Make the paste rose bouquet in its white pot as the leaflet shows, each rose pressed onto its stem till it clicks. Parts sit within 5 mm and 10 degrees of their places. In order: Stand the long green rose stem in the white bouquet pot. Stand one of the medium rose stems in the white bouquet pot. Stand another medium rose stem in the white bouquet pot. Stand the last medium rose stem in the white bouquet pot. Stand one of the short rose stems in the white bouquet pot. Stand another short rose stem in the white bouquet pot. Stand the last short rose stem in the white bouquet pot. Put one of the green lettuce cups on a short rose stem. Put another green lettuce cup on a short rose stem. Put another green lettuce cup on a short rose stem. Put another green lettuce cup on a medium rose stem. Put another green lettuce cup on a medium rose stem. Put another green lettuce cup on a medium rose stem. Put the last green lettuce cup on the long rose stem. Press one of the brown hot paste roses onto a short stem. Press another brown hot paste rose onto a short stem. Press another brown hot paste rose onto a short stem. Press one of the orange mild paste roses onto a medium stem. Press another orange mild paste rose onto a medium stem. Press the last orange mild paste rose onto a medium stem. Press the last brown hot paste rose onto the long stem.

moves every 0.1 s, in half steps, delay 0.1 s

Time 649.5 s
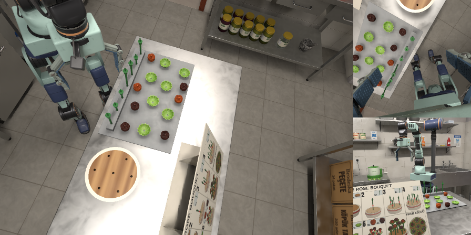C566 R461630338501600500412500452138e407555407

hold
B503497500
B510490499
B519482499
B525476498
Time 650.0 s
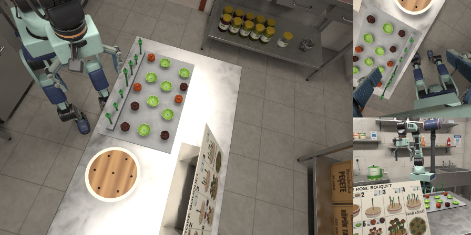C566 R460630334500600499412500452138e406555405

B526475498
B523478499
B517484499
B507493499
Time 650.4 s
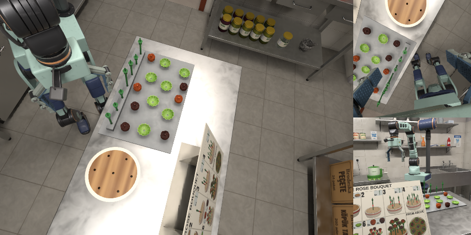C566 R455630319501600500412501453138e402555390

hold
hold
hold
hold
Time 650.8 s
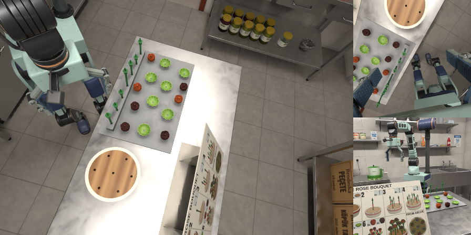C566 R455630318501600500412500453138e401555387

hold
hold
R512496503498500499460
R528490503498502496460
R552482506495504492460
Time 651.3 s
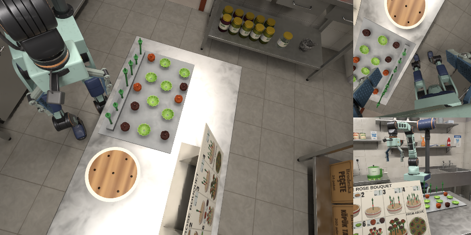C566 R456630318501600499412501453138e401555388

R574474510493506489460
R590466513492508483460
R597462514491510480460
R598462515489510479460
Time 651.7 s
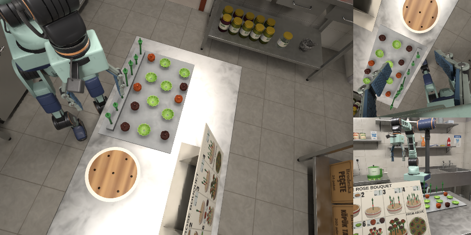C566 R471624320509599494410506457093e404555388

R601462515487510478460
R598462515487512478460
R598460515487512476467
R598460515487512476500
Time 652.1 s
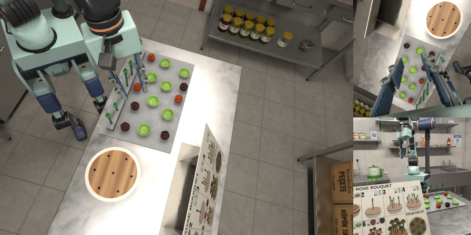C566 R493616324523596485408516464035e408556388

R598462515487512476500
R601464515485512475500
R599462514485512475500
R600462516485512475500
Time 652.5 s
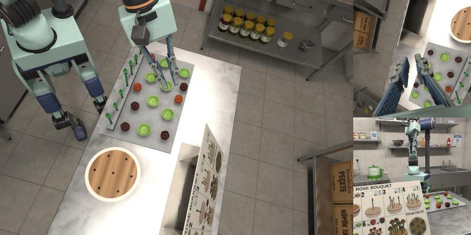C566 R515607327538588473409529470017e414557390

R601464515487512476500
R601468515487510476500
R601468515486510477500
R603470516487510478500
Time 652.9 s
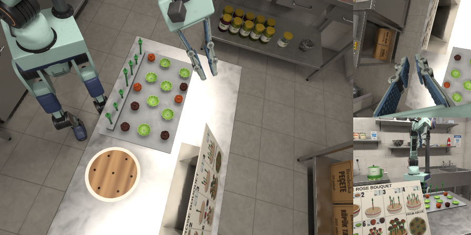C566 R537599331549577461413543475017e423561391

R603474516489510479500
R593482512490508482500
R583488510492506486500
R558496505495504490500
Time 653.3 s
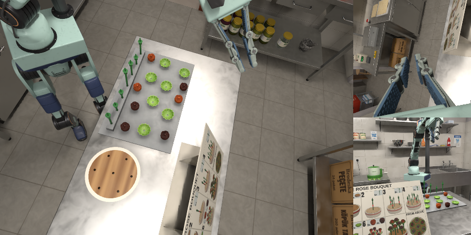C566 R559593334556567451418552477017e439570393

R536504503494502494500
R515502502
hold
hold
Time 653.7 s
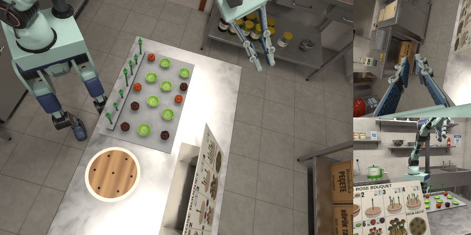C566 R568593335558562448420555477017e447577393

hold
hold
Re496500491
hold
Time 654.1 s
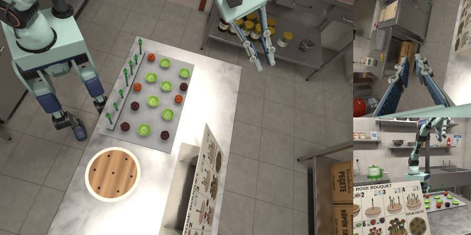C566 R568593335558562448420555477017e447577393

Re496500479
R502500501e495502474
Re496504476
Re496504479
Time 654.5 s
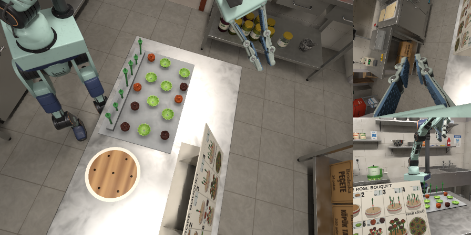C566 R568593335558562447420555477017e446577389

Re496506479
Re498508480
Re499508478
Re499508478
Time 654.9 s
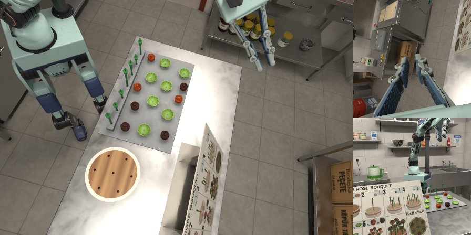C566 R568593335558562447420555477017e445579385

Re501510479
Re501512479
R496504502
R486510508502498501500
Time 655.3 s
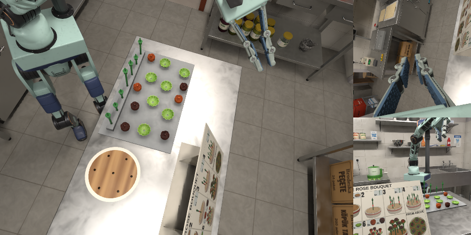C566 R568593335558562447420555477017e446581380

R469520516502496504500
R449532523502496508500e440458480
R435544530503494511500e429456482
R427550535505492515500e427456493
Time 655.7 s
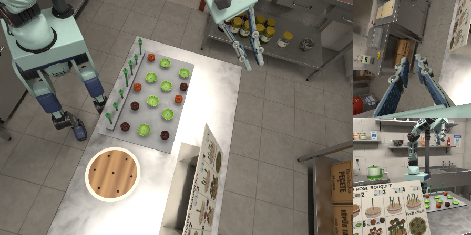C566 R562598338557564449419553476017e436574377

R422552539506490518500e431458502
R419552540505490519500e435462507
R419554540506490520500
R421554538506488520500
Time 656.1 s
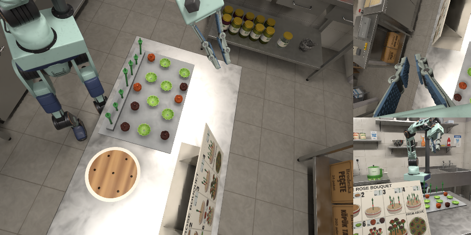C566 R545609347553571454415545471017e420564377

R421552538506488520500
R419552540507490523500
R421552541507488523500
R422552539505488522500e461486518
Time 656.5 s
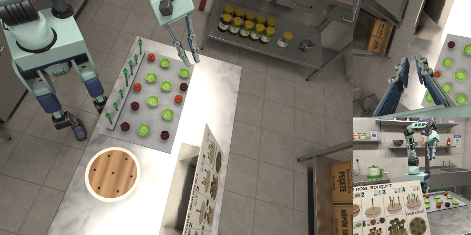C566 R527621355546580461412533465017e407558382

R422552539505488522500
R422552539507488523500
R422554539505488522500
R425552539506490520500
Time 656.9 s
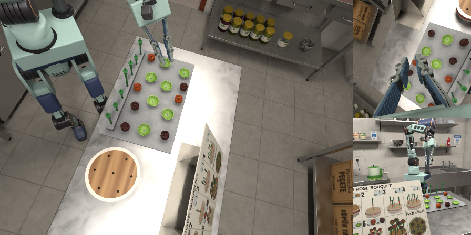C566 R510633364536588468412521458017e398554388

R432548536506490518500
R446538528505492515500e485492536
R456530522504494512500e490494531
R459532522503494511500e490496531
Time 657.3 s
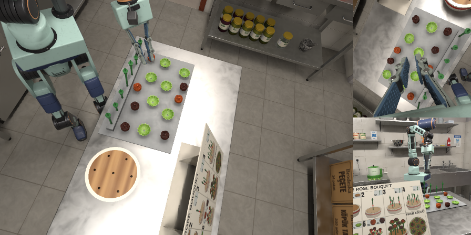C566 R495644372527593473413511452017e393551399

R456536522503494511500
R452540522503494511500
R451540522504494509500
R452544525504496509500
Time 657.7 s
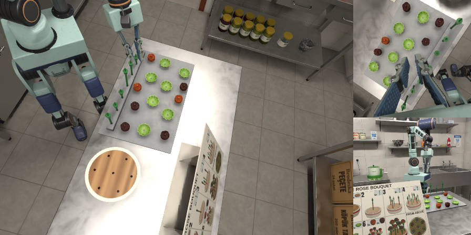C566 R485652376520595476415505448017e390551399

R454548526503496511500
R468538518502496508500
R480524509
R489512503
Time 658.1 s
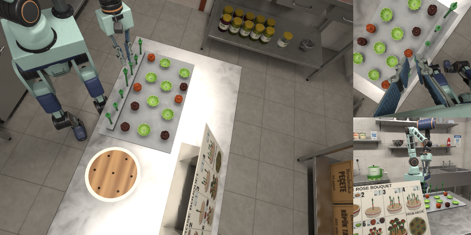C566 R476662381515596478416501445017e389551396

hold
hold
hold
hold
hold
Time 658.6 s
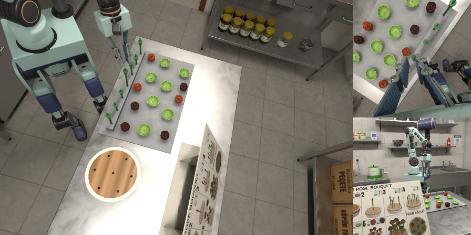C566 R475663382515597479416501445017e388552396

Re501502487
Re499504474
R499502502e501506472
R496512502e505504489
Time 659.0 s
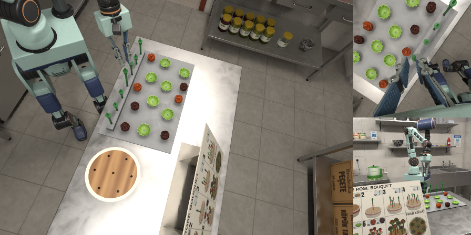C566 R475663381515597479416501445017e388552393

R496522502499498502500e511500509
R497530501
R499534502500500500500
R499530502
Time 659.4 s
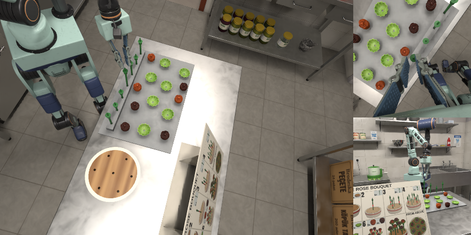C566 R474668382514597478417499445017e391552394

R500522500
R501514498e510500499
Re506498506
hold
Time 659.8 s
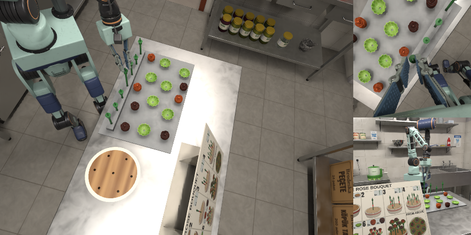C566 R474673382514597478417500445017e394552395

hold
R500502500500500500483
hold
hold
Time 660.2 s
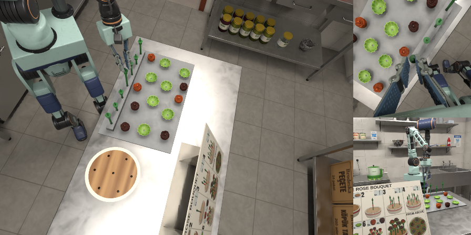C566 R474673382514597478417500445012e394552395

hold
hold
hold
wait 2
R500486500
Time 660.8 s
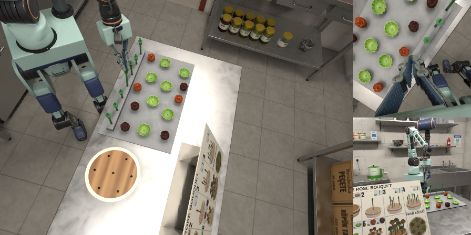C566 R474673382514597478417500445004e394552395

R500472500
R500466500e480496518
R501466498
R501464494
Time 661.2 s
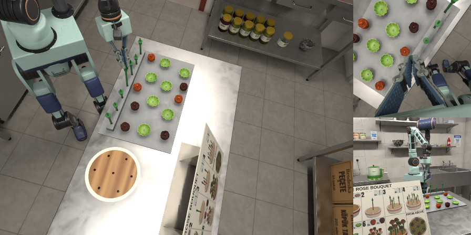C566 R474668382514597478417500445004e392551399

R507462476
R518458450
R525464424
R526472408e514502488
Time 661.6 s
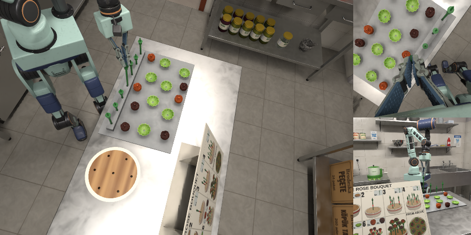C566 R476659376514597479417500445004e388552392

R523476401e512508465
R517480398497500498500e504516444
R512486395e501520437
R508488395e500520439
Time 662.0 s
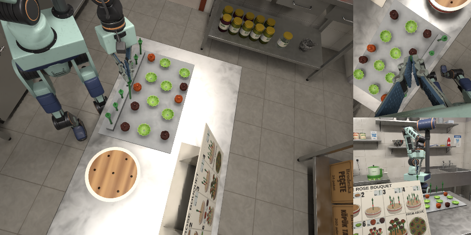C566 R481654355514597479417500444004e390554383

R502488396e498520445
R498490396497500498500e496522449
R492492394e493524449
R489492395e492526451
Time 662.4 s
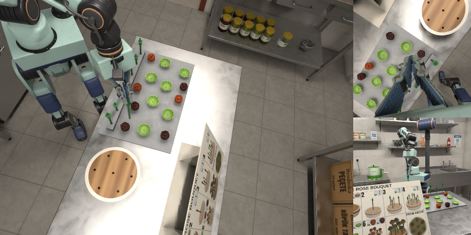C566 R482651332515596478417500444004e390560370

R485494397e493526454
R481496397e492528455
R475500398e491530457
R473504399496500500500e490530459
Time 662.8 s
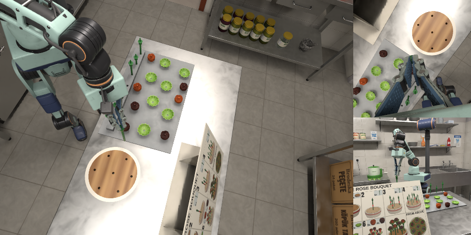C566 R478650309515596478417500444004e388566359

R472508408
R473510421
R483512443
R491512464
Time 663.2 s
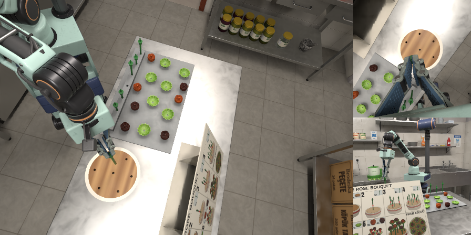C566 R472651288516596477417500444004e387573350

R496508484
hold
hold
hold
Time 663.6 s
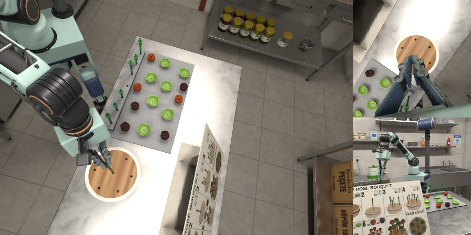C566 R471653283516596476417500444004e387575347

R499510502
R497520501
R497522501
R498520499
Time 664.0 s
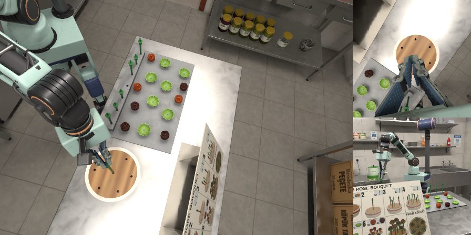C566 R471655283516596476417499444004e387575347

R500518500
R500518500
R500512500
R500508500
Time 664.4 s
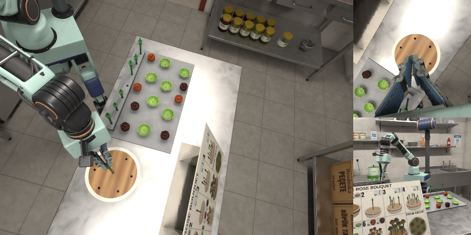C566 R470659283516596476417500445004e387576346

hold
hold
hold
R500510500
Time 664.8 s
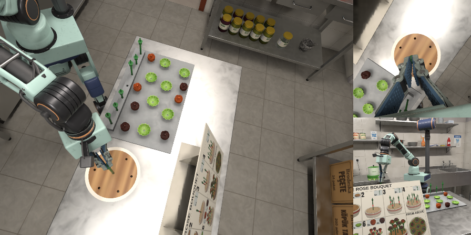C566 R470660283516596476417500445004e387576346

R500520500e495508492
R500524500
R500522500501500498500
R502516501
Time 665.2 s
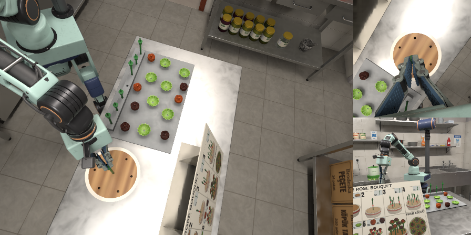C566 R470664283515596476417499445004e387577345

R502508501500500500514
R500502500500500500511
hold
hold
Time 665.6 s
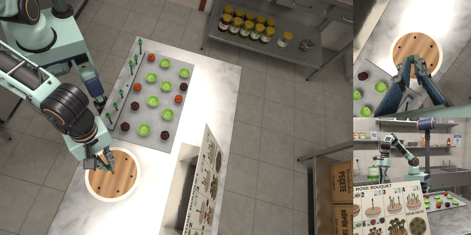C566 R471666283516596476417500445016e387578344

hold
hold
R500488500
R499474502
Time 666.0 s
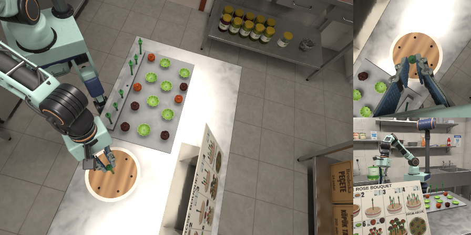C566 R470666283516596476417500444017e387578344

R498460508
R496456518500498500500
R493466547500496500500e481472531
R486484576502494501500e472464542
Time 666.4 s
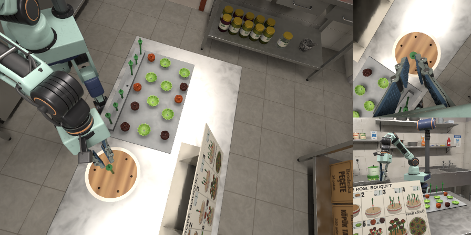C566 R470657286516596476417500444017e386574348

R482500592502492501500e472460551
R480512598502490501500e474462554
R480522598503490502500e479466553
R480528598503490502500e483470551
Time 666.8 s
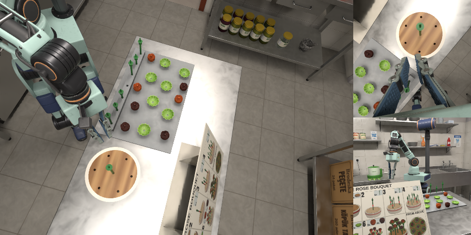C566 R466658307517596477421500438017e379566359

R483532597503490502500e487474548
R482536595503490502500e492478544
R485540582504492500500e495484535
R487540564503494499500e500490523
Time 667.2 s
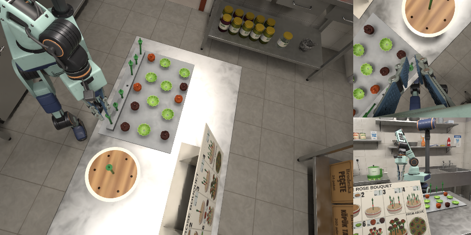C566 R462666328518596480426499433017e377559371

R492534544
R495522523502498501500
R499512509
hold
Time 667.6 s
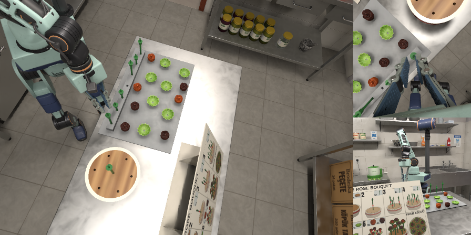C566 R460672336518596481427500431017e378557375

hold
hold
R503508495
R505520491
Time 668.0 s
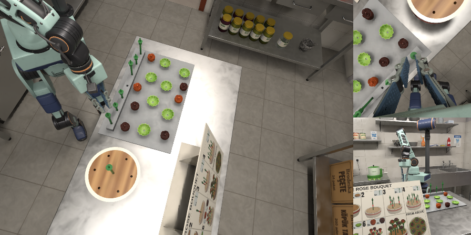C566 R460673336518597481427500431017e378558374

R505530496
R503530499
R500526500
R497520501
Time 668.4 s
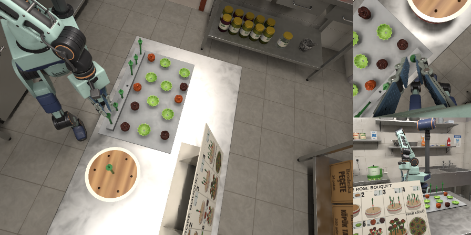C566 R461679335518597481427500431017e381559370

R500512500
R500506500
R500504500
hold
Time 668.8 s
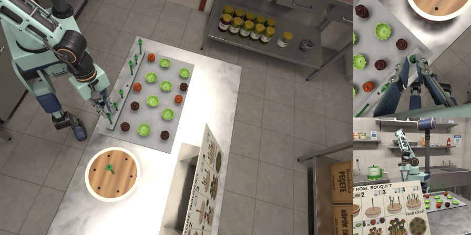C566 R461682335518597481427500431017e382560369

hold
R500498500500500500483
hold
hold
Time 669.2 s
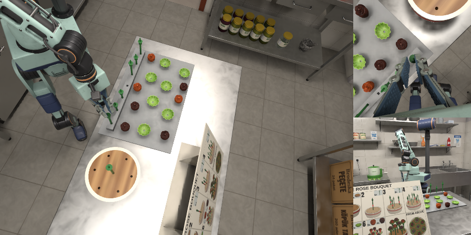C566 R461682335518597481427500431011e383560369

hold
hold
hold
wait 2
R500490500
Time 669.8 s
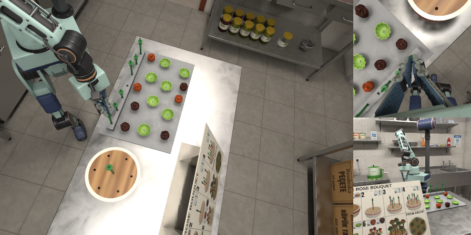C566 R461682335518597481427500431004e382560369

R500476500
R500458500
R503446495e478494517
R512442477
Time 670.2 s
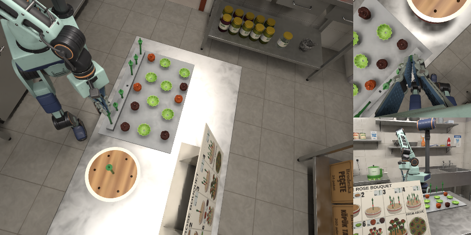C566 R461676335518596481427500431004e380558372

R522448452502502501500
R533458431502504501500
R540466419500504500500
R544474412498504499500e523534439
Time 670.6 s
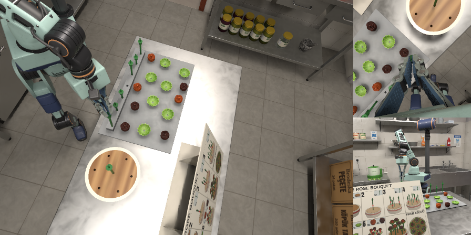C566 R465665326517597482426500432004e379561368

R542480411498504499500e529540438
R542484411498504499500e534540444
R543486409497504498500e540542445
R543492409496504500500e544546447
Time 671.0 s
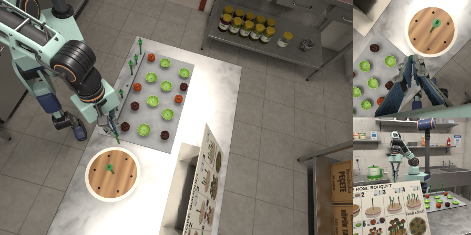C566 R475659306517597482424501434004e386570354

R543498409497506501500e551552451
R539506421e547548461
R533510434497502498500e540544468
R523512455497502498500
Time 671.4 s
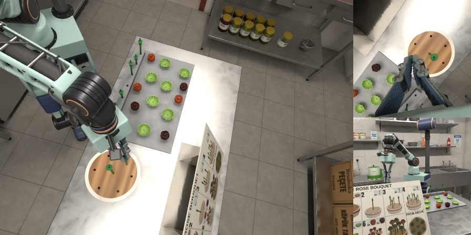C566 R484659287515597481422500437004e397581342

R513512475
R506506490
hold
hold
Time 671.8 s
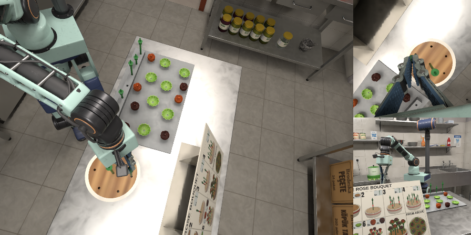C566 R487661281516597480422500438004e401586339

hold
R498510499
R497520498
R498522499
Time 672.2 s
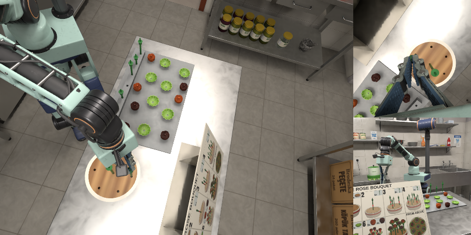C566 R487662280516597480422500438004e401586339

R500520500
R500518500
R500516500
R500512500
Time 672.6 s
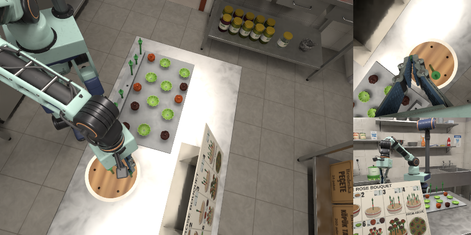C566 R487667280516597480422500438004e401587338

R500508500
hold
hold
hold
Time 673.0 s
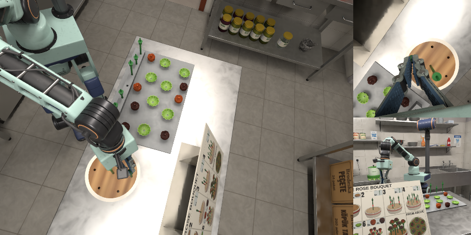C566 R487669280516597480422500438004e401588338

R500510500
R500522500
R500526500
R500522500
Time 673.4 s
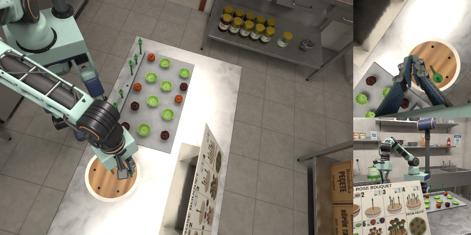C566 R487672280516597480422500438004e401588338

R500514500
R500506500500500500514
R500502500500500500511
hold
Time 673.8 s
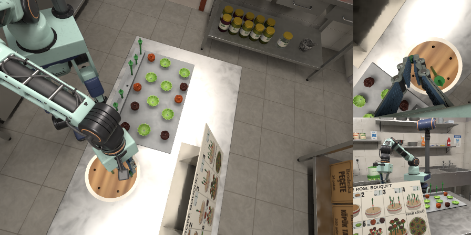C566 R487674280516597480422500438013e401589337

hold
hold
hold
R500488500
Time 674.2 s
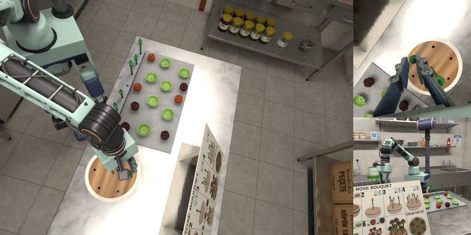C566 R487675280516597480422500438017e401589337

R501474503
R498460511e490486508
R494458522
R486464550
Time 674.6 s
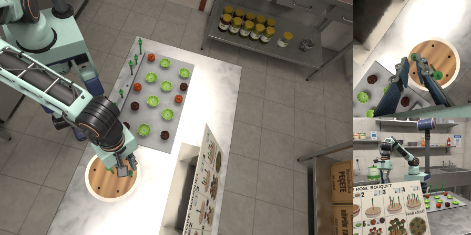C566 R487668282516597480422500438017e400587338

R482472580500498500500
R478482597
R480490602500498500500e467448550
R482496606502498501500e473454549
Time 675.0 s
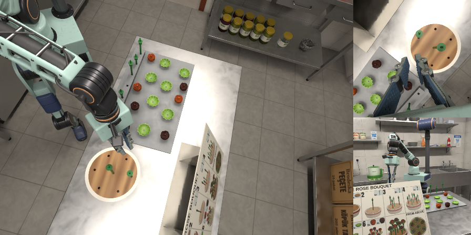C566 R483663300517596479422500437017e394576347

R484498607e479456553
R487498607503496499500
R488500605
R489502606502498501500
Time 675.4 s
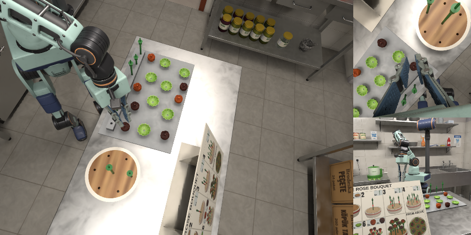C566 R479663323517596479424500435017e389565360

R493504608502498501500e496470556
R494506606502496501500
R495506605
R497506606
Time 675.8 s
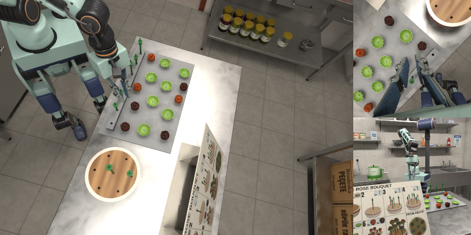C566 R477664347517596479425499434017e388558374

R498508607502496501500e504482554
R499510605
R501512606
R504514608503498499500
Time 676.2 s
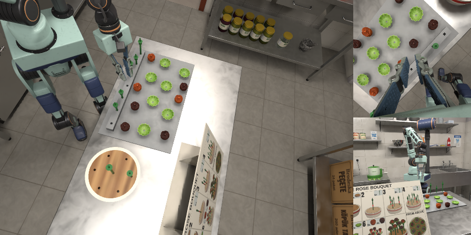C566 R477666370517596480426499433017e390553388

R505516604503496499500
R503520591e519498526
R503522579502498501500
R503520553
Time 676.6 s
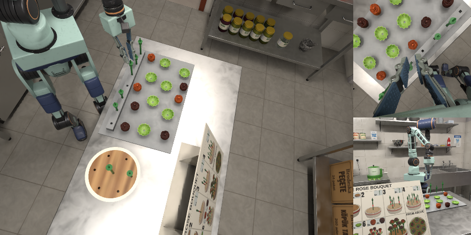C566 R478670392518596480427500432017e393551399

R502516532
R501508514
hold
hold
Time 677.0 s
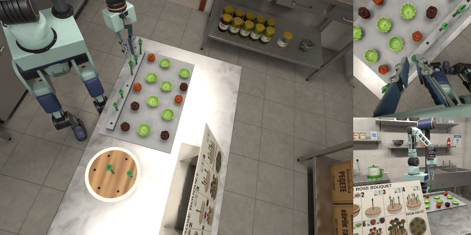C566 R478672398518597481427500431017e397552397

hold
R497510501
R493520503
R495528501
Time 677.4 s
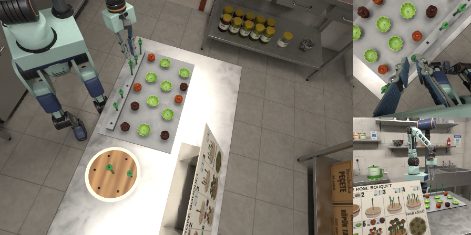C566 R478674398518597481427500431017e397552397

R500532500
R500530500
R499522502
R499512502
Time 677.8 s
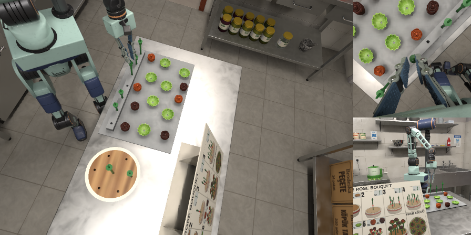C566 R477680398518597481427500431017e402554392

R500506500
hold
hold
R500500500500500500483
hold
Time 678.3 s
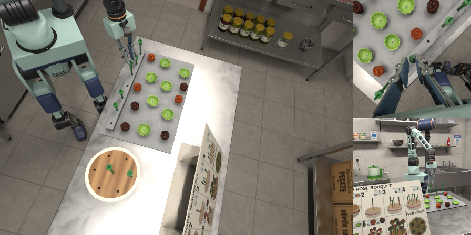C566 R477682399518597481427500431017e404554391

hold
hold
hold
hold
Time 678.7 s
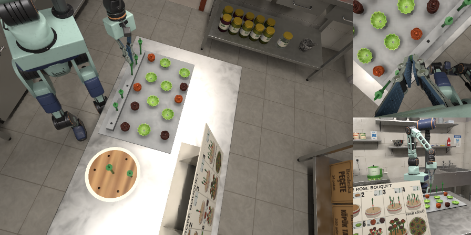C566 R477682399518597481427500431005e404554391

hold
hold
Re501502491
Re501506479
Re502508473
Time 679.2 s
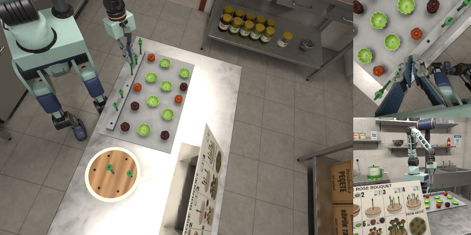C566 R477682399518597481427500431004e404554390

R500494500
R502482501
R500468500
R500452496
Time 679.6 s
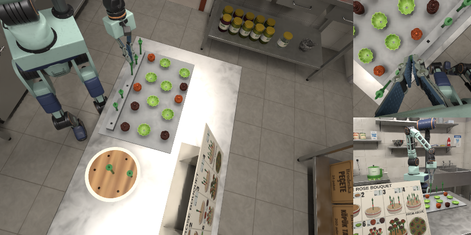C566 R477680399518597481427500431004e403555388

R501446482e456488522
R502454454500502500500e461496490
R501462426500504500500
R500470404502506501500
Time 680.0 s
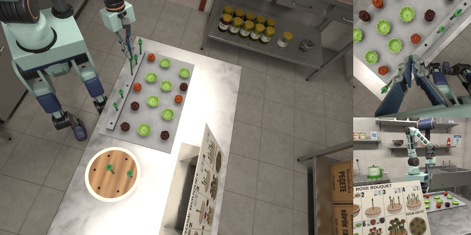C566 R478669394518596481427500432004e394553391

R498476396500506500500
R496482392498506499500
R493486393497506501500
R494486391497506501500e484516457
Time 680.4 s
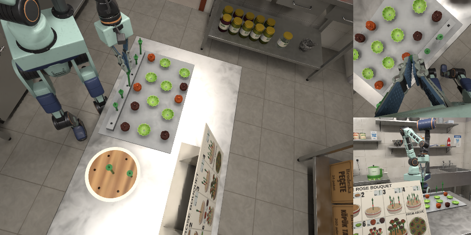C566 R477664372517597482424501435004e387555380

R493488393497508501500e483518455
R488490392498508499500e486518458
R487492391500508500500e486518461
R486492393500508500500e489522460
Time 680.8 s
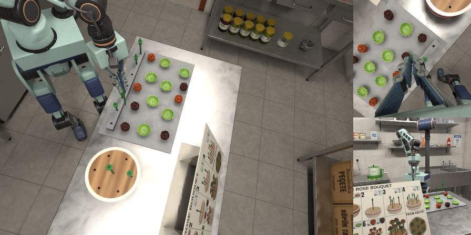C566 R475661348516597480421501439004e383559370

R486494396497506501500e491524462
R485494395497506501500e493524461
R484494392497508501500e494526459
R481496393498508499500e494528459
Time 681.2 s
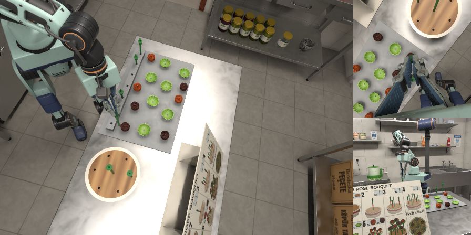C566 R472659324515597480418501443004e381565360

R480498394498508499500e493530461
R477500395498506499500e496532460
R477502395497506501500e501534461
R476502394497506501500e503536460
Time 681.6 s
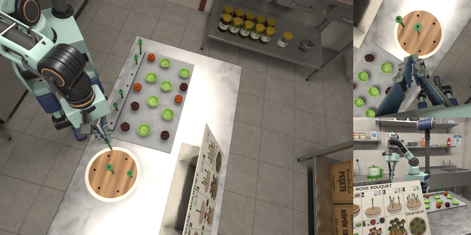C566 R467659300514597479415501447004e379572351

R475506398497506501500e505538461
R477510407498506499500
R483512424
R491512450
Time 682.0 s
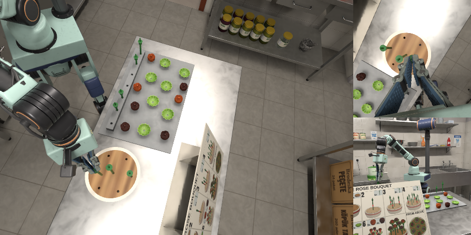C566 R462660278513597479413501451004e380581341

R495508474497502501500
R497504489
hold
hold
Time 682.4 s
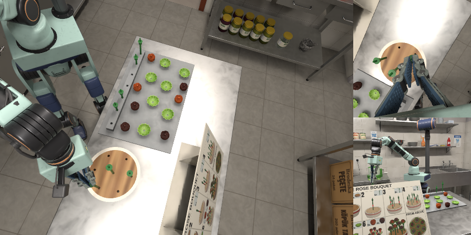C566 R460662270512597477412500452004e382585339

hold
hold
hold
R502498501
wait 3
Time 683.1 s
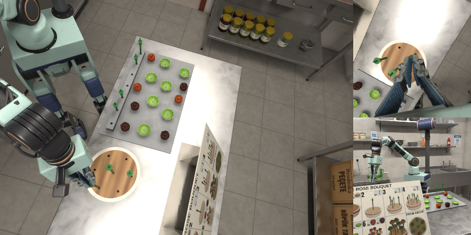C566 R460662270512597477412500452004e382584339

R497510501
R496520500
R497522498
R499520497
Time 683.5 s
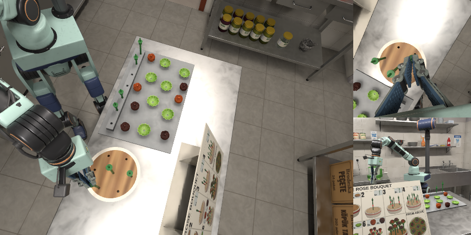C566 R460664270512597477412500452004e381585338

R500520500
R500518500
R500512500
R500508500
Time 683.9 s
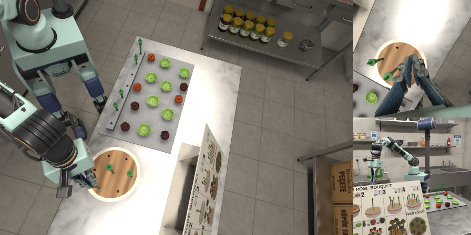C566 R459668270512597477412500452004e381586338

hold
hold
hold
R500510500e494508494
R500520500
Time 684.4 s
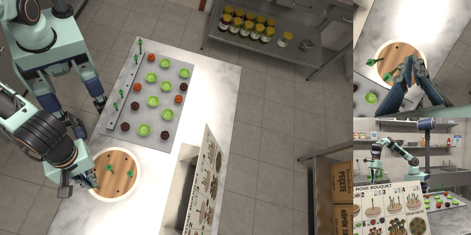C566 R459669270512597477412500452004e381586337

R500524500
R502522501
R502516501
R500508500500500500514
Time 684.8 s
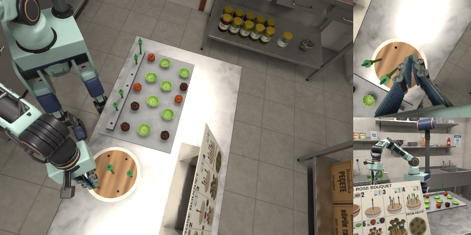C566 R460674270512597477412500452004e381588336

R500504500500500500511
hold
hold
hold
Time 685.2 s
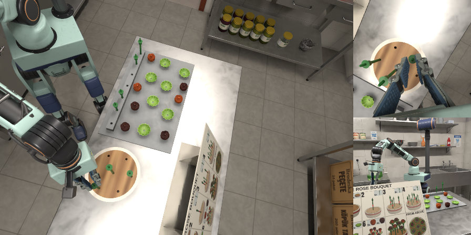C566 R460675270512597477412500452017e381588336

hold
hold
Re493508496
Re486518489
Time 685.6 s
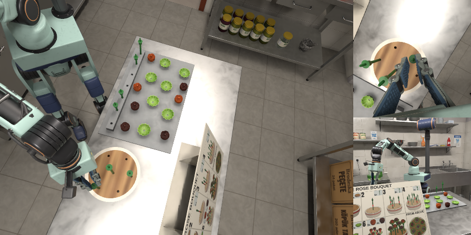C566 R460675270512597477412500452017e381588336

R500500500e485522486
R500494500e488514493
R502482501e498496503
R500470504e501484510
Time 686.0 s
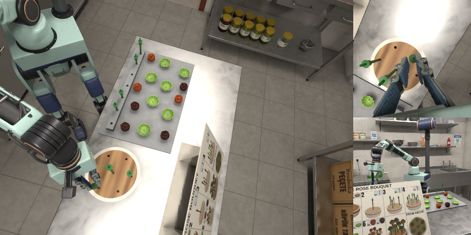C566 R460674270512597477412500452017e378592333

R499462513
R499462532
R502470562500498500500
R505478585
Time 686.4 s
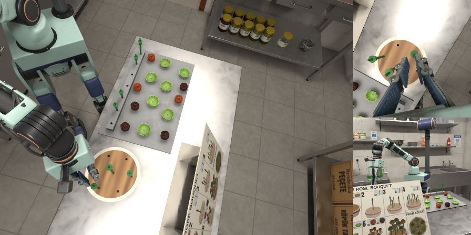C566 R459667274512597477412500452017e378587337

R506484597e481456542
R507490605503498499500
R507494605503498499500
R509496604
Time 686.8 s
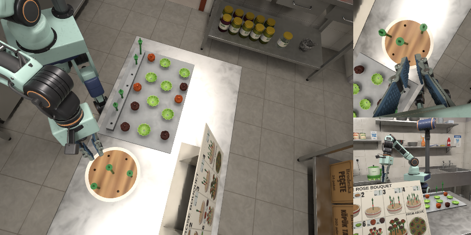C566 R461663294513596477413500451017e374577347

R511498605502498501500e498466541
R511498605e499470539
R512498603503498499500e505470543
R515500603e510470541
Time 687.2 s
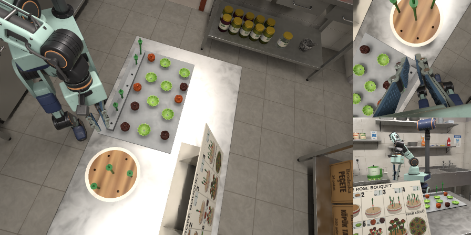C566 R463663318513596477413500450017e374568357

R515502603502498501500e511474540
R514502604e514476539
R515502605503498499500
R518502605503498499500
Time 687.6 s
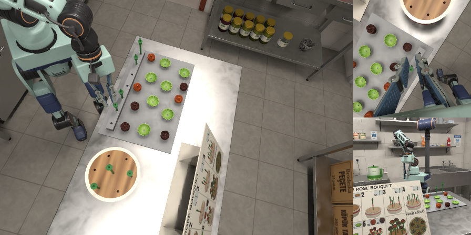C566 R466663341513596477414499449017e377561367

R518504602502498501500
R519504603502496501500
R519504603e527486533
R519504600e530488535
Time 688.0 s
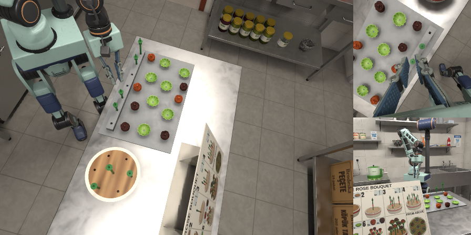C566 R470664364513596477415499448017e382556378

R521506600503498499500e535488542
R524508603e538488549
R524508603501498498500e540490546
R524508599e541494544
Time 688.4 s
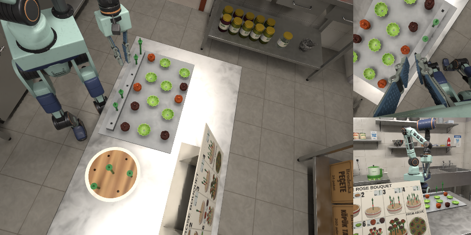C566 R474665386514597478415500447017e390553388

R521508588502498501500e543502517
R520508582e553514478
R522512583503498499500e564518471
R526514588e571520487
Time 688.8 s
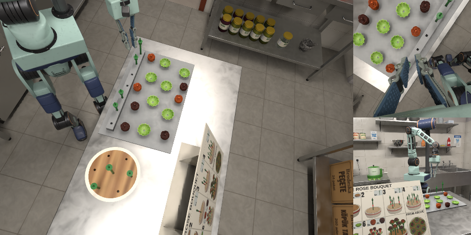C566 R479667407514597478416499446017e401554392

R523516589501498498500e573522500
R518518581
R515518560500498500500
R509514538
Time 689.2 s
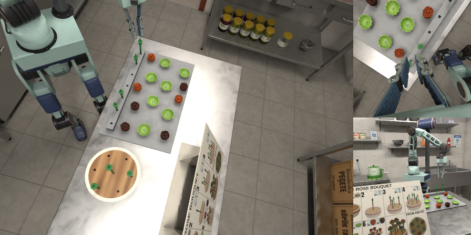C566 R484670425514596478416500445017e417558391

R503508518
R500502507
hold
hold
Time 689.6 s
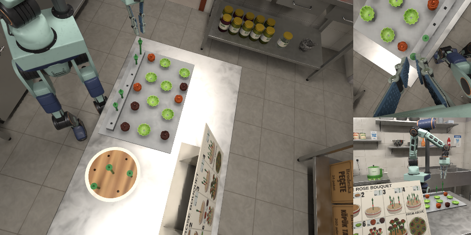C566 R485672431514596478416500445017e422560392

R501510498
R501520498
R503528499
R502530501
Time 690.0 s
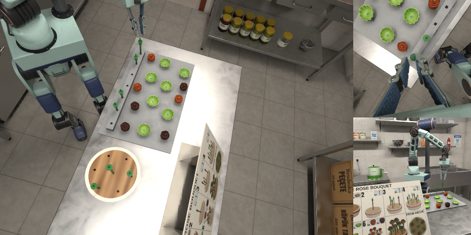C566 R485675430514597478416500445017e423561392

R500528500
R498522499
R498514499
R500506500
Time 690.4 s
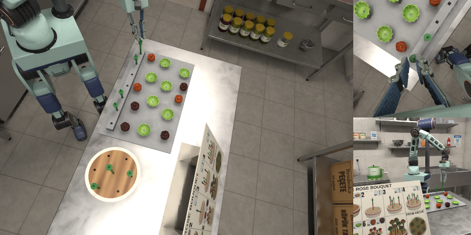C566 R485681430514597478417500445017e427563392

R502502501
hold
hold
R500500500502498501483
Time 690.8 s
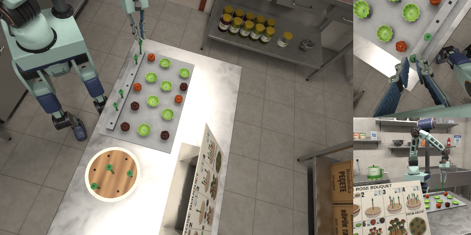C566 R486682430514597478417500445017e428563392

hold
R500500500500500500500
hold
hold
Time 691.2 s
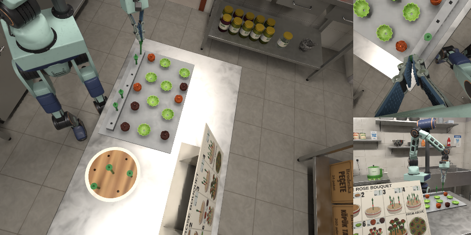C566 R486682430514597479417500444005e428563392

hold
hold
hold
R500486500
R500472500
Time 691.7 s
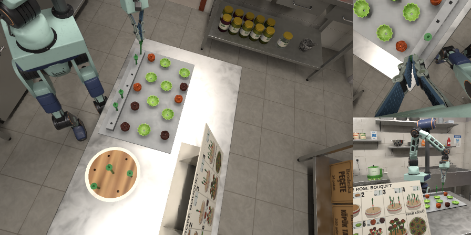C566 R486681430514597479417500444004e428563392

R499458497e473486495
R502450492e466486494
R510452469e465486488
R521460443e465488481
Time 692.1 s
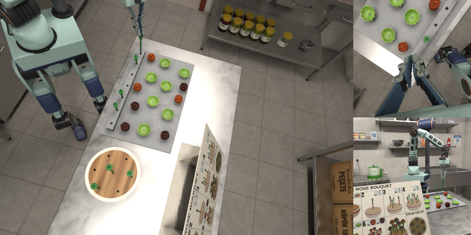C566 R486672429515597479417500444004e422561391

R526472420e466492475
R525476405e466494472
R520478398e467496470
R517482395e468498471
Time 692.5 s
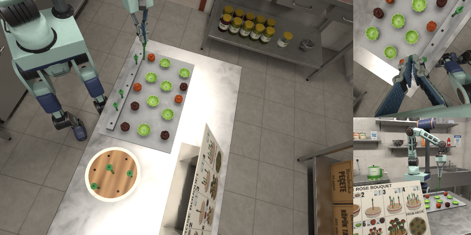C566 R491665410514597479417500444004e414559386

R510486396e470498472
R505488395e468500471
R502490393e470502472
R496490395e470504472
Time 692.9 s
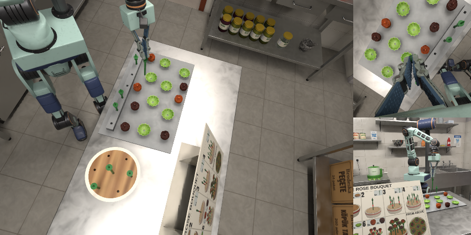C566 R493662387514597479417500444004e407558379

R492490394e468504471
R488492397e470506472
R483494396e470506472
R479494396e468508471
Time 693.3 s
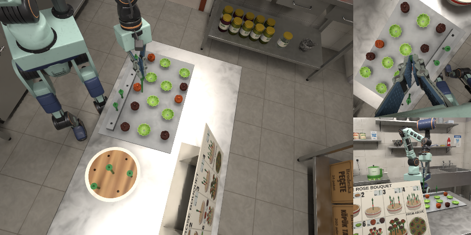C566 R491660364514597479417500444004e400560372

R474494397e467510470
R468496399
R465496399
R463498403
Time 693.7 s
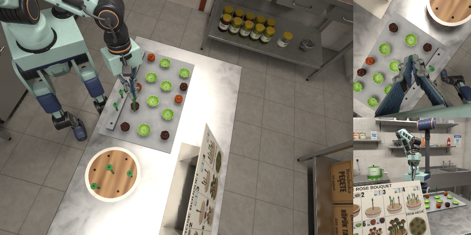C566 R485659341514597479417500444004e393562366

R459500402e465516469
R456500403
R452502403
R452506410
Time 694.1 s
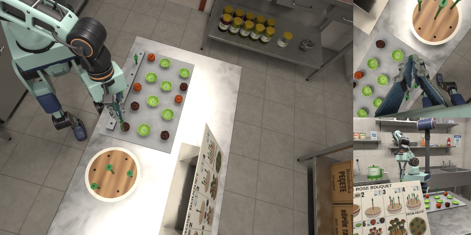C566 R475658319514597479417500444004e385566359

R456508419e468522471
R460512427
R473512448500502500500
R487510471
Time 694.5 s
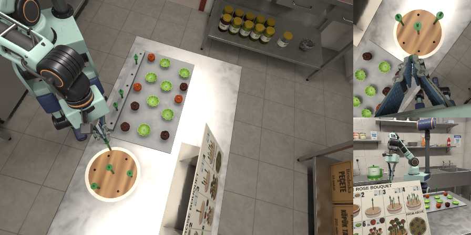C566 R466661302514597479417500444004e379571353

R496506488
hold
hold
R500500500
R498502499
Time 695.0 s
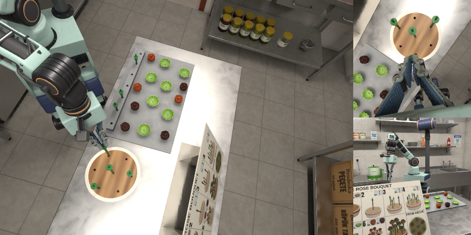C566 R465662299514597479417500445004e378572351

R496510500
R495518501
R497520501
R500520500
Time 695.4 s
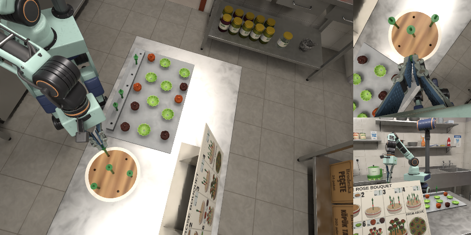C566 R464664299514597479417500445004e378572351

R500518500
R500516500
R500512500
R500508500
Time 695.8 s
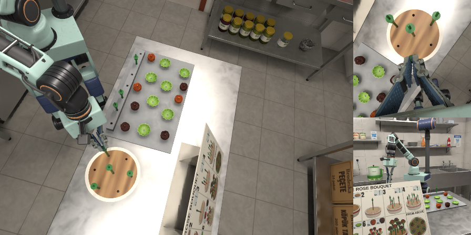C566 R464668299514597479416500445004e379573350

hold
hold
hold
R502510501
R502520501
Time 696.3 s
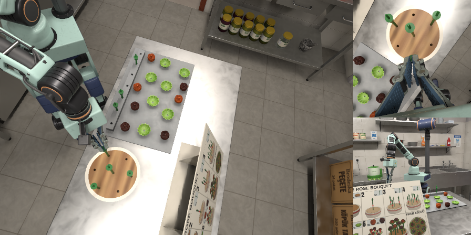C566 R464669299514597479417500445004e379573349

R500524500
R499522502
R500514500
R500508500500498500514
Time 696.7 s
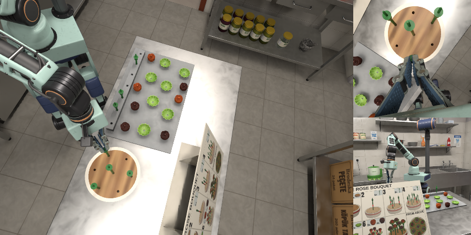C566 R464674299514597479417500445004e380574348

R500504500500498500511
hold
hold
hold
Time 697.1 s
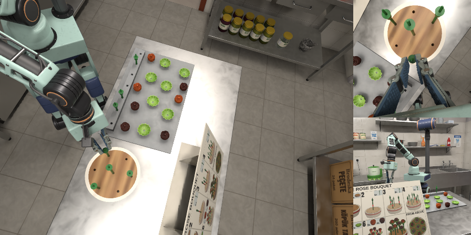C566 R464675299514597479417500444017e380575348

hold
R500488500e494502499
R500474500
R503460507
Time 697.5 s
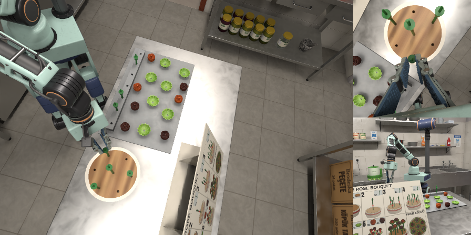C566 R464674299514597479417500444017e379575348

R507456519
R515466544500496500500
R519484572500492500500
R519500591500492500500e504474533
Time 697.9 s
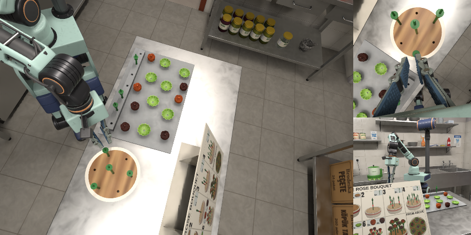C566 R466666304515597479418500443017e379571352

R514514600500492500500e502476532
R504522598502490501500
R497528601503490499500
R490532597501490498500
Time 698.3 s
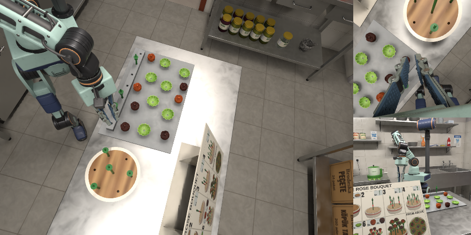C566 R469668325516597479422500438017e380565361

R485538594502490501500e503480534
R483540581502492501500e504488524
R486540566503494499500
R490532543503496499500
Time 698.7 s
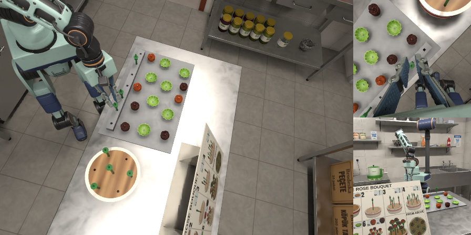C566 R466676346517596480426500433017e381560369

R494524525
R498512508502498501500
hold
hold
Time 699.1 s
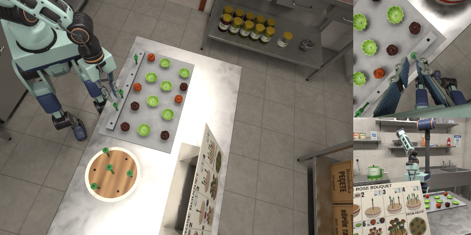C566 R464681352518597481428500431017e383559371

R500500500
R500502500
R504510498
R506520494
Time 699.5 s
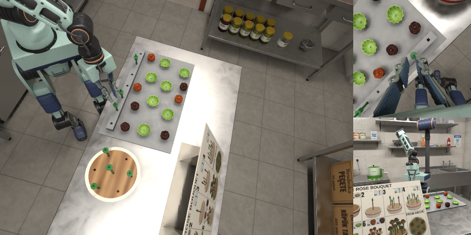C566 R464682352518597482428500431017e383559371

R505528496
R501532498
R500528500
R500520500
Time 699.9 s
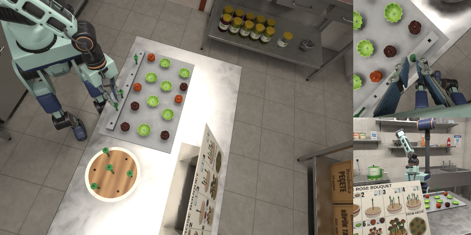C566 R465688351518597482428500431017e387561367

R500512500
R500506500
hold
hold
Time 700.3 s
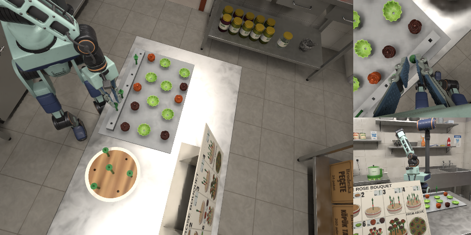C566 R465690351518597482428500431017e390562366

R500500500498500499483
hold
R499500502500500500500
hold
hold
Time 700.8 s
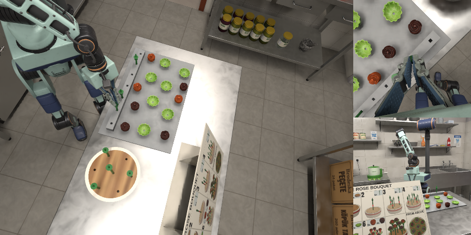C566 R465690351518597481428500431005e390561367

hold
hold
hold
R500488500
R500474500
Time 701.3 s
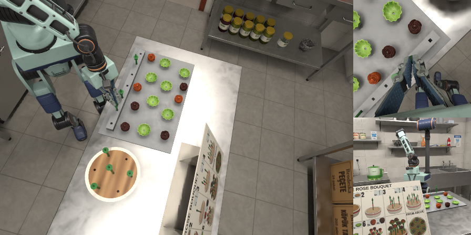C566 R465690351518597481428500431004e390561367

R500460500e474492512
R503448495
R516442477
R529444457
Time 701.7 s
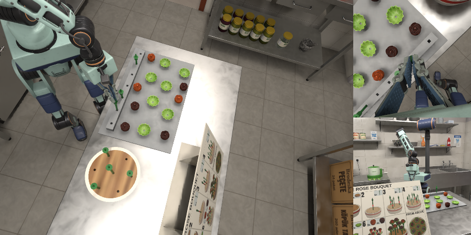C566 R465682351518597481428500431004e384559370

R538450437
R540452423e502526454
R537458417e504530451
R533460410e509530454
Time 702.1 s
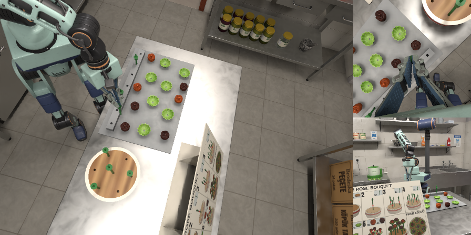C566 R473670338518597482428501431004e383563363

R527464409e512528458
R522466406e513530459
R516472404e512532461
R512476404e514534462
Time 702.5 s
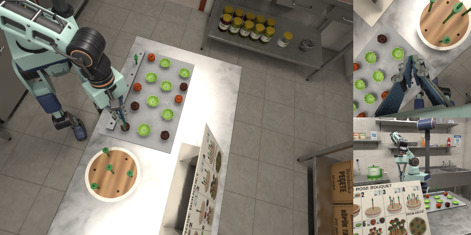C566 R479661318518597482428501431004e385570353

R506480401e514534462
R502484401e516536463
R496494399e516540463
R493504400e517542464
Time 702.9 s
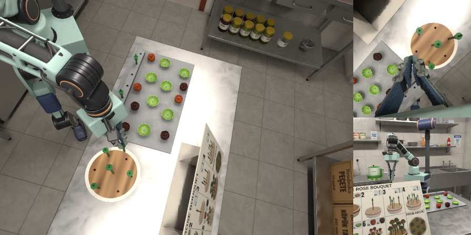C566 R480657296518597482428501431004e388578344

R487518403e515544464
R484534411e514546466
R487548429e509544470
R492552451e506538475
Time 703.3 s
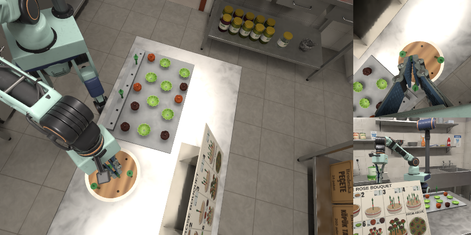C566 R477661275518597483428501431004e392589335

R497542475
R500528488
R498516496
hold
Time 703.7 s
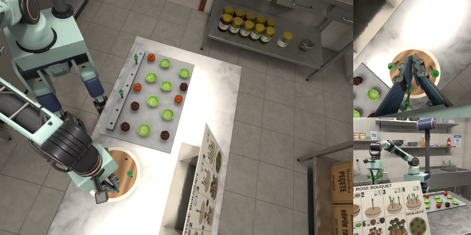C566 R476670267518597482428500431004e393595332

R500498500
hold
R500500500
R498510499
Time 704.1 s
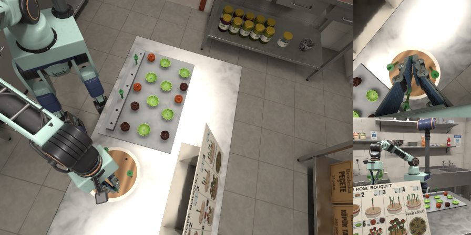C566 R476670267518597481428500431004e392595332

R497516498
R498520499
R500518500
R500518500
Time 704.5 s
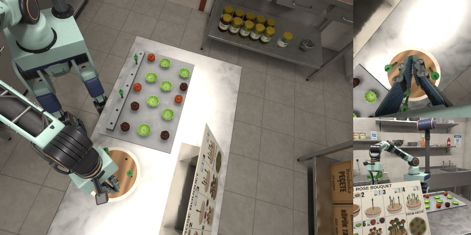C566 R476673267518597482428500431004e392596331

R500516500
R499512502
R499508502
R500504500
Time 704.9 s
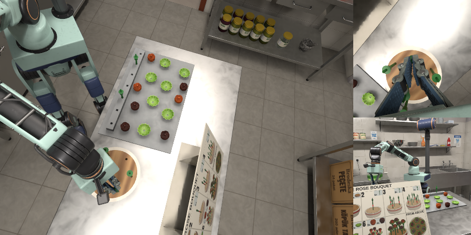C566 R476677267518597481428500431004e392597331

hold
hold
hold
R500510500
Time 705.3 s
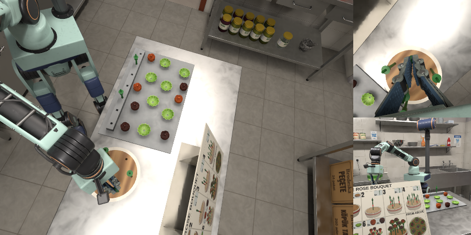C566 R476677267518597481428500431004e392597330

R500520500
R500526500
R500522500
R502514501
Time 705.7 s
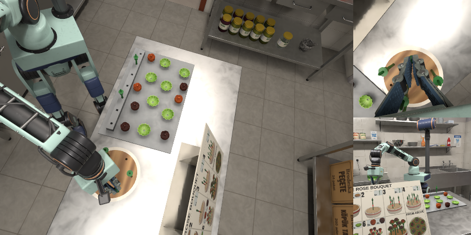C566 R476682267518597481428500431004e392598330

R502508501500500500514
R500504500500500500511
hold
hold
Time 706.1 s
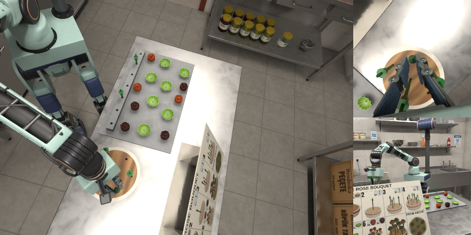C566 R476683267518597481428500431017e392599329

hold
hold
R500488500
R499472502e496494502
R501448503e496486507
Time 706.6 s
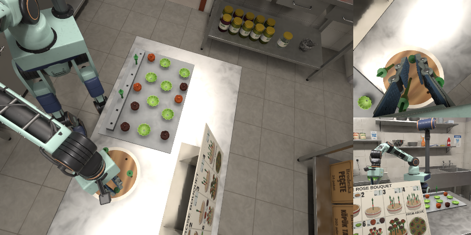C566 R476681267518597481428500431017e392599330

R501430505e501474514
R505416519e501464522
R507412539e495456527
R506428562
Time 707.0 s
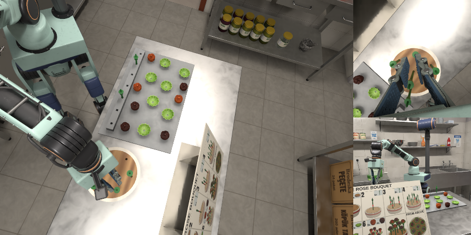C566 R476665270518596481428500431017e392593333

R507446581
R507470593
R504488598e479454539
R501500602e479460539
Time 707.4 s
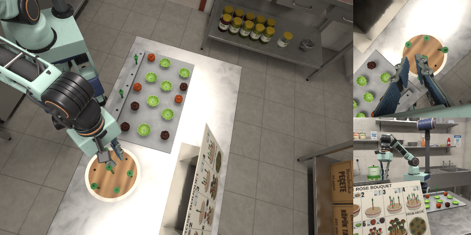C566 R478655289518596481428500431017e388581342

R499510602e482462541
R497518601e488464539
R496522598e490466539
R494526599e492468540
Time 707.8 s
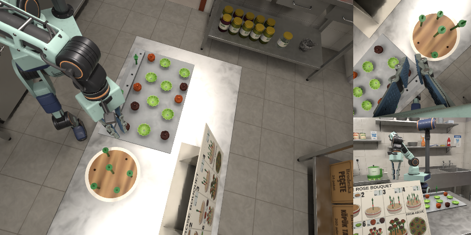C566 R478658311518596480428500431017e384572351

R490528597e495470539
R488530596e498472541
R488534596e501474540
R487536595e504478540
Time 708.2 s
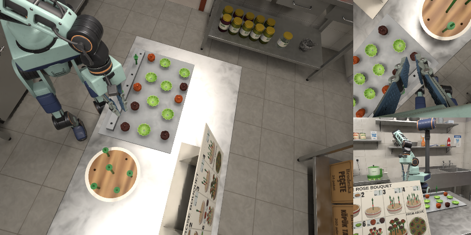C566 R476665333518596481428500431017e383564361

R485538594e507478542
R483540593e512478542
R483540590e516480540
R483540581e518484536
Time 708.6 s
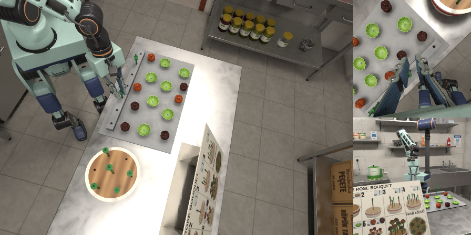C566 R472673354518596481428500431017e385559371

R486536566e518490528
R491528546
R496518526
R498510511
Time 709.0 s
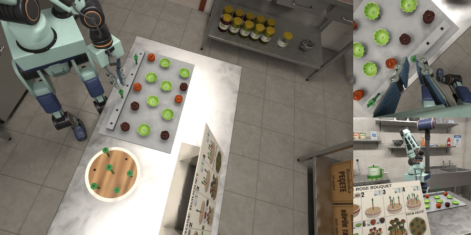C566 R470680366518596481428500431017e390556378

hold
R500500500
hold
R500500500
R498510499
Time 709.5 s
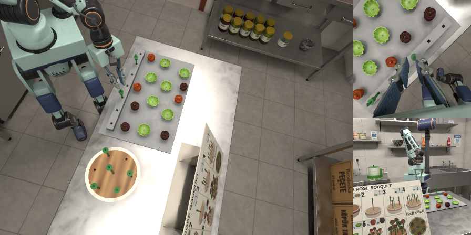C566 R469681367518597481428500431017e390556378

R498520499
R500528500
R500532500
R500528500
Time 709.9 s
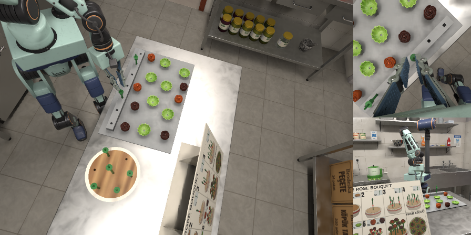C566 R469685367518597481428500431017e393557377

R499520502
R499512502
R500506500
hold
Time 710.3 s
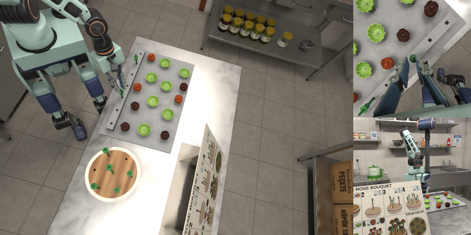C566 R469690367518597481428500431017e397558375

hold
R500500500500500500483
hold
hold
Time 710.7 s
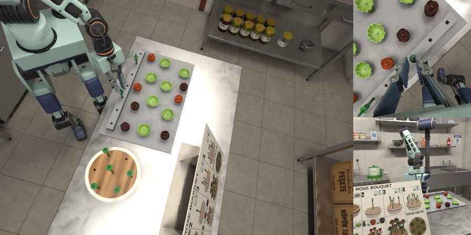C566 R469690367518597481428500431016e397558375

hold
hold
hold
hold
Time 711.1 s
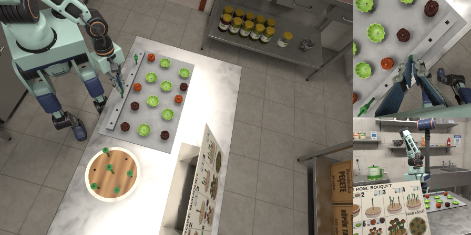C566 R469690367518597481428500431005e397558374

hold
R501488498
R501476498
R500460500
R500448496e460488523
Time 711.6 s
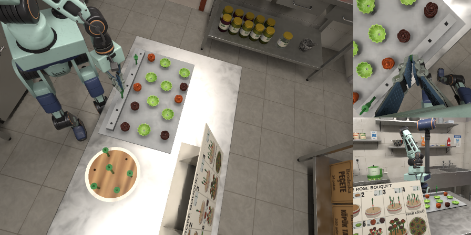C566 R469688367518597481428500431004e395557376

R504444474e460496504
R508450449e465504484
R511460427e473512463
R515468413e482520449
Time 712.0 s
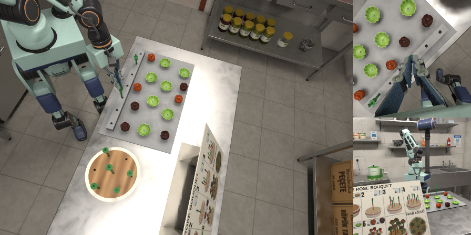C566 R470676361518597481428500431004e387556378

R516474404e490524447
R518478401e495526450
R516482400e501528449
R515486402e502530450
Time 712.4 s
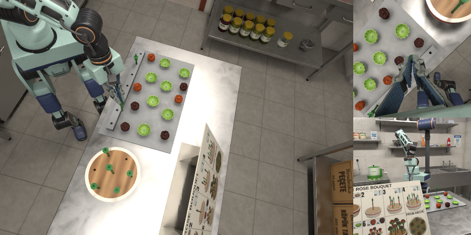C566 R474670341518597482428501431004e384562365

R517490403e505534449
R517492403e509538451
R517496403e512538453
R517500403e516540454
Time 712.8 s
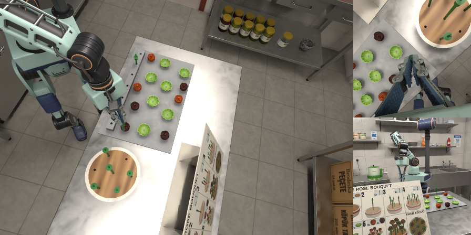C566 R477667319518597482428501431004e385570353

R514506412e517538457
R511512427e516534465
R509512451e514524478
R507512474e507514488
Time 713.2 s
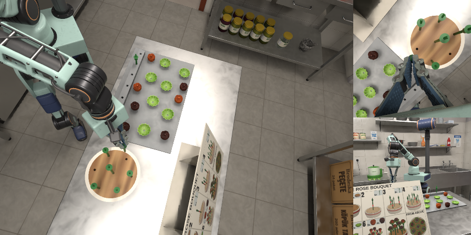C566 R480668300518597482428500431004e388579343

Re503506495
R501502498
hold
hold
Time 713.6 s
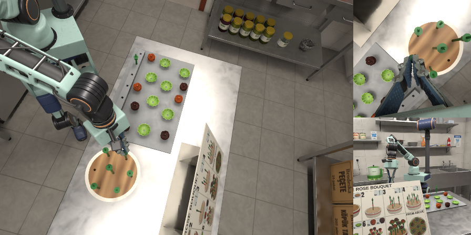C566 R481670296518597481428500431004e389581342

R499510502
R497520501
R500524500
R500522500
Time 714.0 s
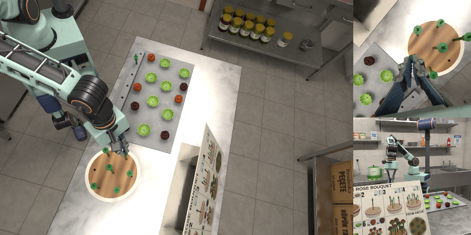C566 R481673296518597481428500431004e389581341

R500520500
R500516500
R500512500
R500508500
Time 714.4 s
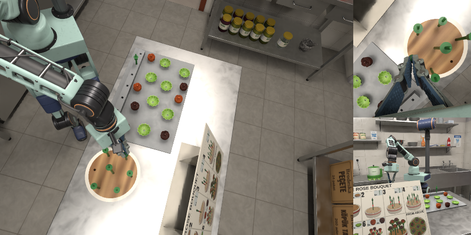C566 R481677296518597481428500431004e390583340

hold
hold
hold
R500510500
R500520500
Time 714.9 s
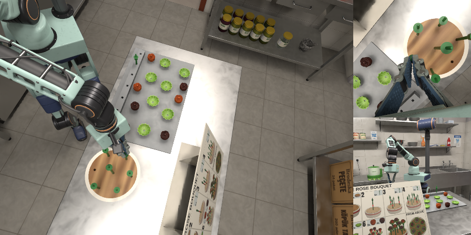C566 R481677296518597481428500431004e390583340

R500526500
R500522500
R500514500
R502508501500500500514
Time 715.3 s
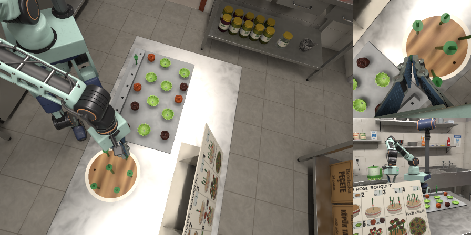C566 R481682296518597482428500431004e391584339

R502504501500500500511
hold
hold
R498498499
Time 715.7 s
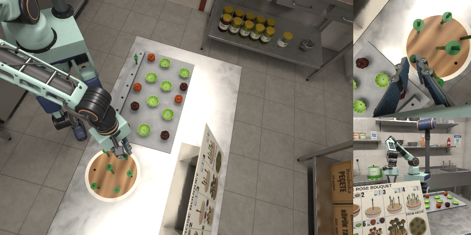C566 R481683296518597481428500431017e392585339

hold
hold
hold
R500498500
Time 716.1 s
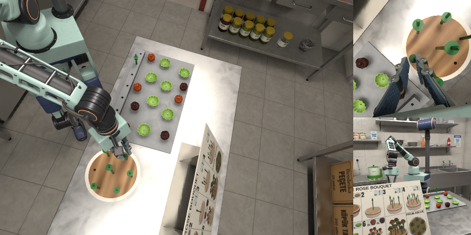C566 R481683296518597481428500431017e391585339

R500488500
R499474502e493494503
R497462510e489486510
R491458523e485474521
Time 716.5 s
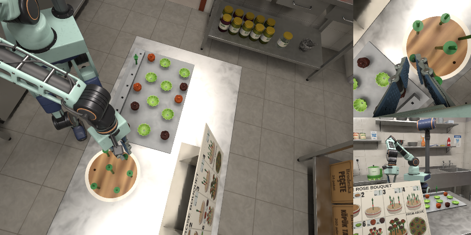C566 R481680296518597481428500431017e391584339

R482464552e479462534
R476474581e474452547
R474482597e477448554
R477490603e482450557
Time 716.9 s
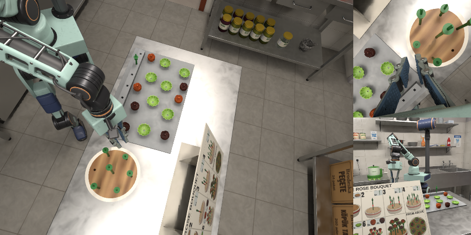C566 R477673307518596481428500431017e386575347

R480496605e488454558
R485498606e495460558
R489500606e500464558
R493502608e505468557
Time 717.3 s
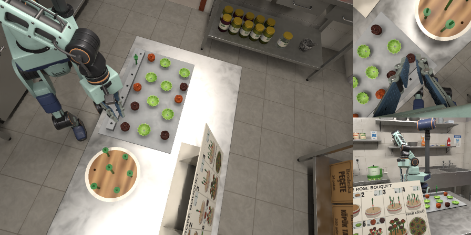C566 R473671331518596480428500431017e383565361

R496502610e510470557
R500504608e513474555
R504506608e517478553
R507506607e519482549
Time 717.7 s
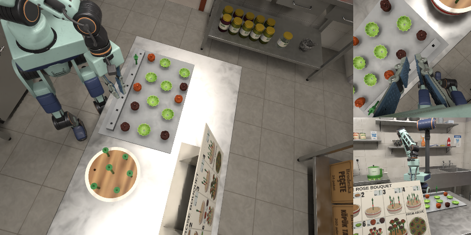C566 R472672354518596480428500431017e385557375

R510506607e523486547
R513508606e530488544
R517510606e534492540
R519512603e541498525
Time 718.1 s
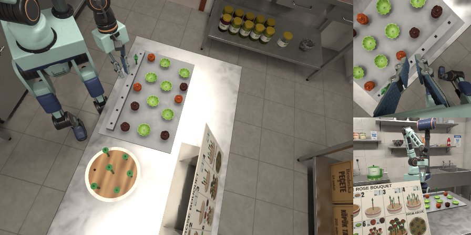C566 R474674378518596481428499431017e391553387

R523514601e548506501
R525518597e558512489
R524522592e566516488
R520522582e565518493
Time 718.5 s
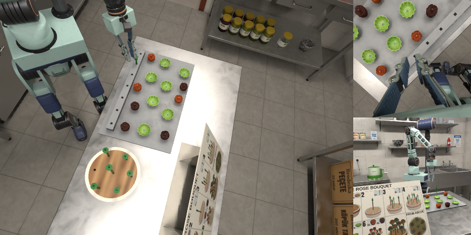C566 R478677400518597481427500431017e402554389

R513520559e549516497
R507514535e531510500
R502508515e514504499
Re503502499
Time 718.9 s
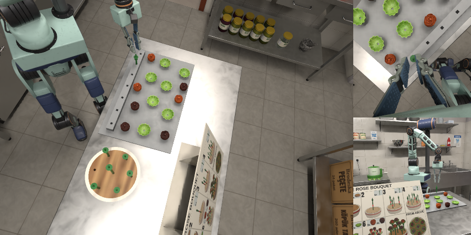C566 R482681414518597481428500431017e413558389

hold
R500500500500500500500
hold
hold
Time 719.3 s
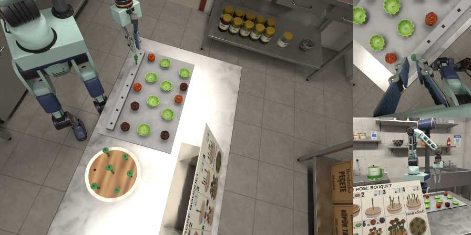C566 R482681414518597481427500431017e414558389

R497510501
R497520501
R499528502
R500530500
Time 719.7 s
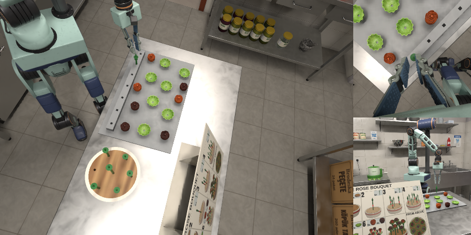C566 R481684414518597481427500431017e415558388

R500528500
R500522500
R500512500
R500506500
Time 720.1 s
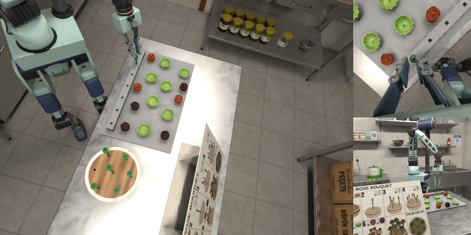C566 R481690415518597481428500431017e420561388

hold
hold
R500500500500500500483
hold
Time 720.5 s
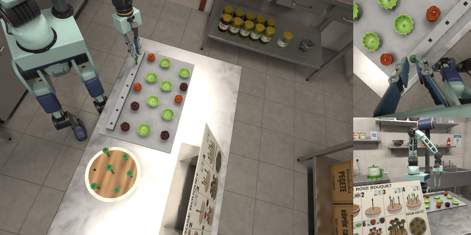C566 R481690415518597481427500431016e421561387

hold
hold
hold
hold
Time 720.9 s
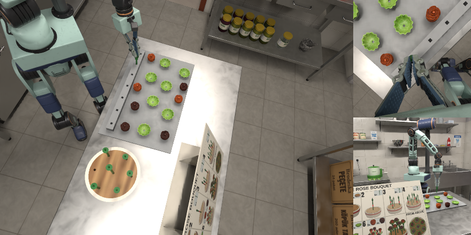C566 R481690414518597481427500431005e421561387

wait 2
R500488500
R500472500
R498456499
R499450495e453482504
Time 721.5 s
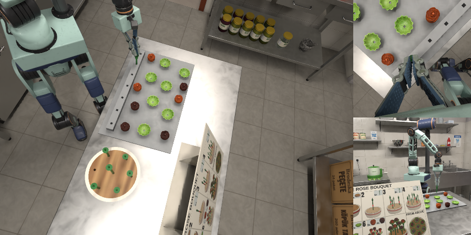C566 R481687414518597481427500431004e418560388

R494450471500502500500e441480504
R489454444500504500500e433478511
R485464428500504500500e432478524
R482472421500504500500e439480535
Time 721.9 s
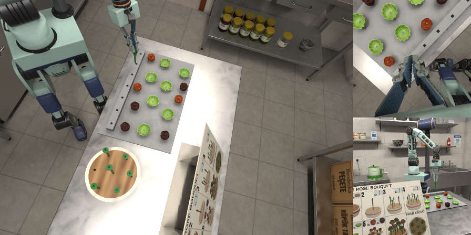C566 R480677408518597481427501432004e405555390

R483476424500504500500e449486537
R482480426499504502500e462492519
R484482427499504502500e468502480
R483482417497506501500e466508449
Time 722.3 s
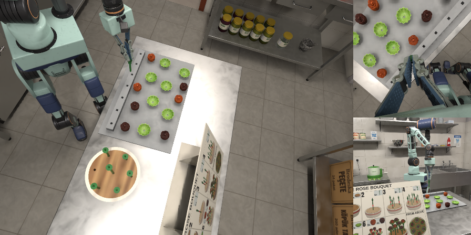C566 R476671391517597481425501434004e394552396

R481480404498508499500e462510444
R479482400500506500500
R477484399499506502500
R479484400497508501500
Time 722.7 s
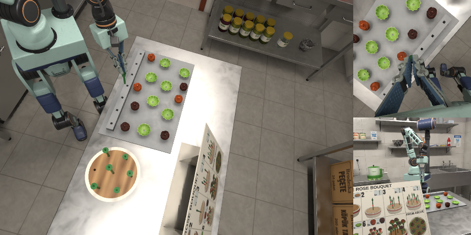C566 R472667371517597481422501437004e385554384

R479486400497508501500
R478488398498508499500
R478490398500506500500e476518462
R479490400499506502500e480520460
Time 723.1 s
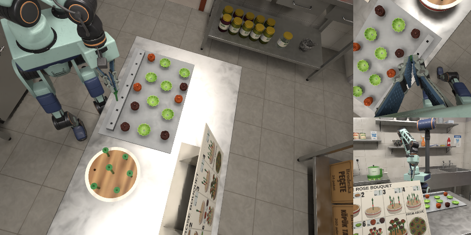C566 R467664349515597480419501442004e379557376

R478492398497508501500e484520460
R480494399497508501500
R477496399497506501500
R479500400498506499500
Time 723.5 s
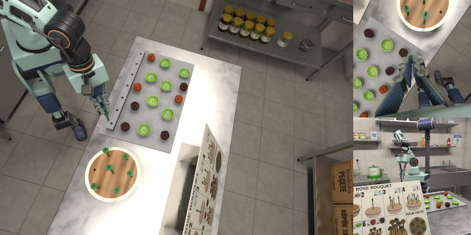C566 R462662326514597479416500446004e375562366

R480504399498506499500e491530453
R480510399498506499500e493536449
R479516400497506501500e497538451
R480522413497504501500
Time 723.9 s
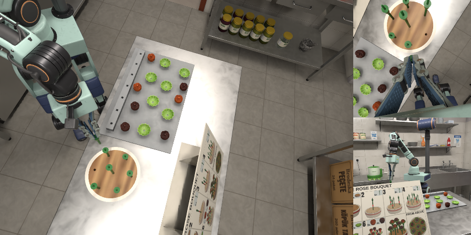C566 R457663304513597479414501449004e372569356

R485530428498504499500
R491530450
R496524472
R499512490
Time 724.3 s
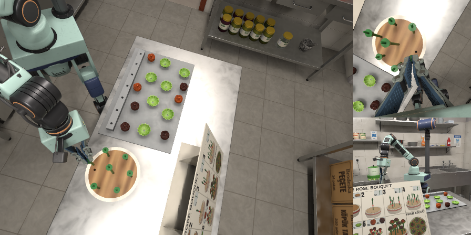C566 R454669288513597478412501452004e372577347

hold
hold
R498508499
R498518496
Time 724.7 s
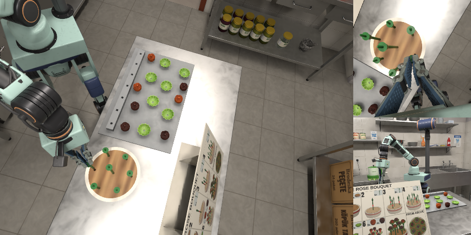C566 R454670286513597477412500452004e373577346

R499522497
R500520500
R501518503
R499516502
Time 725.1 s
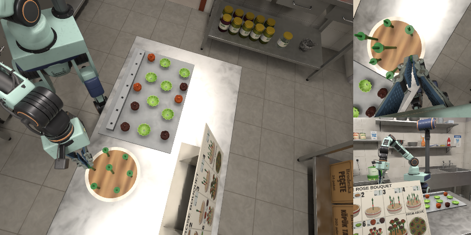C566 R453674286513597477412500452004e373579345

R500512500
R500508500
hold
hold
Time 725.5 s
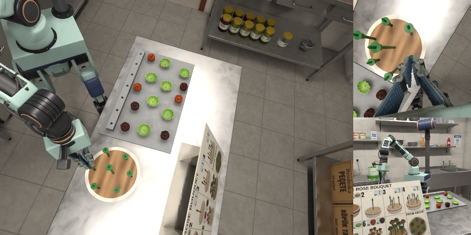C566 R453677286513597477412501452004e373579344

hold
R500510500
R500520500
R500524500e503512488
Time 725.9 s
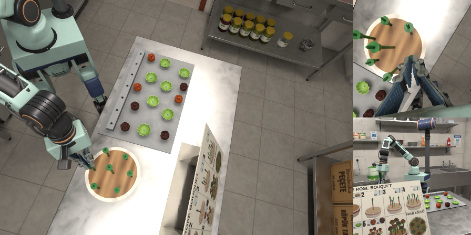C566 R453679286513597477412500452004e374579344

R500522500e500512488
R500516500e501508494
R500508500500500500514e502504497
R500502500500500500511
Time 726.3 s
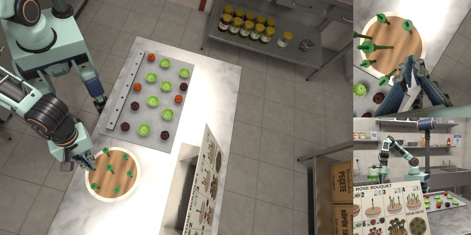C566 R453683286513597477412500452004e374582342

hold
hold
hold
hold
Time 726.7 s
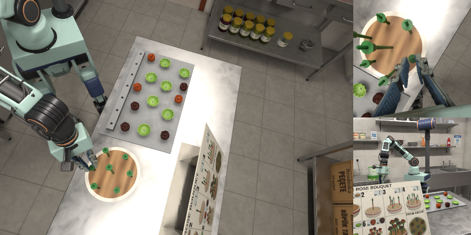C566 R453683286513597477412500452017e374582342

R500488500
R500472500500500500540
R502450501500498500540
R502432504500496500540
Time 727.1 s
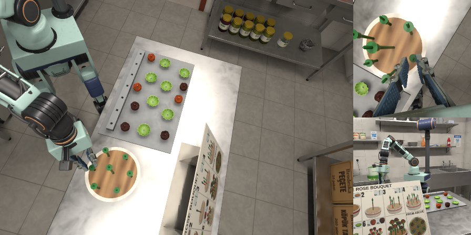C566 R453679286513597477412500452024e374580343

R508416510500492500539e494480522
R519412519502490501500e497480520
R533430534502488501500e509480520
R547456550499488502500e518482516
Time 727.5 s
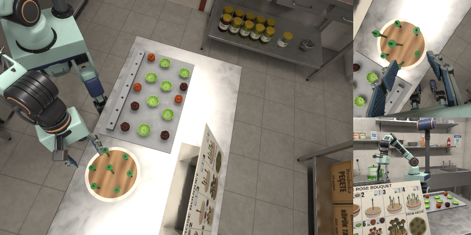C566 R456661289514597479416501446068e372575348

R559488561499488502500e525490508
R563514569500486500500
R565536570500484500500
R560546567500484500500
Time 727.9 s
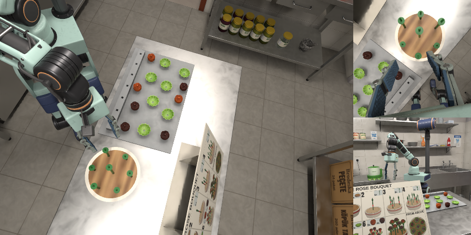C566 R469660303516597479422500438068e378573350

R558556563501484498500e535516481
R555562559501484498500
R552564557501484498500
R550568556500484500500
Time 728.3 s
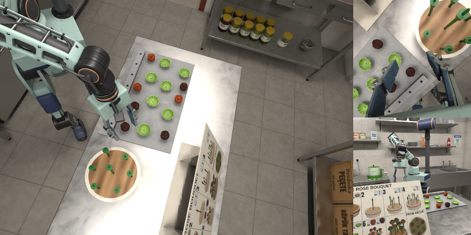C566 R482672317518597482430500429068e387575347

R546574551500486500500e548528478
R542576547501488498500e548534475
R534574537501490498500
R524564526500492500500
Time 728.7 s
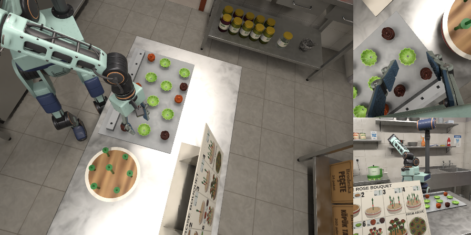C566 R492689328520597484437500422068e398581343

R515546518500494500500
R508530510501496498500
R501512503
R499504502
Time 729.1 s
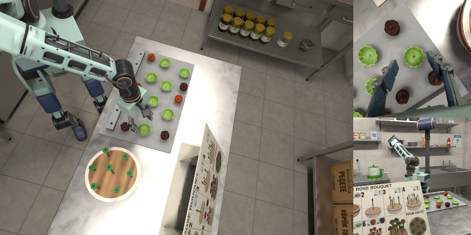C566 R495698331520597485440500420068e405586341

hold
hold
R503514495
R506530494
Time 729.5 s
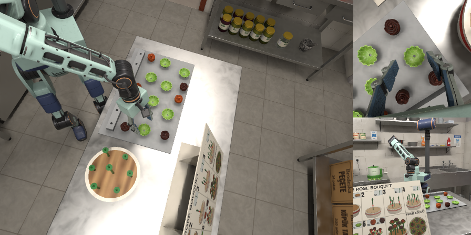C566 R495699331521597485440500420068e405586340

R505538496
R501536498e512520488
R500526500e508516491
R500516500e505508496
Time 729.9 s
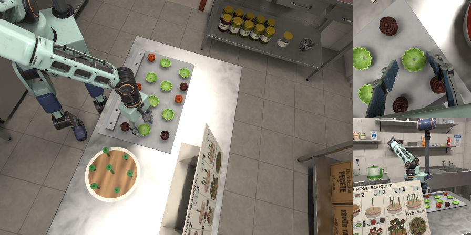C566 R496707330521597485440500420068e408590338

hold
hold
hold
R500500500500500500482
hold
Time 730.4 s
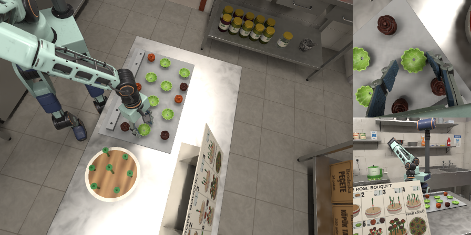C566 R496708330521597485440500420068e408591338

hold
hold
hold
hold
R500500500500500500495
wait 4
R500488500
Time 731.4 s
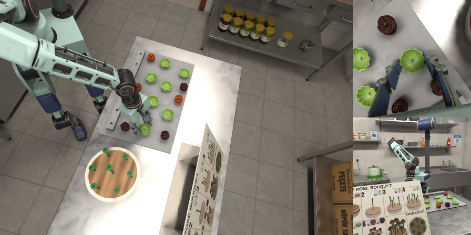C566 R496708330521597485440500420054e408591338

R499472497
R500448493500498500500
R500428484500496500500e470476510
R500414469500496500500e465482504
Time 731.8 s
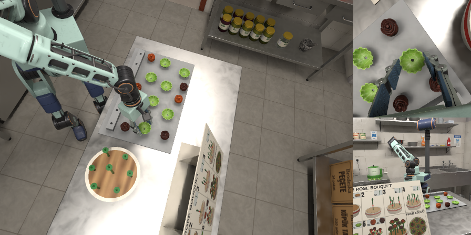C566 R496702329521597485441500419054e406588339

R500412453500496500500e465488500
R498420438500494500500e470496496
R494430429500494500500e474504493
R488438420500494500500e477510488
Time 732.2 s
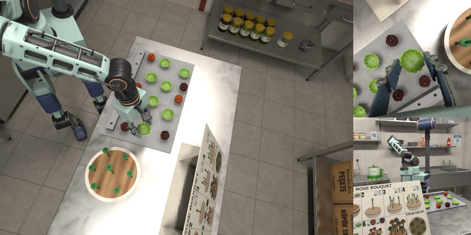C566 R495683320522597486444500417054e398585340

R485442413499494502500e481514486
R481450411500494500500
R476456408500494500500
R471464410498494499500
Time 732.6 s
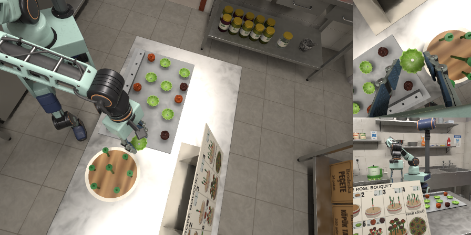C566 R492670301522597487448501414054e394588337

R465470408497494501500
R458480407497494501500e494530480
R457492408500494500500e495536478
R460512419500496500500e496534479
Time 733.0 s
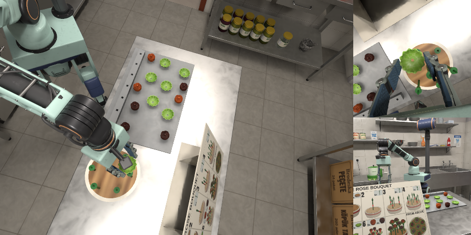C566 R484663281523597488453500412054e392593333

R467526438497498501500e497530482
R481528462497498501500
R490522482
R498512492
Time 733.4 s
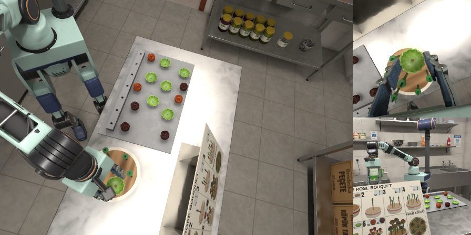C566 R477667267523597489455501411054e391600329

hold
hold
hold
R497512501
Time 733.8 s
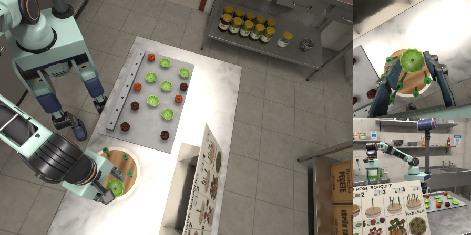C566 R477668266523597489455500411054e391601328

R495526501
R496534500
R498532499
R500528500
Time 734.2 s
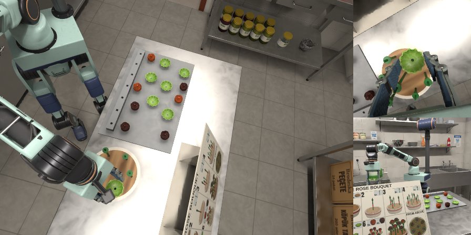C566 R476673266523597489455500411054e390602328

R500522500
R499522502
R499522502
R500520500
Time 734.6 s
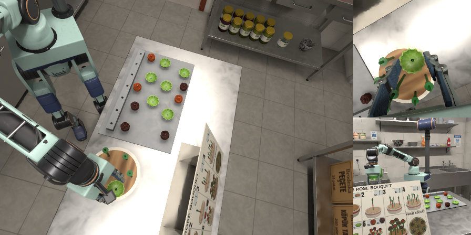C566 R476679266523597489455500411054e389604327

R500514500
R500508500
R500504500
hold
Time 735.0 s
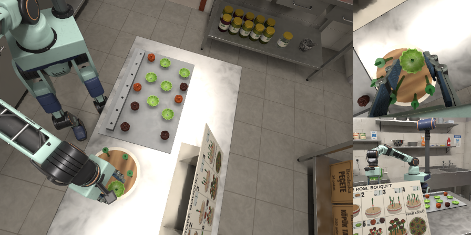C566 R476682266523597489455500411054e389605326

hold
R500500500500500500515
R500500500500500500513
hold
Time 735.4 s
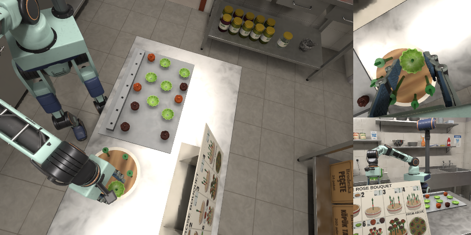C566 R476682266523597488455500411058e389605326

hold
hold
hold
R500488500e498502499
R500470500
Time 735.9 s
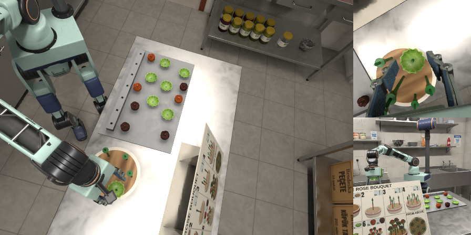C566 R476682266523597489455500411067e389605326

R502446501
R506424506
R513412522
R519410538500502500500e510458522
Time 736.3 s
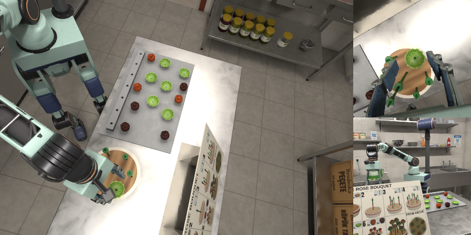C566 R477668268523597488455500411067e390601328

R530428558e509460524
R540448576500502500500e509458527
R548472590e510462525
R551492594500502500500e514468523
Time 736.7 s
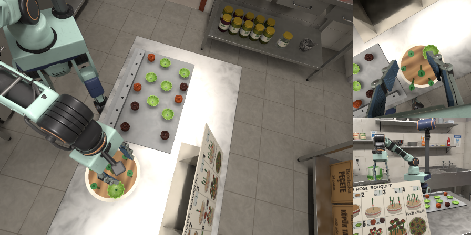C566 R484654282523596488454500411067e392591334

R549508593502504501500e518474520
R548518590e520480517
R548526590e524486515
R546532589500502500500e528490515
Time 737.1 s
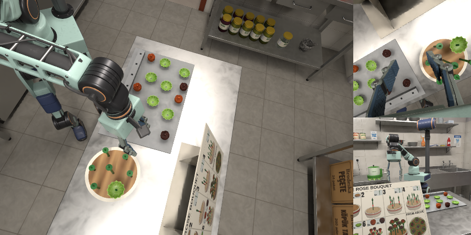C566 R495656302522597487452500412067e396585339

R546538589
R547544587501502498500
R545548584
R543552580500502500500e544506508
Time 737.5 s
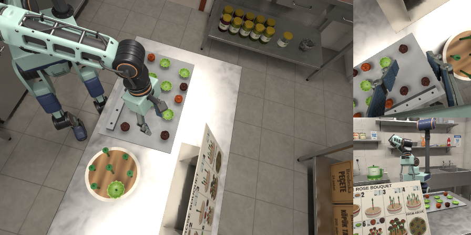C566 R506665322522597487450499413067e403583342

R541558579
R539566575502502501500
R536572568
R533576562501502498500
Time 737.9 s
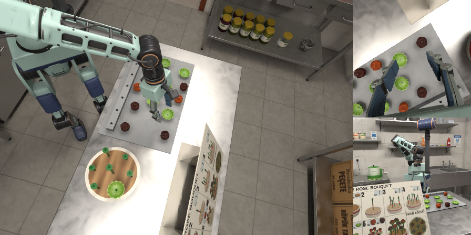C566 R515679339521597486449499414067e414585345

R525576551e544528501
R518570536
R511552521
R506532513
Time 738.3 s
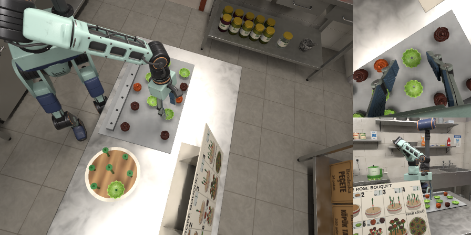C566 R520695349522597487448500415067e425591346

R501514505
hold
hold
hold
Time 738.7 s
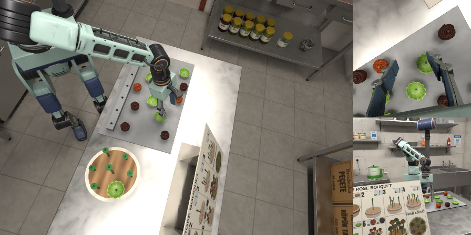C566 R520698350522597487448500415067e427592346

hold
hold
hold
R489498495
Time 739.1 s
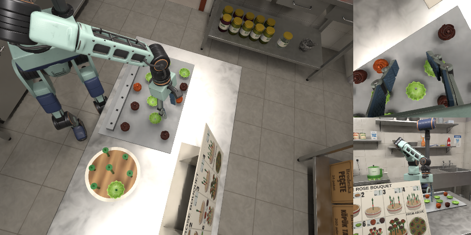C566 R520698350522597487448500414067e427592346

R473496491500496500500
R452494483500492500500
R441492478500488500500e441482481
R451500484500490500500
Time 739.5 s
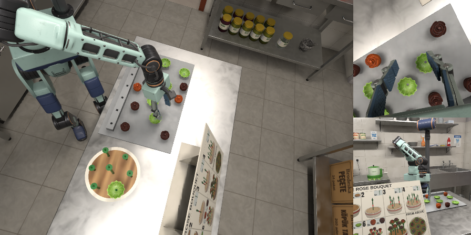C566 R513697347523597487452500412067e422589345

R470508491500494500500
R489508495
R497504498
hold
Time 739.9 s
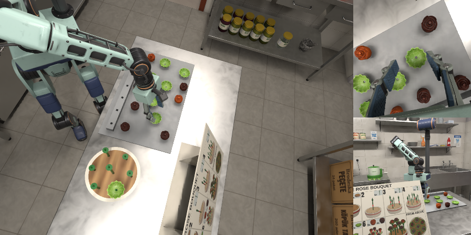C566 R507698345524596488456500410067e415588342

hold
R497510493
R496522488
R498532492
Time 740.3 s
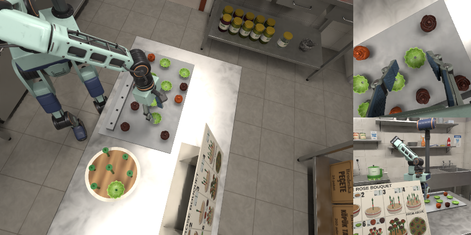C566 R507700344523597488455500411067e415588342

R501534498
R500530500
R500522500
R498514499
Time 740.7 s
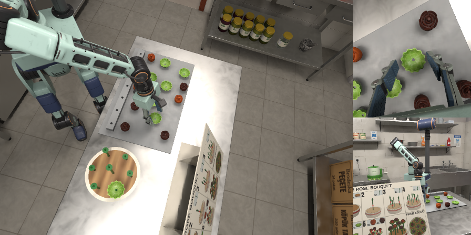C566 R507706344523597488455500411067e417591341

R500506500
hold
R500502500
R500502500502500501482
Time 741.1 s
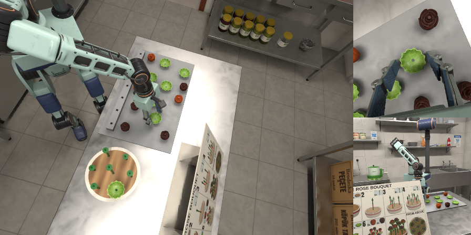C566 R507708344523596488455500411067e418592341

hold
hold
hold
hold
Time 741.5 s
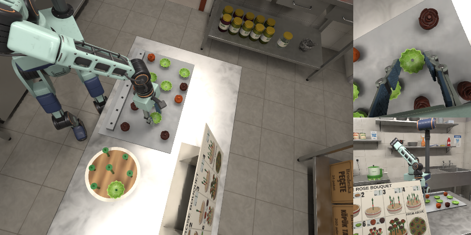C566 R507708344523597489455500411055e418592340

hold
R500486500500500500494e493496500
R498472496500502500500e487490502
R490450485500510500500e475476506
R483436466500518500500e466466510
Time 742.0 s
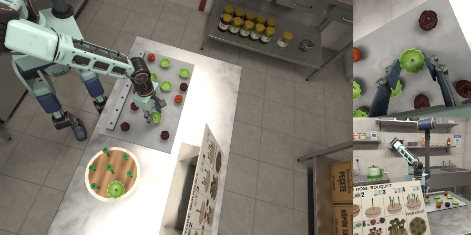C566 R507705343523597489455500411055e416591341

R473430448500524500500e458464512
R466430437500530500500e455466512
R462434428500534500500e458470512
R460440427499534502500e465474511
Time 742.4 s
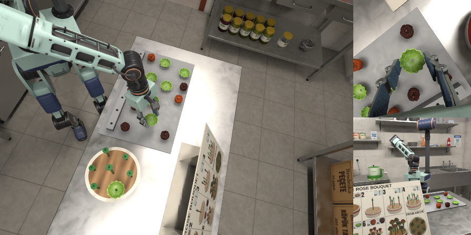C566 R501690333521597485439500420055e407583343

R460442424499534502500e469478512
R458444423500536500500e472482511
R458448418500534500500e476486509
R458454418499532502500e482492503
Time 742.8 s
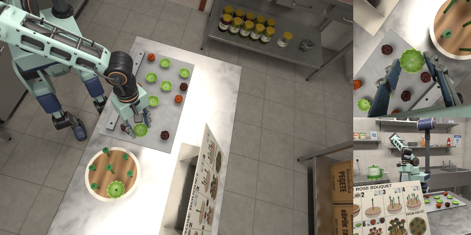C566 R492677316516597480421501439055e399578346

R460462424499528502500
R463474433499520502500
R474488451499514502500
R484502472498508499500
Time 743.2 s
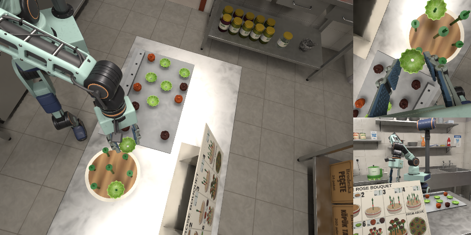C566 R483668300511597477410500457055e396577346

R494504487
hold
hold
hold
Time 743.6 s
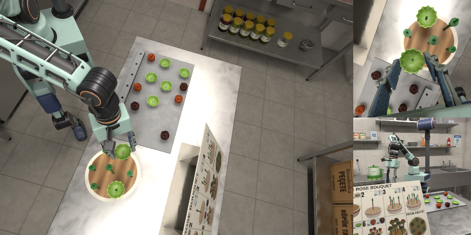C566 R481668296511597476408500460055e395578345

R503516499
R503530499
R503536499
R500534500e503514488
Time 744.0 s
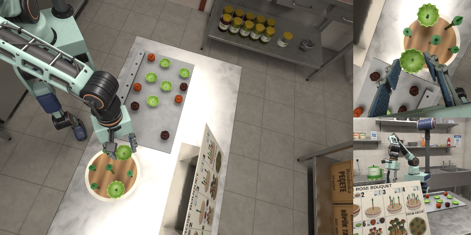C566 R481673296511597476408500460055e396579344

R498528499
R500522500
R499522502
R500522500
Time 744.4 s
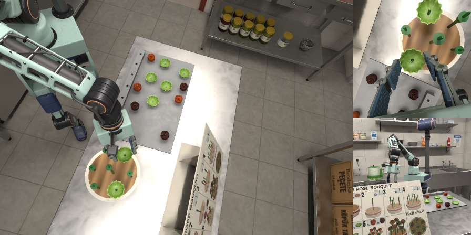C566 R481679296511597476408500460055e397581342

R500520500
R500516500
R500508500
R500502500
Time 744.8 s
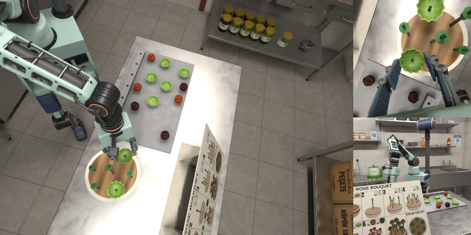C566 R481683296511597476408500460055e397582341

R500502500
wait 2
R500502500502500501515
R500502500502500501513
R502502501500500500500
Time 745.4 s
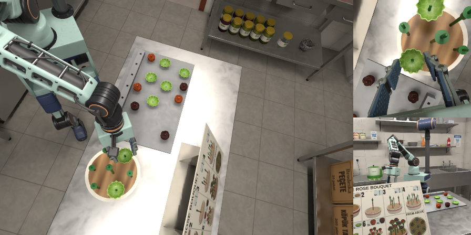C566 R481683296510597477408500460057e397583341

hold
hold
hold
hold
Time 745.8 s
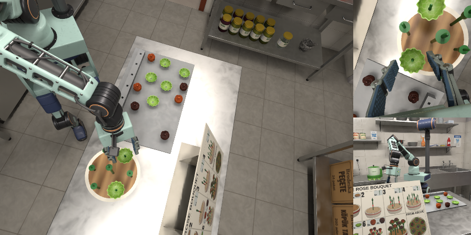C566 R481683296510597476408500460068e398583341

hold
R500486500
R500470500
R500444504e490484513
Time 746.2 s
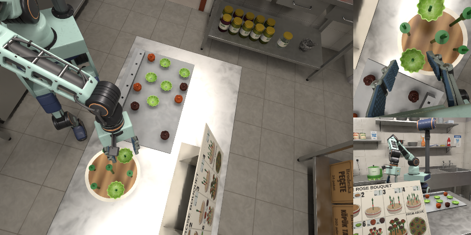C566 R481681296510597476408500460068e397582342

R504428512e489478519
R511432535500498500500
R520452564
R527480587500498500500
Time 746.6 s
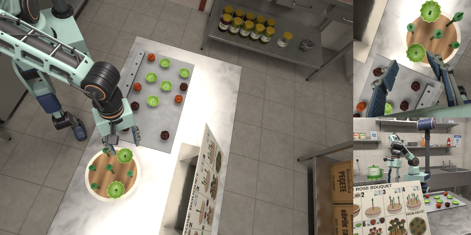C566 R483667301511597476409500459068e396577346

R530506598500498500500
R530526600502496501500e525488520
R530538598502496501500e529496513
R529546595500496500500e535498512
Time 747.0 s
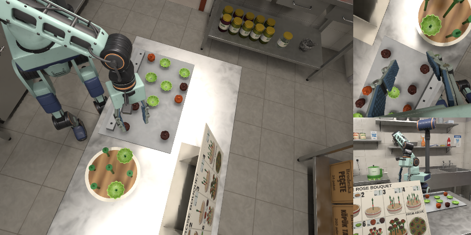C566 R489669323511597477410500457068e399571353

R528548592500496500500
R528550592
R528554589502496501500
R527558587
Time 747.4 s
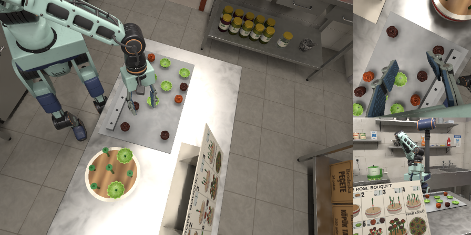C566 R496680343511596476411500455068e409571357

R525560586501496498500
R525558578e552522506
R519552565e549526504
R513540543
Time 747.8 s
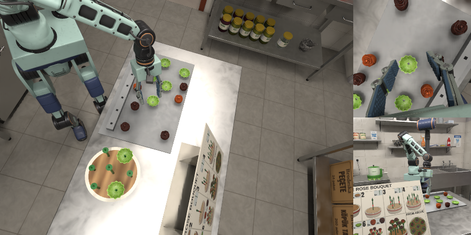C566 R501693361512597477412500453068e421575359

R508526526500498500500
R502512513
R499504502
hold
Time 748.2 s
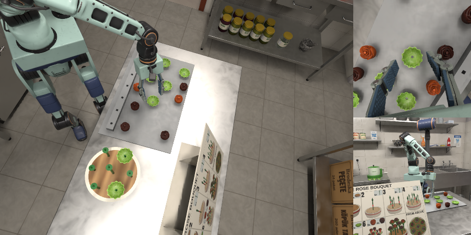C566 R503698366512597477412499453068e427578360

hold
R504516498
R507532497
R505538499
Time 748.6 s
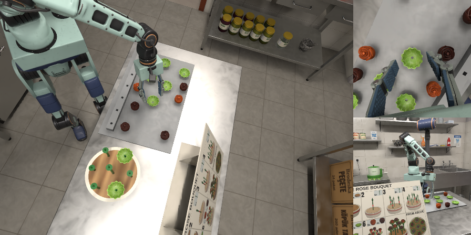C566 R503701366512597477412500452068e428579360

R501536498
R500526500
R500516500
R500506500
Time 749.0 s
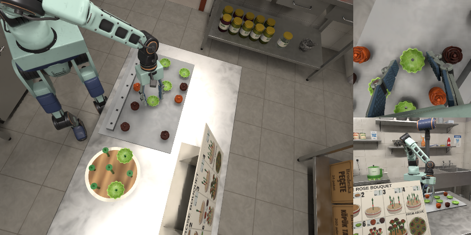C566 R504707365512597477412500453068e432583359

hold
hold
R500500500501500498482
hold
hold
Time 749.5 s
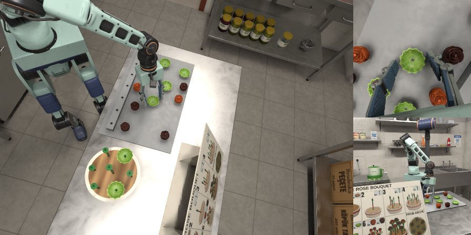C566 R504708365513597477412500452067e432583359

hold
hold
hold
R500500500500500500496
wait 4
R500488500
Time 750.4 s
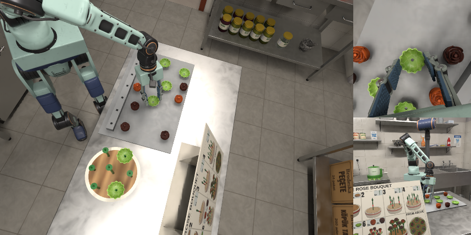C566 R504708365513597477412501452053e432583359

R498472499e485490498
R495448492
R492430483502502501500
R480418467501504503500
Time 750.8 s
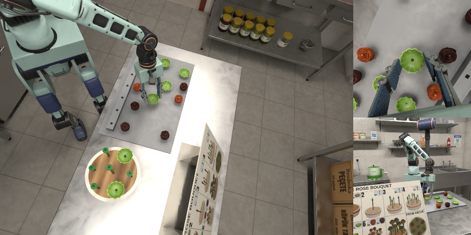C566 R503699364513597477412501453053e428580359

R471420452499504502500e435462503
R464428440500504500500e431468498
R457438432500504500500e433472499
R454446425500506500500
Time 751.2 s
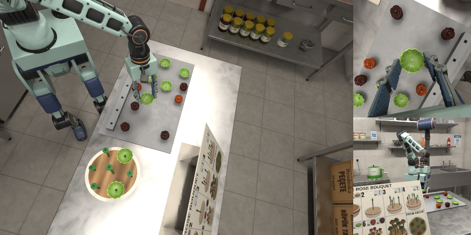C566 R496682353512597477411501455053e414571360

R452452421500506500500
R452456421499506502500
R449460418499506502500e448492497
R449466418499506502500e450498490
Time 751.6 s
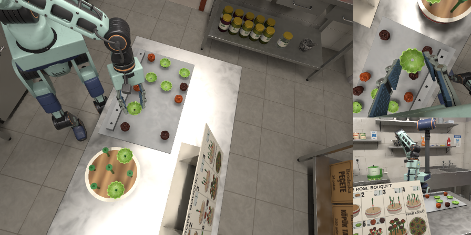C566 R485672336511597477409500459053e400566361

R447470414502506501500
R449474415500506500500
R447478414
R446482416499504502500
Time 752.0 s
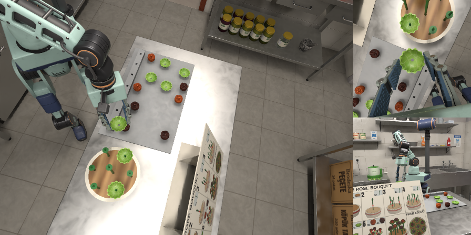C566 R473665317510597477407501463053e389566359

R445486413499506502500e468514480
R446494411500506500500e469518474
R445504413500504500500e472520473
R452516424497504501500e479522473
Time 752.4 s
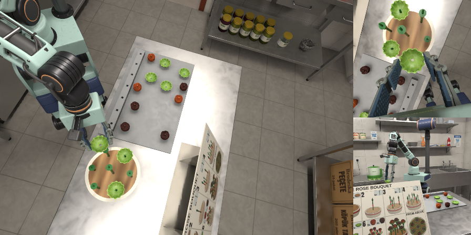C566 R461663298509597477406501466053e382569355

R462526439497504501500
R476526459
R487520478
R495510492
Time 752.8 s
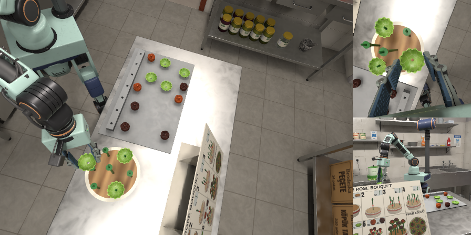C566 R454668286508597476405500468053e378574349

R500504500
hold
hold
R501512498
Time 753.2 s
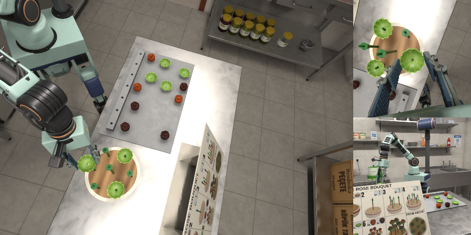C566 R454669286508597476405500468053e378574349

R499524497
R499532497
R500532500
R500526500
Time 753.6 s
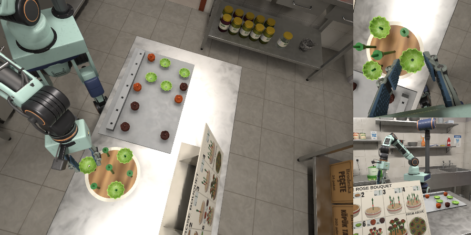C566 R454674285508597476405500468053e379575347

R500520500
R499520502
R499524502
R500520500
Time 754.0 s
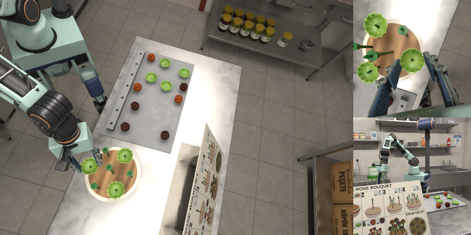C566 R453679285508597476405500468053e380577346

R500514500e498510492
R500508500
R500504500
hold
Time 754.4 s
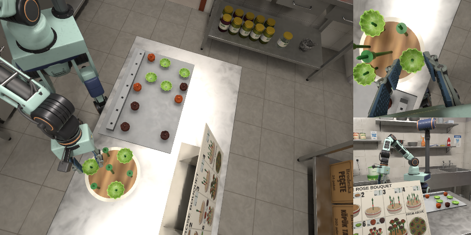C566 R453682285508597476405500468053e379578344

hold
R500500500500500500515
hold
hold
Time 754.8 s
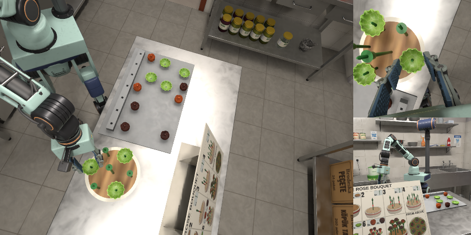C566 R454682285508597476405500468057e380578344

hold
hold
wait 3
R500486500
R500470500
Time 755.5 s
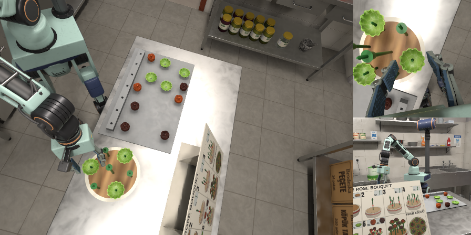C566 R454682285508597476405500468068e380578344

R502444501
R506424509500498500500
R517416529500494500500e496472530
R529422548500494500500
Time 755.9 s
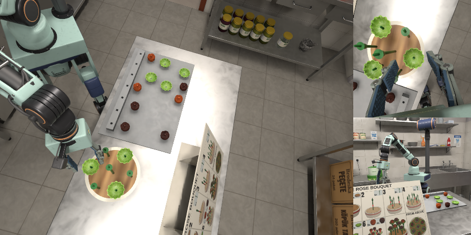C566 R454671286509597476406500467068e379574349

R545444569502494501500
R557468584502492501500
R560492590500492500500e527480526
R555508590500492500500e526488518
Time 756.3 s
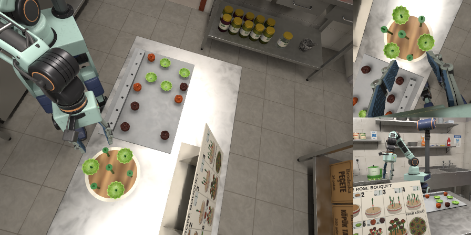C566 R464658300510597476407500462068e382567357

R557518591500492500500e532492513
R558526589500492500500
R558530589503490499500
R556532588503490499500
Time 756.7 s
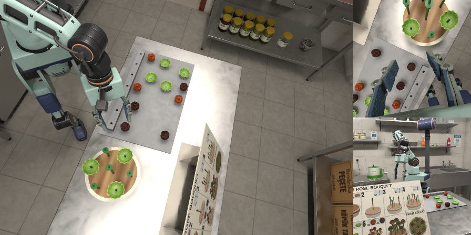C566 R476661320511596476410500457068e389565360

R555536587501490498500
R553538586500490500500e550510498
R554540584500492500500e554516493
R556544585501492498500
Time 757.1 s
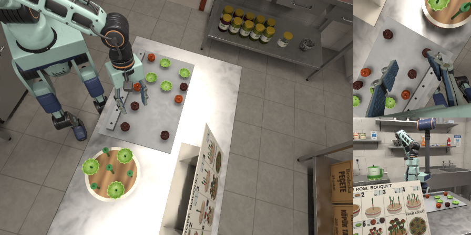C566 R488669340512597477413499450068e399566361

R554544584501490498500
R553546586501490498500
R553546582500492500500e569528502
R553548582500492500500e571534503
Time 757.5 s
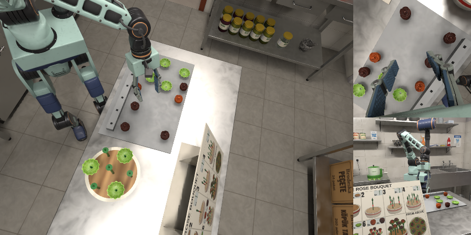C566 R500679358514597478417500445068e414570361

R552550581501492498500e571534510
R550548580501492498500e571534515
R545548572501494498500e567536517
R539546563501494498500e559534519
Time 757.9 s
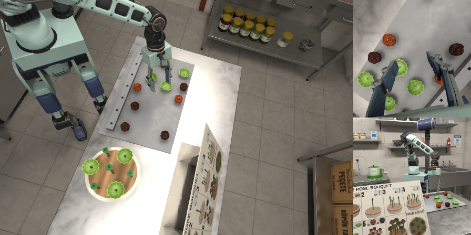C566 R512690376515597479420500440068e431578363

R527532544e540526515
R515518525
R506510509
R502504501
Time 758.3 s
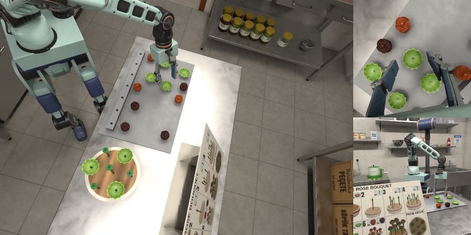C566 R518698387516597480421500438068e441584367

hold
hold
R498514499
R498532499
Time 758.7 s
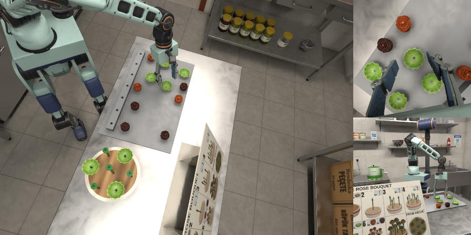C566 R519698387516597480421500438068e441584367

R497540501500498500500
R499538502
R500526500
R500514500
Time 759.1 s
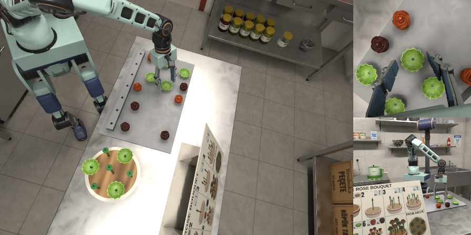C566 R518706387516597480422500437068e444587367

R500506500
hold
R500500500
R500500500500500500481
hold
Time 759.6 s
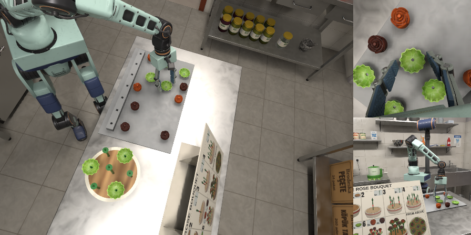C566 R518708387516597480422500437068e445588367

hold
hold
hold
hold
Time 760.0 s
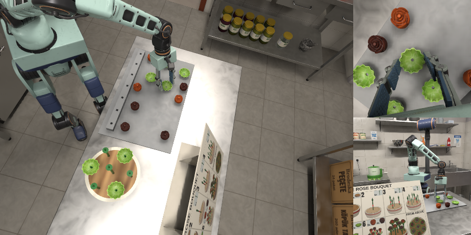C566 R518708387516597480422500437055e445588367

R500500500500500500494
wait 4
R498488499
R498474496
R495458478e475482487
R488450455e460476478
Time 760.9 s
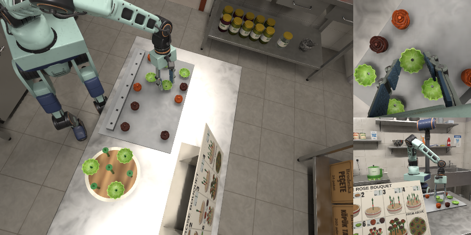C566 R518705386517597480422500437055e443587367

R481446435e447472472
R477446423e442474472
R478450414e442476472
R477456411e446480474
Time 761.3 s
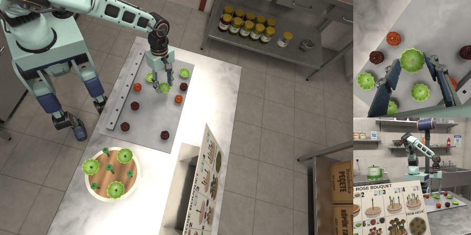C566 R514693373517597480422501437055e432581361

R474458412e447486475
R473458409e446488477
R475460410e452492478
R475462410e454496479
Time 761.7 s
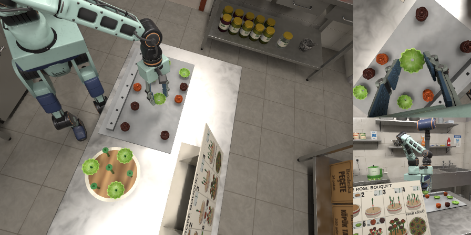C566 R509683353517597480422501437055e419577355

R475462410e458498481
R473462406e460502481
R473464409e466504479
R475466407e469508479
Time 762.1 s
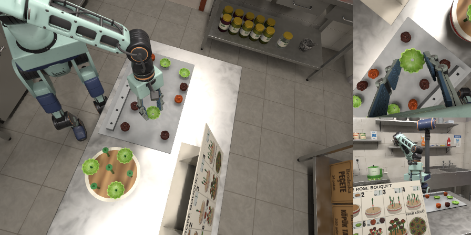C566 R503675333517597480422501437055e409576351

R475468407e473510479
R475468407e475512480
R473468406e479516480
R473470406e485518479
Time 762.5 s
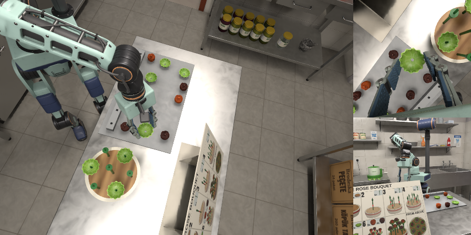C566 R497667313517597480422501437055e402579346

R473472406e490520478
R475476407e493524477
R477482415e499526478
R479488426e503524480
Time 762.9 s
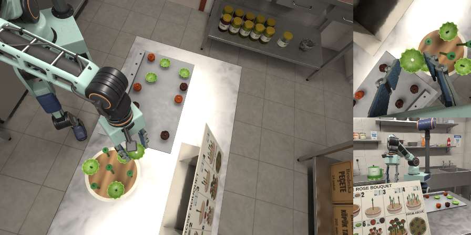C566 R491661292517597481422501437055e399584341

R485496448
R491502469
R497502486
hold
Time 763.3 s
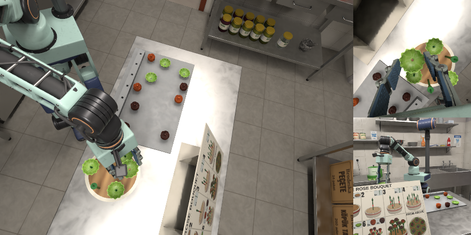C566 R487660280517597480422501437055e400588337

hold
R499514502
R496528502
R497534501
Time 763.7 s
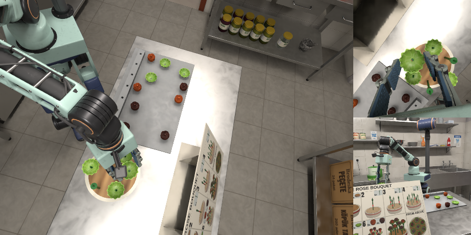C566 R487661280516597480422500437055e400588337

R498532499
R500526500
R500522500
R500522500
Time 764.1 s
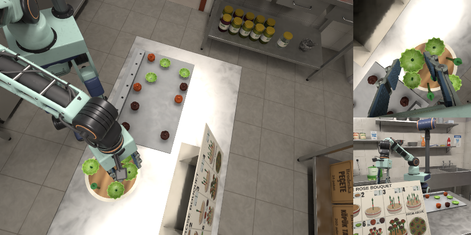C566 R487668280516597480422500437055e399590336

R500524500
R499520502
R500514500
R500508500
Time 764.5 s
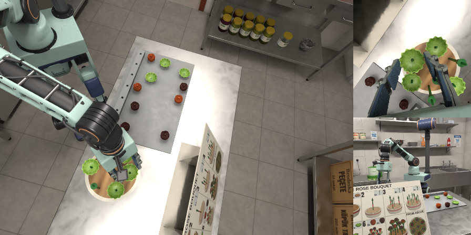C566 R487672280516597480422500437055e399591335

hold
hold
hold
R500502500500500500514
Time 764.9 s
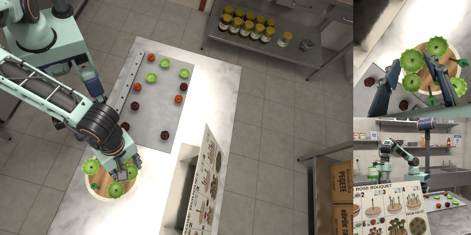C566 R487673280516597480422500437055e399591335

R500502500500500500513
hold
hold
hold
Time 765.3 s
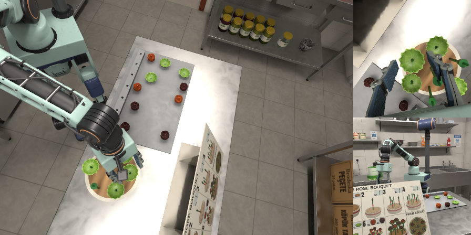C566 R487674280516597480422500437068e399591335

hold
R500486500e498500499
R500470500e499496502
R500450504e499486509
R502434515500498500500e499474518
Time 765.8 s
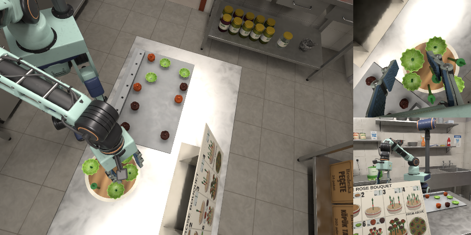C566 R487669280516597480422500437068e399591335

R505436543e494464525
R507452570500496500500e488458530
R510476591500494500500e486458534
R511496601502494501500e489460533
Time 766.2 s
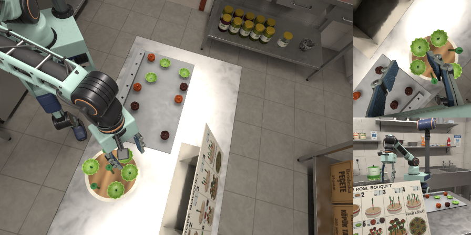C566 R488657291517596480424500435068e397583341

R512510603502494501500e493464531
R512518603500494500500e496470530
R510526602502494501500
R510528600502494501500
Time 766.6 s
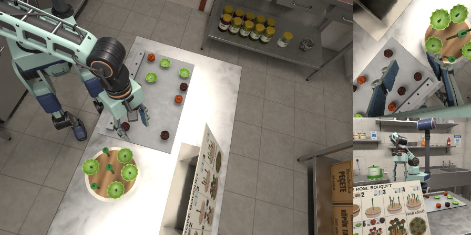C566 R490660314518596480427499432068e395575348

R510532600502494501500
R510534600503492499500e511486521
R511536598503492499500e516490517
R510538595500492500500e522490518
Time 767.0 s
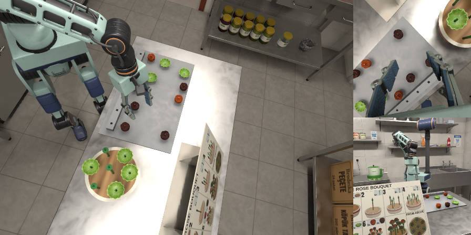C566 R493667336519597482430500428068e397570355

R511540598500492500500
R509540597502494501500
R508540594502494501500
R510542595503492499500e542502516
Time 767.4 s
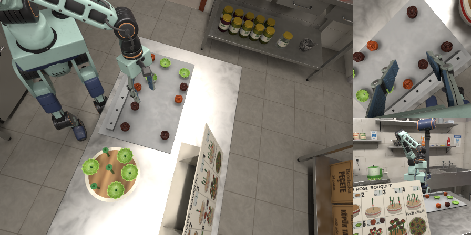C566 R495676357519597482434499425068e404568360

R510544595503494499500e546506514
R509546592500494500500e552508518
R511548593500494500500e557512521
R510548591501494498500e557514521
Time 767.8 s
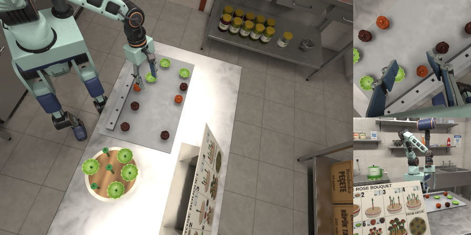C566 R497687378520597483438499422068e414568364

R507546581
R505542569502496501500
R504530547
R502520527
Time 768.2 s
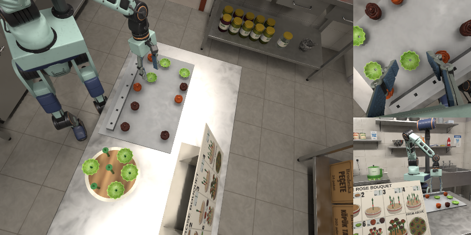C566 R499696395520597484440499420068e427572369

R500510512501498498500
R501502503
hold
hold
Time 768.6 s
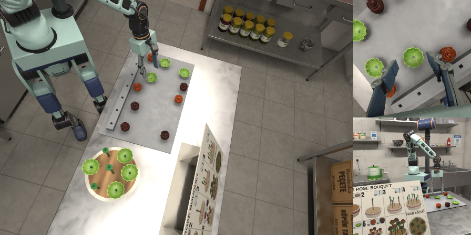C566 R499698397521597485441500420068e430573370

R501516498
R503532495
R502540497
R501538498
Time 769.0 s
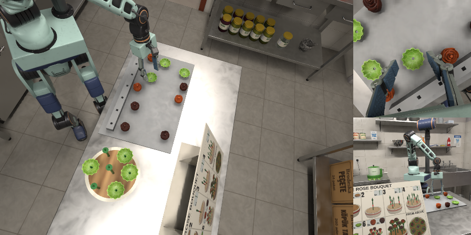C566 R500703397521597485441500420068e432575370

R500528500e518518494
R500514500
hold
hold
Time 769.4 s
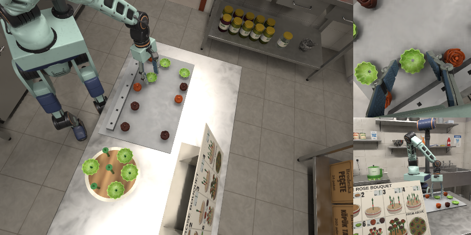C566 R500708397521597485441500420068e436578369

R500500500
R500502500500500500482
hold
R500500500
hold
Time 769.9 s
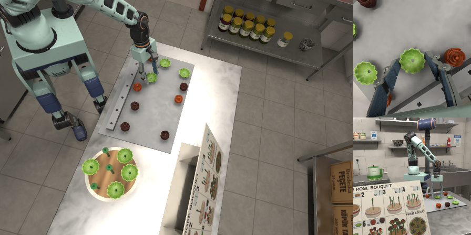C566 R500708397521597485441500420057e436578369

hold
hold
R500500500500500500496
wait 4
R500486500
R499470497
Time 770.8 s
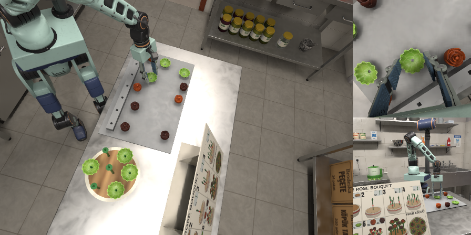C566 R500708397521597485441500420053e436578369

R496448488
R491430476
R485422456e428464487
R480424436e420468482
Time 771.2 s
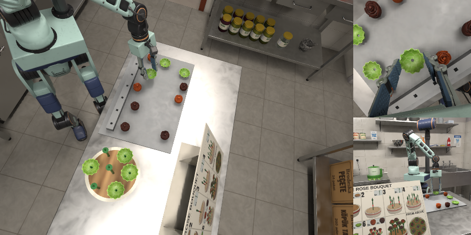C566 R498695393521597485441500419053e428572370

R477434423e419472483
R475442417e422478485
R474446412e427484486
R473450406e429490485
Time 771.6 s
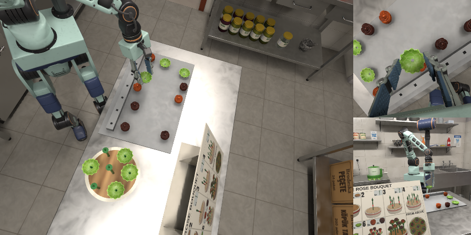C566 R493680376521597485441500419053e410565366

R473458406e436496482
R471460405e440502480
R469464404e445506478
R470466402e450508479
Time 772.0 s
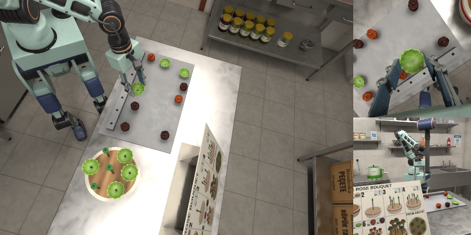C566 R487671355521597485441501419053e394564362

R470468402e455512477
R469470401e458516477
R470474402e463518475
R470474402e468520476
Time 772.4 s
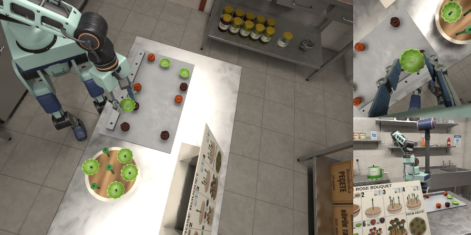C566 R480664334521597485441501419053e384567357

R470476402e473522474
R470478402e478524475
R468480399e482524472
R469484401e484526472
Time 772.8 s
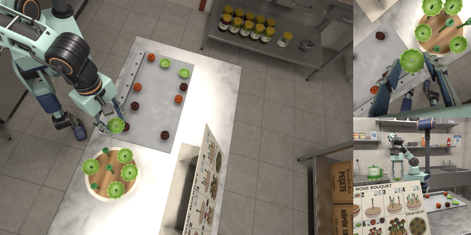C566 R473658312521597485441501419053e377573351

R469488401e490530470
R469490401e495532469
R470494400e501534468
R470502402e504538467
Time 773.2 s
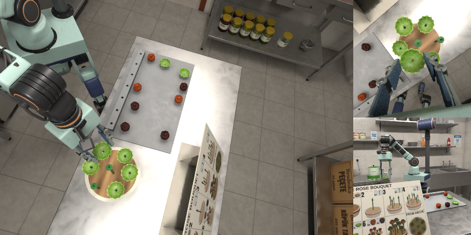C566 R466655290521597485441501419053e374580343

R472512411
R477520425
R485520448
R492518471
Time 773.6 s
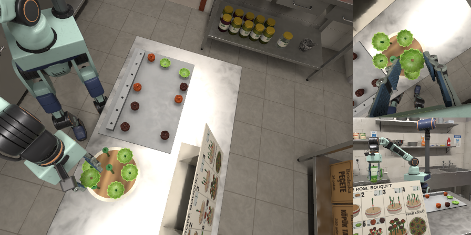C566 R460658271521597486441501419053e376588336

R497510489
hold
hold
R498512499
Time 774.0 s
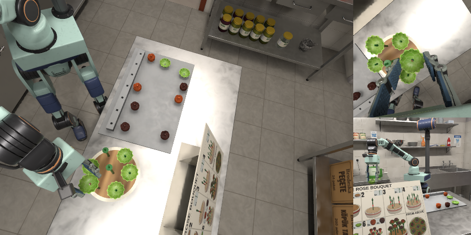C566 R459660269521597485441500419053e376590335

R497526498
R498532499
R500530500
R499526502
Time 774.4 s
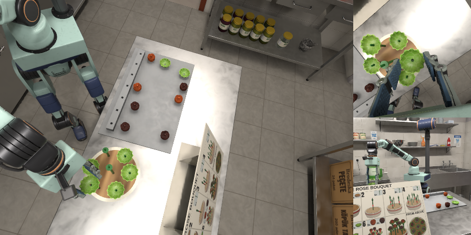C566 R459665269521597485441500420053e376591334

R501522503
R500522500e495512492
R500522500
R500520500
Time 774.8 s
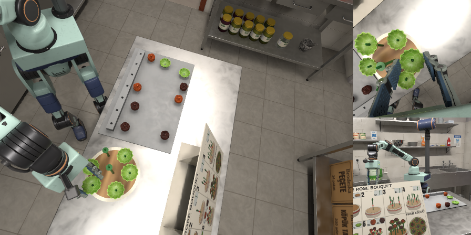C566 R459671269521597485441500420053e375593333

R500516500
hold
R500504500
hold
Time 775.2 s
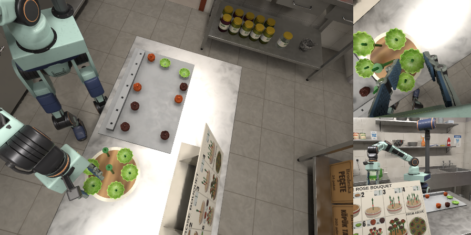C566 R459673269521597485441500420053e375594332

hold
hold
R500500500500500500515
hold
hold
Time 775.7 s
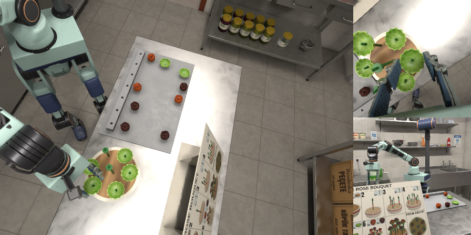C566 R459674269521597485441500420055e375594332

hold
hold
hold
R500486500
R500470500
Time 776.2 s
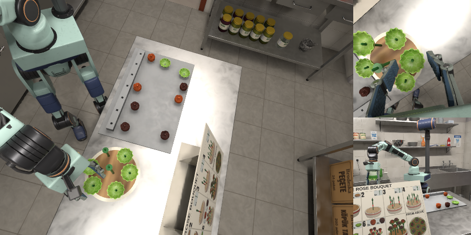C566 R459674269521597485441500420068e375594332

R500446504
R502430513e500476516
R503422537e493464526
R506428562e489452538
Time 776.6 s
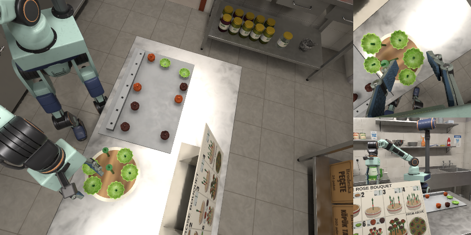C566 R459663270521597484441500419068e375590335

R513446583500498500500e486450543
R517470595e487454544
R521488600e491458541
R526498600502498501500e497464536
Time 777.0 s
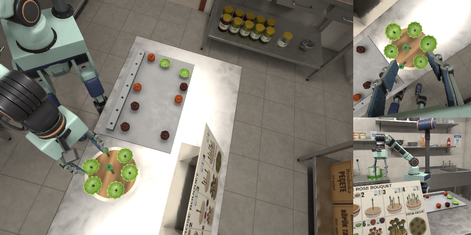C566 R462651287521596484441500419068e372579344

R530508600e504468533
R533514600e509472531
R537518597e517476527
R540522597503498499500e523478523
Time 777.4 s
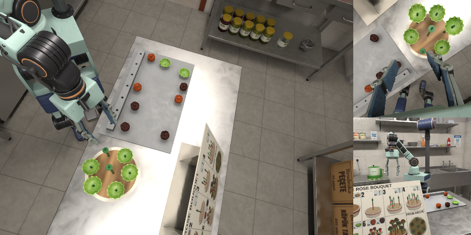C566 R468652310521596484442499419068e373571353

R542526596503496499500e530482520
R544528590e536486515
R545530588500498500500e542488512
R547530587500498500500
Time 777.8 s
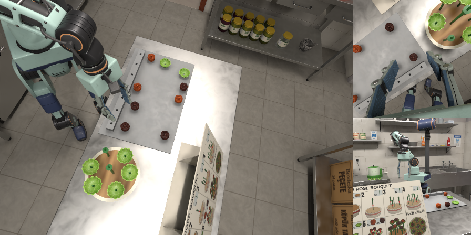C566 R477658330521597485443500418068e379567358

R552532588
R554534584501498498500
R553534582e563506503
R556536581500498500500
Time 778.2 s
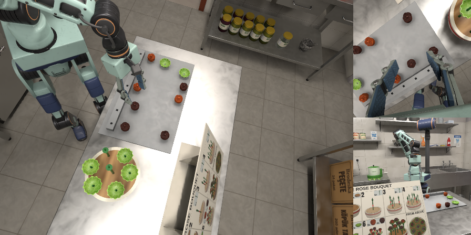C566 R489665350521597485444499417068e392565361

R560538579500496500500
R561536577
R561538577e578526503
R565538574501498498500
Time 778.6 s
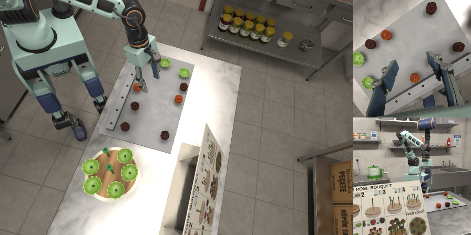C566 R502673367521597485445499416068e409568362

R566540573
R567540571501498498500
R568542569e583544518
R570542566501498498500e581548521
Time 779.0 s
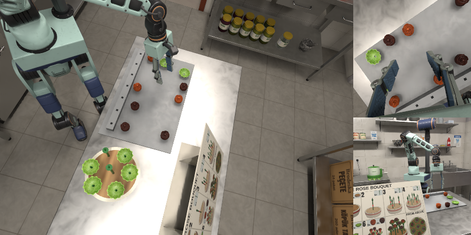C566 R516682384521597486446499416068e428576364

R571542564e579550527
R569542563499498497500e574552533
R562542556e564550534
R553536548e553544532
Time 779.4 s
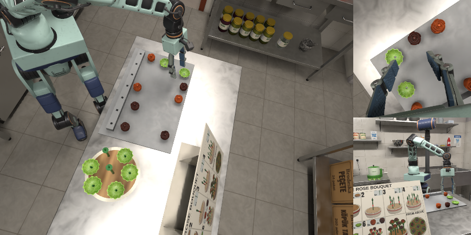C566 R532692398521597486447499415068e446587371

R536526533
R521516520
R509506508501498498500
hold
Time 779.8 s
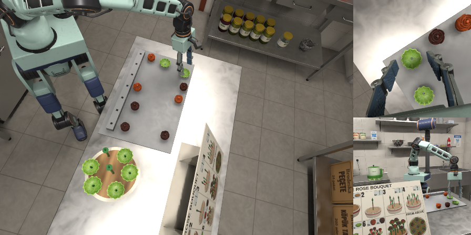C566 R540698406521597486447499415068e455595376

hold
hold
hold
R499516502
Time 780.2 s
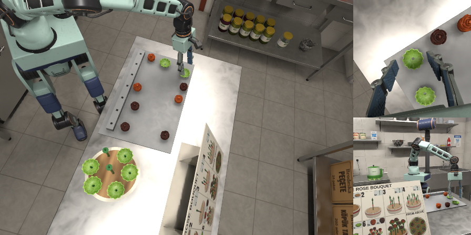C566 R540698407522597487448500415068e455595376

R499532502
R499540502
R500536500
R500526500
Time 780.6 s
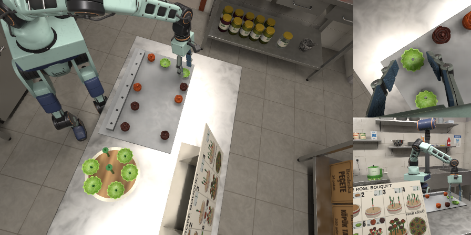C566 R540705407522597487448500415068e457597377

R500516500
hold
hold
R500498500500500500482
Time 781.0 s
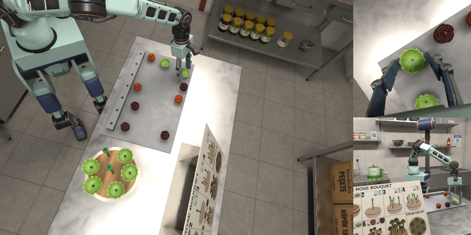C566 R540708407522597487448500415068e458599377

hold
hold
hold
hold
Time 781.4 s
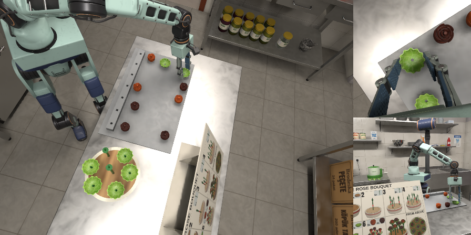C566 R540708407522597487448500415055e458599377

hold
R500500500500500500494
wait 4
R500488500
R498472496
R486450480500502500500e474472484
R475436461500504500500e458458472
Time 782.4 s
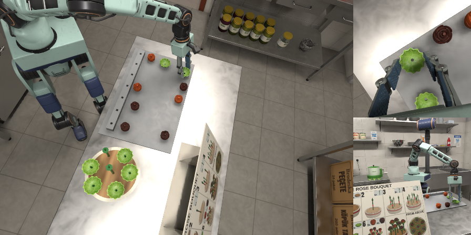C566 R540705407522597487448500415055e457597377

R462434444500506500500e446450465
R451440430500508500500e438448463
R445448422499508502500e431452463
R443452421501508503500
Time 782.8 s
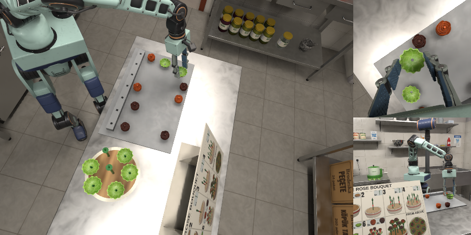C566 R532691395523596485444500417055e445586370

R442458418501508503500
R442462415501508503500
R443464416499508502500
R442464415499510502500e428470480
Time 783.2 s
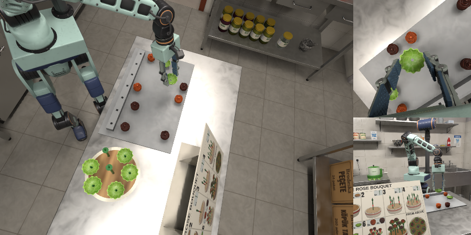C566 R519681377521597485440500420055e429577363

R440466417500510500500e428476480
R438468413502508501500
R440470414501508503500
R442472415499510502500
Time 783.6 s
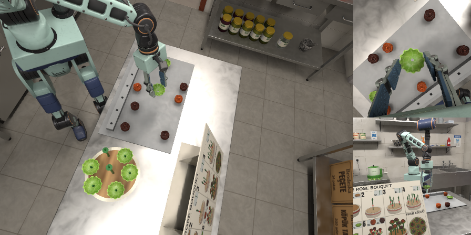C566 R506674358520596483435501424055e412570360

R442472415499510502500e439488493
R438472413499510502500e440492491
R441476413500508500500
R441476413500508500500
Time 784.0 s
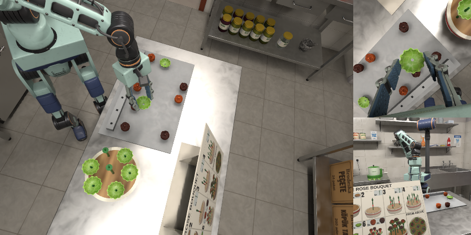C566 R492667339518597482429500429055e398567358

R438476413500508500500
R438478413499508502500e454504491
R438480413499508502500e457508486
R439484411499508502500e461510488
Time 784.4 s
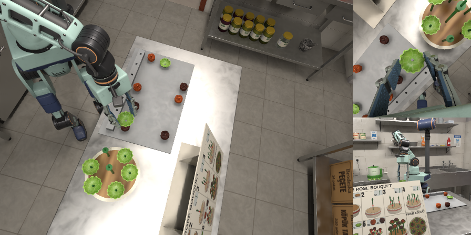C566 R479662320518597481425501433055e386567357

R444488419500506500500e468510487
R453494431500506500500e474510489
R465500450e483510490
R478504470e490506494
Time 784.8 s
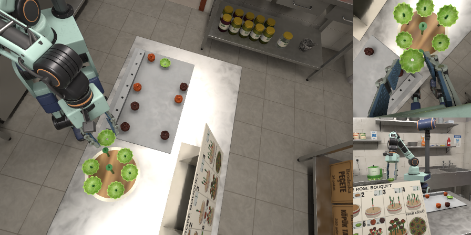C566 R466659302517597481422501437055e379569354

R492502486e497502498
R498500496497500501500
hold
hold
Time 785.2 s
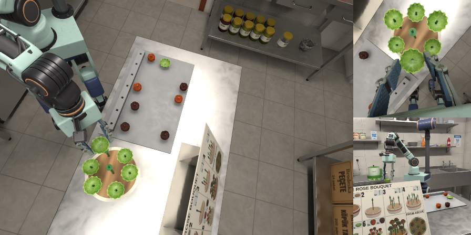C566 R463660298516597480422500438055e377570353

R504514500
R508528502
R507534504
R502532501
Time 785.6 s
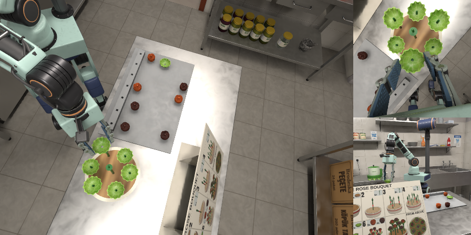C566 R464663299516597479422500438055e378571353

R500528500
R500522500
R499522502e498510487
R500522500e498510487
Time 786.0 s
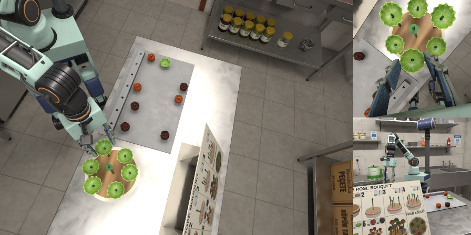C566 R465669299516597479422500438055e380572351

R500520500
R500514500
R500508500
R500504500
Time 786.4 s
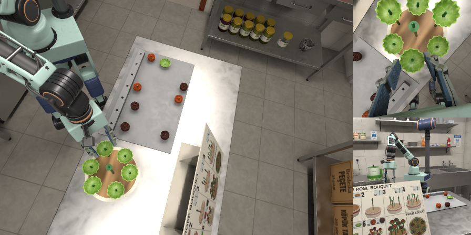C566 R465673299516597479422500438055e380574349

hold
hold
hold
R500500500500500500514
R500500500500500500513
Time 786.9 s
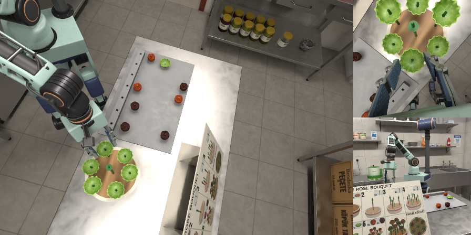C566 R465673299516596479422500438055e380574349

hold
hold
hold
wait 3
R500488500
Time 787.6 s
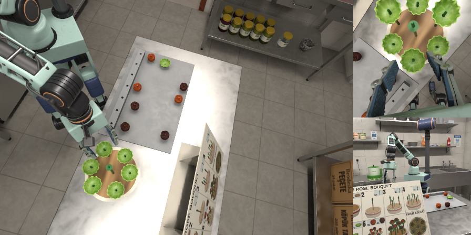C566 R465674299516597479422500438068e380574349

R502472501
R504452509
R509440524
R523444554e503474534
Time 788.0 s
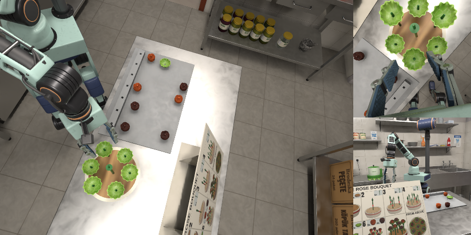C566 R465667300516596479422500438068e379571351

R534456582
R540470597502498501500
R543480599
R543490599
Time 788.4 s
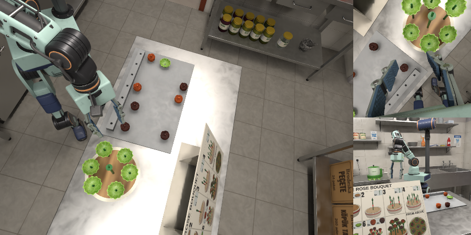C566 R472657316516596479422500437068e382565361

R542494600500498500500e527480533
R541498602
R542502600503498499500
R543506599503496499500
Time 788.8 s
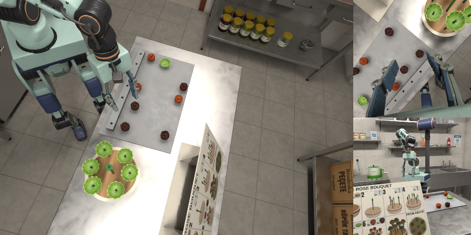C566 R481656338516596479423499436068e388560369

R543508599
R542512600e541500513
R544516601500498500500e545506506
R542520596500496500500
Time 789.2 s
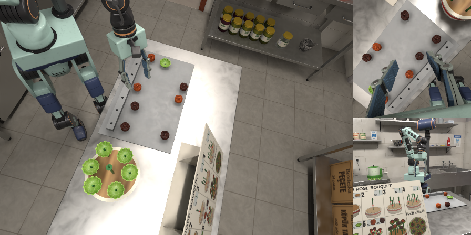C566 R490658360517597480424500435068e397558374

R541522598
R540526597503498499500
R541532595
R540538592501498498500e571524503
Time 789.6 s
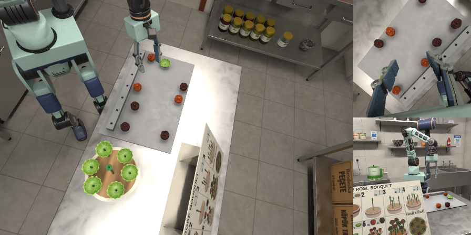C566 R500663382517597480425499434068e410561376

R540544592501496498500
R538552588
R533560584501498498500
R531570575
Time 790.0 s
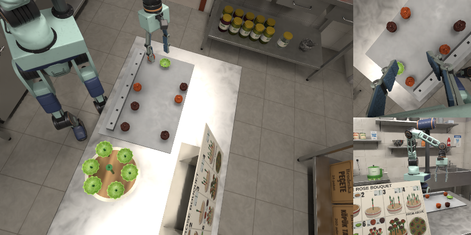C566 R508673402517597481426499433068e427567378

R528578566501498498500e575548520
R521580550501496498500e563546515
R515574537e551540517
R510556522e535530512
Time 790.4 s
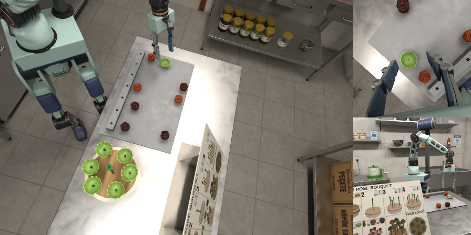C566 R514689417517597481427499432068e443577383

R505536510e518518504
R501516503
hold
hold
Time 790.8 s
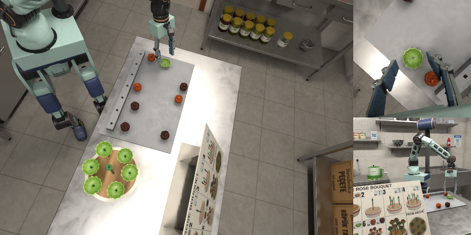C566 R516698420518597481427500431068e449582385

hold
R502514497
R502530497
R502540497
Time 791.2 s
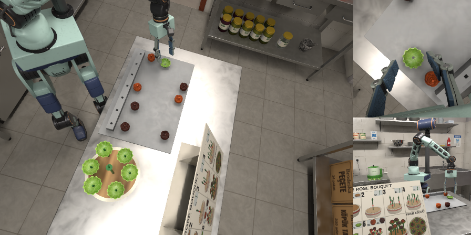C566 R516699420518597481427500431068e449582385

R501538498
R500526500
R499514502
R499506502
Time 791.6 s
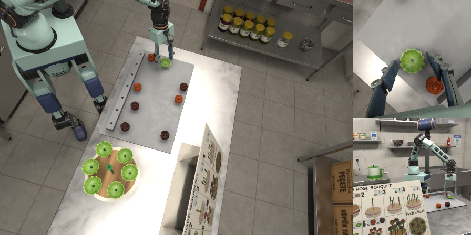C566 R516707420518597481427500431068e452586386

hold
hold
R501500498500500500482
hold
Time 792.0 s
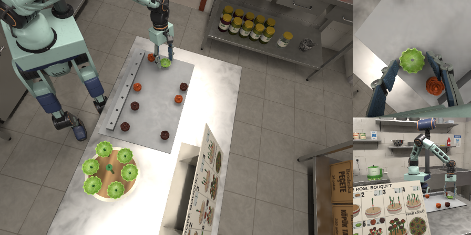C566 R516708420518597481427500431068e453586386

hold
hold
hold
hold
R500500500500500500494
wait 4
R500486500
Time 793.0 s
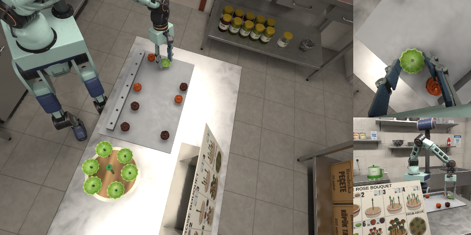C566 R516708420518597481427500431055e453586386

R499472495
R491458473e470476480
R482450449500502500500e457466467
R475446426e442458460
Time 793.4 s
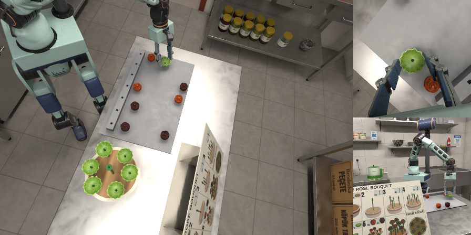C566 R515702418518597481427500431055e449583384

R472448415499504502500e435460460
R470452407499504502500
R469454404499504502500
R468456403
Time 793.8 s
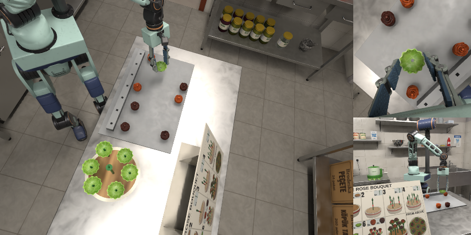C566 R509691399518596481426500433055e435574376

R469458404500504500500
R468460403500506500500e434478474
R468460406
R468460403499504502500
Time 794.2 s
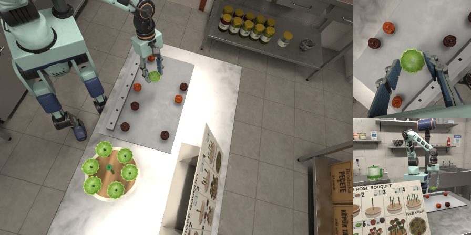C566 R502681378518596480424501435055e419567370

R469462404499504502500
R470464402499506502500
R467464400e450496482
R466464402500504500500
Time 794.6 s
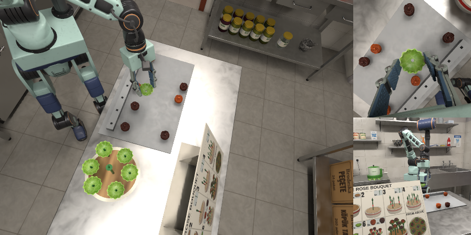C566 R495673357516597480422500437055e406564367

R467464400500504500500
R469466401500504500500
R468468403499506502500
R468468403e472512476
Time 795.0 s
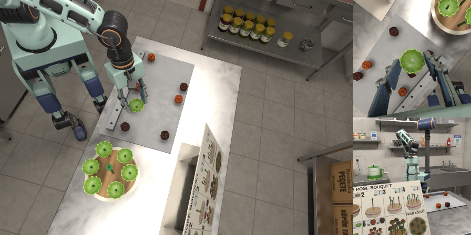C566 R488664334516597480420501440055e396564363

R469468401497504501500e473516472
R466470398498504499500
R467470400500504500500
R467472400499504502500
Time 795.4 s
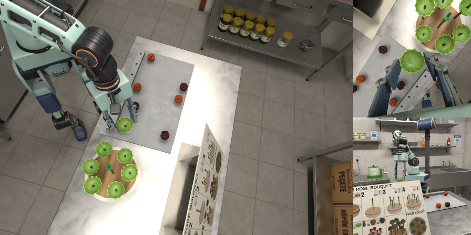C566 R480657313515597479418501442055e390567357

R469476401497504501500
R472480408
R472486420498502499500e494528468
R480494444
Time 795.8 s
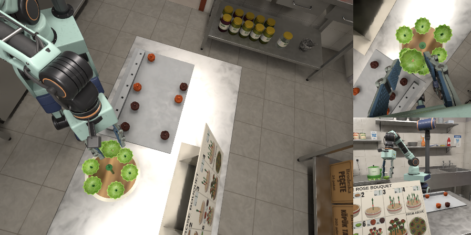C566 R473652291515597479417500444055e388572350

R490500466
R497502486
R500500496499502502500
hold
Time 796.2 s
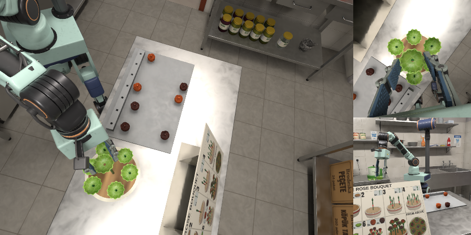C566 R470651282515597479417500444055e387576346

hold
R502514504
R504528505
R505532503
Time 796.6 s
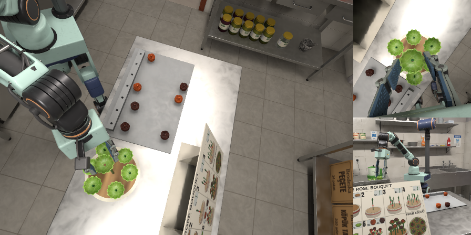C566 R470652282514597478416500445055e388576346

R502530501
R500526500
R500524500
R500522500
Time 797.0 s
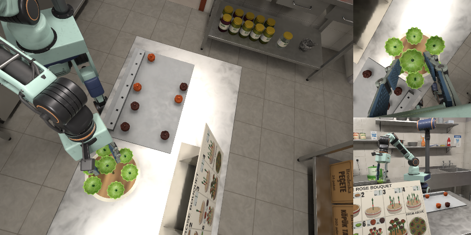C566 R471659283514597478416500445055e389577345

R499522502
R502520501
R502516501
R500508500
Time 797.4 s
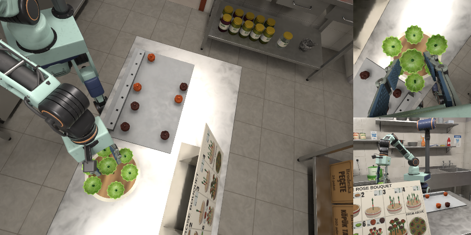C566 R471663283514597478416500445055e389578344

R498502499
hold
hold
hold
R500500500500500500515
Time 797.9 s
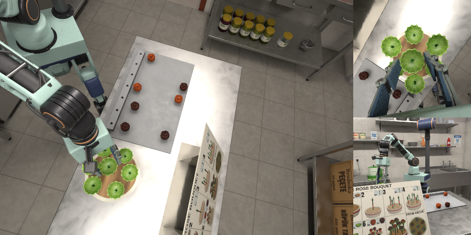C566 R471665283514597478416500445055e389579344

R500500500500500500513
hold
hold
hold
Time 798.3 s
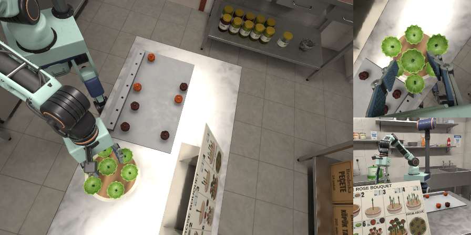C566 R471665283514597478416500445068e389579344

hold
hold
R500490500e494500499
R502476501500498500480
R500456504
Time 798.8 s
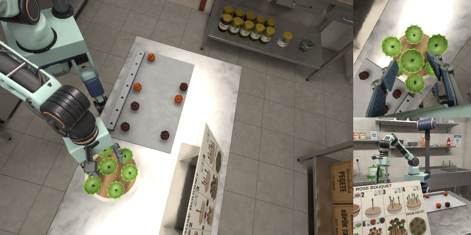C566 R471664283514597478416500445068e388579344

R500442512500498500500
R502448532502496501500
R503470553503494502500
R505498573503492502500e488476528
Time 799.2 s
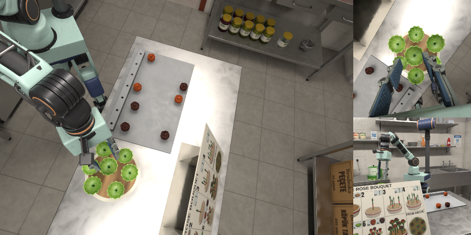C566 R471653286514597479418500443048e388575348

R507520589503492502500e488476528
R507538589502490504500e493480524
R506550586503488502500
R505558580505490503500
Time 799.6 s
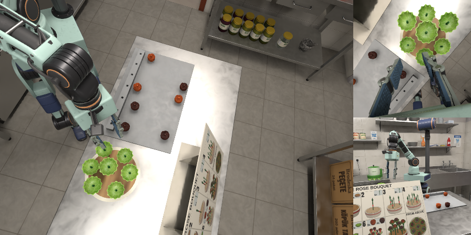C566 R473657304514597481422499438048e386569354

R504564575505490503500
R506570567505488503500
R503578560505488503500e515514483
R504584551505490503500e520522475
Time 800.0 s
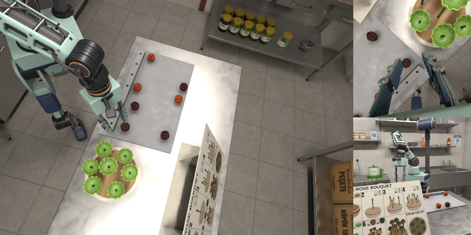C566 R474671321513598485427499431048e388568356

R503586542503492502500e526524473
R502580532503492502500
R501570522502492501500
R500548512
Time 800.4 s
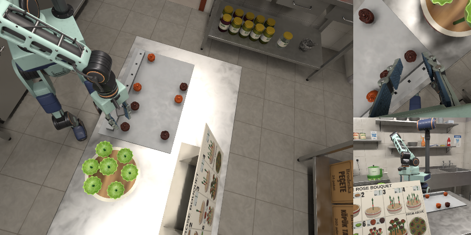C566 R474689330512599489432500427048e393573350

R500530507502498501500
R501512503
hold
hold
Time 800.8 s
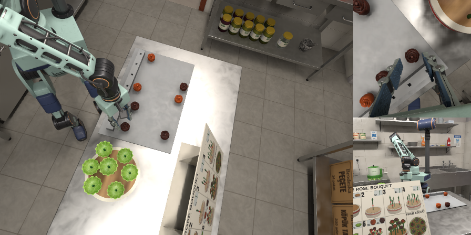C566 R475697332511599490434500425048e396576348

R501510498
R504522498
R504528498
R501526498
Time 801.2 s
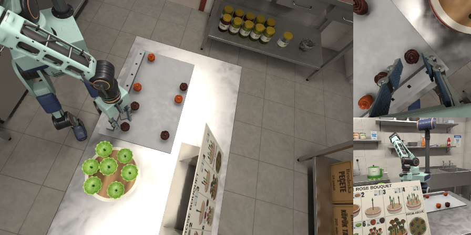C566 R475699332511599490434500425048e398577347

R500518500
R500510500
hold
hold
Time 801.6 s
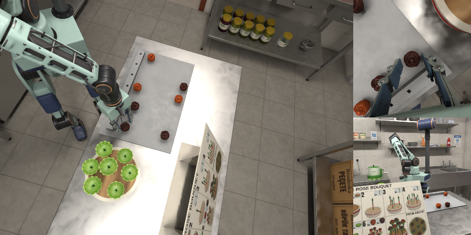C566 R475704331511599490434500425048e400579345

R500498500499500497483
hold
R500500500500500500500
hold
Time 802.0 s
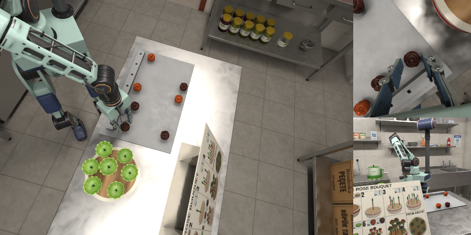C566 R475704331512599489434500425040e399578346

hold
hold
R500500500500500500493
R500500500500500500504
hold
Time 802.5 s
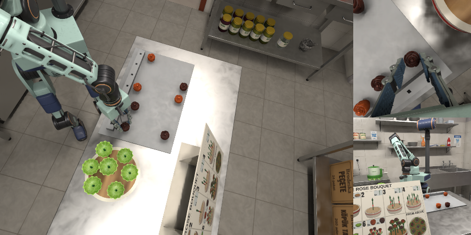C566 R475704331512599490434500425036e399578345

hold
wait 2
R500488500e491500499
R502470497
R508444486
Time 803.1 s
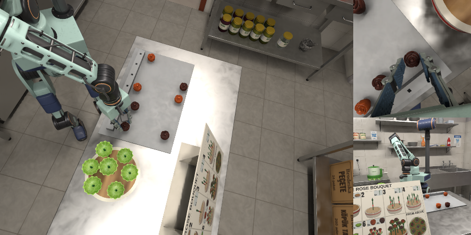C566 R475702331512599490434500425036e399578345

R516426474500498500500
R522418460
R530418443500498500500e489506491
R532422433500496500500
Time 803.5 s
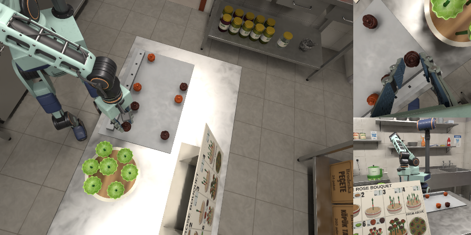C566 R479685324512599489435500424036e395575348

R529426426
R528430423500498500500
R527434418500496500500
R522438410
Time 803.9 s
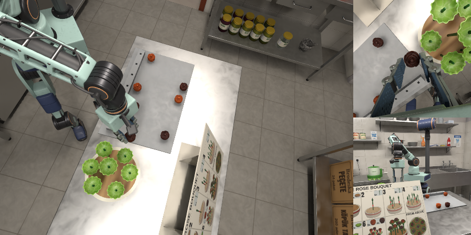C566 R485668308512599491437501423036e395579344

R516442409497498501500e528534477
R506450405497496501500
R498460400
R483478401498498499500
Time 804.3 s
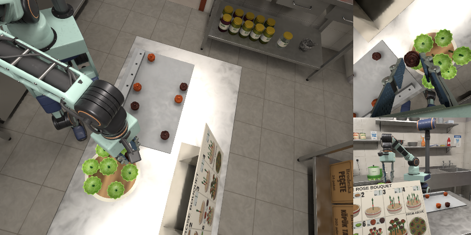C566 R488656288512599492439501421036e402587339

R468500406497498501500
R460526424
R457544448497498501500
R467542470
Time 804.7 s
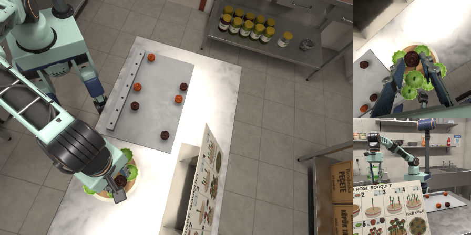C566 R480658269512599491440501420036e407596334

R479526488
R490514497
hold
R500500500
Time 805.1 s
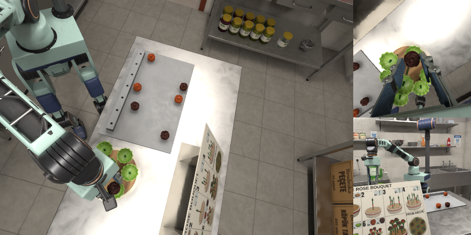C566 R476663266513599491441500420036e403597332

hold
R500502500
R498516499e492510493
R497530498
R497536498
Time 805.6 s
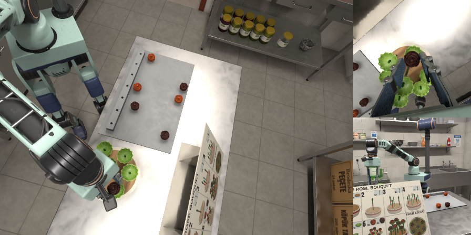C566 R476666266512599491440500420036e402598332

R500534500
R499528502
R500522500
R500520500
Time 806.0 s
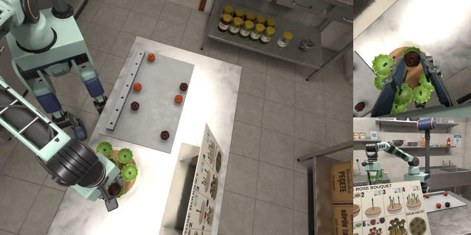C566 R476673266512599491440500420036e401600330

R502524501
R500520500
R498514499
hold
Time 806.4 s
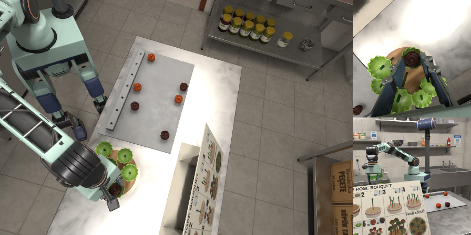C566 R476677266513599491440500420036e401601330

R500506500
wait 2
R500502500
R500500500500500500514
R500500500500500500506
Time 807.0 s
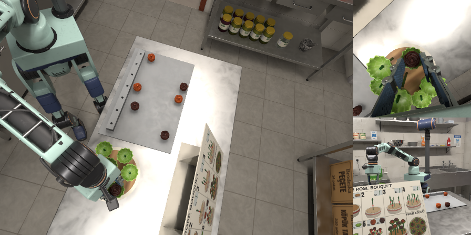C566 R476677266513599490440500420036e400601329

hold
hold
hold
hold
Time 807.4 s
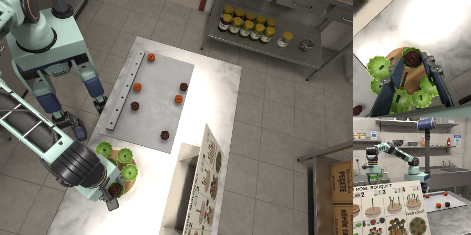C566 R476677266513599490440500420043e400601330

R500488500
R502472501500500500505
R503448502500504500500
R508432507500510500500
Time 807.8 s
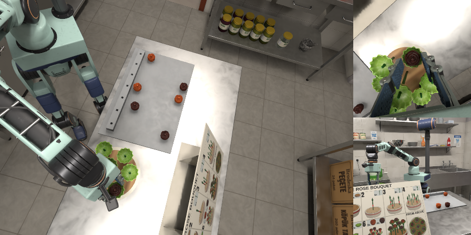C566 R476673266513599490440500420046e400600330

R524432522498516499500e515474518
R541440537497522498500
R557466553497526501500
R567490567498528499500
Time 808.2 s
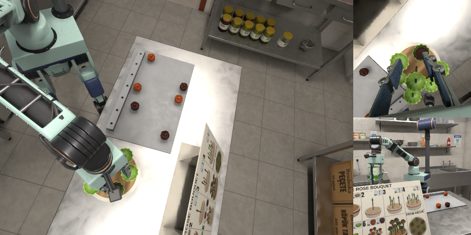C566 R482659272512598487429499429048e404594334

R567514574497530498500
R559526576497532498500e529480525
R556534577497534498500e533488523
R553540574497534498500e537490525
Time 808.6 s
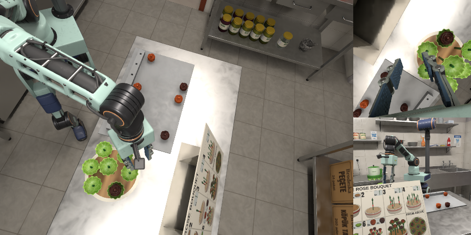C566 R497662289509598482415499448048e411589341

R549548577497534498500e541492525
R545550576497534498500e543496526
R540554576497534498500e544502524
R537558574497532498500
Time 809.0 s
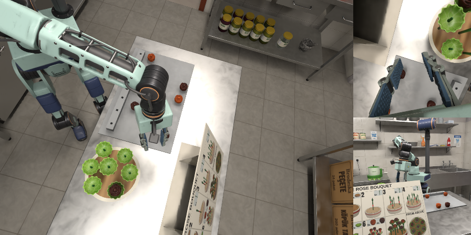C566 R508673305505597477404498472048e421587346

R535566570497530498500
R530568565499528497500
R523568554499522497500
R517562541498518499500
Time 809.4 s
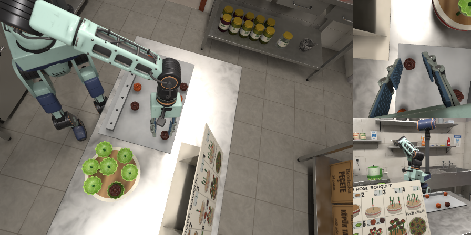C566 R515688320501597475400500494048e431590351

R510546525498512499500
R506530513499506497500
R502514504
R502502501500500500500
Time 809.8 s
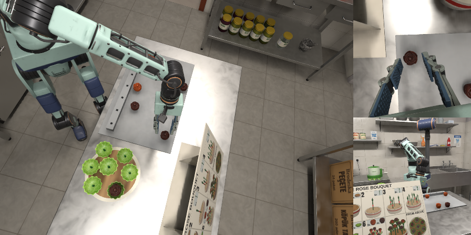C566 R517697325500597474400500502048e438593354

hold
hold
R505506496
R510516495
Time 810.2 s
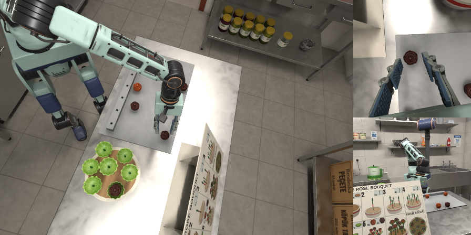C566 R517697325500596474400500502048e438594354

R507522497
R503524499e503516490
R500518500
R500516500
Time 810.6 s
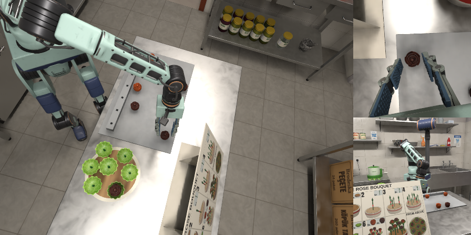C566 R518702325499597474400500502048e440597353

R500510500
R500504500
R500502500
R500500500500500500483
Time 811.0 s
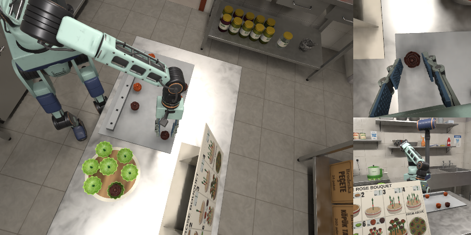C566 R518703325499597474400500502048e440598352

R500500500
hold
hold
hold
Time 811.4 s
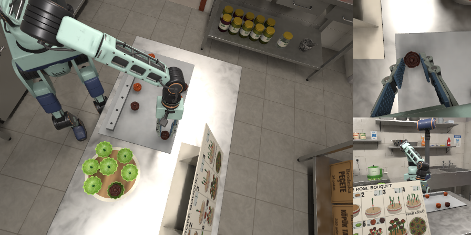C566 R518704325499597474400500502037e440598352

R500500500500500500493
R500500500500500500504
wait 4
R500488500500502500500
R498472499500504500500
R487450490500514500500
R475436480500526500500
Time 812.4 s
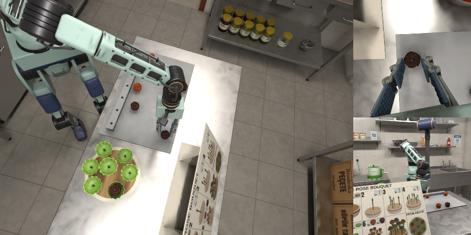C566 R518701324499596474400500504036e440597353

R466434472502532501500
R460442469502534501500
R459450468500536500500
R460452466500536500500e479484496
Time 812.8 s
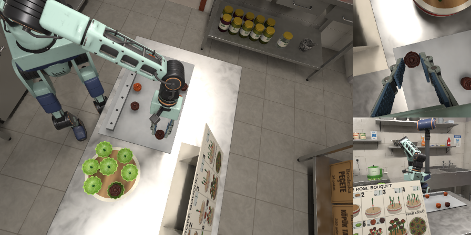C566 R511687319494597475403500526036e435590354

R458456465499536502500e481490493
R457460467499536502500
R459460468500536500500
R455460466500536500500
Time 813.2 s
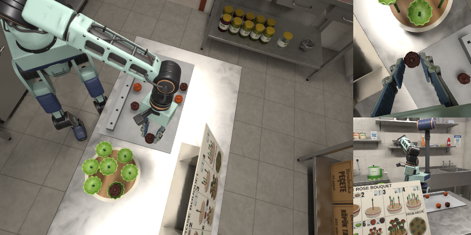C566 R502677312487597478414501551036e430586353

R451460461501536503500
R451464461501534503500
R448468459500532500500
R448472459500530500500
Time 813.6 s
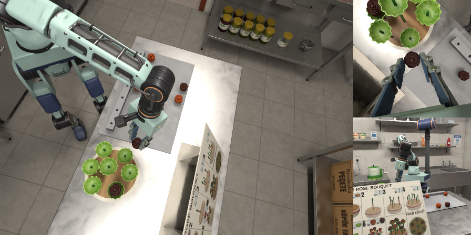C566 R492669304481597483431500573036e427584352

R459486468500522500500
R475502480499512502500
hold
R497502498
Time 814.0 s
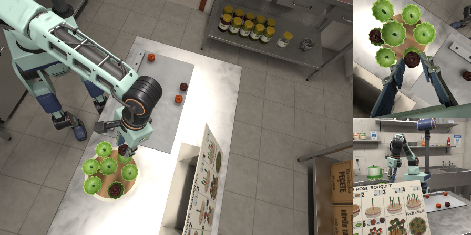C566 R483665297479597486445500583036e423583351

R500500500
hold
R500502500
R502512497
R503522495e500514488
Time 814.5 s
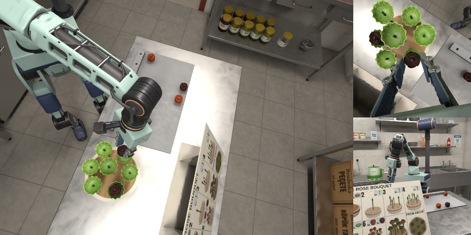C566 R482666296478597486445500583036e423583351

R503526495
R501526498
R500524500
R500520500
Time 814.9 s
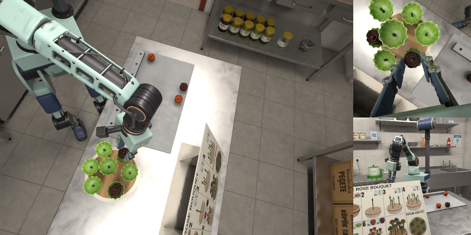C566 R483671295478597486445500583036e424586349

R500520500
R500522500
R500520500
R500514500
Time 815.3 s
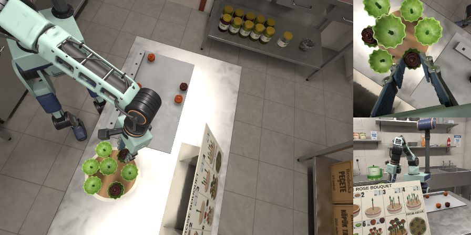C566 R483676295478597486445500583036e424587348

R500508500
R500506500
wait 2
R500502500
R500500500501500498515
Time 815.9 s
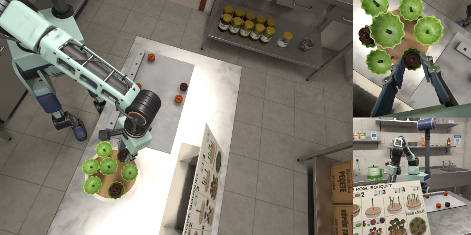C566 R483677296478597485445500583036e424588348

R500500500501500498506
R500500500500500500500
hold
hold
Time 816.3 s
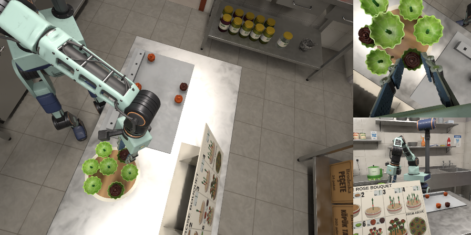C566 R483677296479597486445500583043e424587348

hold
R500488500
R500474500500500500505
R501462505500496500500
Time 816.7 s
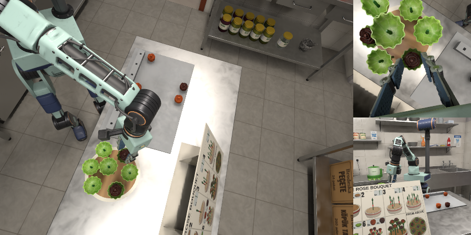C566 R483676296479597486445500583043e424587348

R500460516500492500500
R499474539500484500500
R499492563500476500500e475460525
R500508577500470500500e474460527
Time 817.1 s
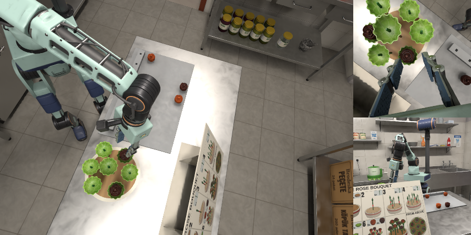C566 R483669302480597484437500578048e422582352

R501518575500468500500e479464527
R500524573502468501500
R500526570502466501500
R500526566502466501500
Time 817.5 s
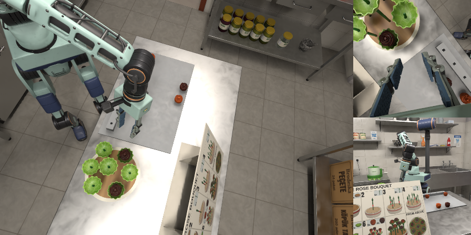C566 R483674318485596479420500560048e417574358

R499526563503466499500
R499528563503466499500
R498530564500468500500
R501532564500468500500e495492511
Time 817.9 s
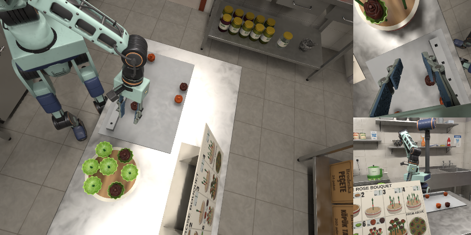C566 R483680333491597476407500537048e414569363

R501532564502466501500e496496507
R498536564502466501500e502496508
R500540566501468498500
R501544564501470498500
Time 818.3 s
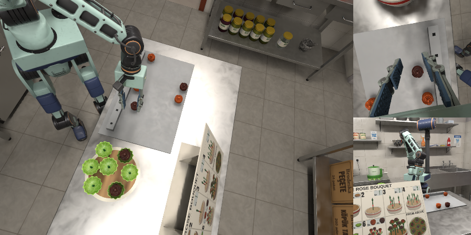C566 R483687347497596474401500512048e414567366

R499544556502474501500
R500536538502482501500
R500524519500490500500
R499512509
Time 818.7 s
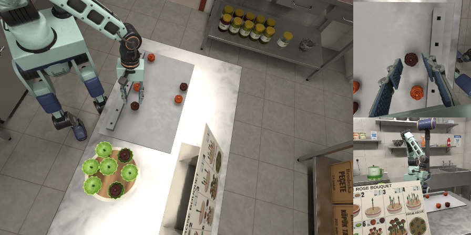C566 R483696357501596474400500495048e418568367

hold
hold
hold
R505508499
R511516497
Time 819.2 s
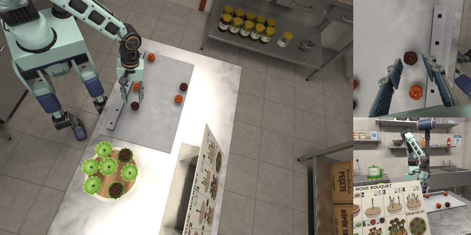C566 R483697358502596474400500494048e419568367

R508522498
R504522498
R500520500
R500516500
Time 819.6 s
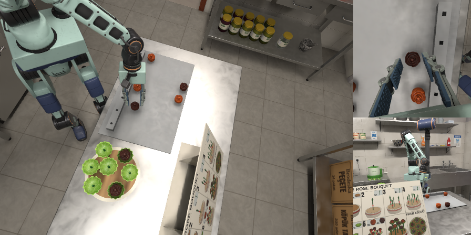C566 R484701357501596474400500494048e423571366

R500510500
R500504500
hold
R500500500503500499483
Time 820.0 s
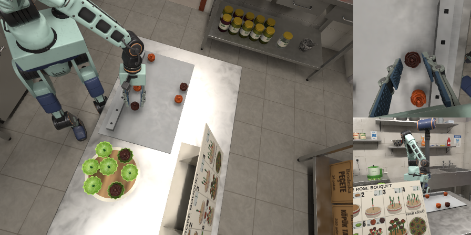C566 R484704357502596474400500494048e424572365

hold
R500500500500500500500
hold
hold
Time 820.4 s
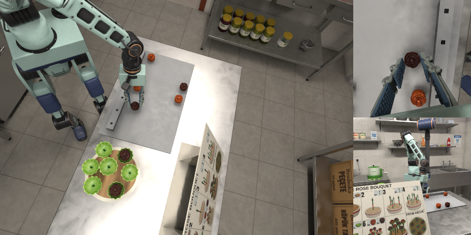C566 R484704357502597475400500494037e424572365

hold
R500502500500500500494
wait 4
R500490500e490498497
R498474496500498500500e479490499
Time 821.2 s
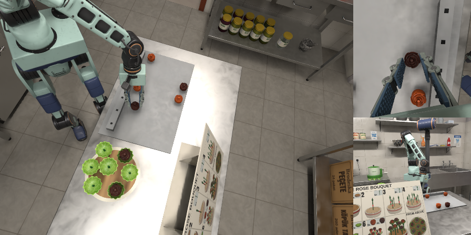C566 R484704358502597474400500494036e424572365

R493454481500492500500
R486438466500488500500
R477432449500482500500
R472430434500478500500
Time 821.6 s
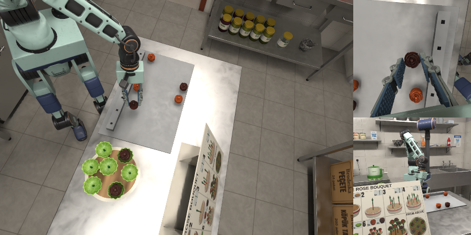C566 R483694354503597474401500489036e416568366

R471434428500476500500e426478502
R470436426500474500500
R469440425499472502500
R468442422499470502500
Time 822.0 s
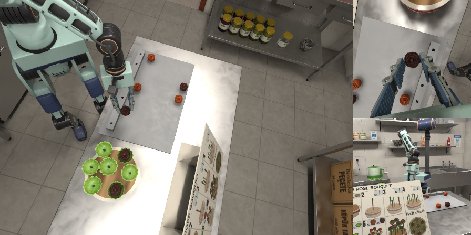C566 R476679338509597476404501470036e399562368

R467446419500470500500
R466450418500470500500e442508476
R466452418499470502500e444516468
R465454415499470502500
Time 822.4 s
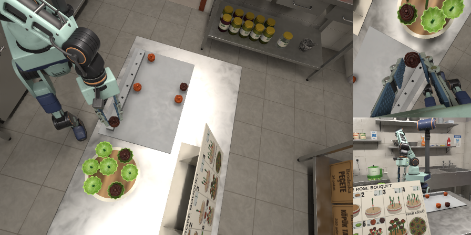C566 R469667321514597478414501449036e386562366

R466462414500472500500
R464468410500472500500
R462484409500474500500
R466502414498476499500
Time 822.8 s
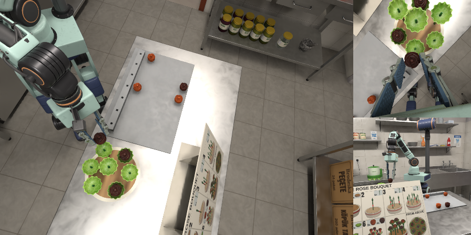C566 R461658302518597482427501432036e375567357

R474526428497480501500e478546451
R478542447499486502500
R488540469499490502500
R496526488498494499500
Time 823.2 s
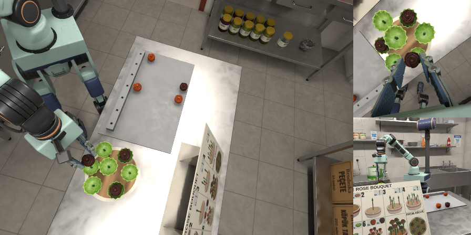C566 R454662286521597485438501421036e370578346

R499512497
hold
R500502500
hold
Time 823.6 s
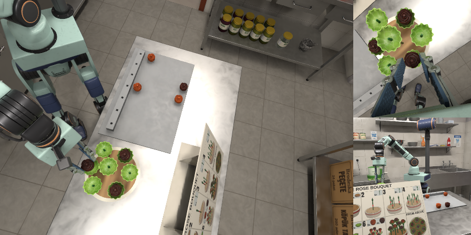C566 R454666284521597485441501420036e369579345

hold
hold
R495508504
R493518508
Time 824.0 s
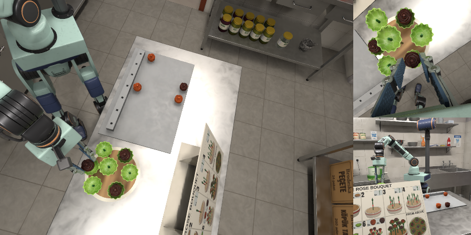C566 R454666284521597485440501420036e369579345

R494524506
R497526501
R500522500
R500518500
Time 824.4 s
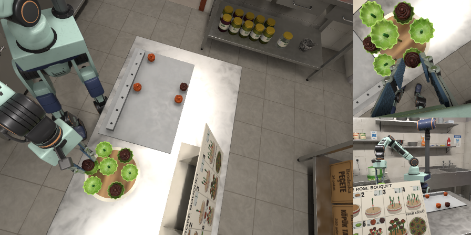C566 R453672285521597485440501420036e369580344

R500520500
R500522500
R500520500
R499514502
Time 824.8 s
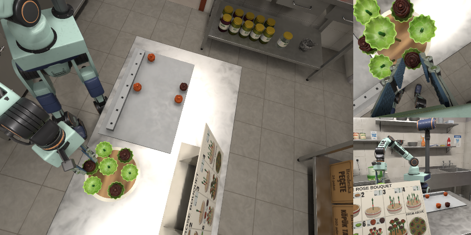C566 R453676285521597485440501420036e369581343

R500508500
R500506500
hold
hold
R500502500
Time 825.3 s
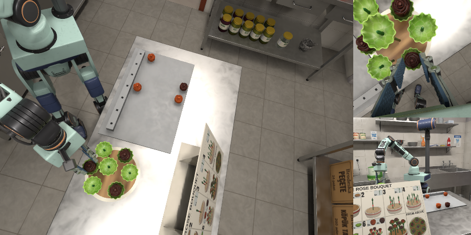C566 R453677285521597485440500420036e369582343

R500502500500500500514
R500500500500500500507
hold
hold
hold
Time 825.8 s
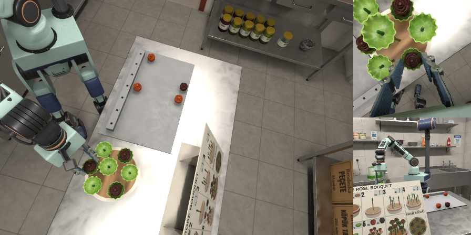C566 R453677285521597485440500420043e369581343

hold
hold
R500490500e496502500
R500474500500500500505e493496503
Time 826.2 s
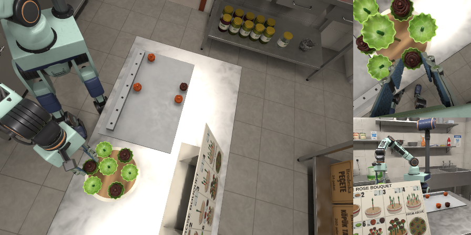C566 R453677285521597485440500420043e369581343

R501452503e497486512
R504436512500498500500e498478522
R511436535e500470531
R518446555500496500500
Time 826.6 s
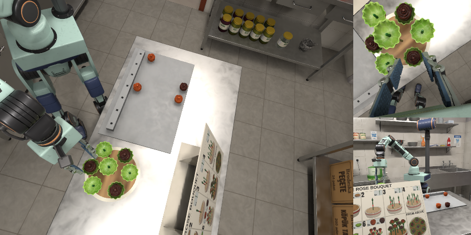C566 R453668286521596485441500419048e368579346

R525470578
R529494590502496501500
R532510594502496501500
R531518596500494500500e513476529
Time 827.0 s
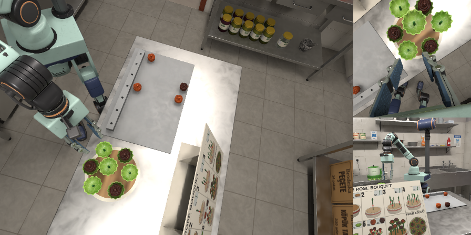C566 R458660302522597485443500418048e369570355

R530524593500494500500
R528530592503494499500
R530534593503494499500
R529534590
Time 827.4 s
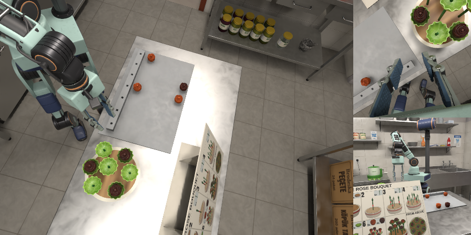C566 R465666323522597486446500416048e373565361

R529536588500494500500
R529538588e537492513
R528542589503494499500e541494509
R529542588503494499500e548494513
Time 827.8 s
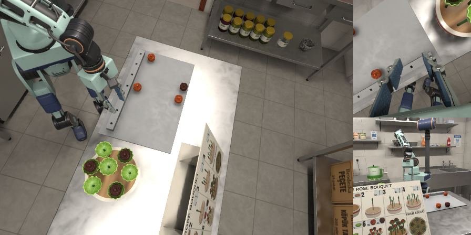C566 R471674343522597486449500414048e382561366

R527544587500494500500e555496513
R527546587
R528546585500496500500
R527548582503496499500
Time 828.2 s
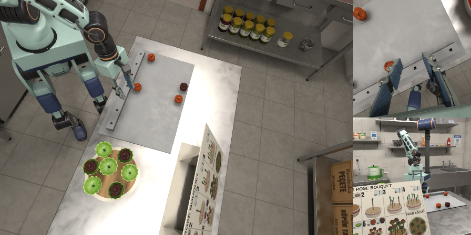C566 R478684362523597487452499412048e394560370

R521548574503496499500
R517542560500496500500
R512530542
R508520526
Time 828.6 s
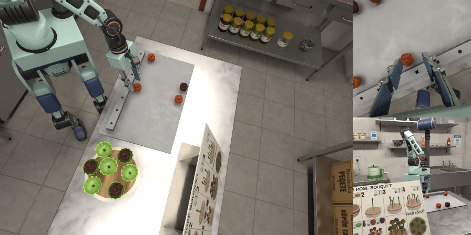C566 R483694378523597488455500411048e409562372

R503510511
hold
hold
hold
hold
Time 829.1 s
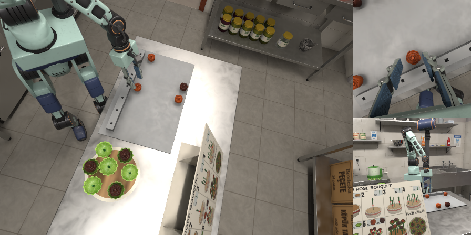C566 R484697382523597488455500411048e413563373

R501500498
hold
R499500497
hold
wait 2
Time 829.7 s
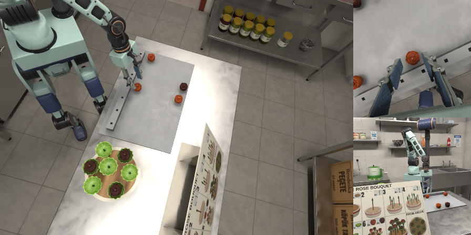C566 R484697381523597488455500411048e413563373

R503510499
R503522499
R501528498e519514488
R500528500
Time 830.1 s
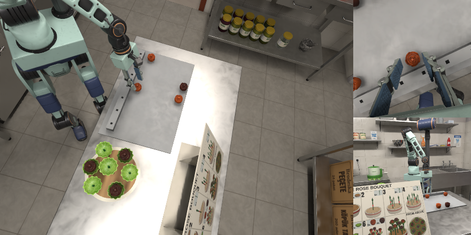C566 R484700381523597488455500411048e415564372

R499520502
R499510502
hold
hold
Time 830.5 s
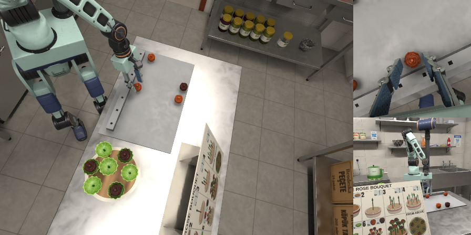C566 R484704381523597488455500411048e418566371

R501500498500500500483
hold
hold
hold
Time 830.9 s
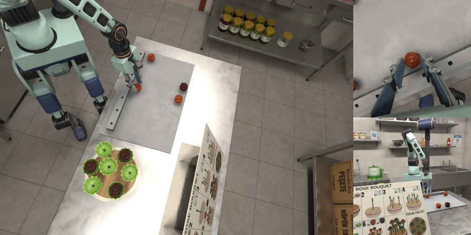C566 R484704381523597488455500411037e418566371

hold
R500500500500500500493
R500500500500500500504
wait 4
R500488500
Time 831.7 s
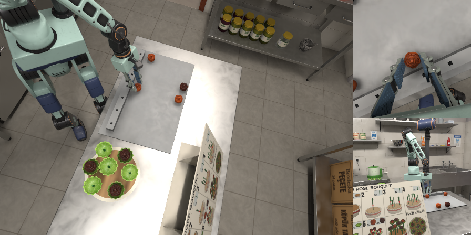C566 R484704381523597488455500411036e418566370

R500474496
R505458477
R511446455500504500500
R516442432500506500500
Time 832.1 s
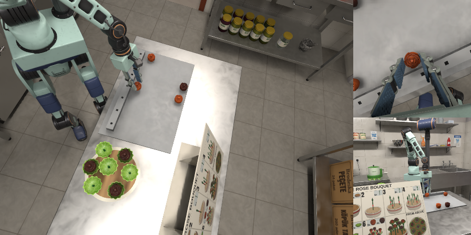C566 R484698379523597488455500411036e413564371

R517446419501506498500e453502466
R515450411501506498500
R512454407500506500500
R512454407500508500500
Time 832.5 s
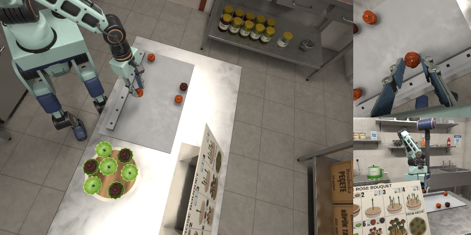C566 R488686362523597488451501413036e403564365

R509456407500508500500
R506458405497508501500e480516471
R505460403497508501500
R504462404498508499500
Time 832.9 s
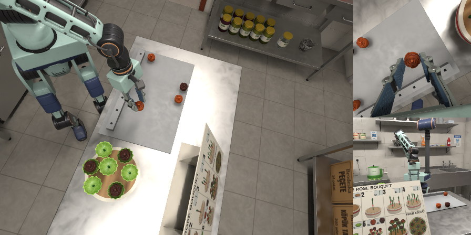C566 R489676341522597487446500416036e397567358

R503462403498508499500
R499462401498510499500
R498464400500510500500
R495466404500508500500e499528467
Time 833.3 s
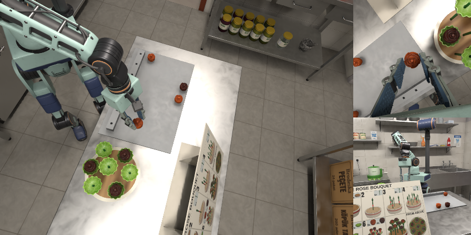C566 R490667320521597485441500419036e395571353

R494466403497506501500e503530469
R492470402497506501500e508530472
R492472402498506499500e513532471
R492480409498506499500e514530473
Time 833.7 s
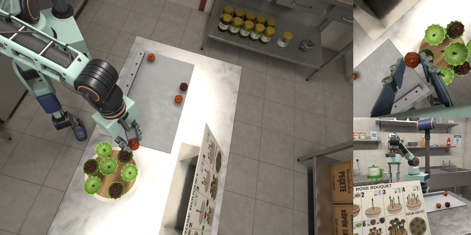C566 R488660298520597485437501422036e396578345

R491488422498506499500e515530476
R496496446
R498502468497502501500
R499502486
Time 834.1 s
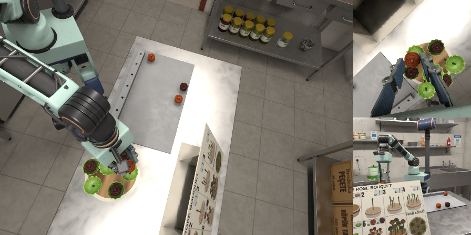C566 R487657281520597484434501425036e399585340

R500500496
hold
hold
R499510502
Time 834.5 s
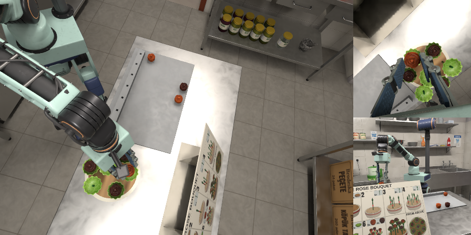C566 R487657279519597483434500425036e400586339

R498520503
R498526503
R500526500
R500524500
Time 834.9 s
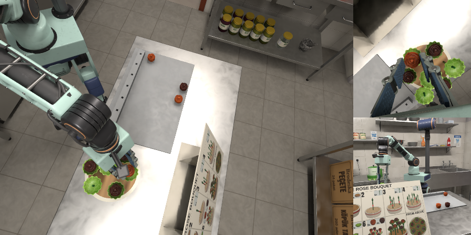C566 R486662280519597483434500425036e399586339

R502518501
R502518501
R499522502
R500520500
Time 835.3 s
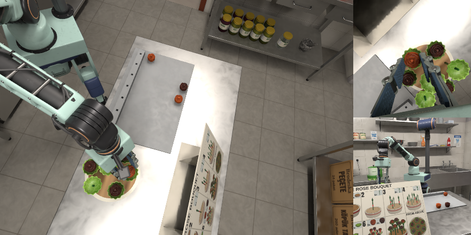C566 R487666280519597483434500425036e399587338

R500514500
R500508500
R500506500
R500506500
hold
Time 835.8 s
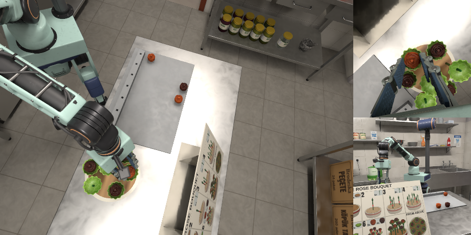C566 R486668280519597483434500425036e399588338

hold
R500502500
R500500500500500500515
R500500500500500500506
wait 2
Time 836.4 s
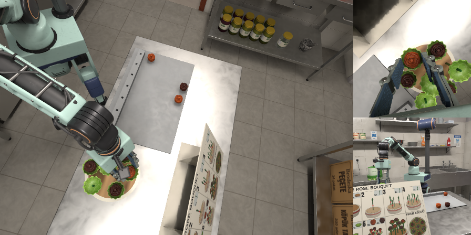C566 R486669280519597483434500425043e399587338

hold
hold
R500488500
R500472500500500500505
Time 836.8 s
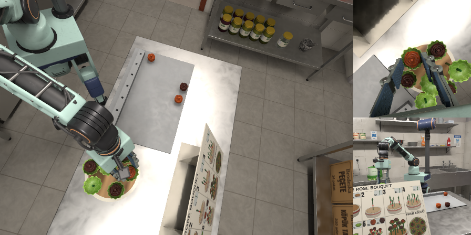C566 R486668280519597483434500425043e399587338

R502450504500498500500e497492505
R507436511500496500500
R516440531502494501500
R528454554500492500500
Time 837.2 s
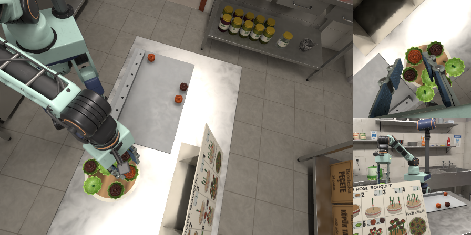C566 R487657282520597483435500424048e399585340

R537480574500492500500
R543502587500490500500
R546518589500490500500
R545528588500488500500e516492512
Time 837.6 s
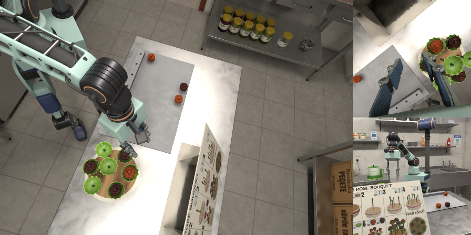C566 R496654299521596484441500419048e401579345

R543536587502488501500e517500506
R542538584503488499500
R543540583501488498500
R542544582500486500500
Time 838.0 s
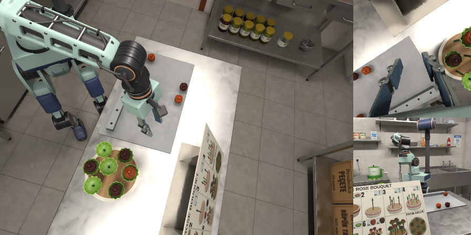C566 R506662318522597487448500414048e406578348

R541546583500486500500
R542546582501488498500e536512503
R540548581501488498500
R540552581500488500500
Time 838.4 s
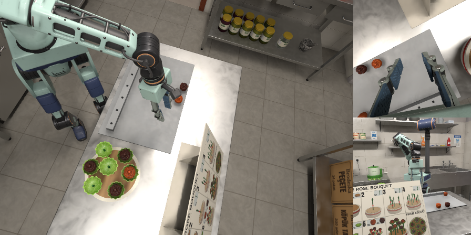C566 R515672336524597489457500410048e413579350

R540552581500488500500
R540552581503488499500
R539554575501488498500
R537554574500490500500e552528511
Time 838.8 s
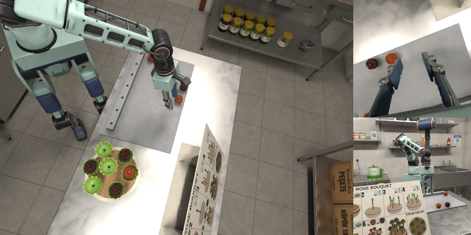C566 R524684354524597491465500406048e424583352

R534552567500492500500
R528548554500492500500
R518536536
R510522522501498498500
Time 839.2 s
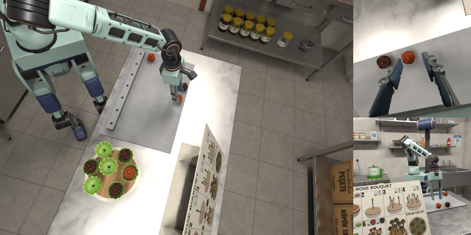C566 R531695367524597493471500404048e435589355

R504510509
hold
hold
hold
R502510497
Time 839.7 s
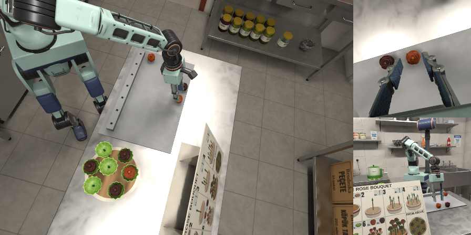C566 R532697369525597493472500404048e438590356

R504520498
R503526499
R500526500
R498518499
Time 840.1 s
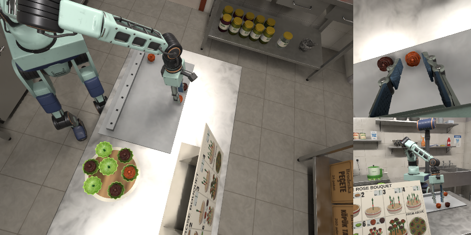C566 R532701369525597493472500404048e439592356

R500510500
hold
R500502500
R500500500500500500483
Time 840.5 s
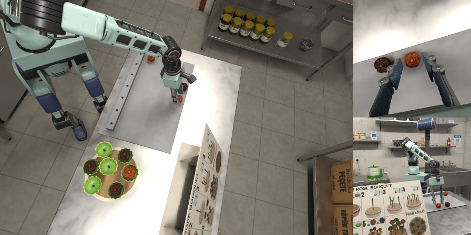C566 R532703368525597493472500404048e440593356

R500500500
hold
hold
hold
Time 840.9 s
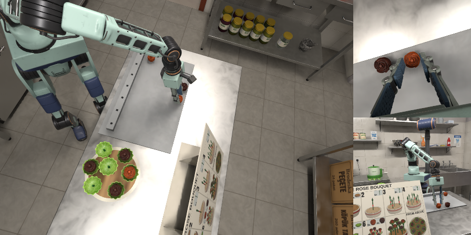C566 R532704368525597493472500404037e440593356

R500500500500500500493
R500500500500500500504
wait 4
R500488500
R498472496
R485454479e470480488
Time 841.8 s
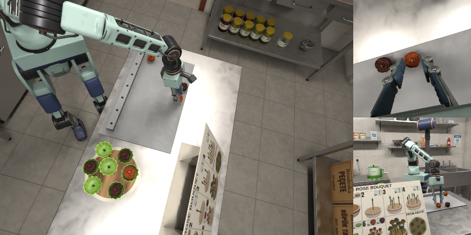C566 R532702368525597493472500404036e440593356

R471442459e452472483
R458438442500502500500e440468480
R452440436e434468478
R449442429
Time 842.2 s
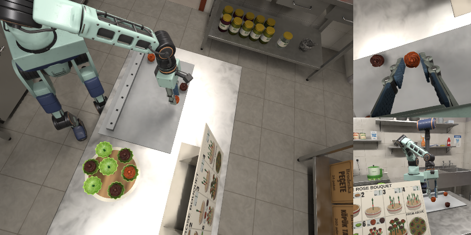C566 R525689358525596492471500404036e430587353

R447444426502502501500
R445446425
R445448425499502502500
R445452425499502502500e440486487
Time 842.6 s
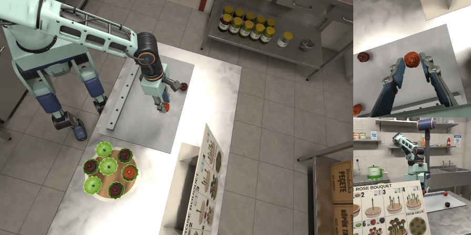C566 R513677342525596493470501405036e414580349

R445452422500504500500e439492484
R445454422
R445454422
R444458424501502503500
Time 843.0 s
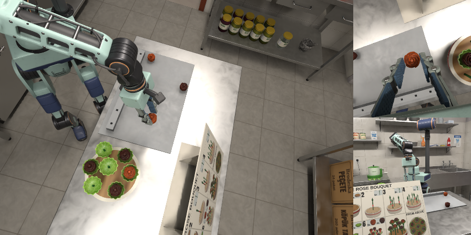C566 R500666325525596492468501405036e400577347

R441458420499504502500
R442460418e457506490
R443462421500502500500
R440466417
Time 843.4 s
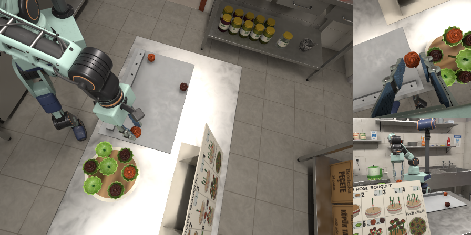C566 R488657308525596491467500406036e390577345

R440470417499502502500
R440476417499504502500
R440480417e476520481
R437490415500502500500
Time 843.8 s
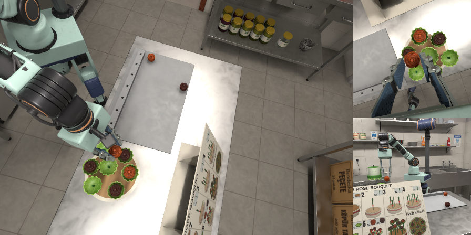C566 R474650289524597491465500406036e384579343

R439504416500502500500
R449522427
R460534443
R472534465497502501500
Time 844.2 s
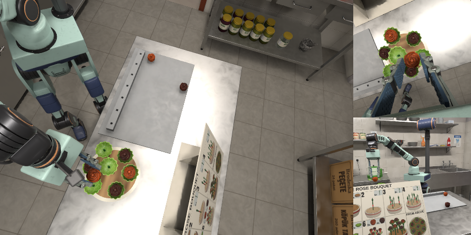C566 R462652272524597492464501407036e380586338

R485526482
R496514495
hold
R500500500
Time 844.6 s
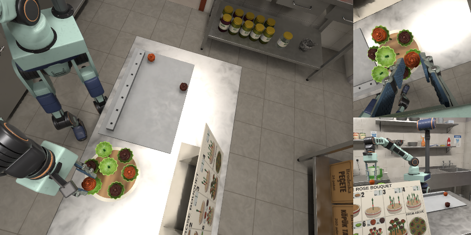C566 R459657269524597490464500407036e378589336

hold
R500502500
R497510501
R497518501e491510495
R497522501
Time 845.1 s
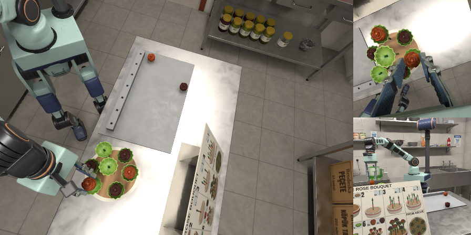C566 R458659269524597490464500407036e378589336

R499526502
R500522500
R500518500
R500520500
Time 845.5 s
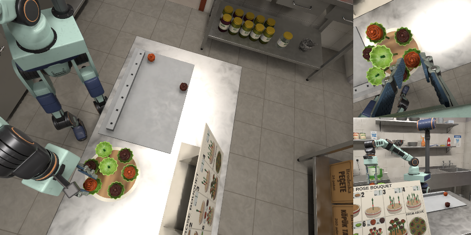C566 R458664269524597490464500407036e377591335

R500522500
R500520500
R500514500
R499508502
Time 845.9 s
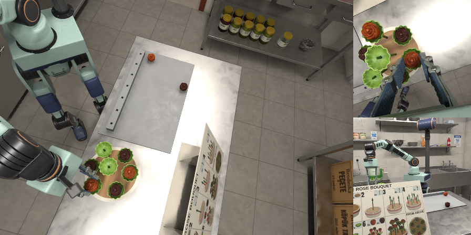C566 R458668269524597490464500407036e376592334

R499506502
R500504500
hold
hold
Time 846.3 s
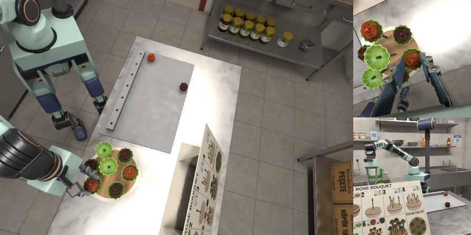C566 R458668269524596490464500407036e376592334

hold
R500502500
R500500500502500501514
R500500500502500501506
hold
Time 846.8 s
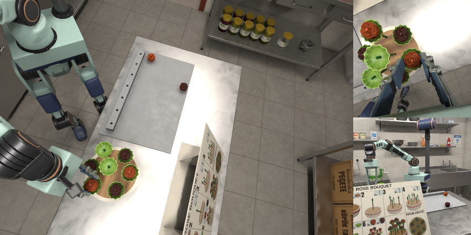C566 R458668269524597491463500407043e376592334

hold
hold
hold
R500486500
R500470500500500500505
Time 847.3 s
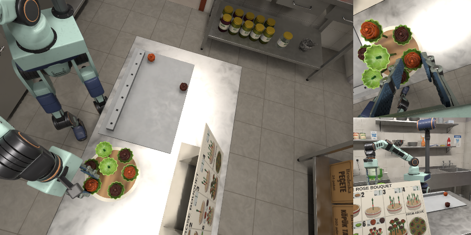C566 R458668269524597491464500407042e376592334

R502446508
R507432523e497472520
R513438552e491462530
R519452580500500500500e487452541
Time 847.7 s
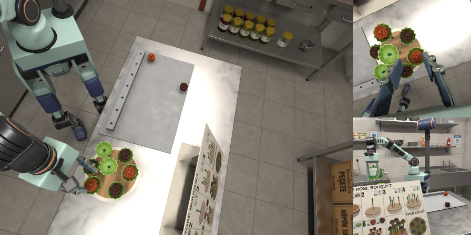C566 R459656273524597491464500407047e377588336

R525470597
R525486604
R525500604
R525506604
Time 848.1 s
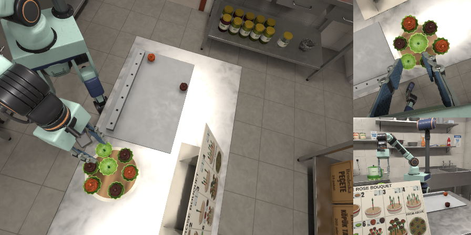C566 R465651294524597490463499407047e374576347

R527512605e499468539
R527514605e503472534
R525518604e508472537
R526518603e514472539
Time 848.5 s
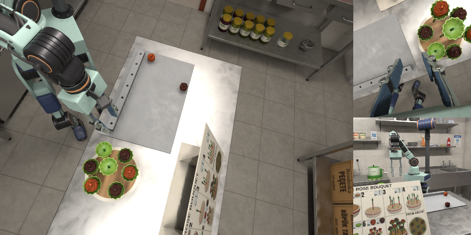C566 R471654318524597490463499407047e374568356

R527522605e519474538
R525524604e522476537
R525524602e525478536
R526526603e530480535
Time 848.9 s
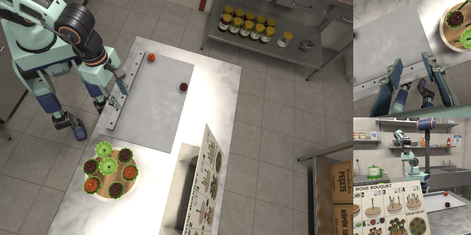C566 R476659341524597490463499407047e379562366

R526528603e533482534
R526530603e538484535
R525530602e540486534
R525532602e544490531
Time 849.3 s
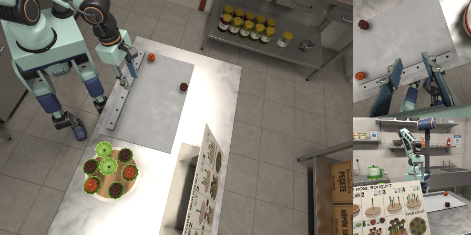C566 R482665363524597490463499407047e387557374

R526534600e547494526
R525536597e552500522
R526538600e556504515
R524538599e562508510
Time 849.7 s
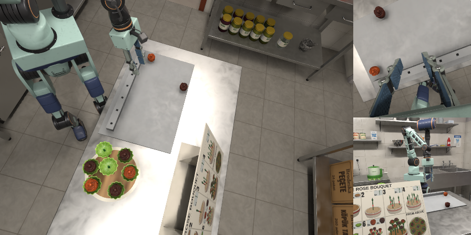C566 R488673386524597490463500407047e398556381

R525542597e569514509
R525546597e574520512
R525548597e579524516
R523550593e582528519
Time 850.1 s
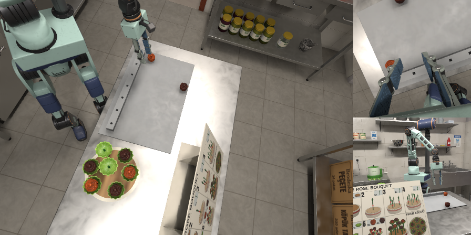C566 R494683407524597490463500407047e413559383

R519552580e575530522
R517552569e567532524
R511540547e547524519
R506526525e529516510
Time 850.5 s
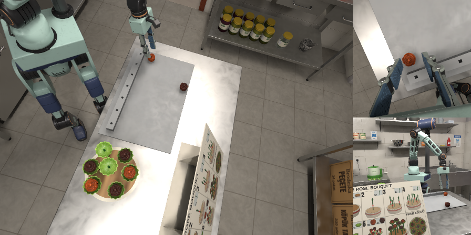C566 R498694424523597490463500407047e431566388

R501512510
hold
hold
hold
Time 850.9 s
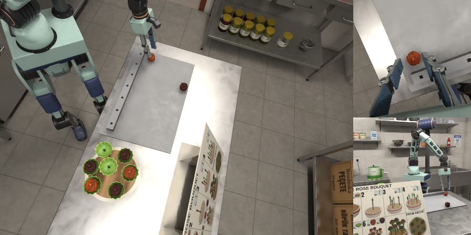C566 R498697426524597491463500407047e435568390

R499512497
R498522496
R498528499
R500526500
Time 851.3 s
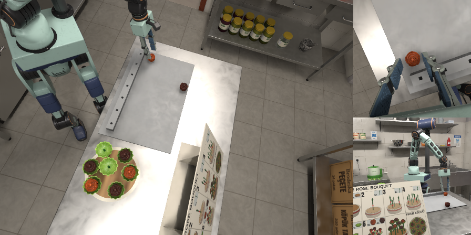C566 R498700425524597491463500407047e436569390

R500518500498500499500
R500510500
R500504500
hold
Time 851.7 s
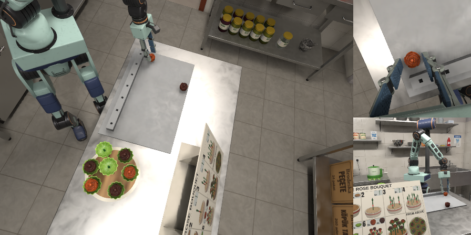C566 R498704426524597490463500407047e439571391

hold
R500500500500500500483
hold
hold
hold
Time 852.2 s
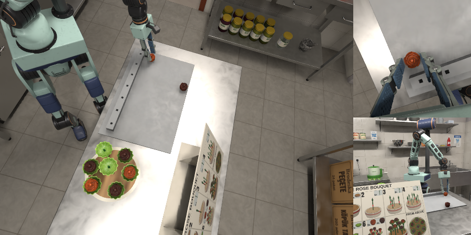C566 R498704426524597490463500407037e439571391

hold
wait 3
R500488500
R499474495
R492460474500504500500
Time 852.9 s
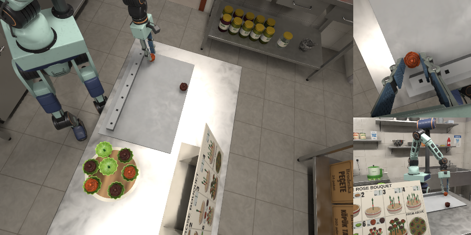C566 R498703426524596490463500407036e438570391

R486450449500506500500
R481448428502508501500
R478450414502510501500e425470469
R476454406499510502500e427474474
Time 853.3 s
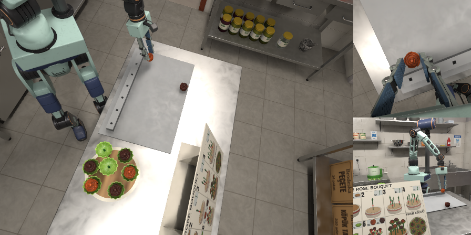C566 R495692416524596490460501408036e426564387

R474458404499510502500
R476462406499512502500
R475464403499514502500
R475464403500514500500
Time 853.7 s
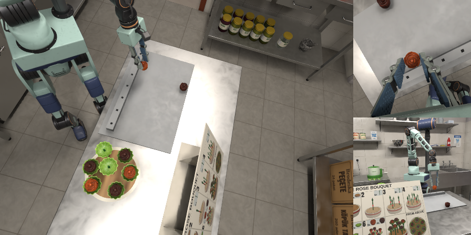C566 R490683395523597488453501412036e410558384

R475464403498512499500
R475464403497512501500e455492501
R475466403499514502500
R476468401500514500500
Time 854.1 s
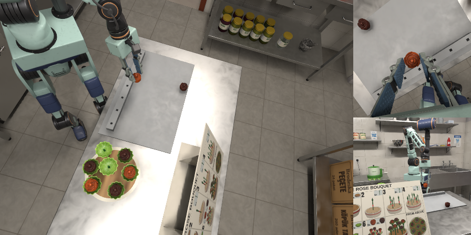C566 R484675373522597486444500417036e398555384

R475468403500514500500
R473468402497514501500
R473470402497514501500
R474470400499514502500
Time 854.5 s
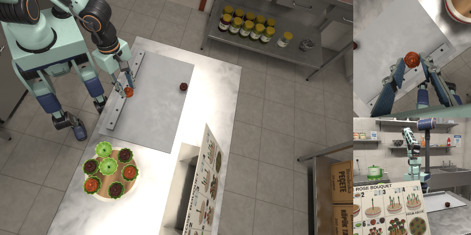C566 R478668351520597484436501423036e392555383

R474472400499512502500e481510465
R474474400498512499500e481512462
R474474400498512499500
R473476399500512500500
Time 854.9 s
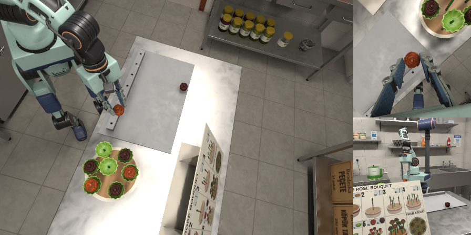C566 R473661329518597482429501430036e387557376

R474480400499510502500
R476484408497508501500
R481490423498508499500
R485498444
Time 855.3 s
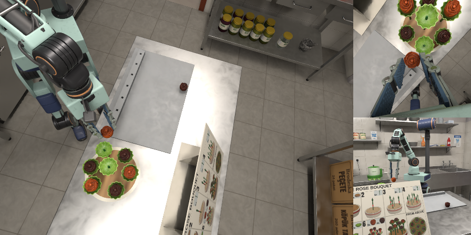C566 R467657307517597481424501435036e385561366

R490502466497502501500
R497502486497502501500
hold
R500500500
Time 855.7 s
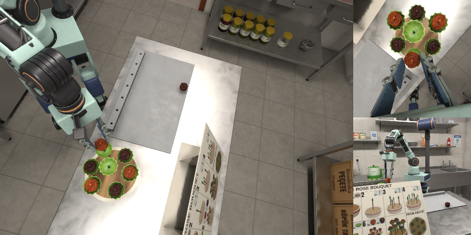C566 R464656299516597480422500438036e385564362

hold
R500502500
R498512499
R497522498
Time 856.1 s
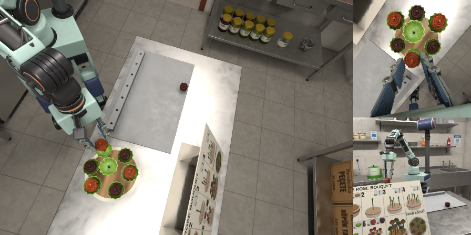C566 R464657299516597480422500438036e385563362

R497528498
R498528499e498510485
R502526501
R500520500
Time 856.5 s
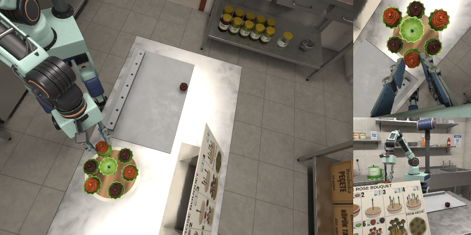C566 R464663298516597480422500438036e385565360

R499520502
R499522502
R500520500
R501514498
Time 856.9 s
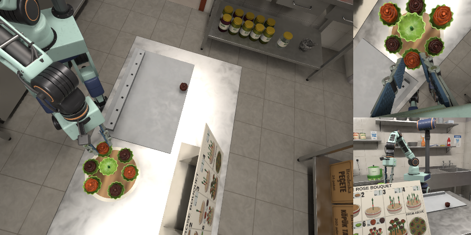C566 R464668298516597480422500438036e385566358

R500508500
hold
R500506500
hold
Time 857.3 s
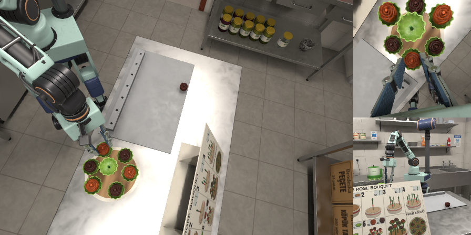C566 R464668298516596479422500438036e386566358

hold
hold
R501502503
R501500503502500501515
R501500503502500501506
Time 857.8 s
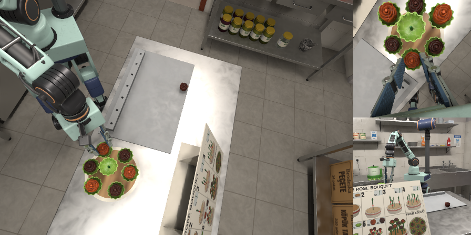C566 R464668298516596479422500438036e386566358

hold
hold
hold
hold
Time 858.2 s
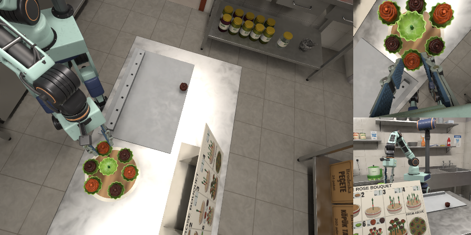C566 R464668299516597480422500438042e386566358

R500498500
R500488500
R500472500498500499505
R502450504
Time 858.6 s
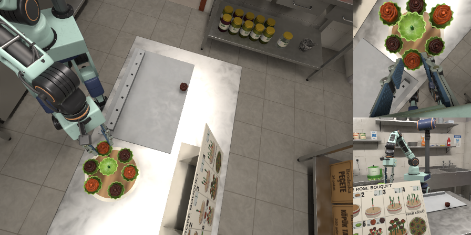C566 R464667299516597480422500438042e386566358

R508436510
R526440530502498501500
R544454550
R557480568500498500500e524490519
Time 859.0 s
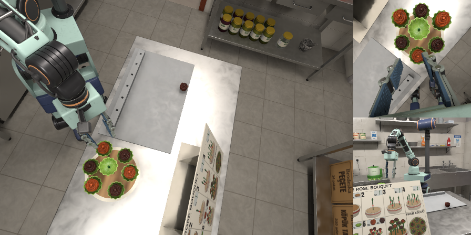C566 R468654303516597480422500437047e386563364

R564500576e528496512
R565514577500498500500
R567522578
R566530576500498500500
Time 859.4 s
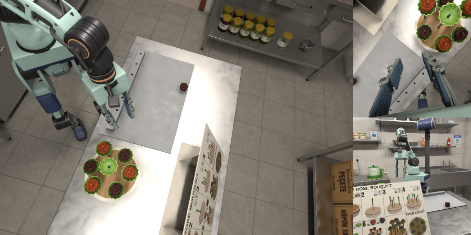C566 R482654320516597480423500436047e392561368

R565534574
R563534573501496498500
R562536575e547516491
R561540572
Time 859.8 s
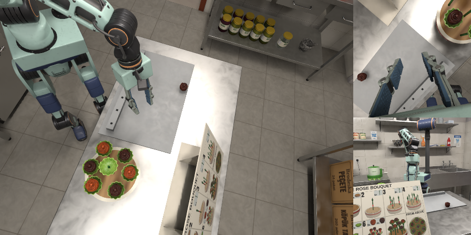C566 R496662337517597480424500435047e403563368

R561542572500498500500
R561542572500496500500
R560542571
R560544571501498498500
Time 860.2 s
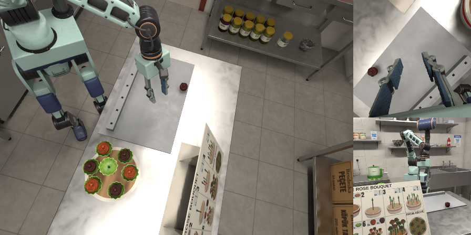C566 R510671353516597480425499434047e416568367

R561546572501496498500e565534505
R560548571e567538506
R559548569499498497500e566538514
R559550569e567542520
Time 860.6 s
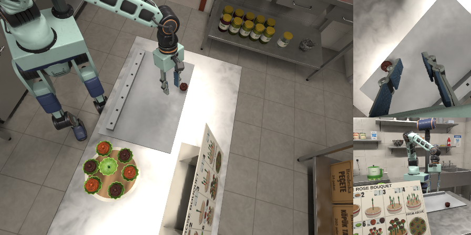C566 R523682368517597481426500433047e431575368

R557552568501498498500
R550550561
R543544549498498499500
R529530534
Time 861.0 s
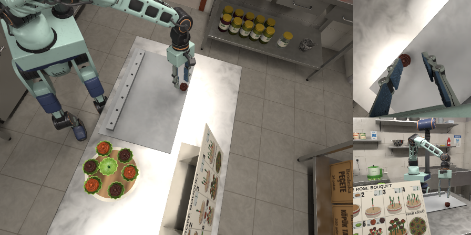C566 R535693382517597481427500432047e446585373

R518520520501498498500
R508510507
hold
hold
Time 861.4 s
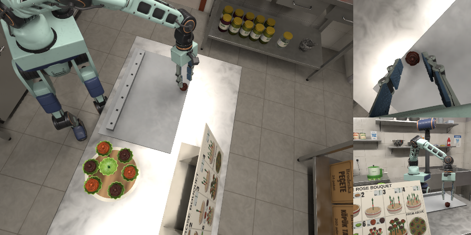C566 R539697386518597481428500431047e451590376

hold
R500510500
R500522500
R500528500
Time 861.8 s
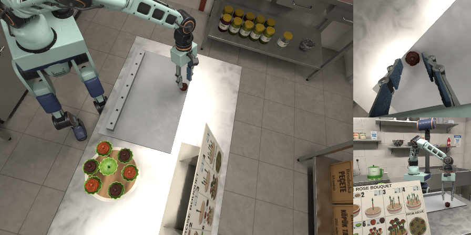C566 R539698386518597481428500431047e452590376

R500524500
R500518500
R500510500
R500504500
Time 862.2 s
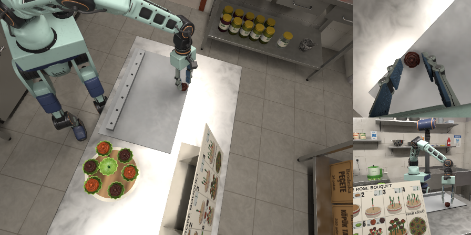C566 R539703386518597481428500431047e453592376

hold
R500500500500500500483
hold
hold
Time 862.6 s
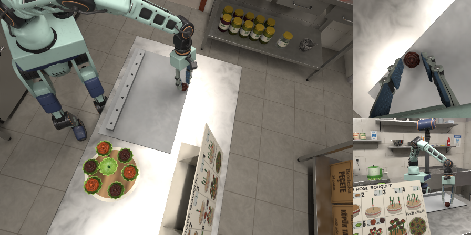C566 R539703386518597481428500431040e453592376

hold
hold
hold
R500488500
R498474496
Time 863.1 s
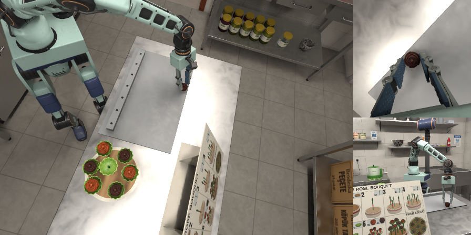C566 R539703386518597481428500431036e453592376

R486458480
R475448461500502500500e461466476
R463444442e450462467
R457446429e442458469
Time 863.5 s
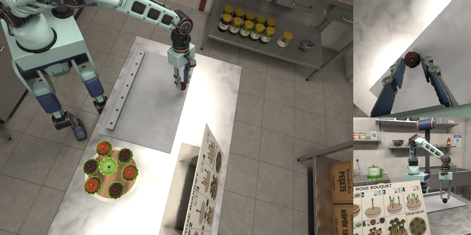C566 R535693380518596481427500432036e448587374

R451448426500502500500e439460470
R449452422
R449454422501502503500
R449456422501504503500
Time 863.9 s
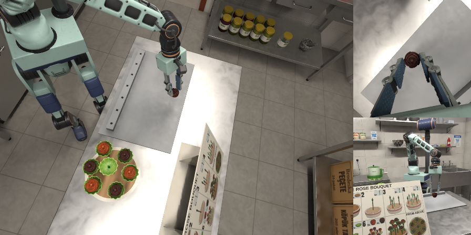C566 R524682364519596481427501432036e434577367

R449456422
R448458419
R448460419500502500500e443484482
R450460420500504500500
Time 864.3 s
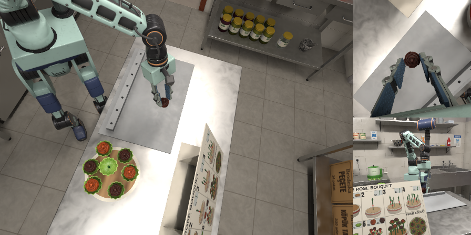C566 R512672346518597481426501433036e421571364

R448460419
R447462421499502502500
R447462418499502502500
R447462418
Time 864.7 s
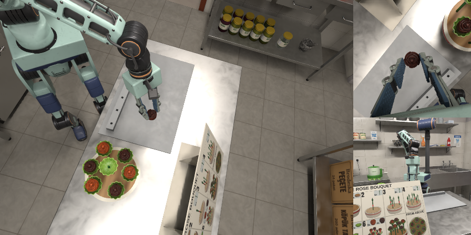C566 R500664328517596480424500435036e409568361

R448464419500504500500e461500483
R448466419
R448468417
R447466418499502502500
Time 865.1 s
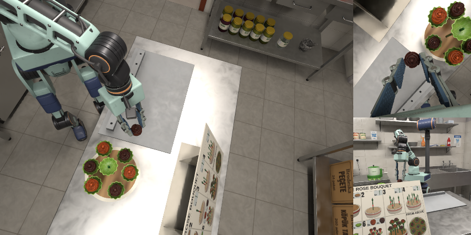C566 R489656310517597480423501436036e399567359

R447468418
R448474419500502500500
R451480423500502500500e476518474
R456486434
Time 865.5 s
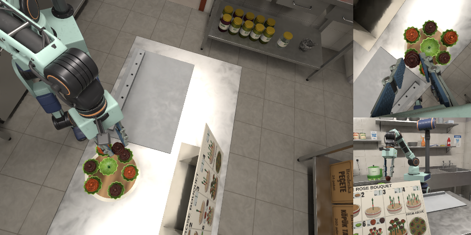C566 R477649292517597480422501437036e394569355

R470494454
R483498473
R494500487
hold
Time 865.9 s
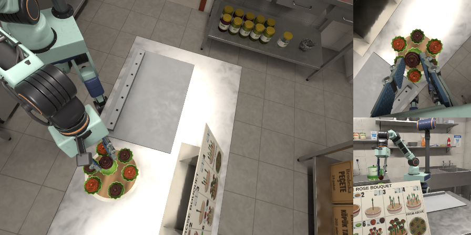C566 R471648283517597480422500437036e390572351

hold
R500500500500502500500
hold
hold
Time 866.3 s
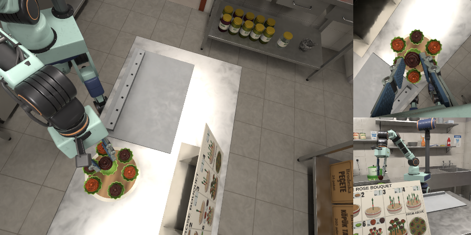C566 R471648283516597480422500438036e391572351

R501510503
R500522504
R501528503
R500526500
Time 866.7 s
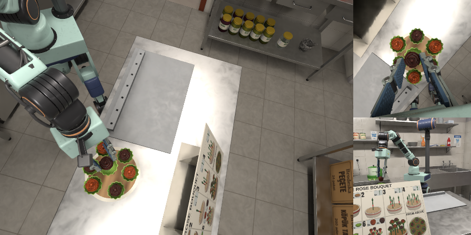C566 R471651283516597480422500438036e391572351

R500522500
R500520500
R502520501
R501522503
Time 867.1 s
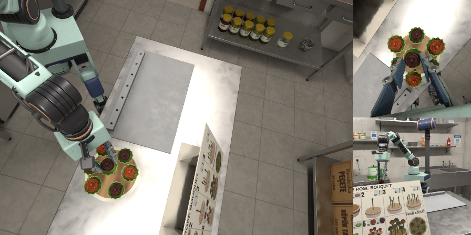C566 R471656283516597480422500438036e391573350

R499520502
R500514500
R500508500
R500506500
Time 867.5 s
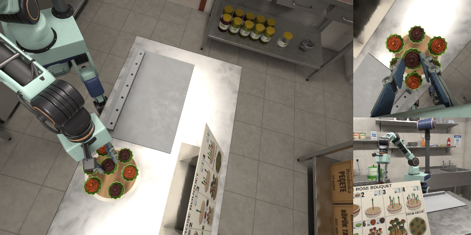C566 R471660283516597480422500438036e391574349

hold
hold
hold
R496500500
R493494500
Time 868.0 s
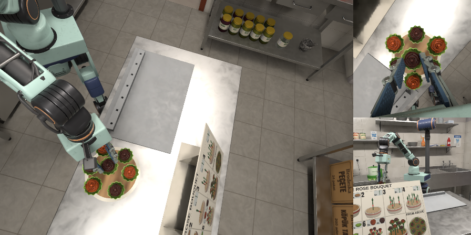C566 R471660283516597479422500438036e391574349

R495494501
hold
R499502502
R500504500500500500514
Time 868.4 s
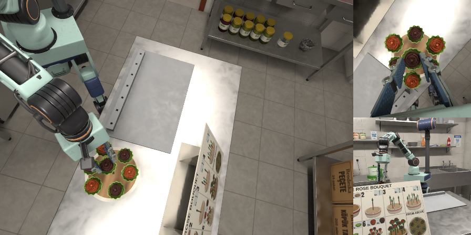C566 R470659283516596479422500438036e390573350

R500504500500500500507
hold
hold
hold
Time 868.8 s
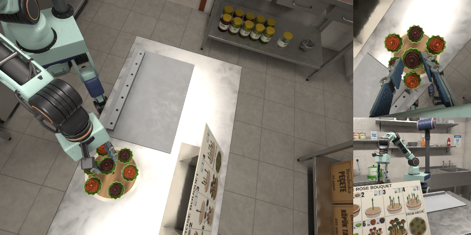C566 R470660283516596479422500438043e390573350

hold
R500490500
R499476502
R499460506e493494508
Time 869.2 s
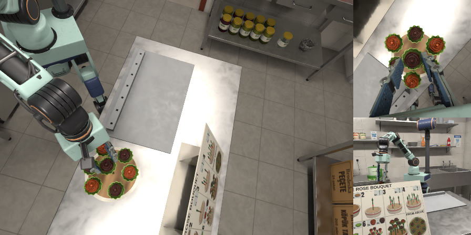C566 R470658283516596479422500438043e390573350

R499450513e492488514
R494442534
R487438555
R470438564
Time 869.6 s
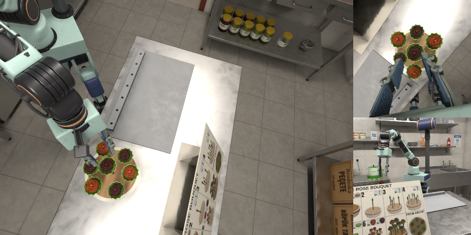C566 R469647289517596479422500438043e388569354

R455444559
R446456547
R444468534
R459486522
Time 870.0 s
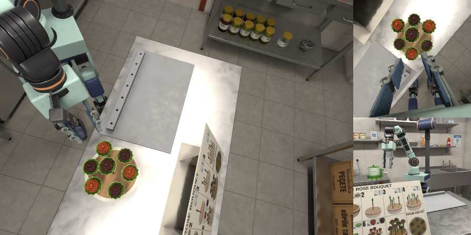C566 R459635301517596478422500438043e382559371

R474500512e486494515
R488504504e491500499
Re498502496
R500500500
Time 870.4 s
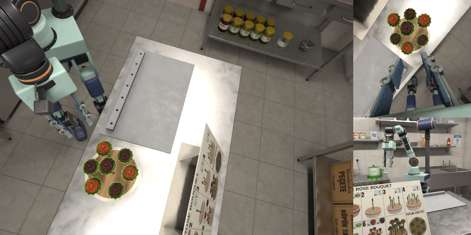C566 R454635303516596479422500438043e379556377

hold
hold
hold
hold
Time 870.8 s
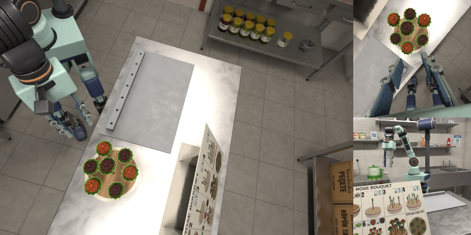C566 R454635303516596479422500438043e379557377

hold
hold
hold
hold
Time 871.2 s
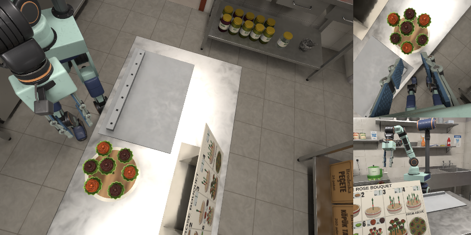C566 R454635303516596479422500438043e379557377

done
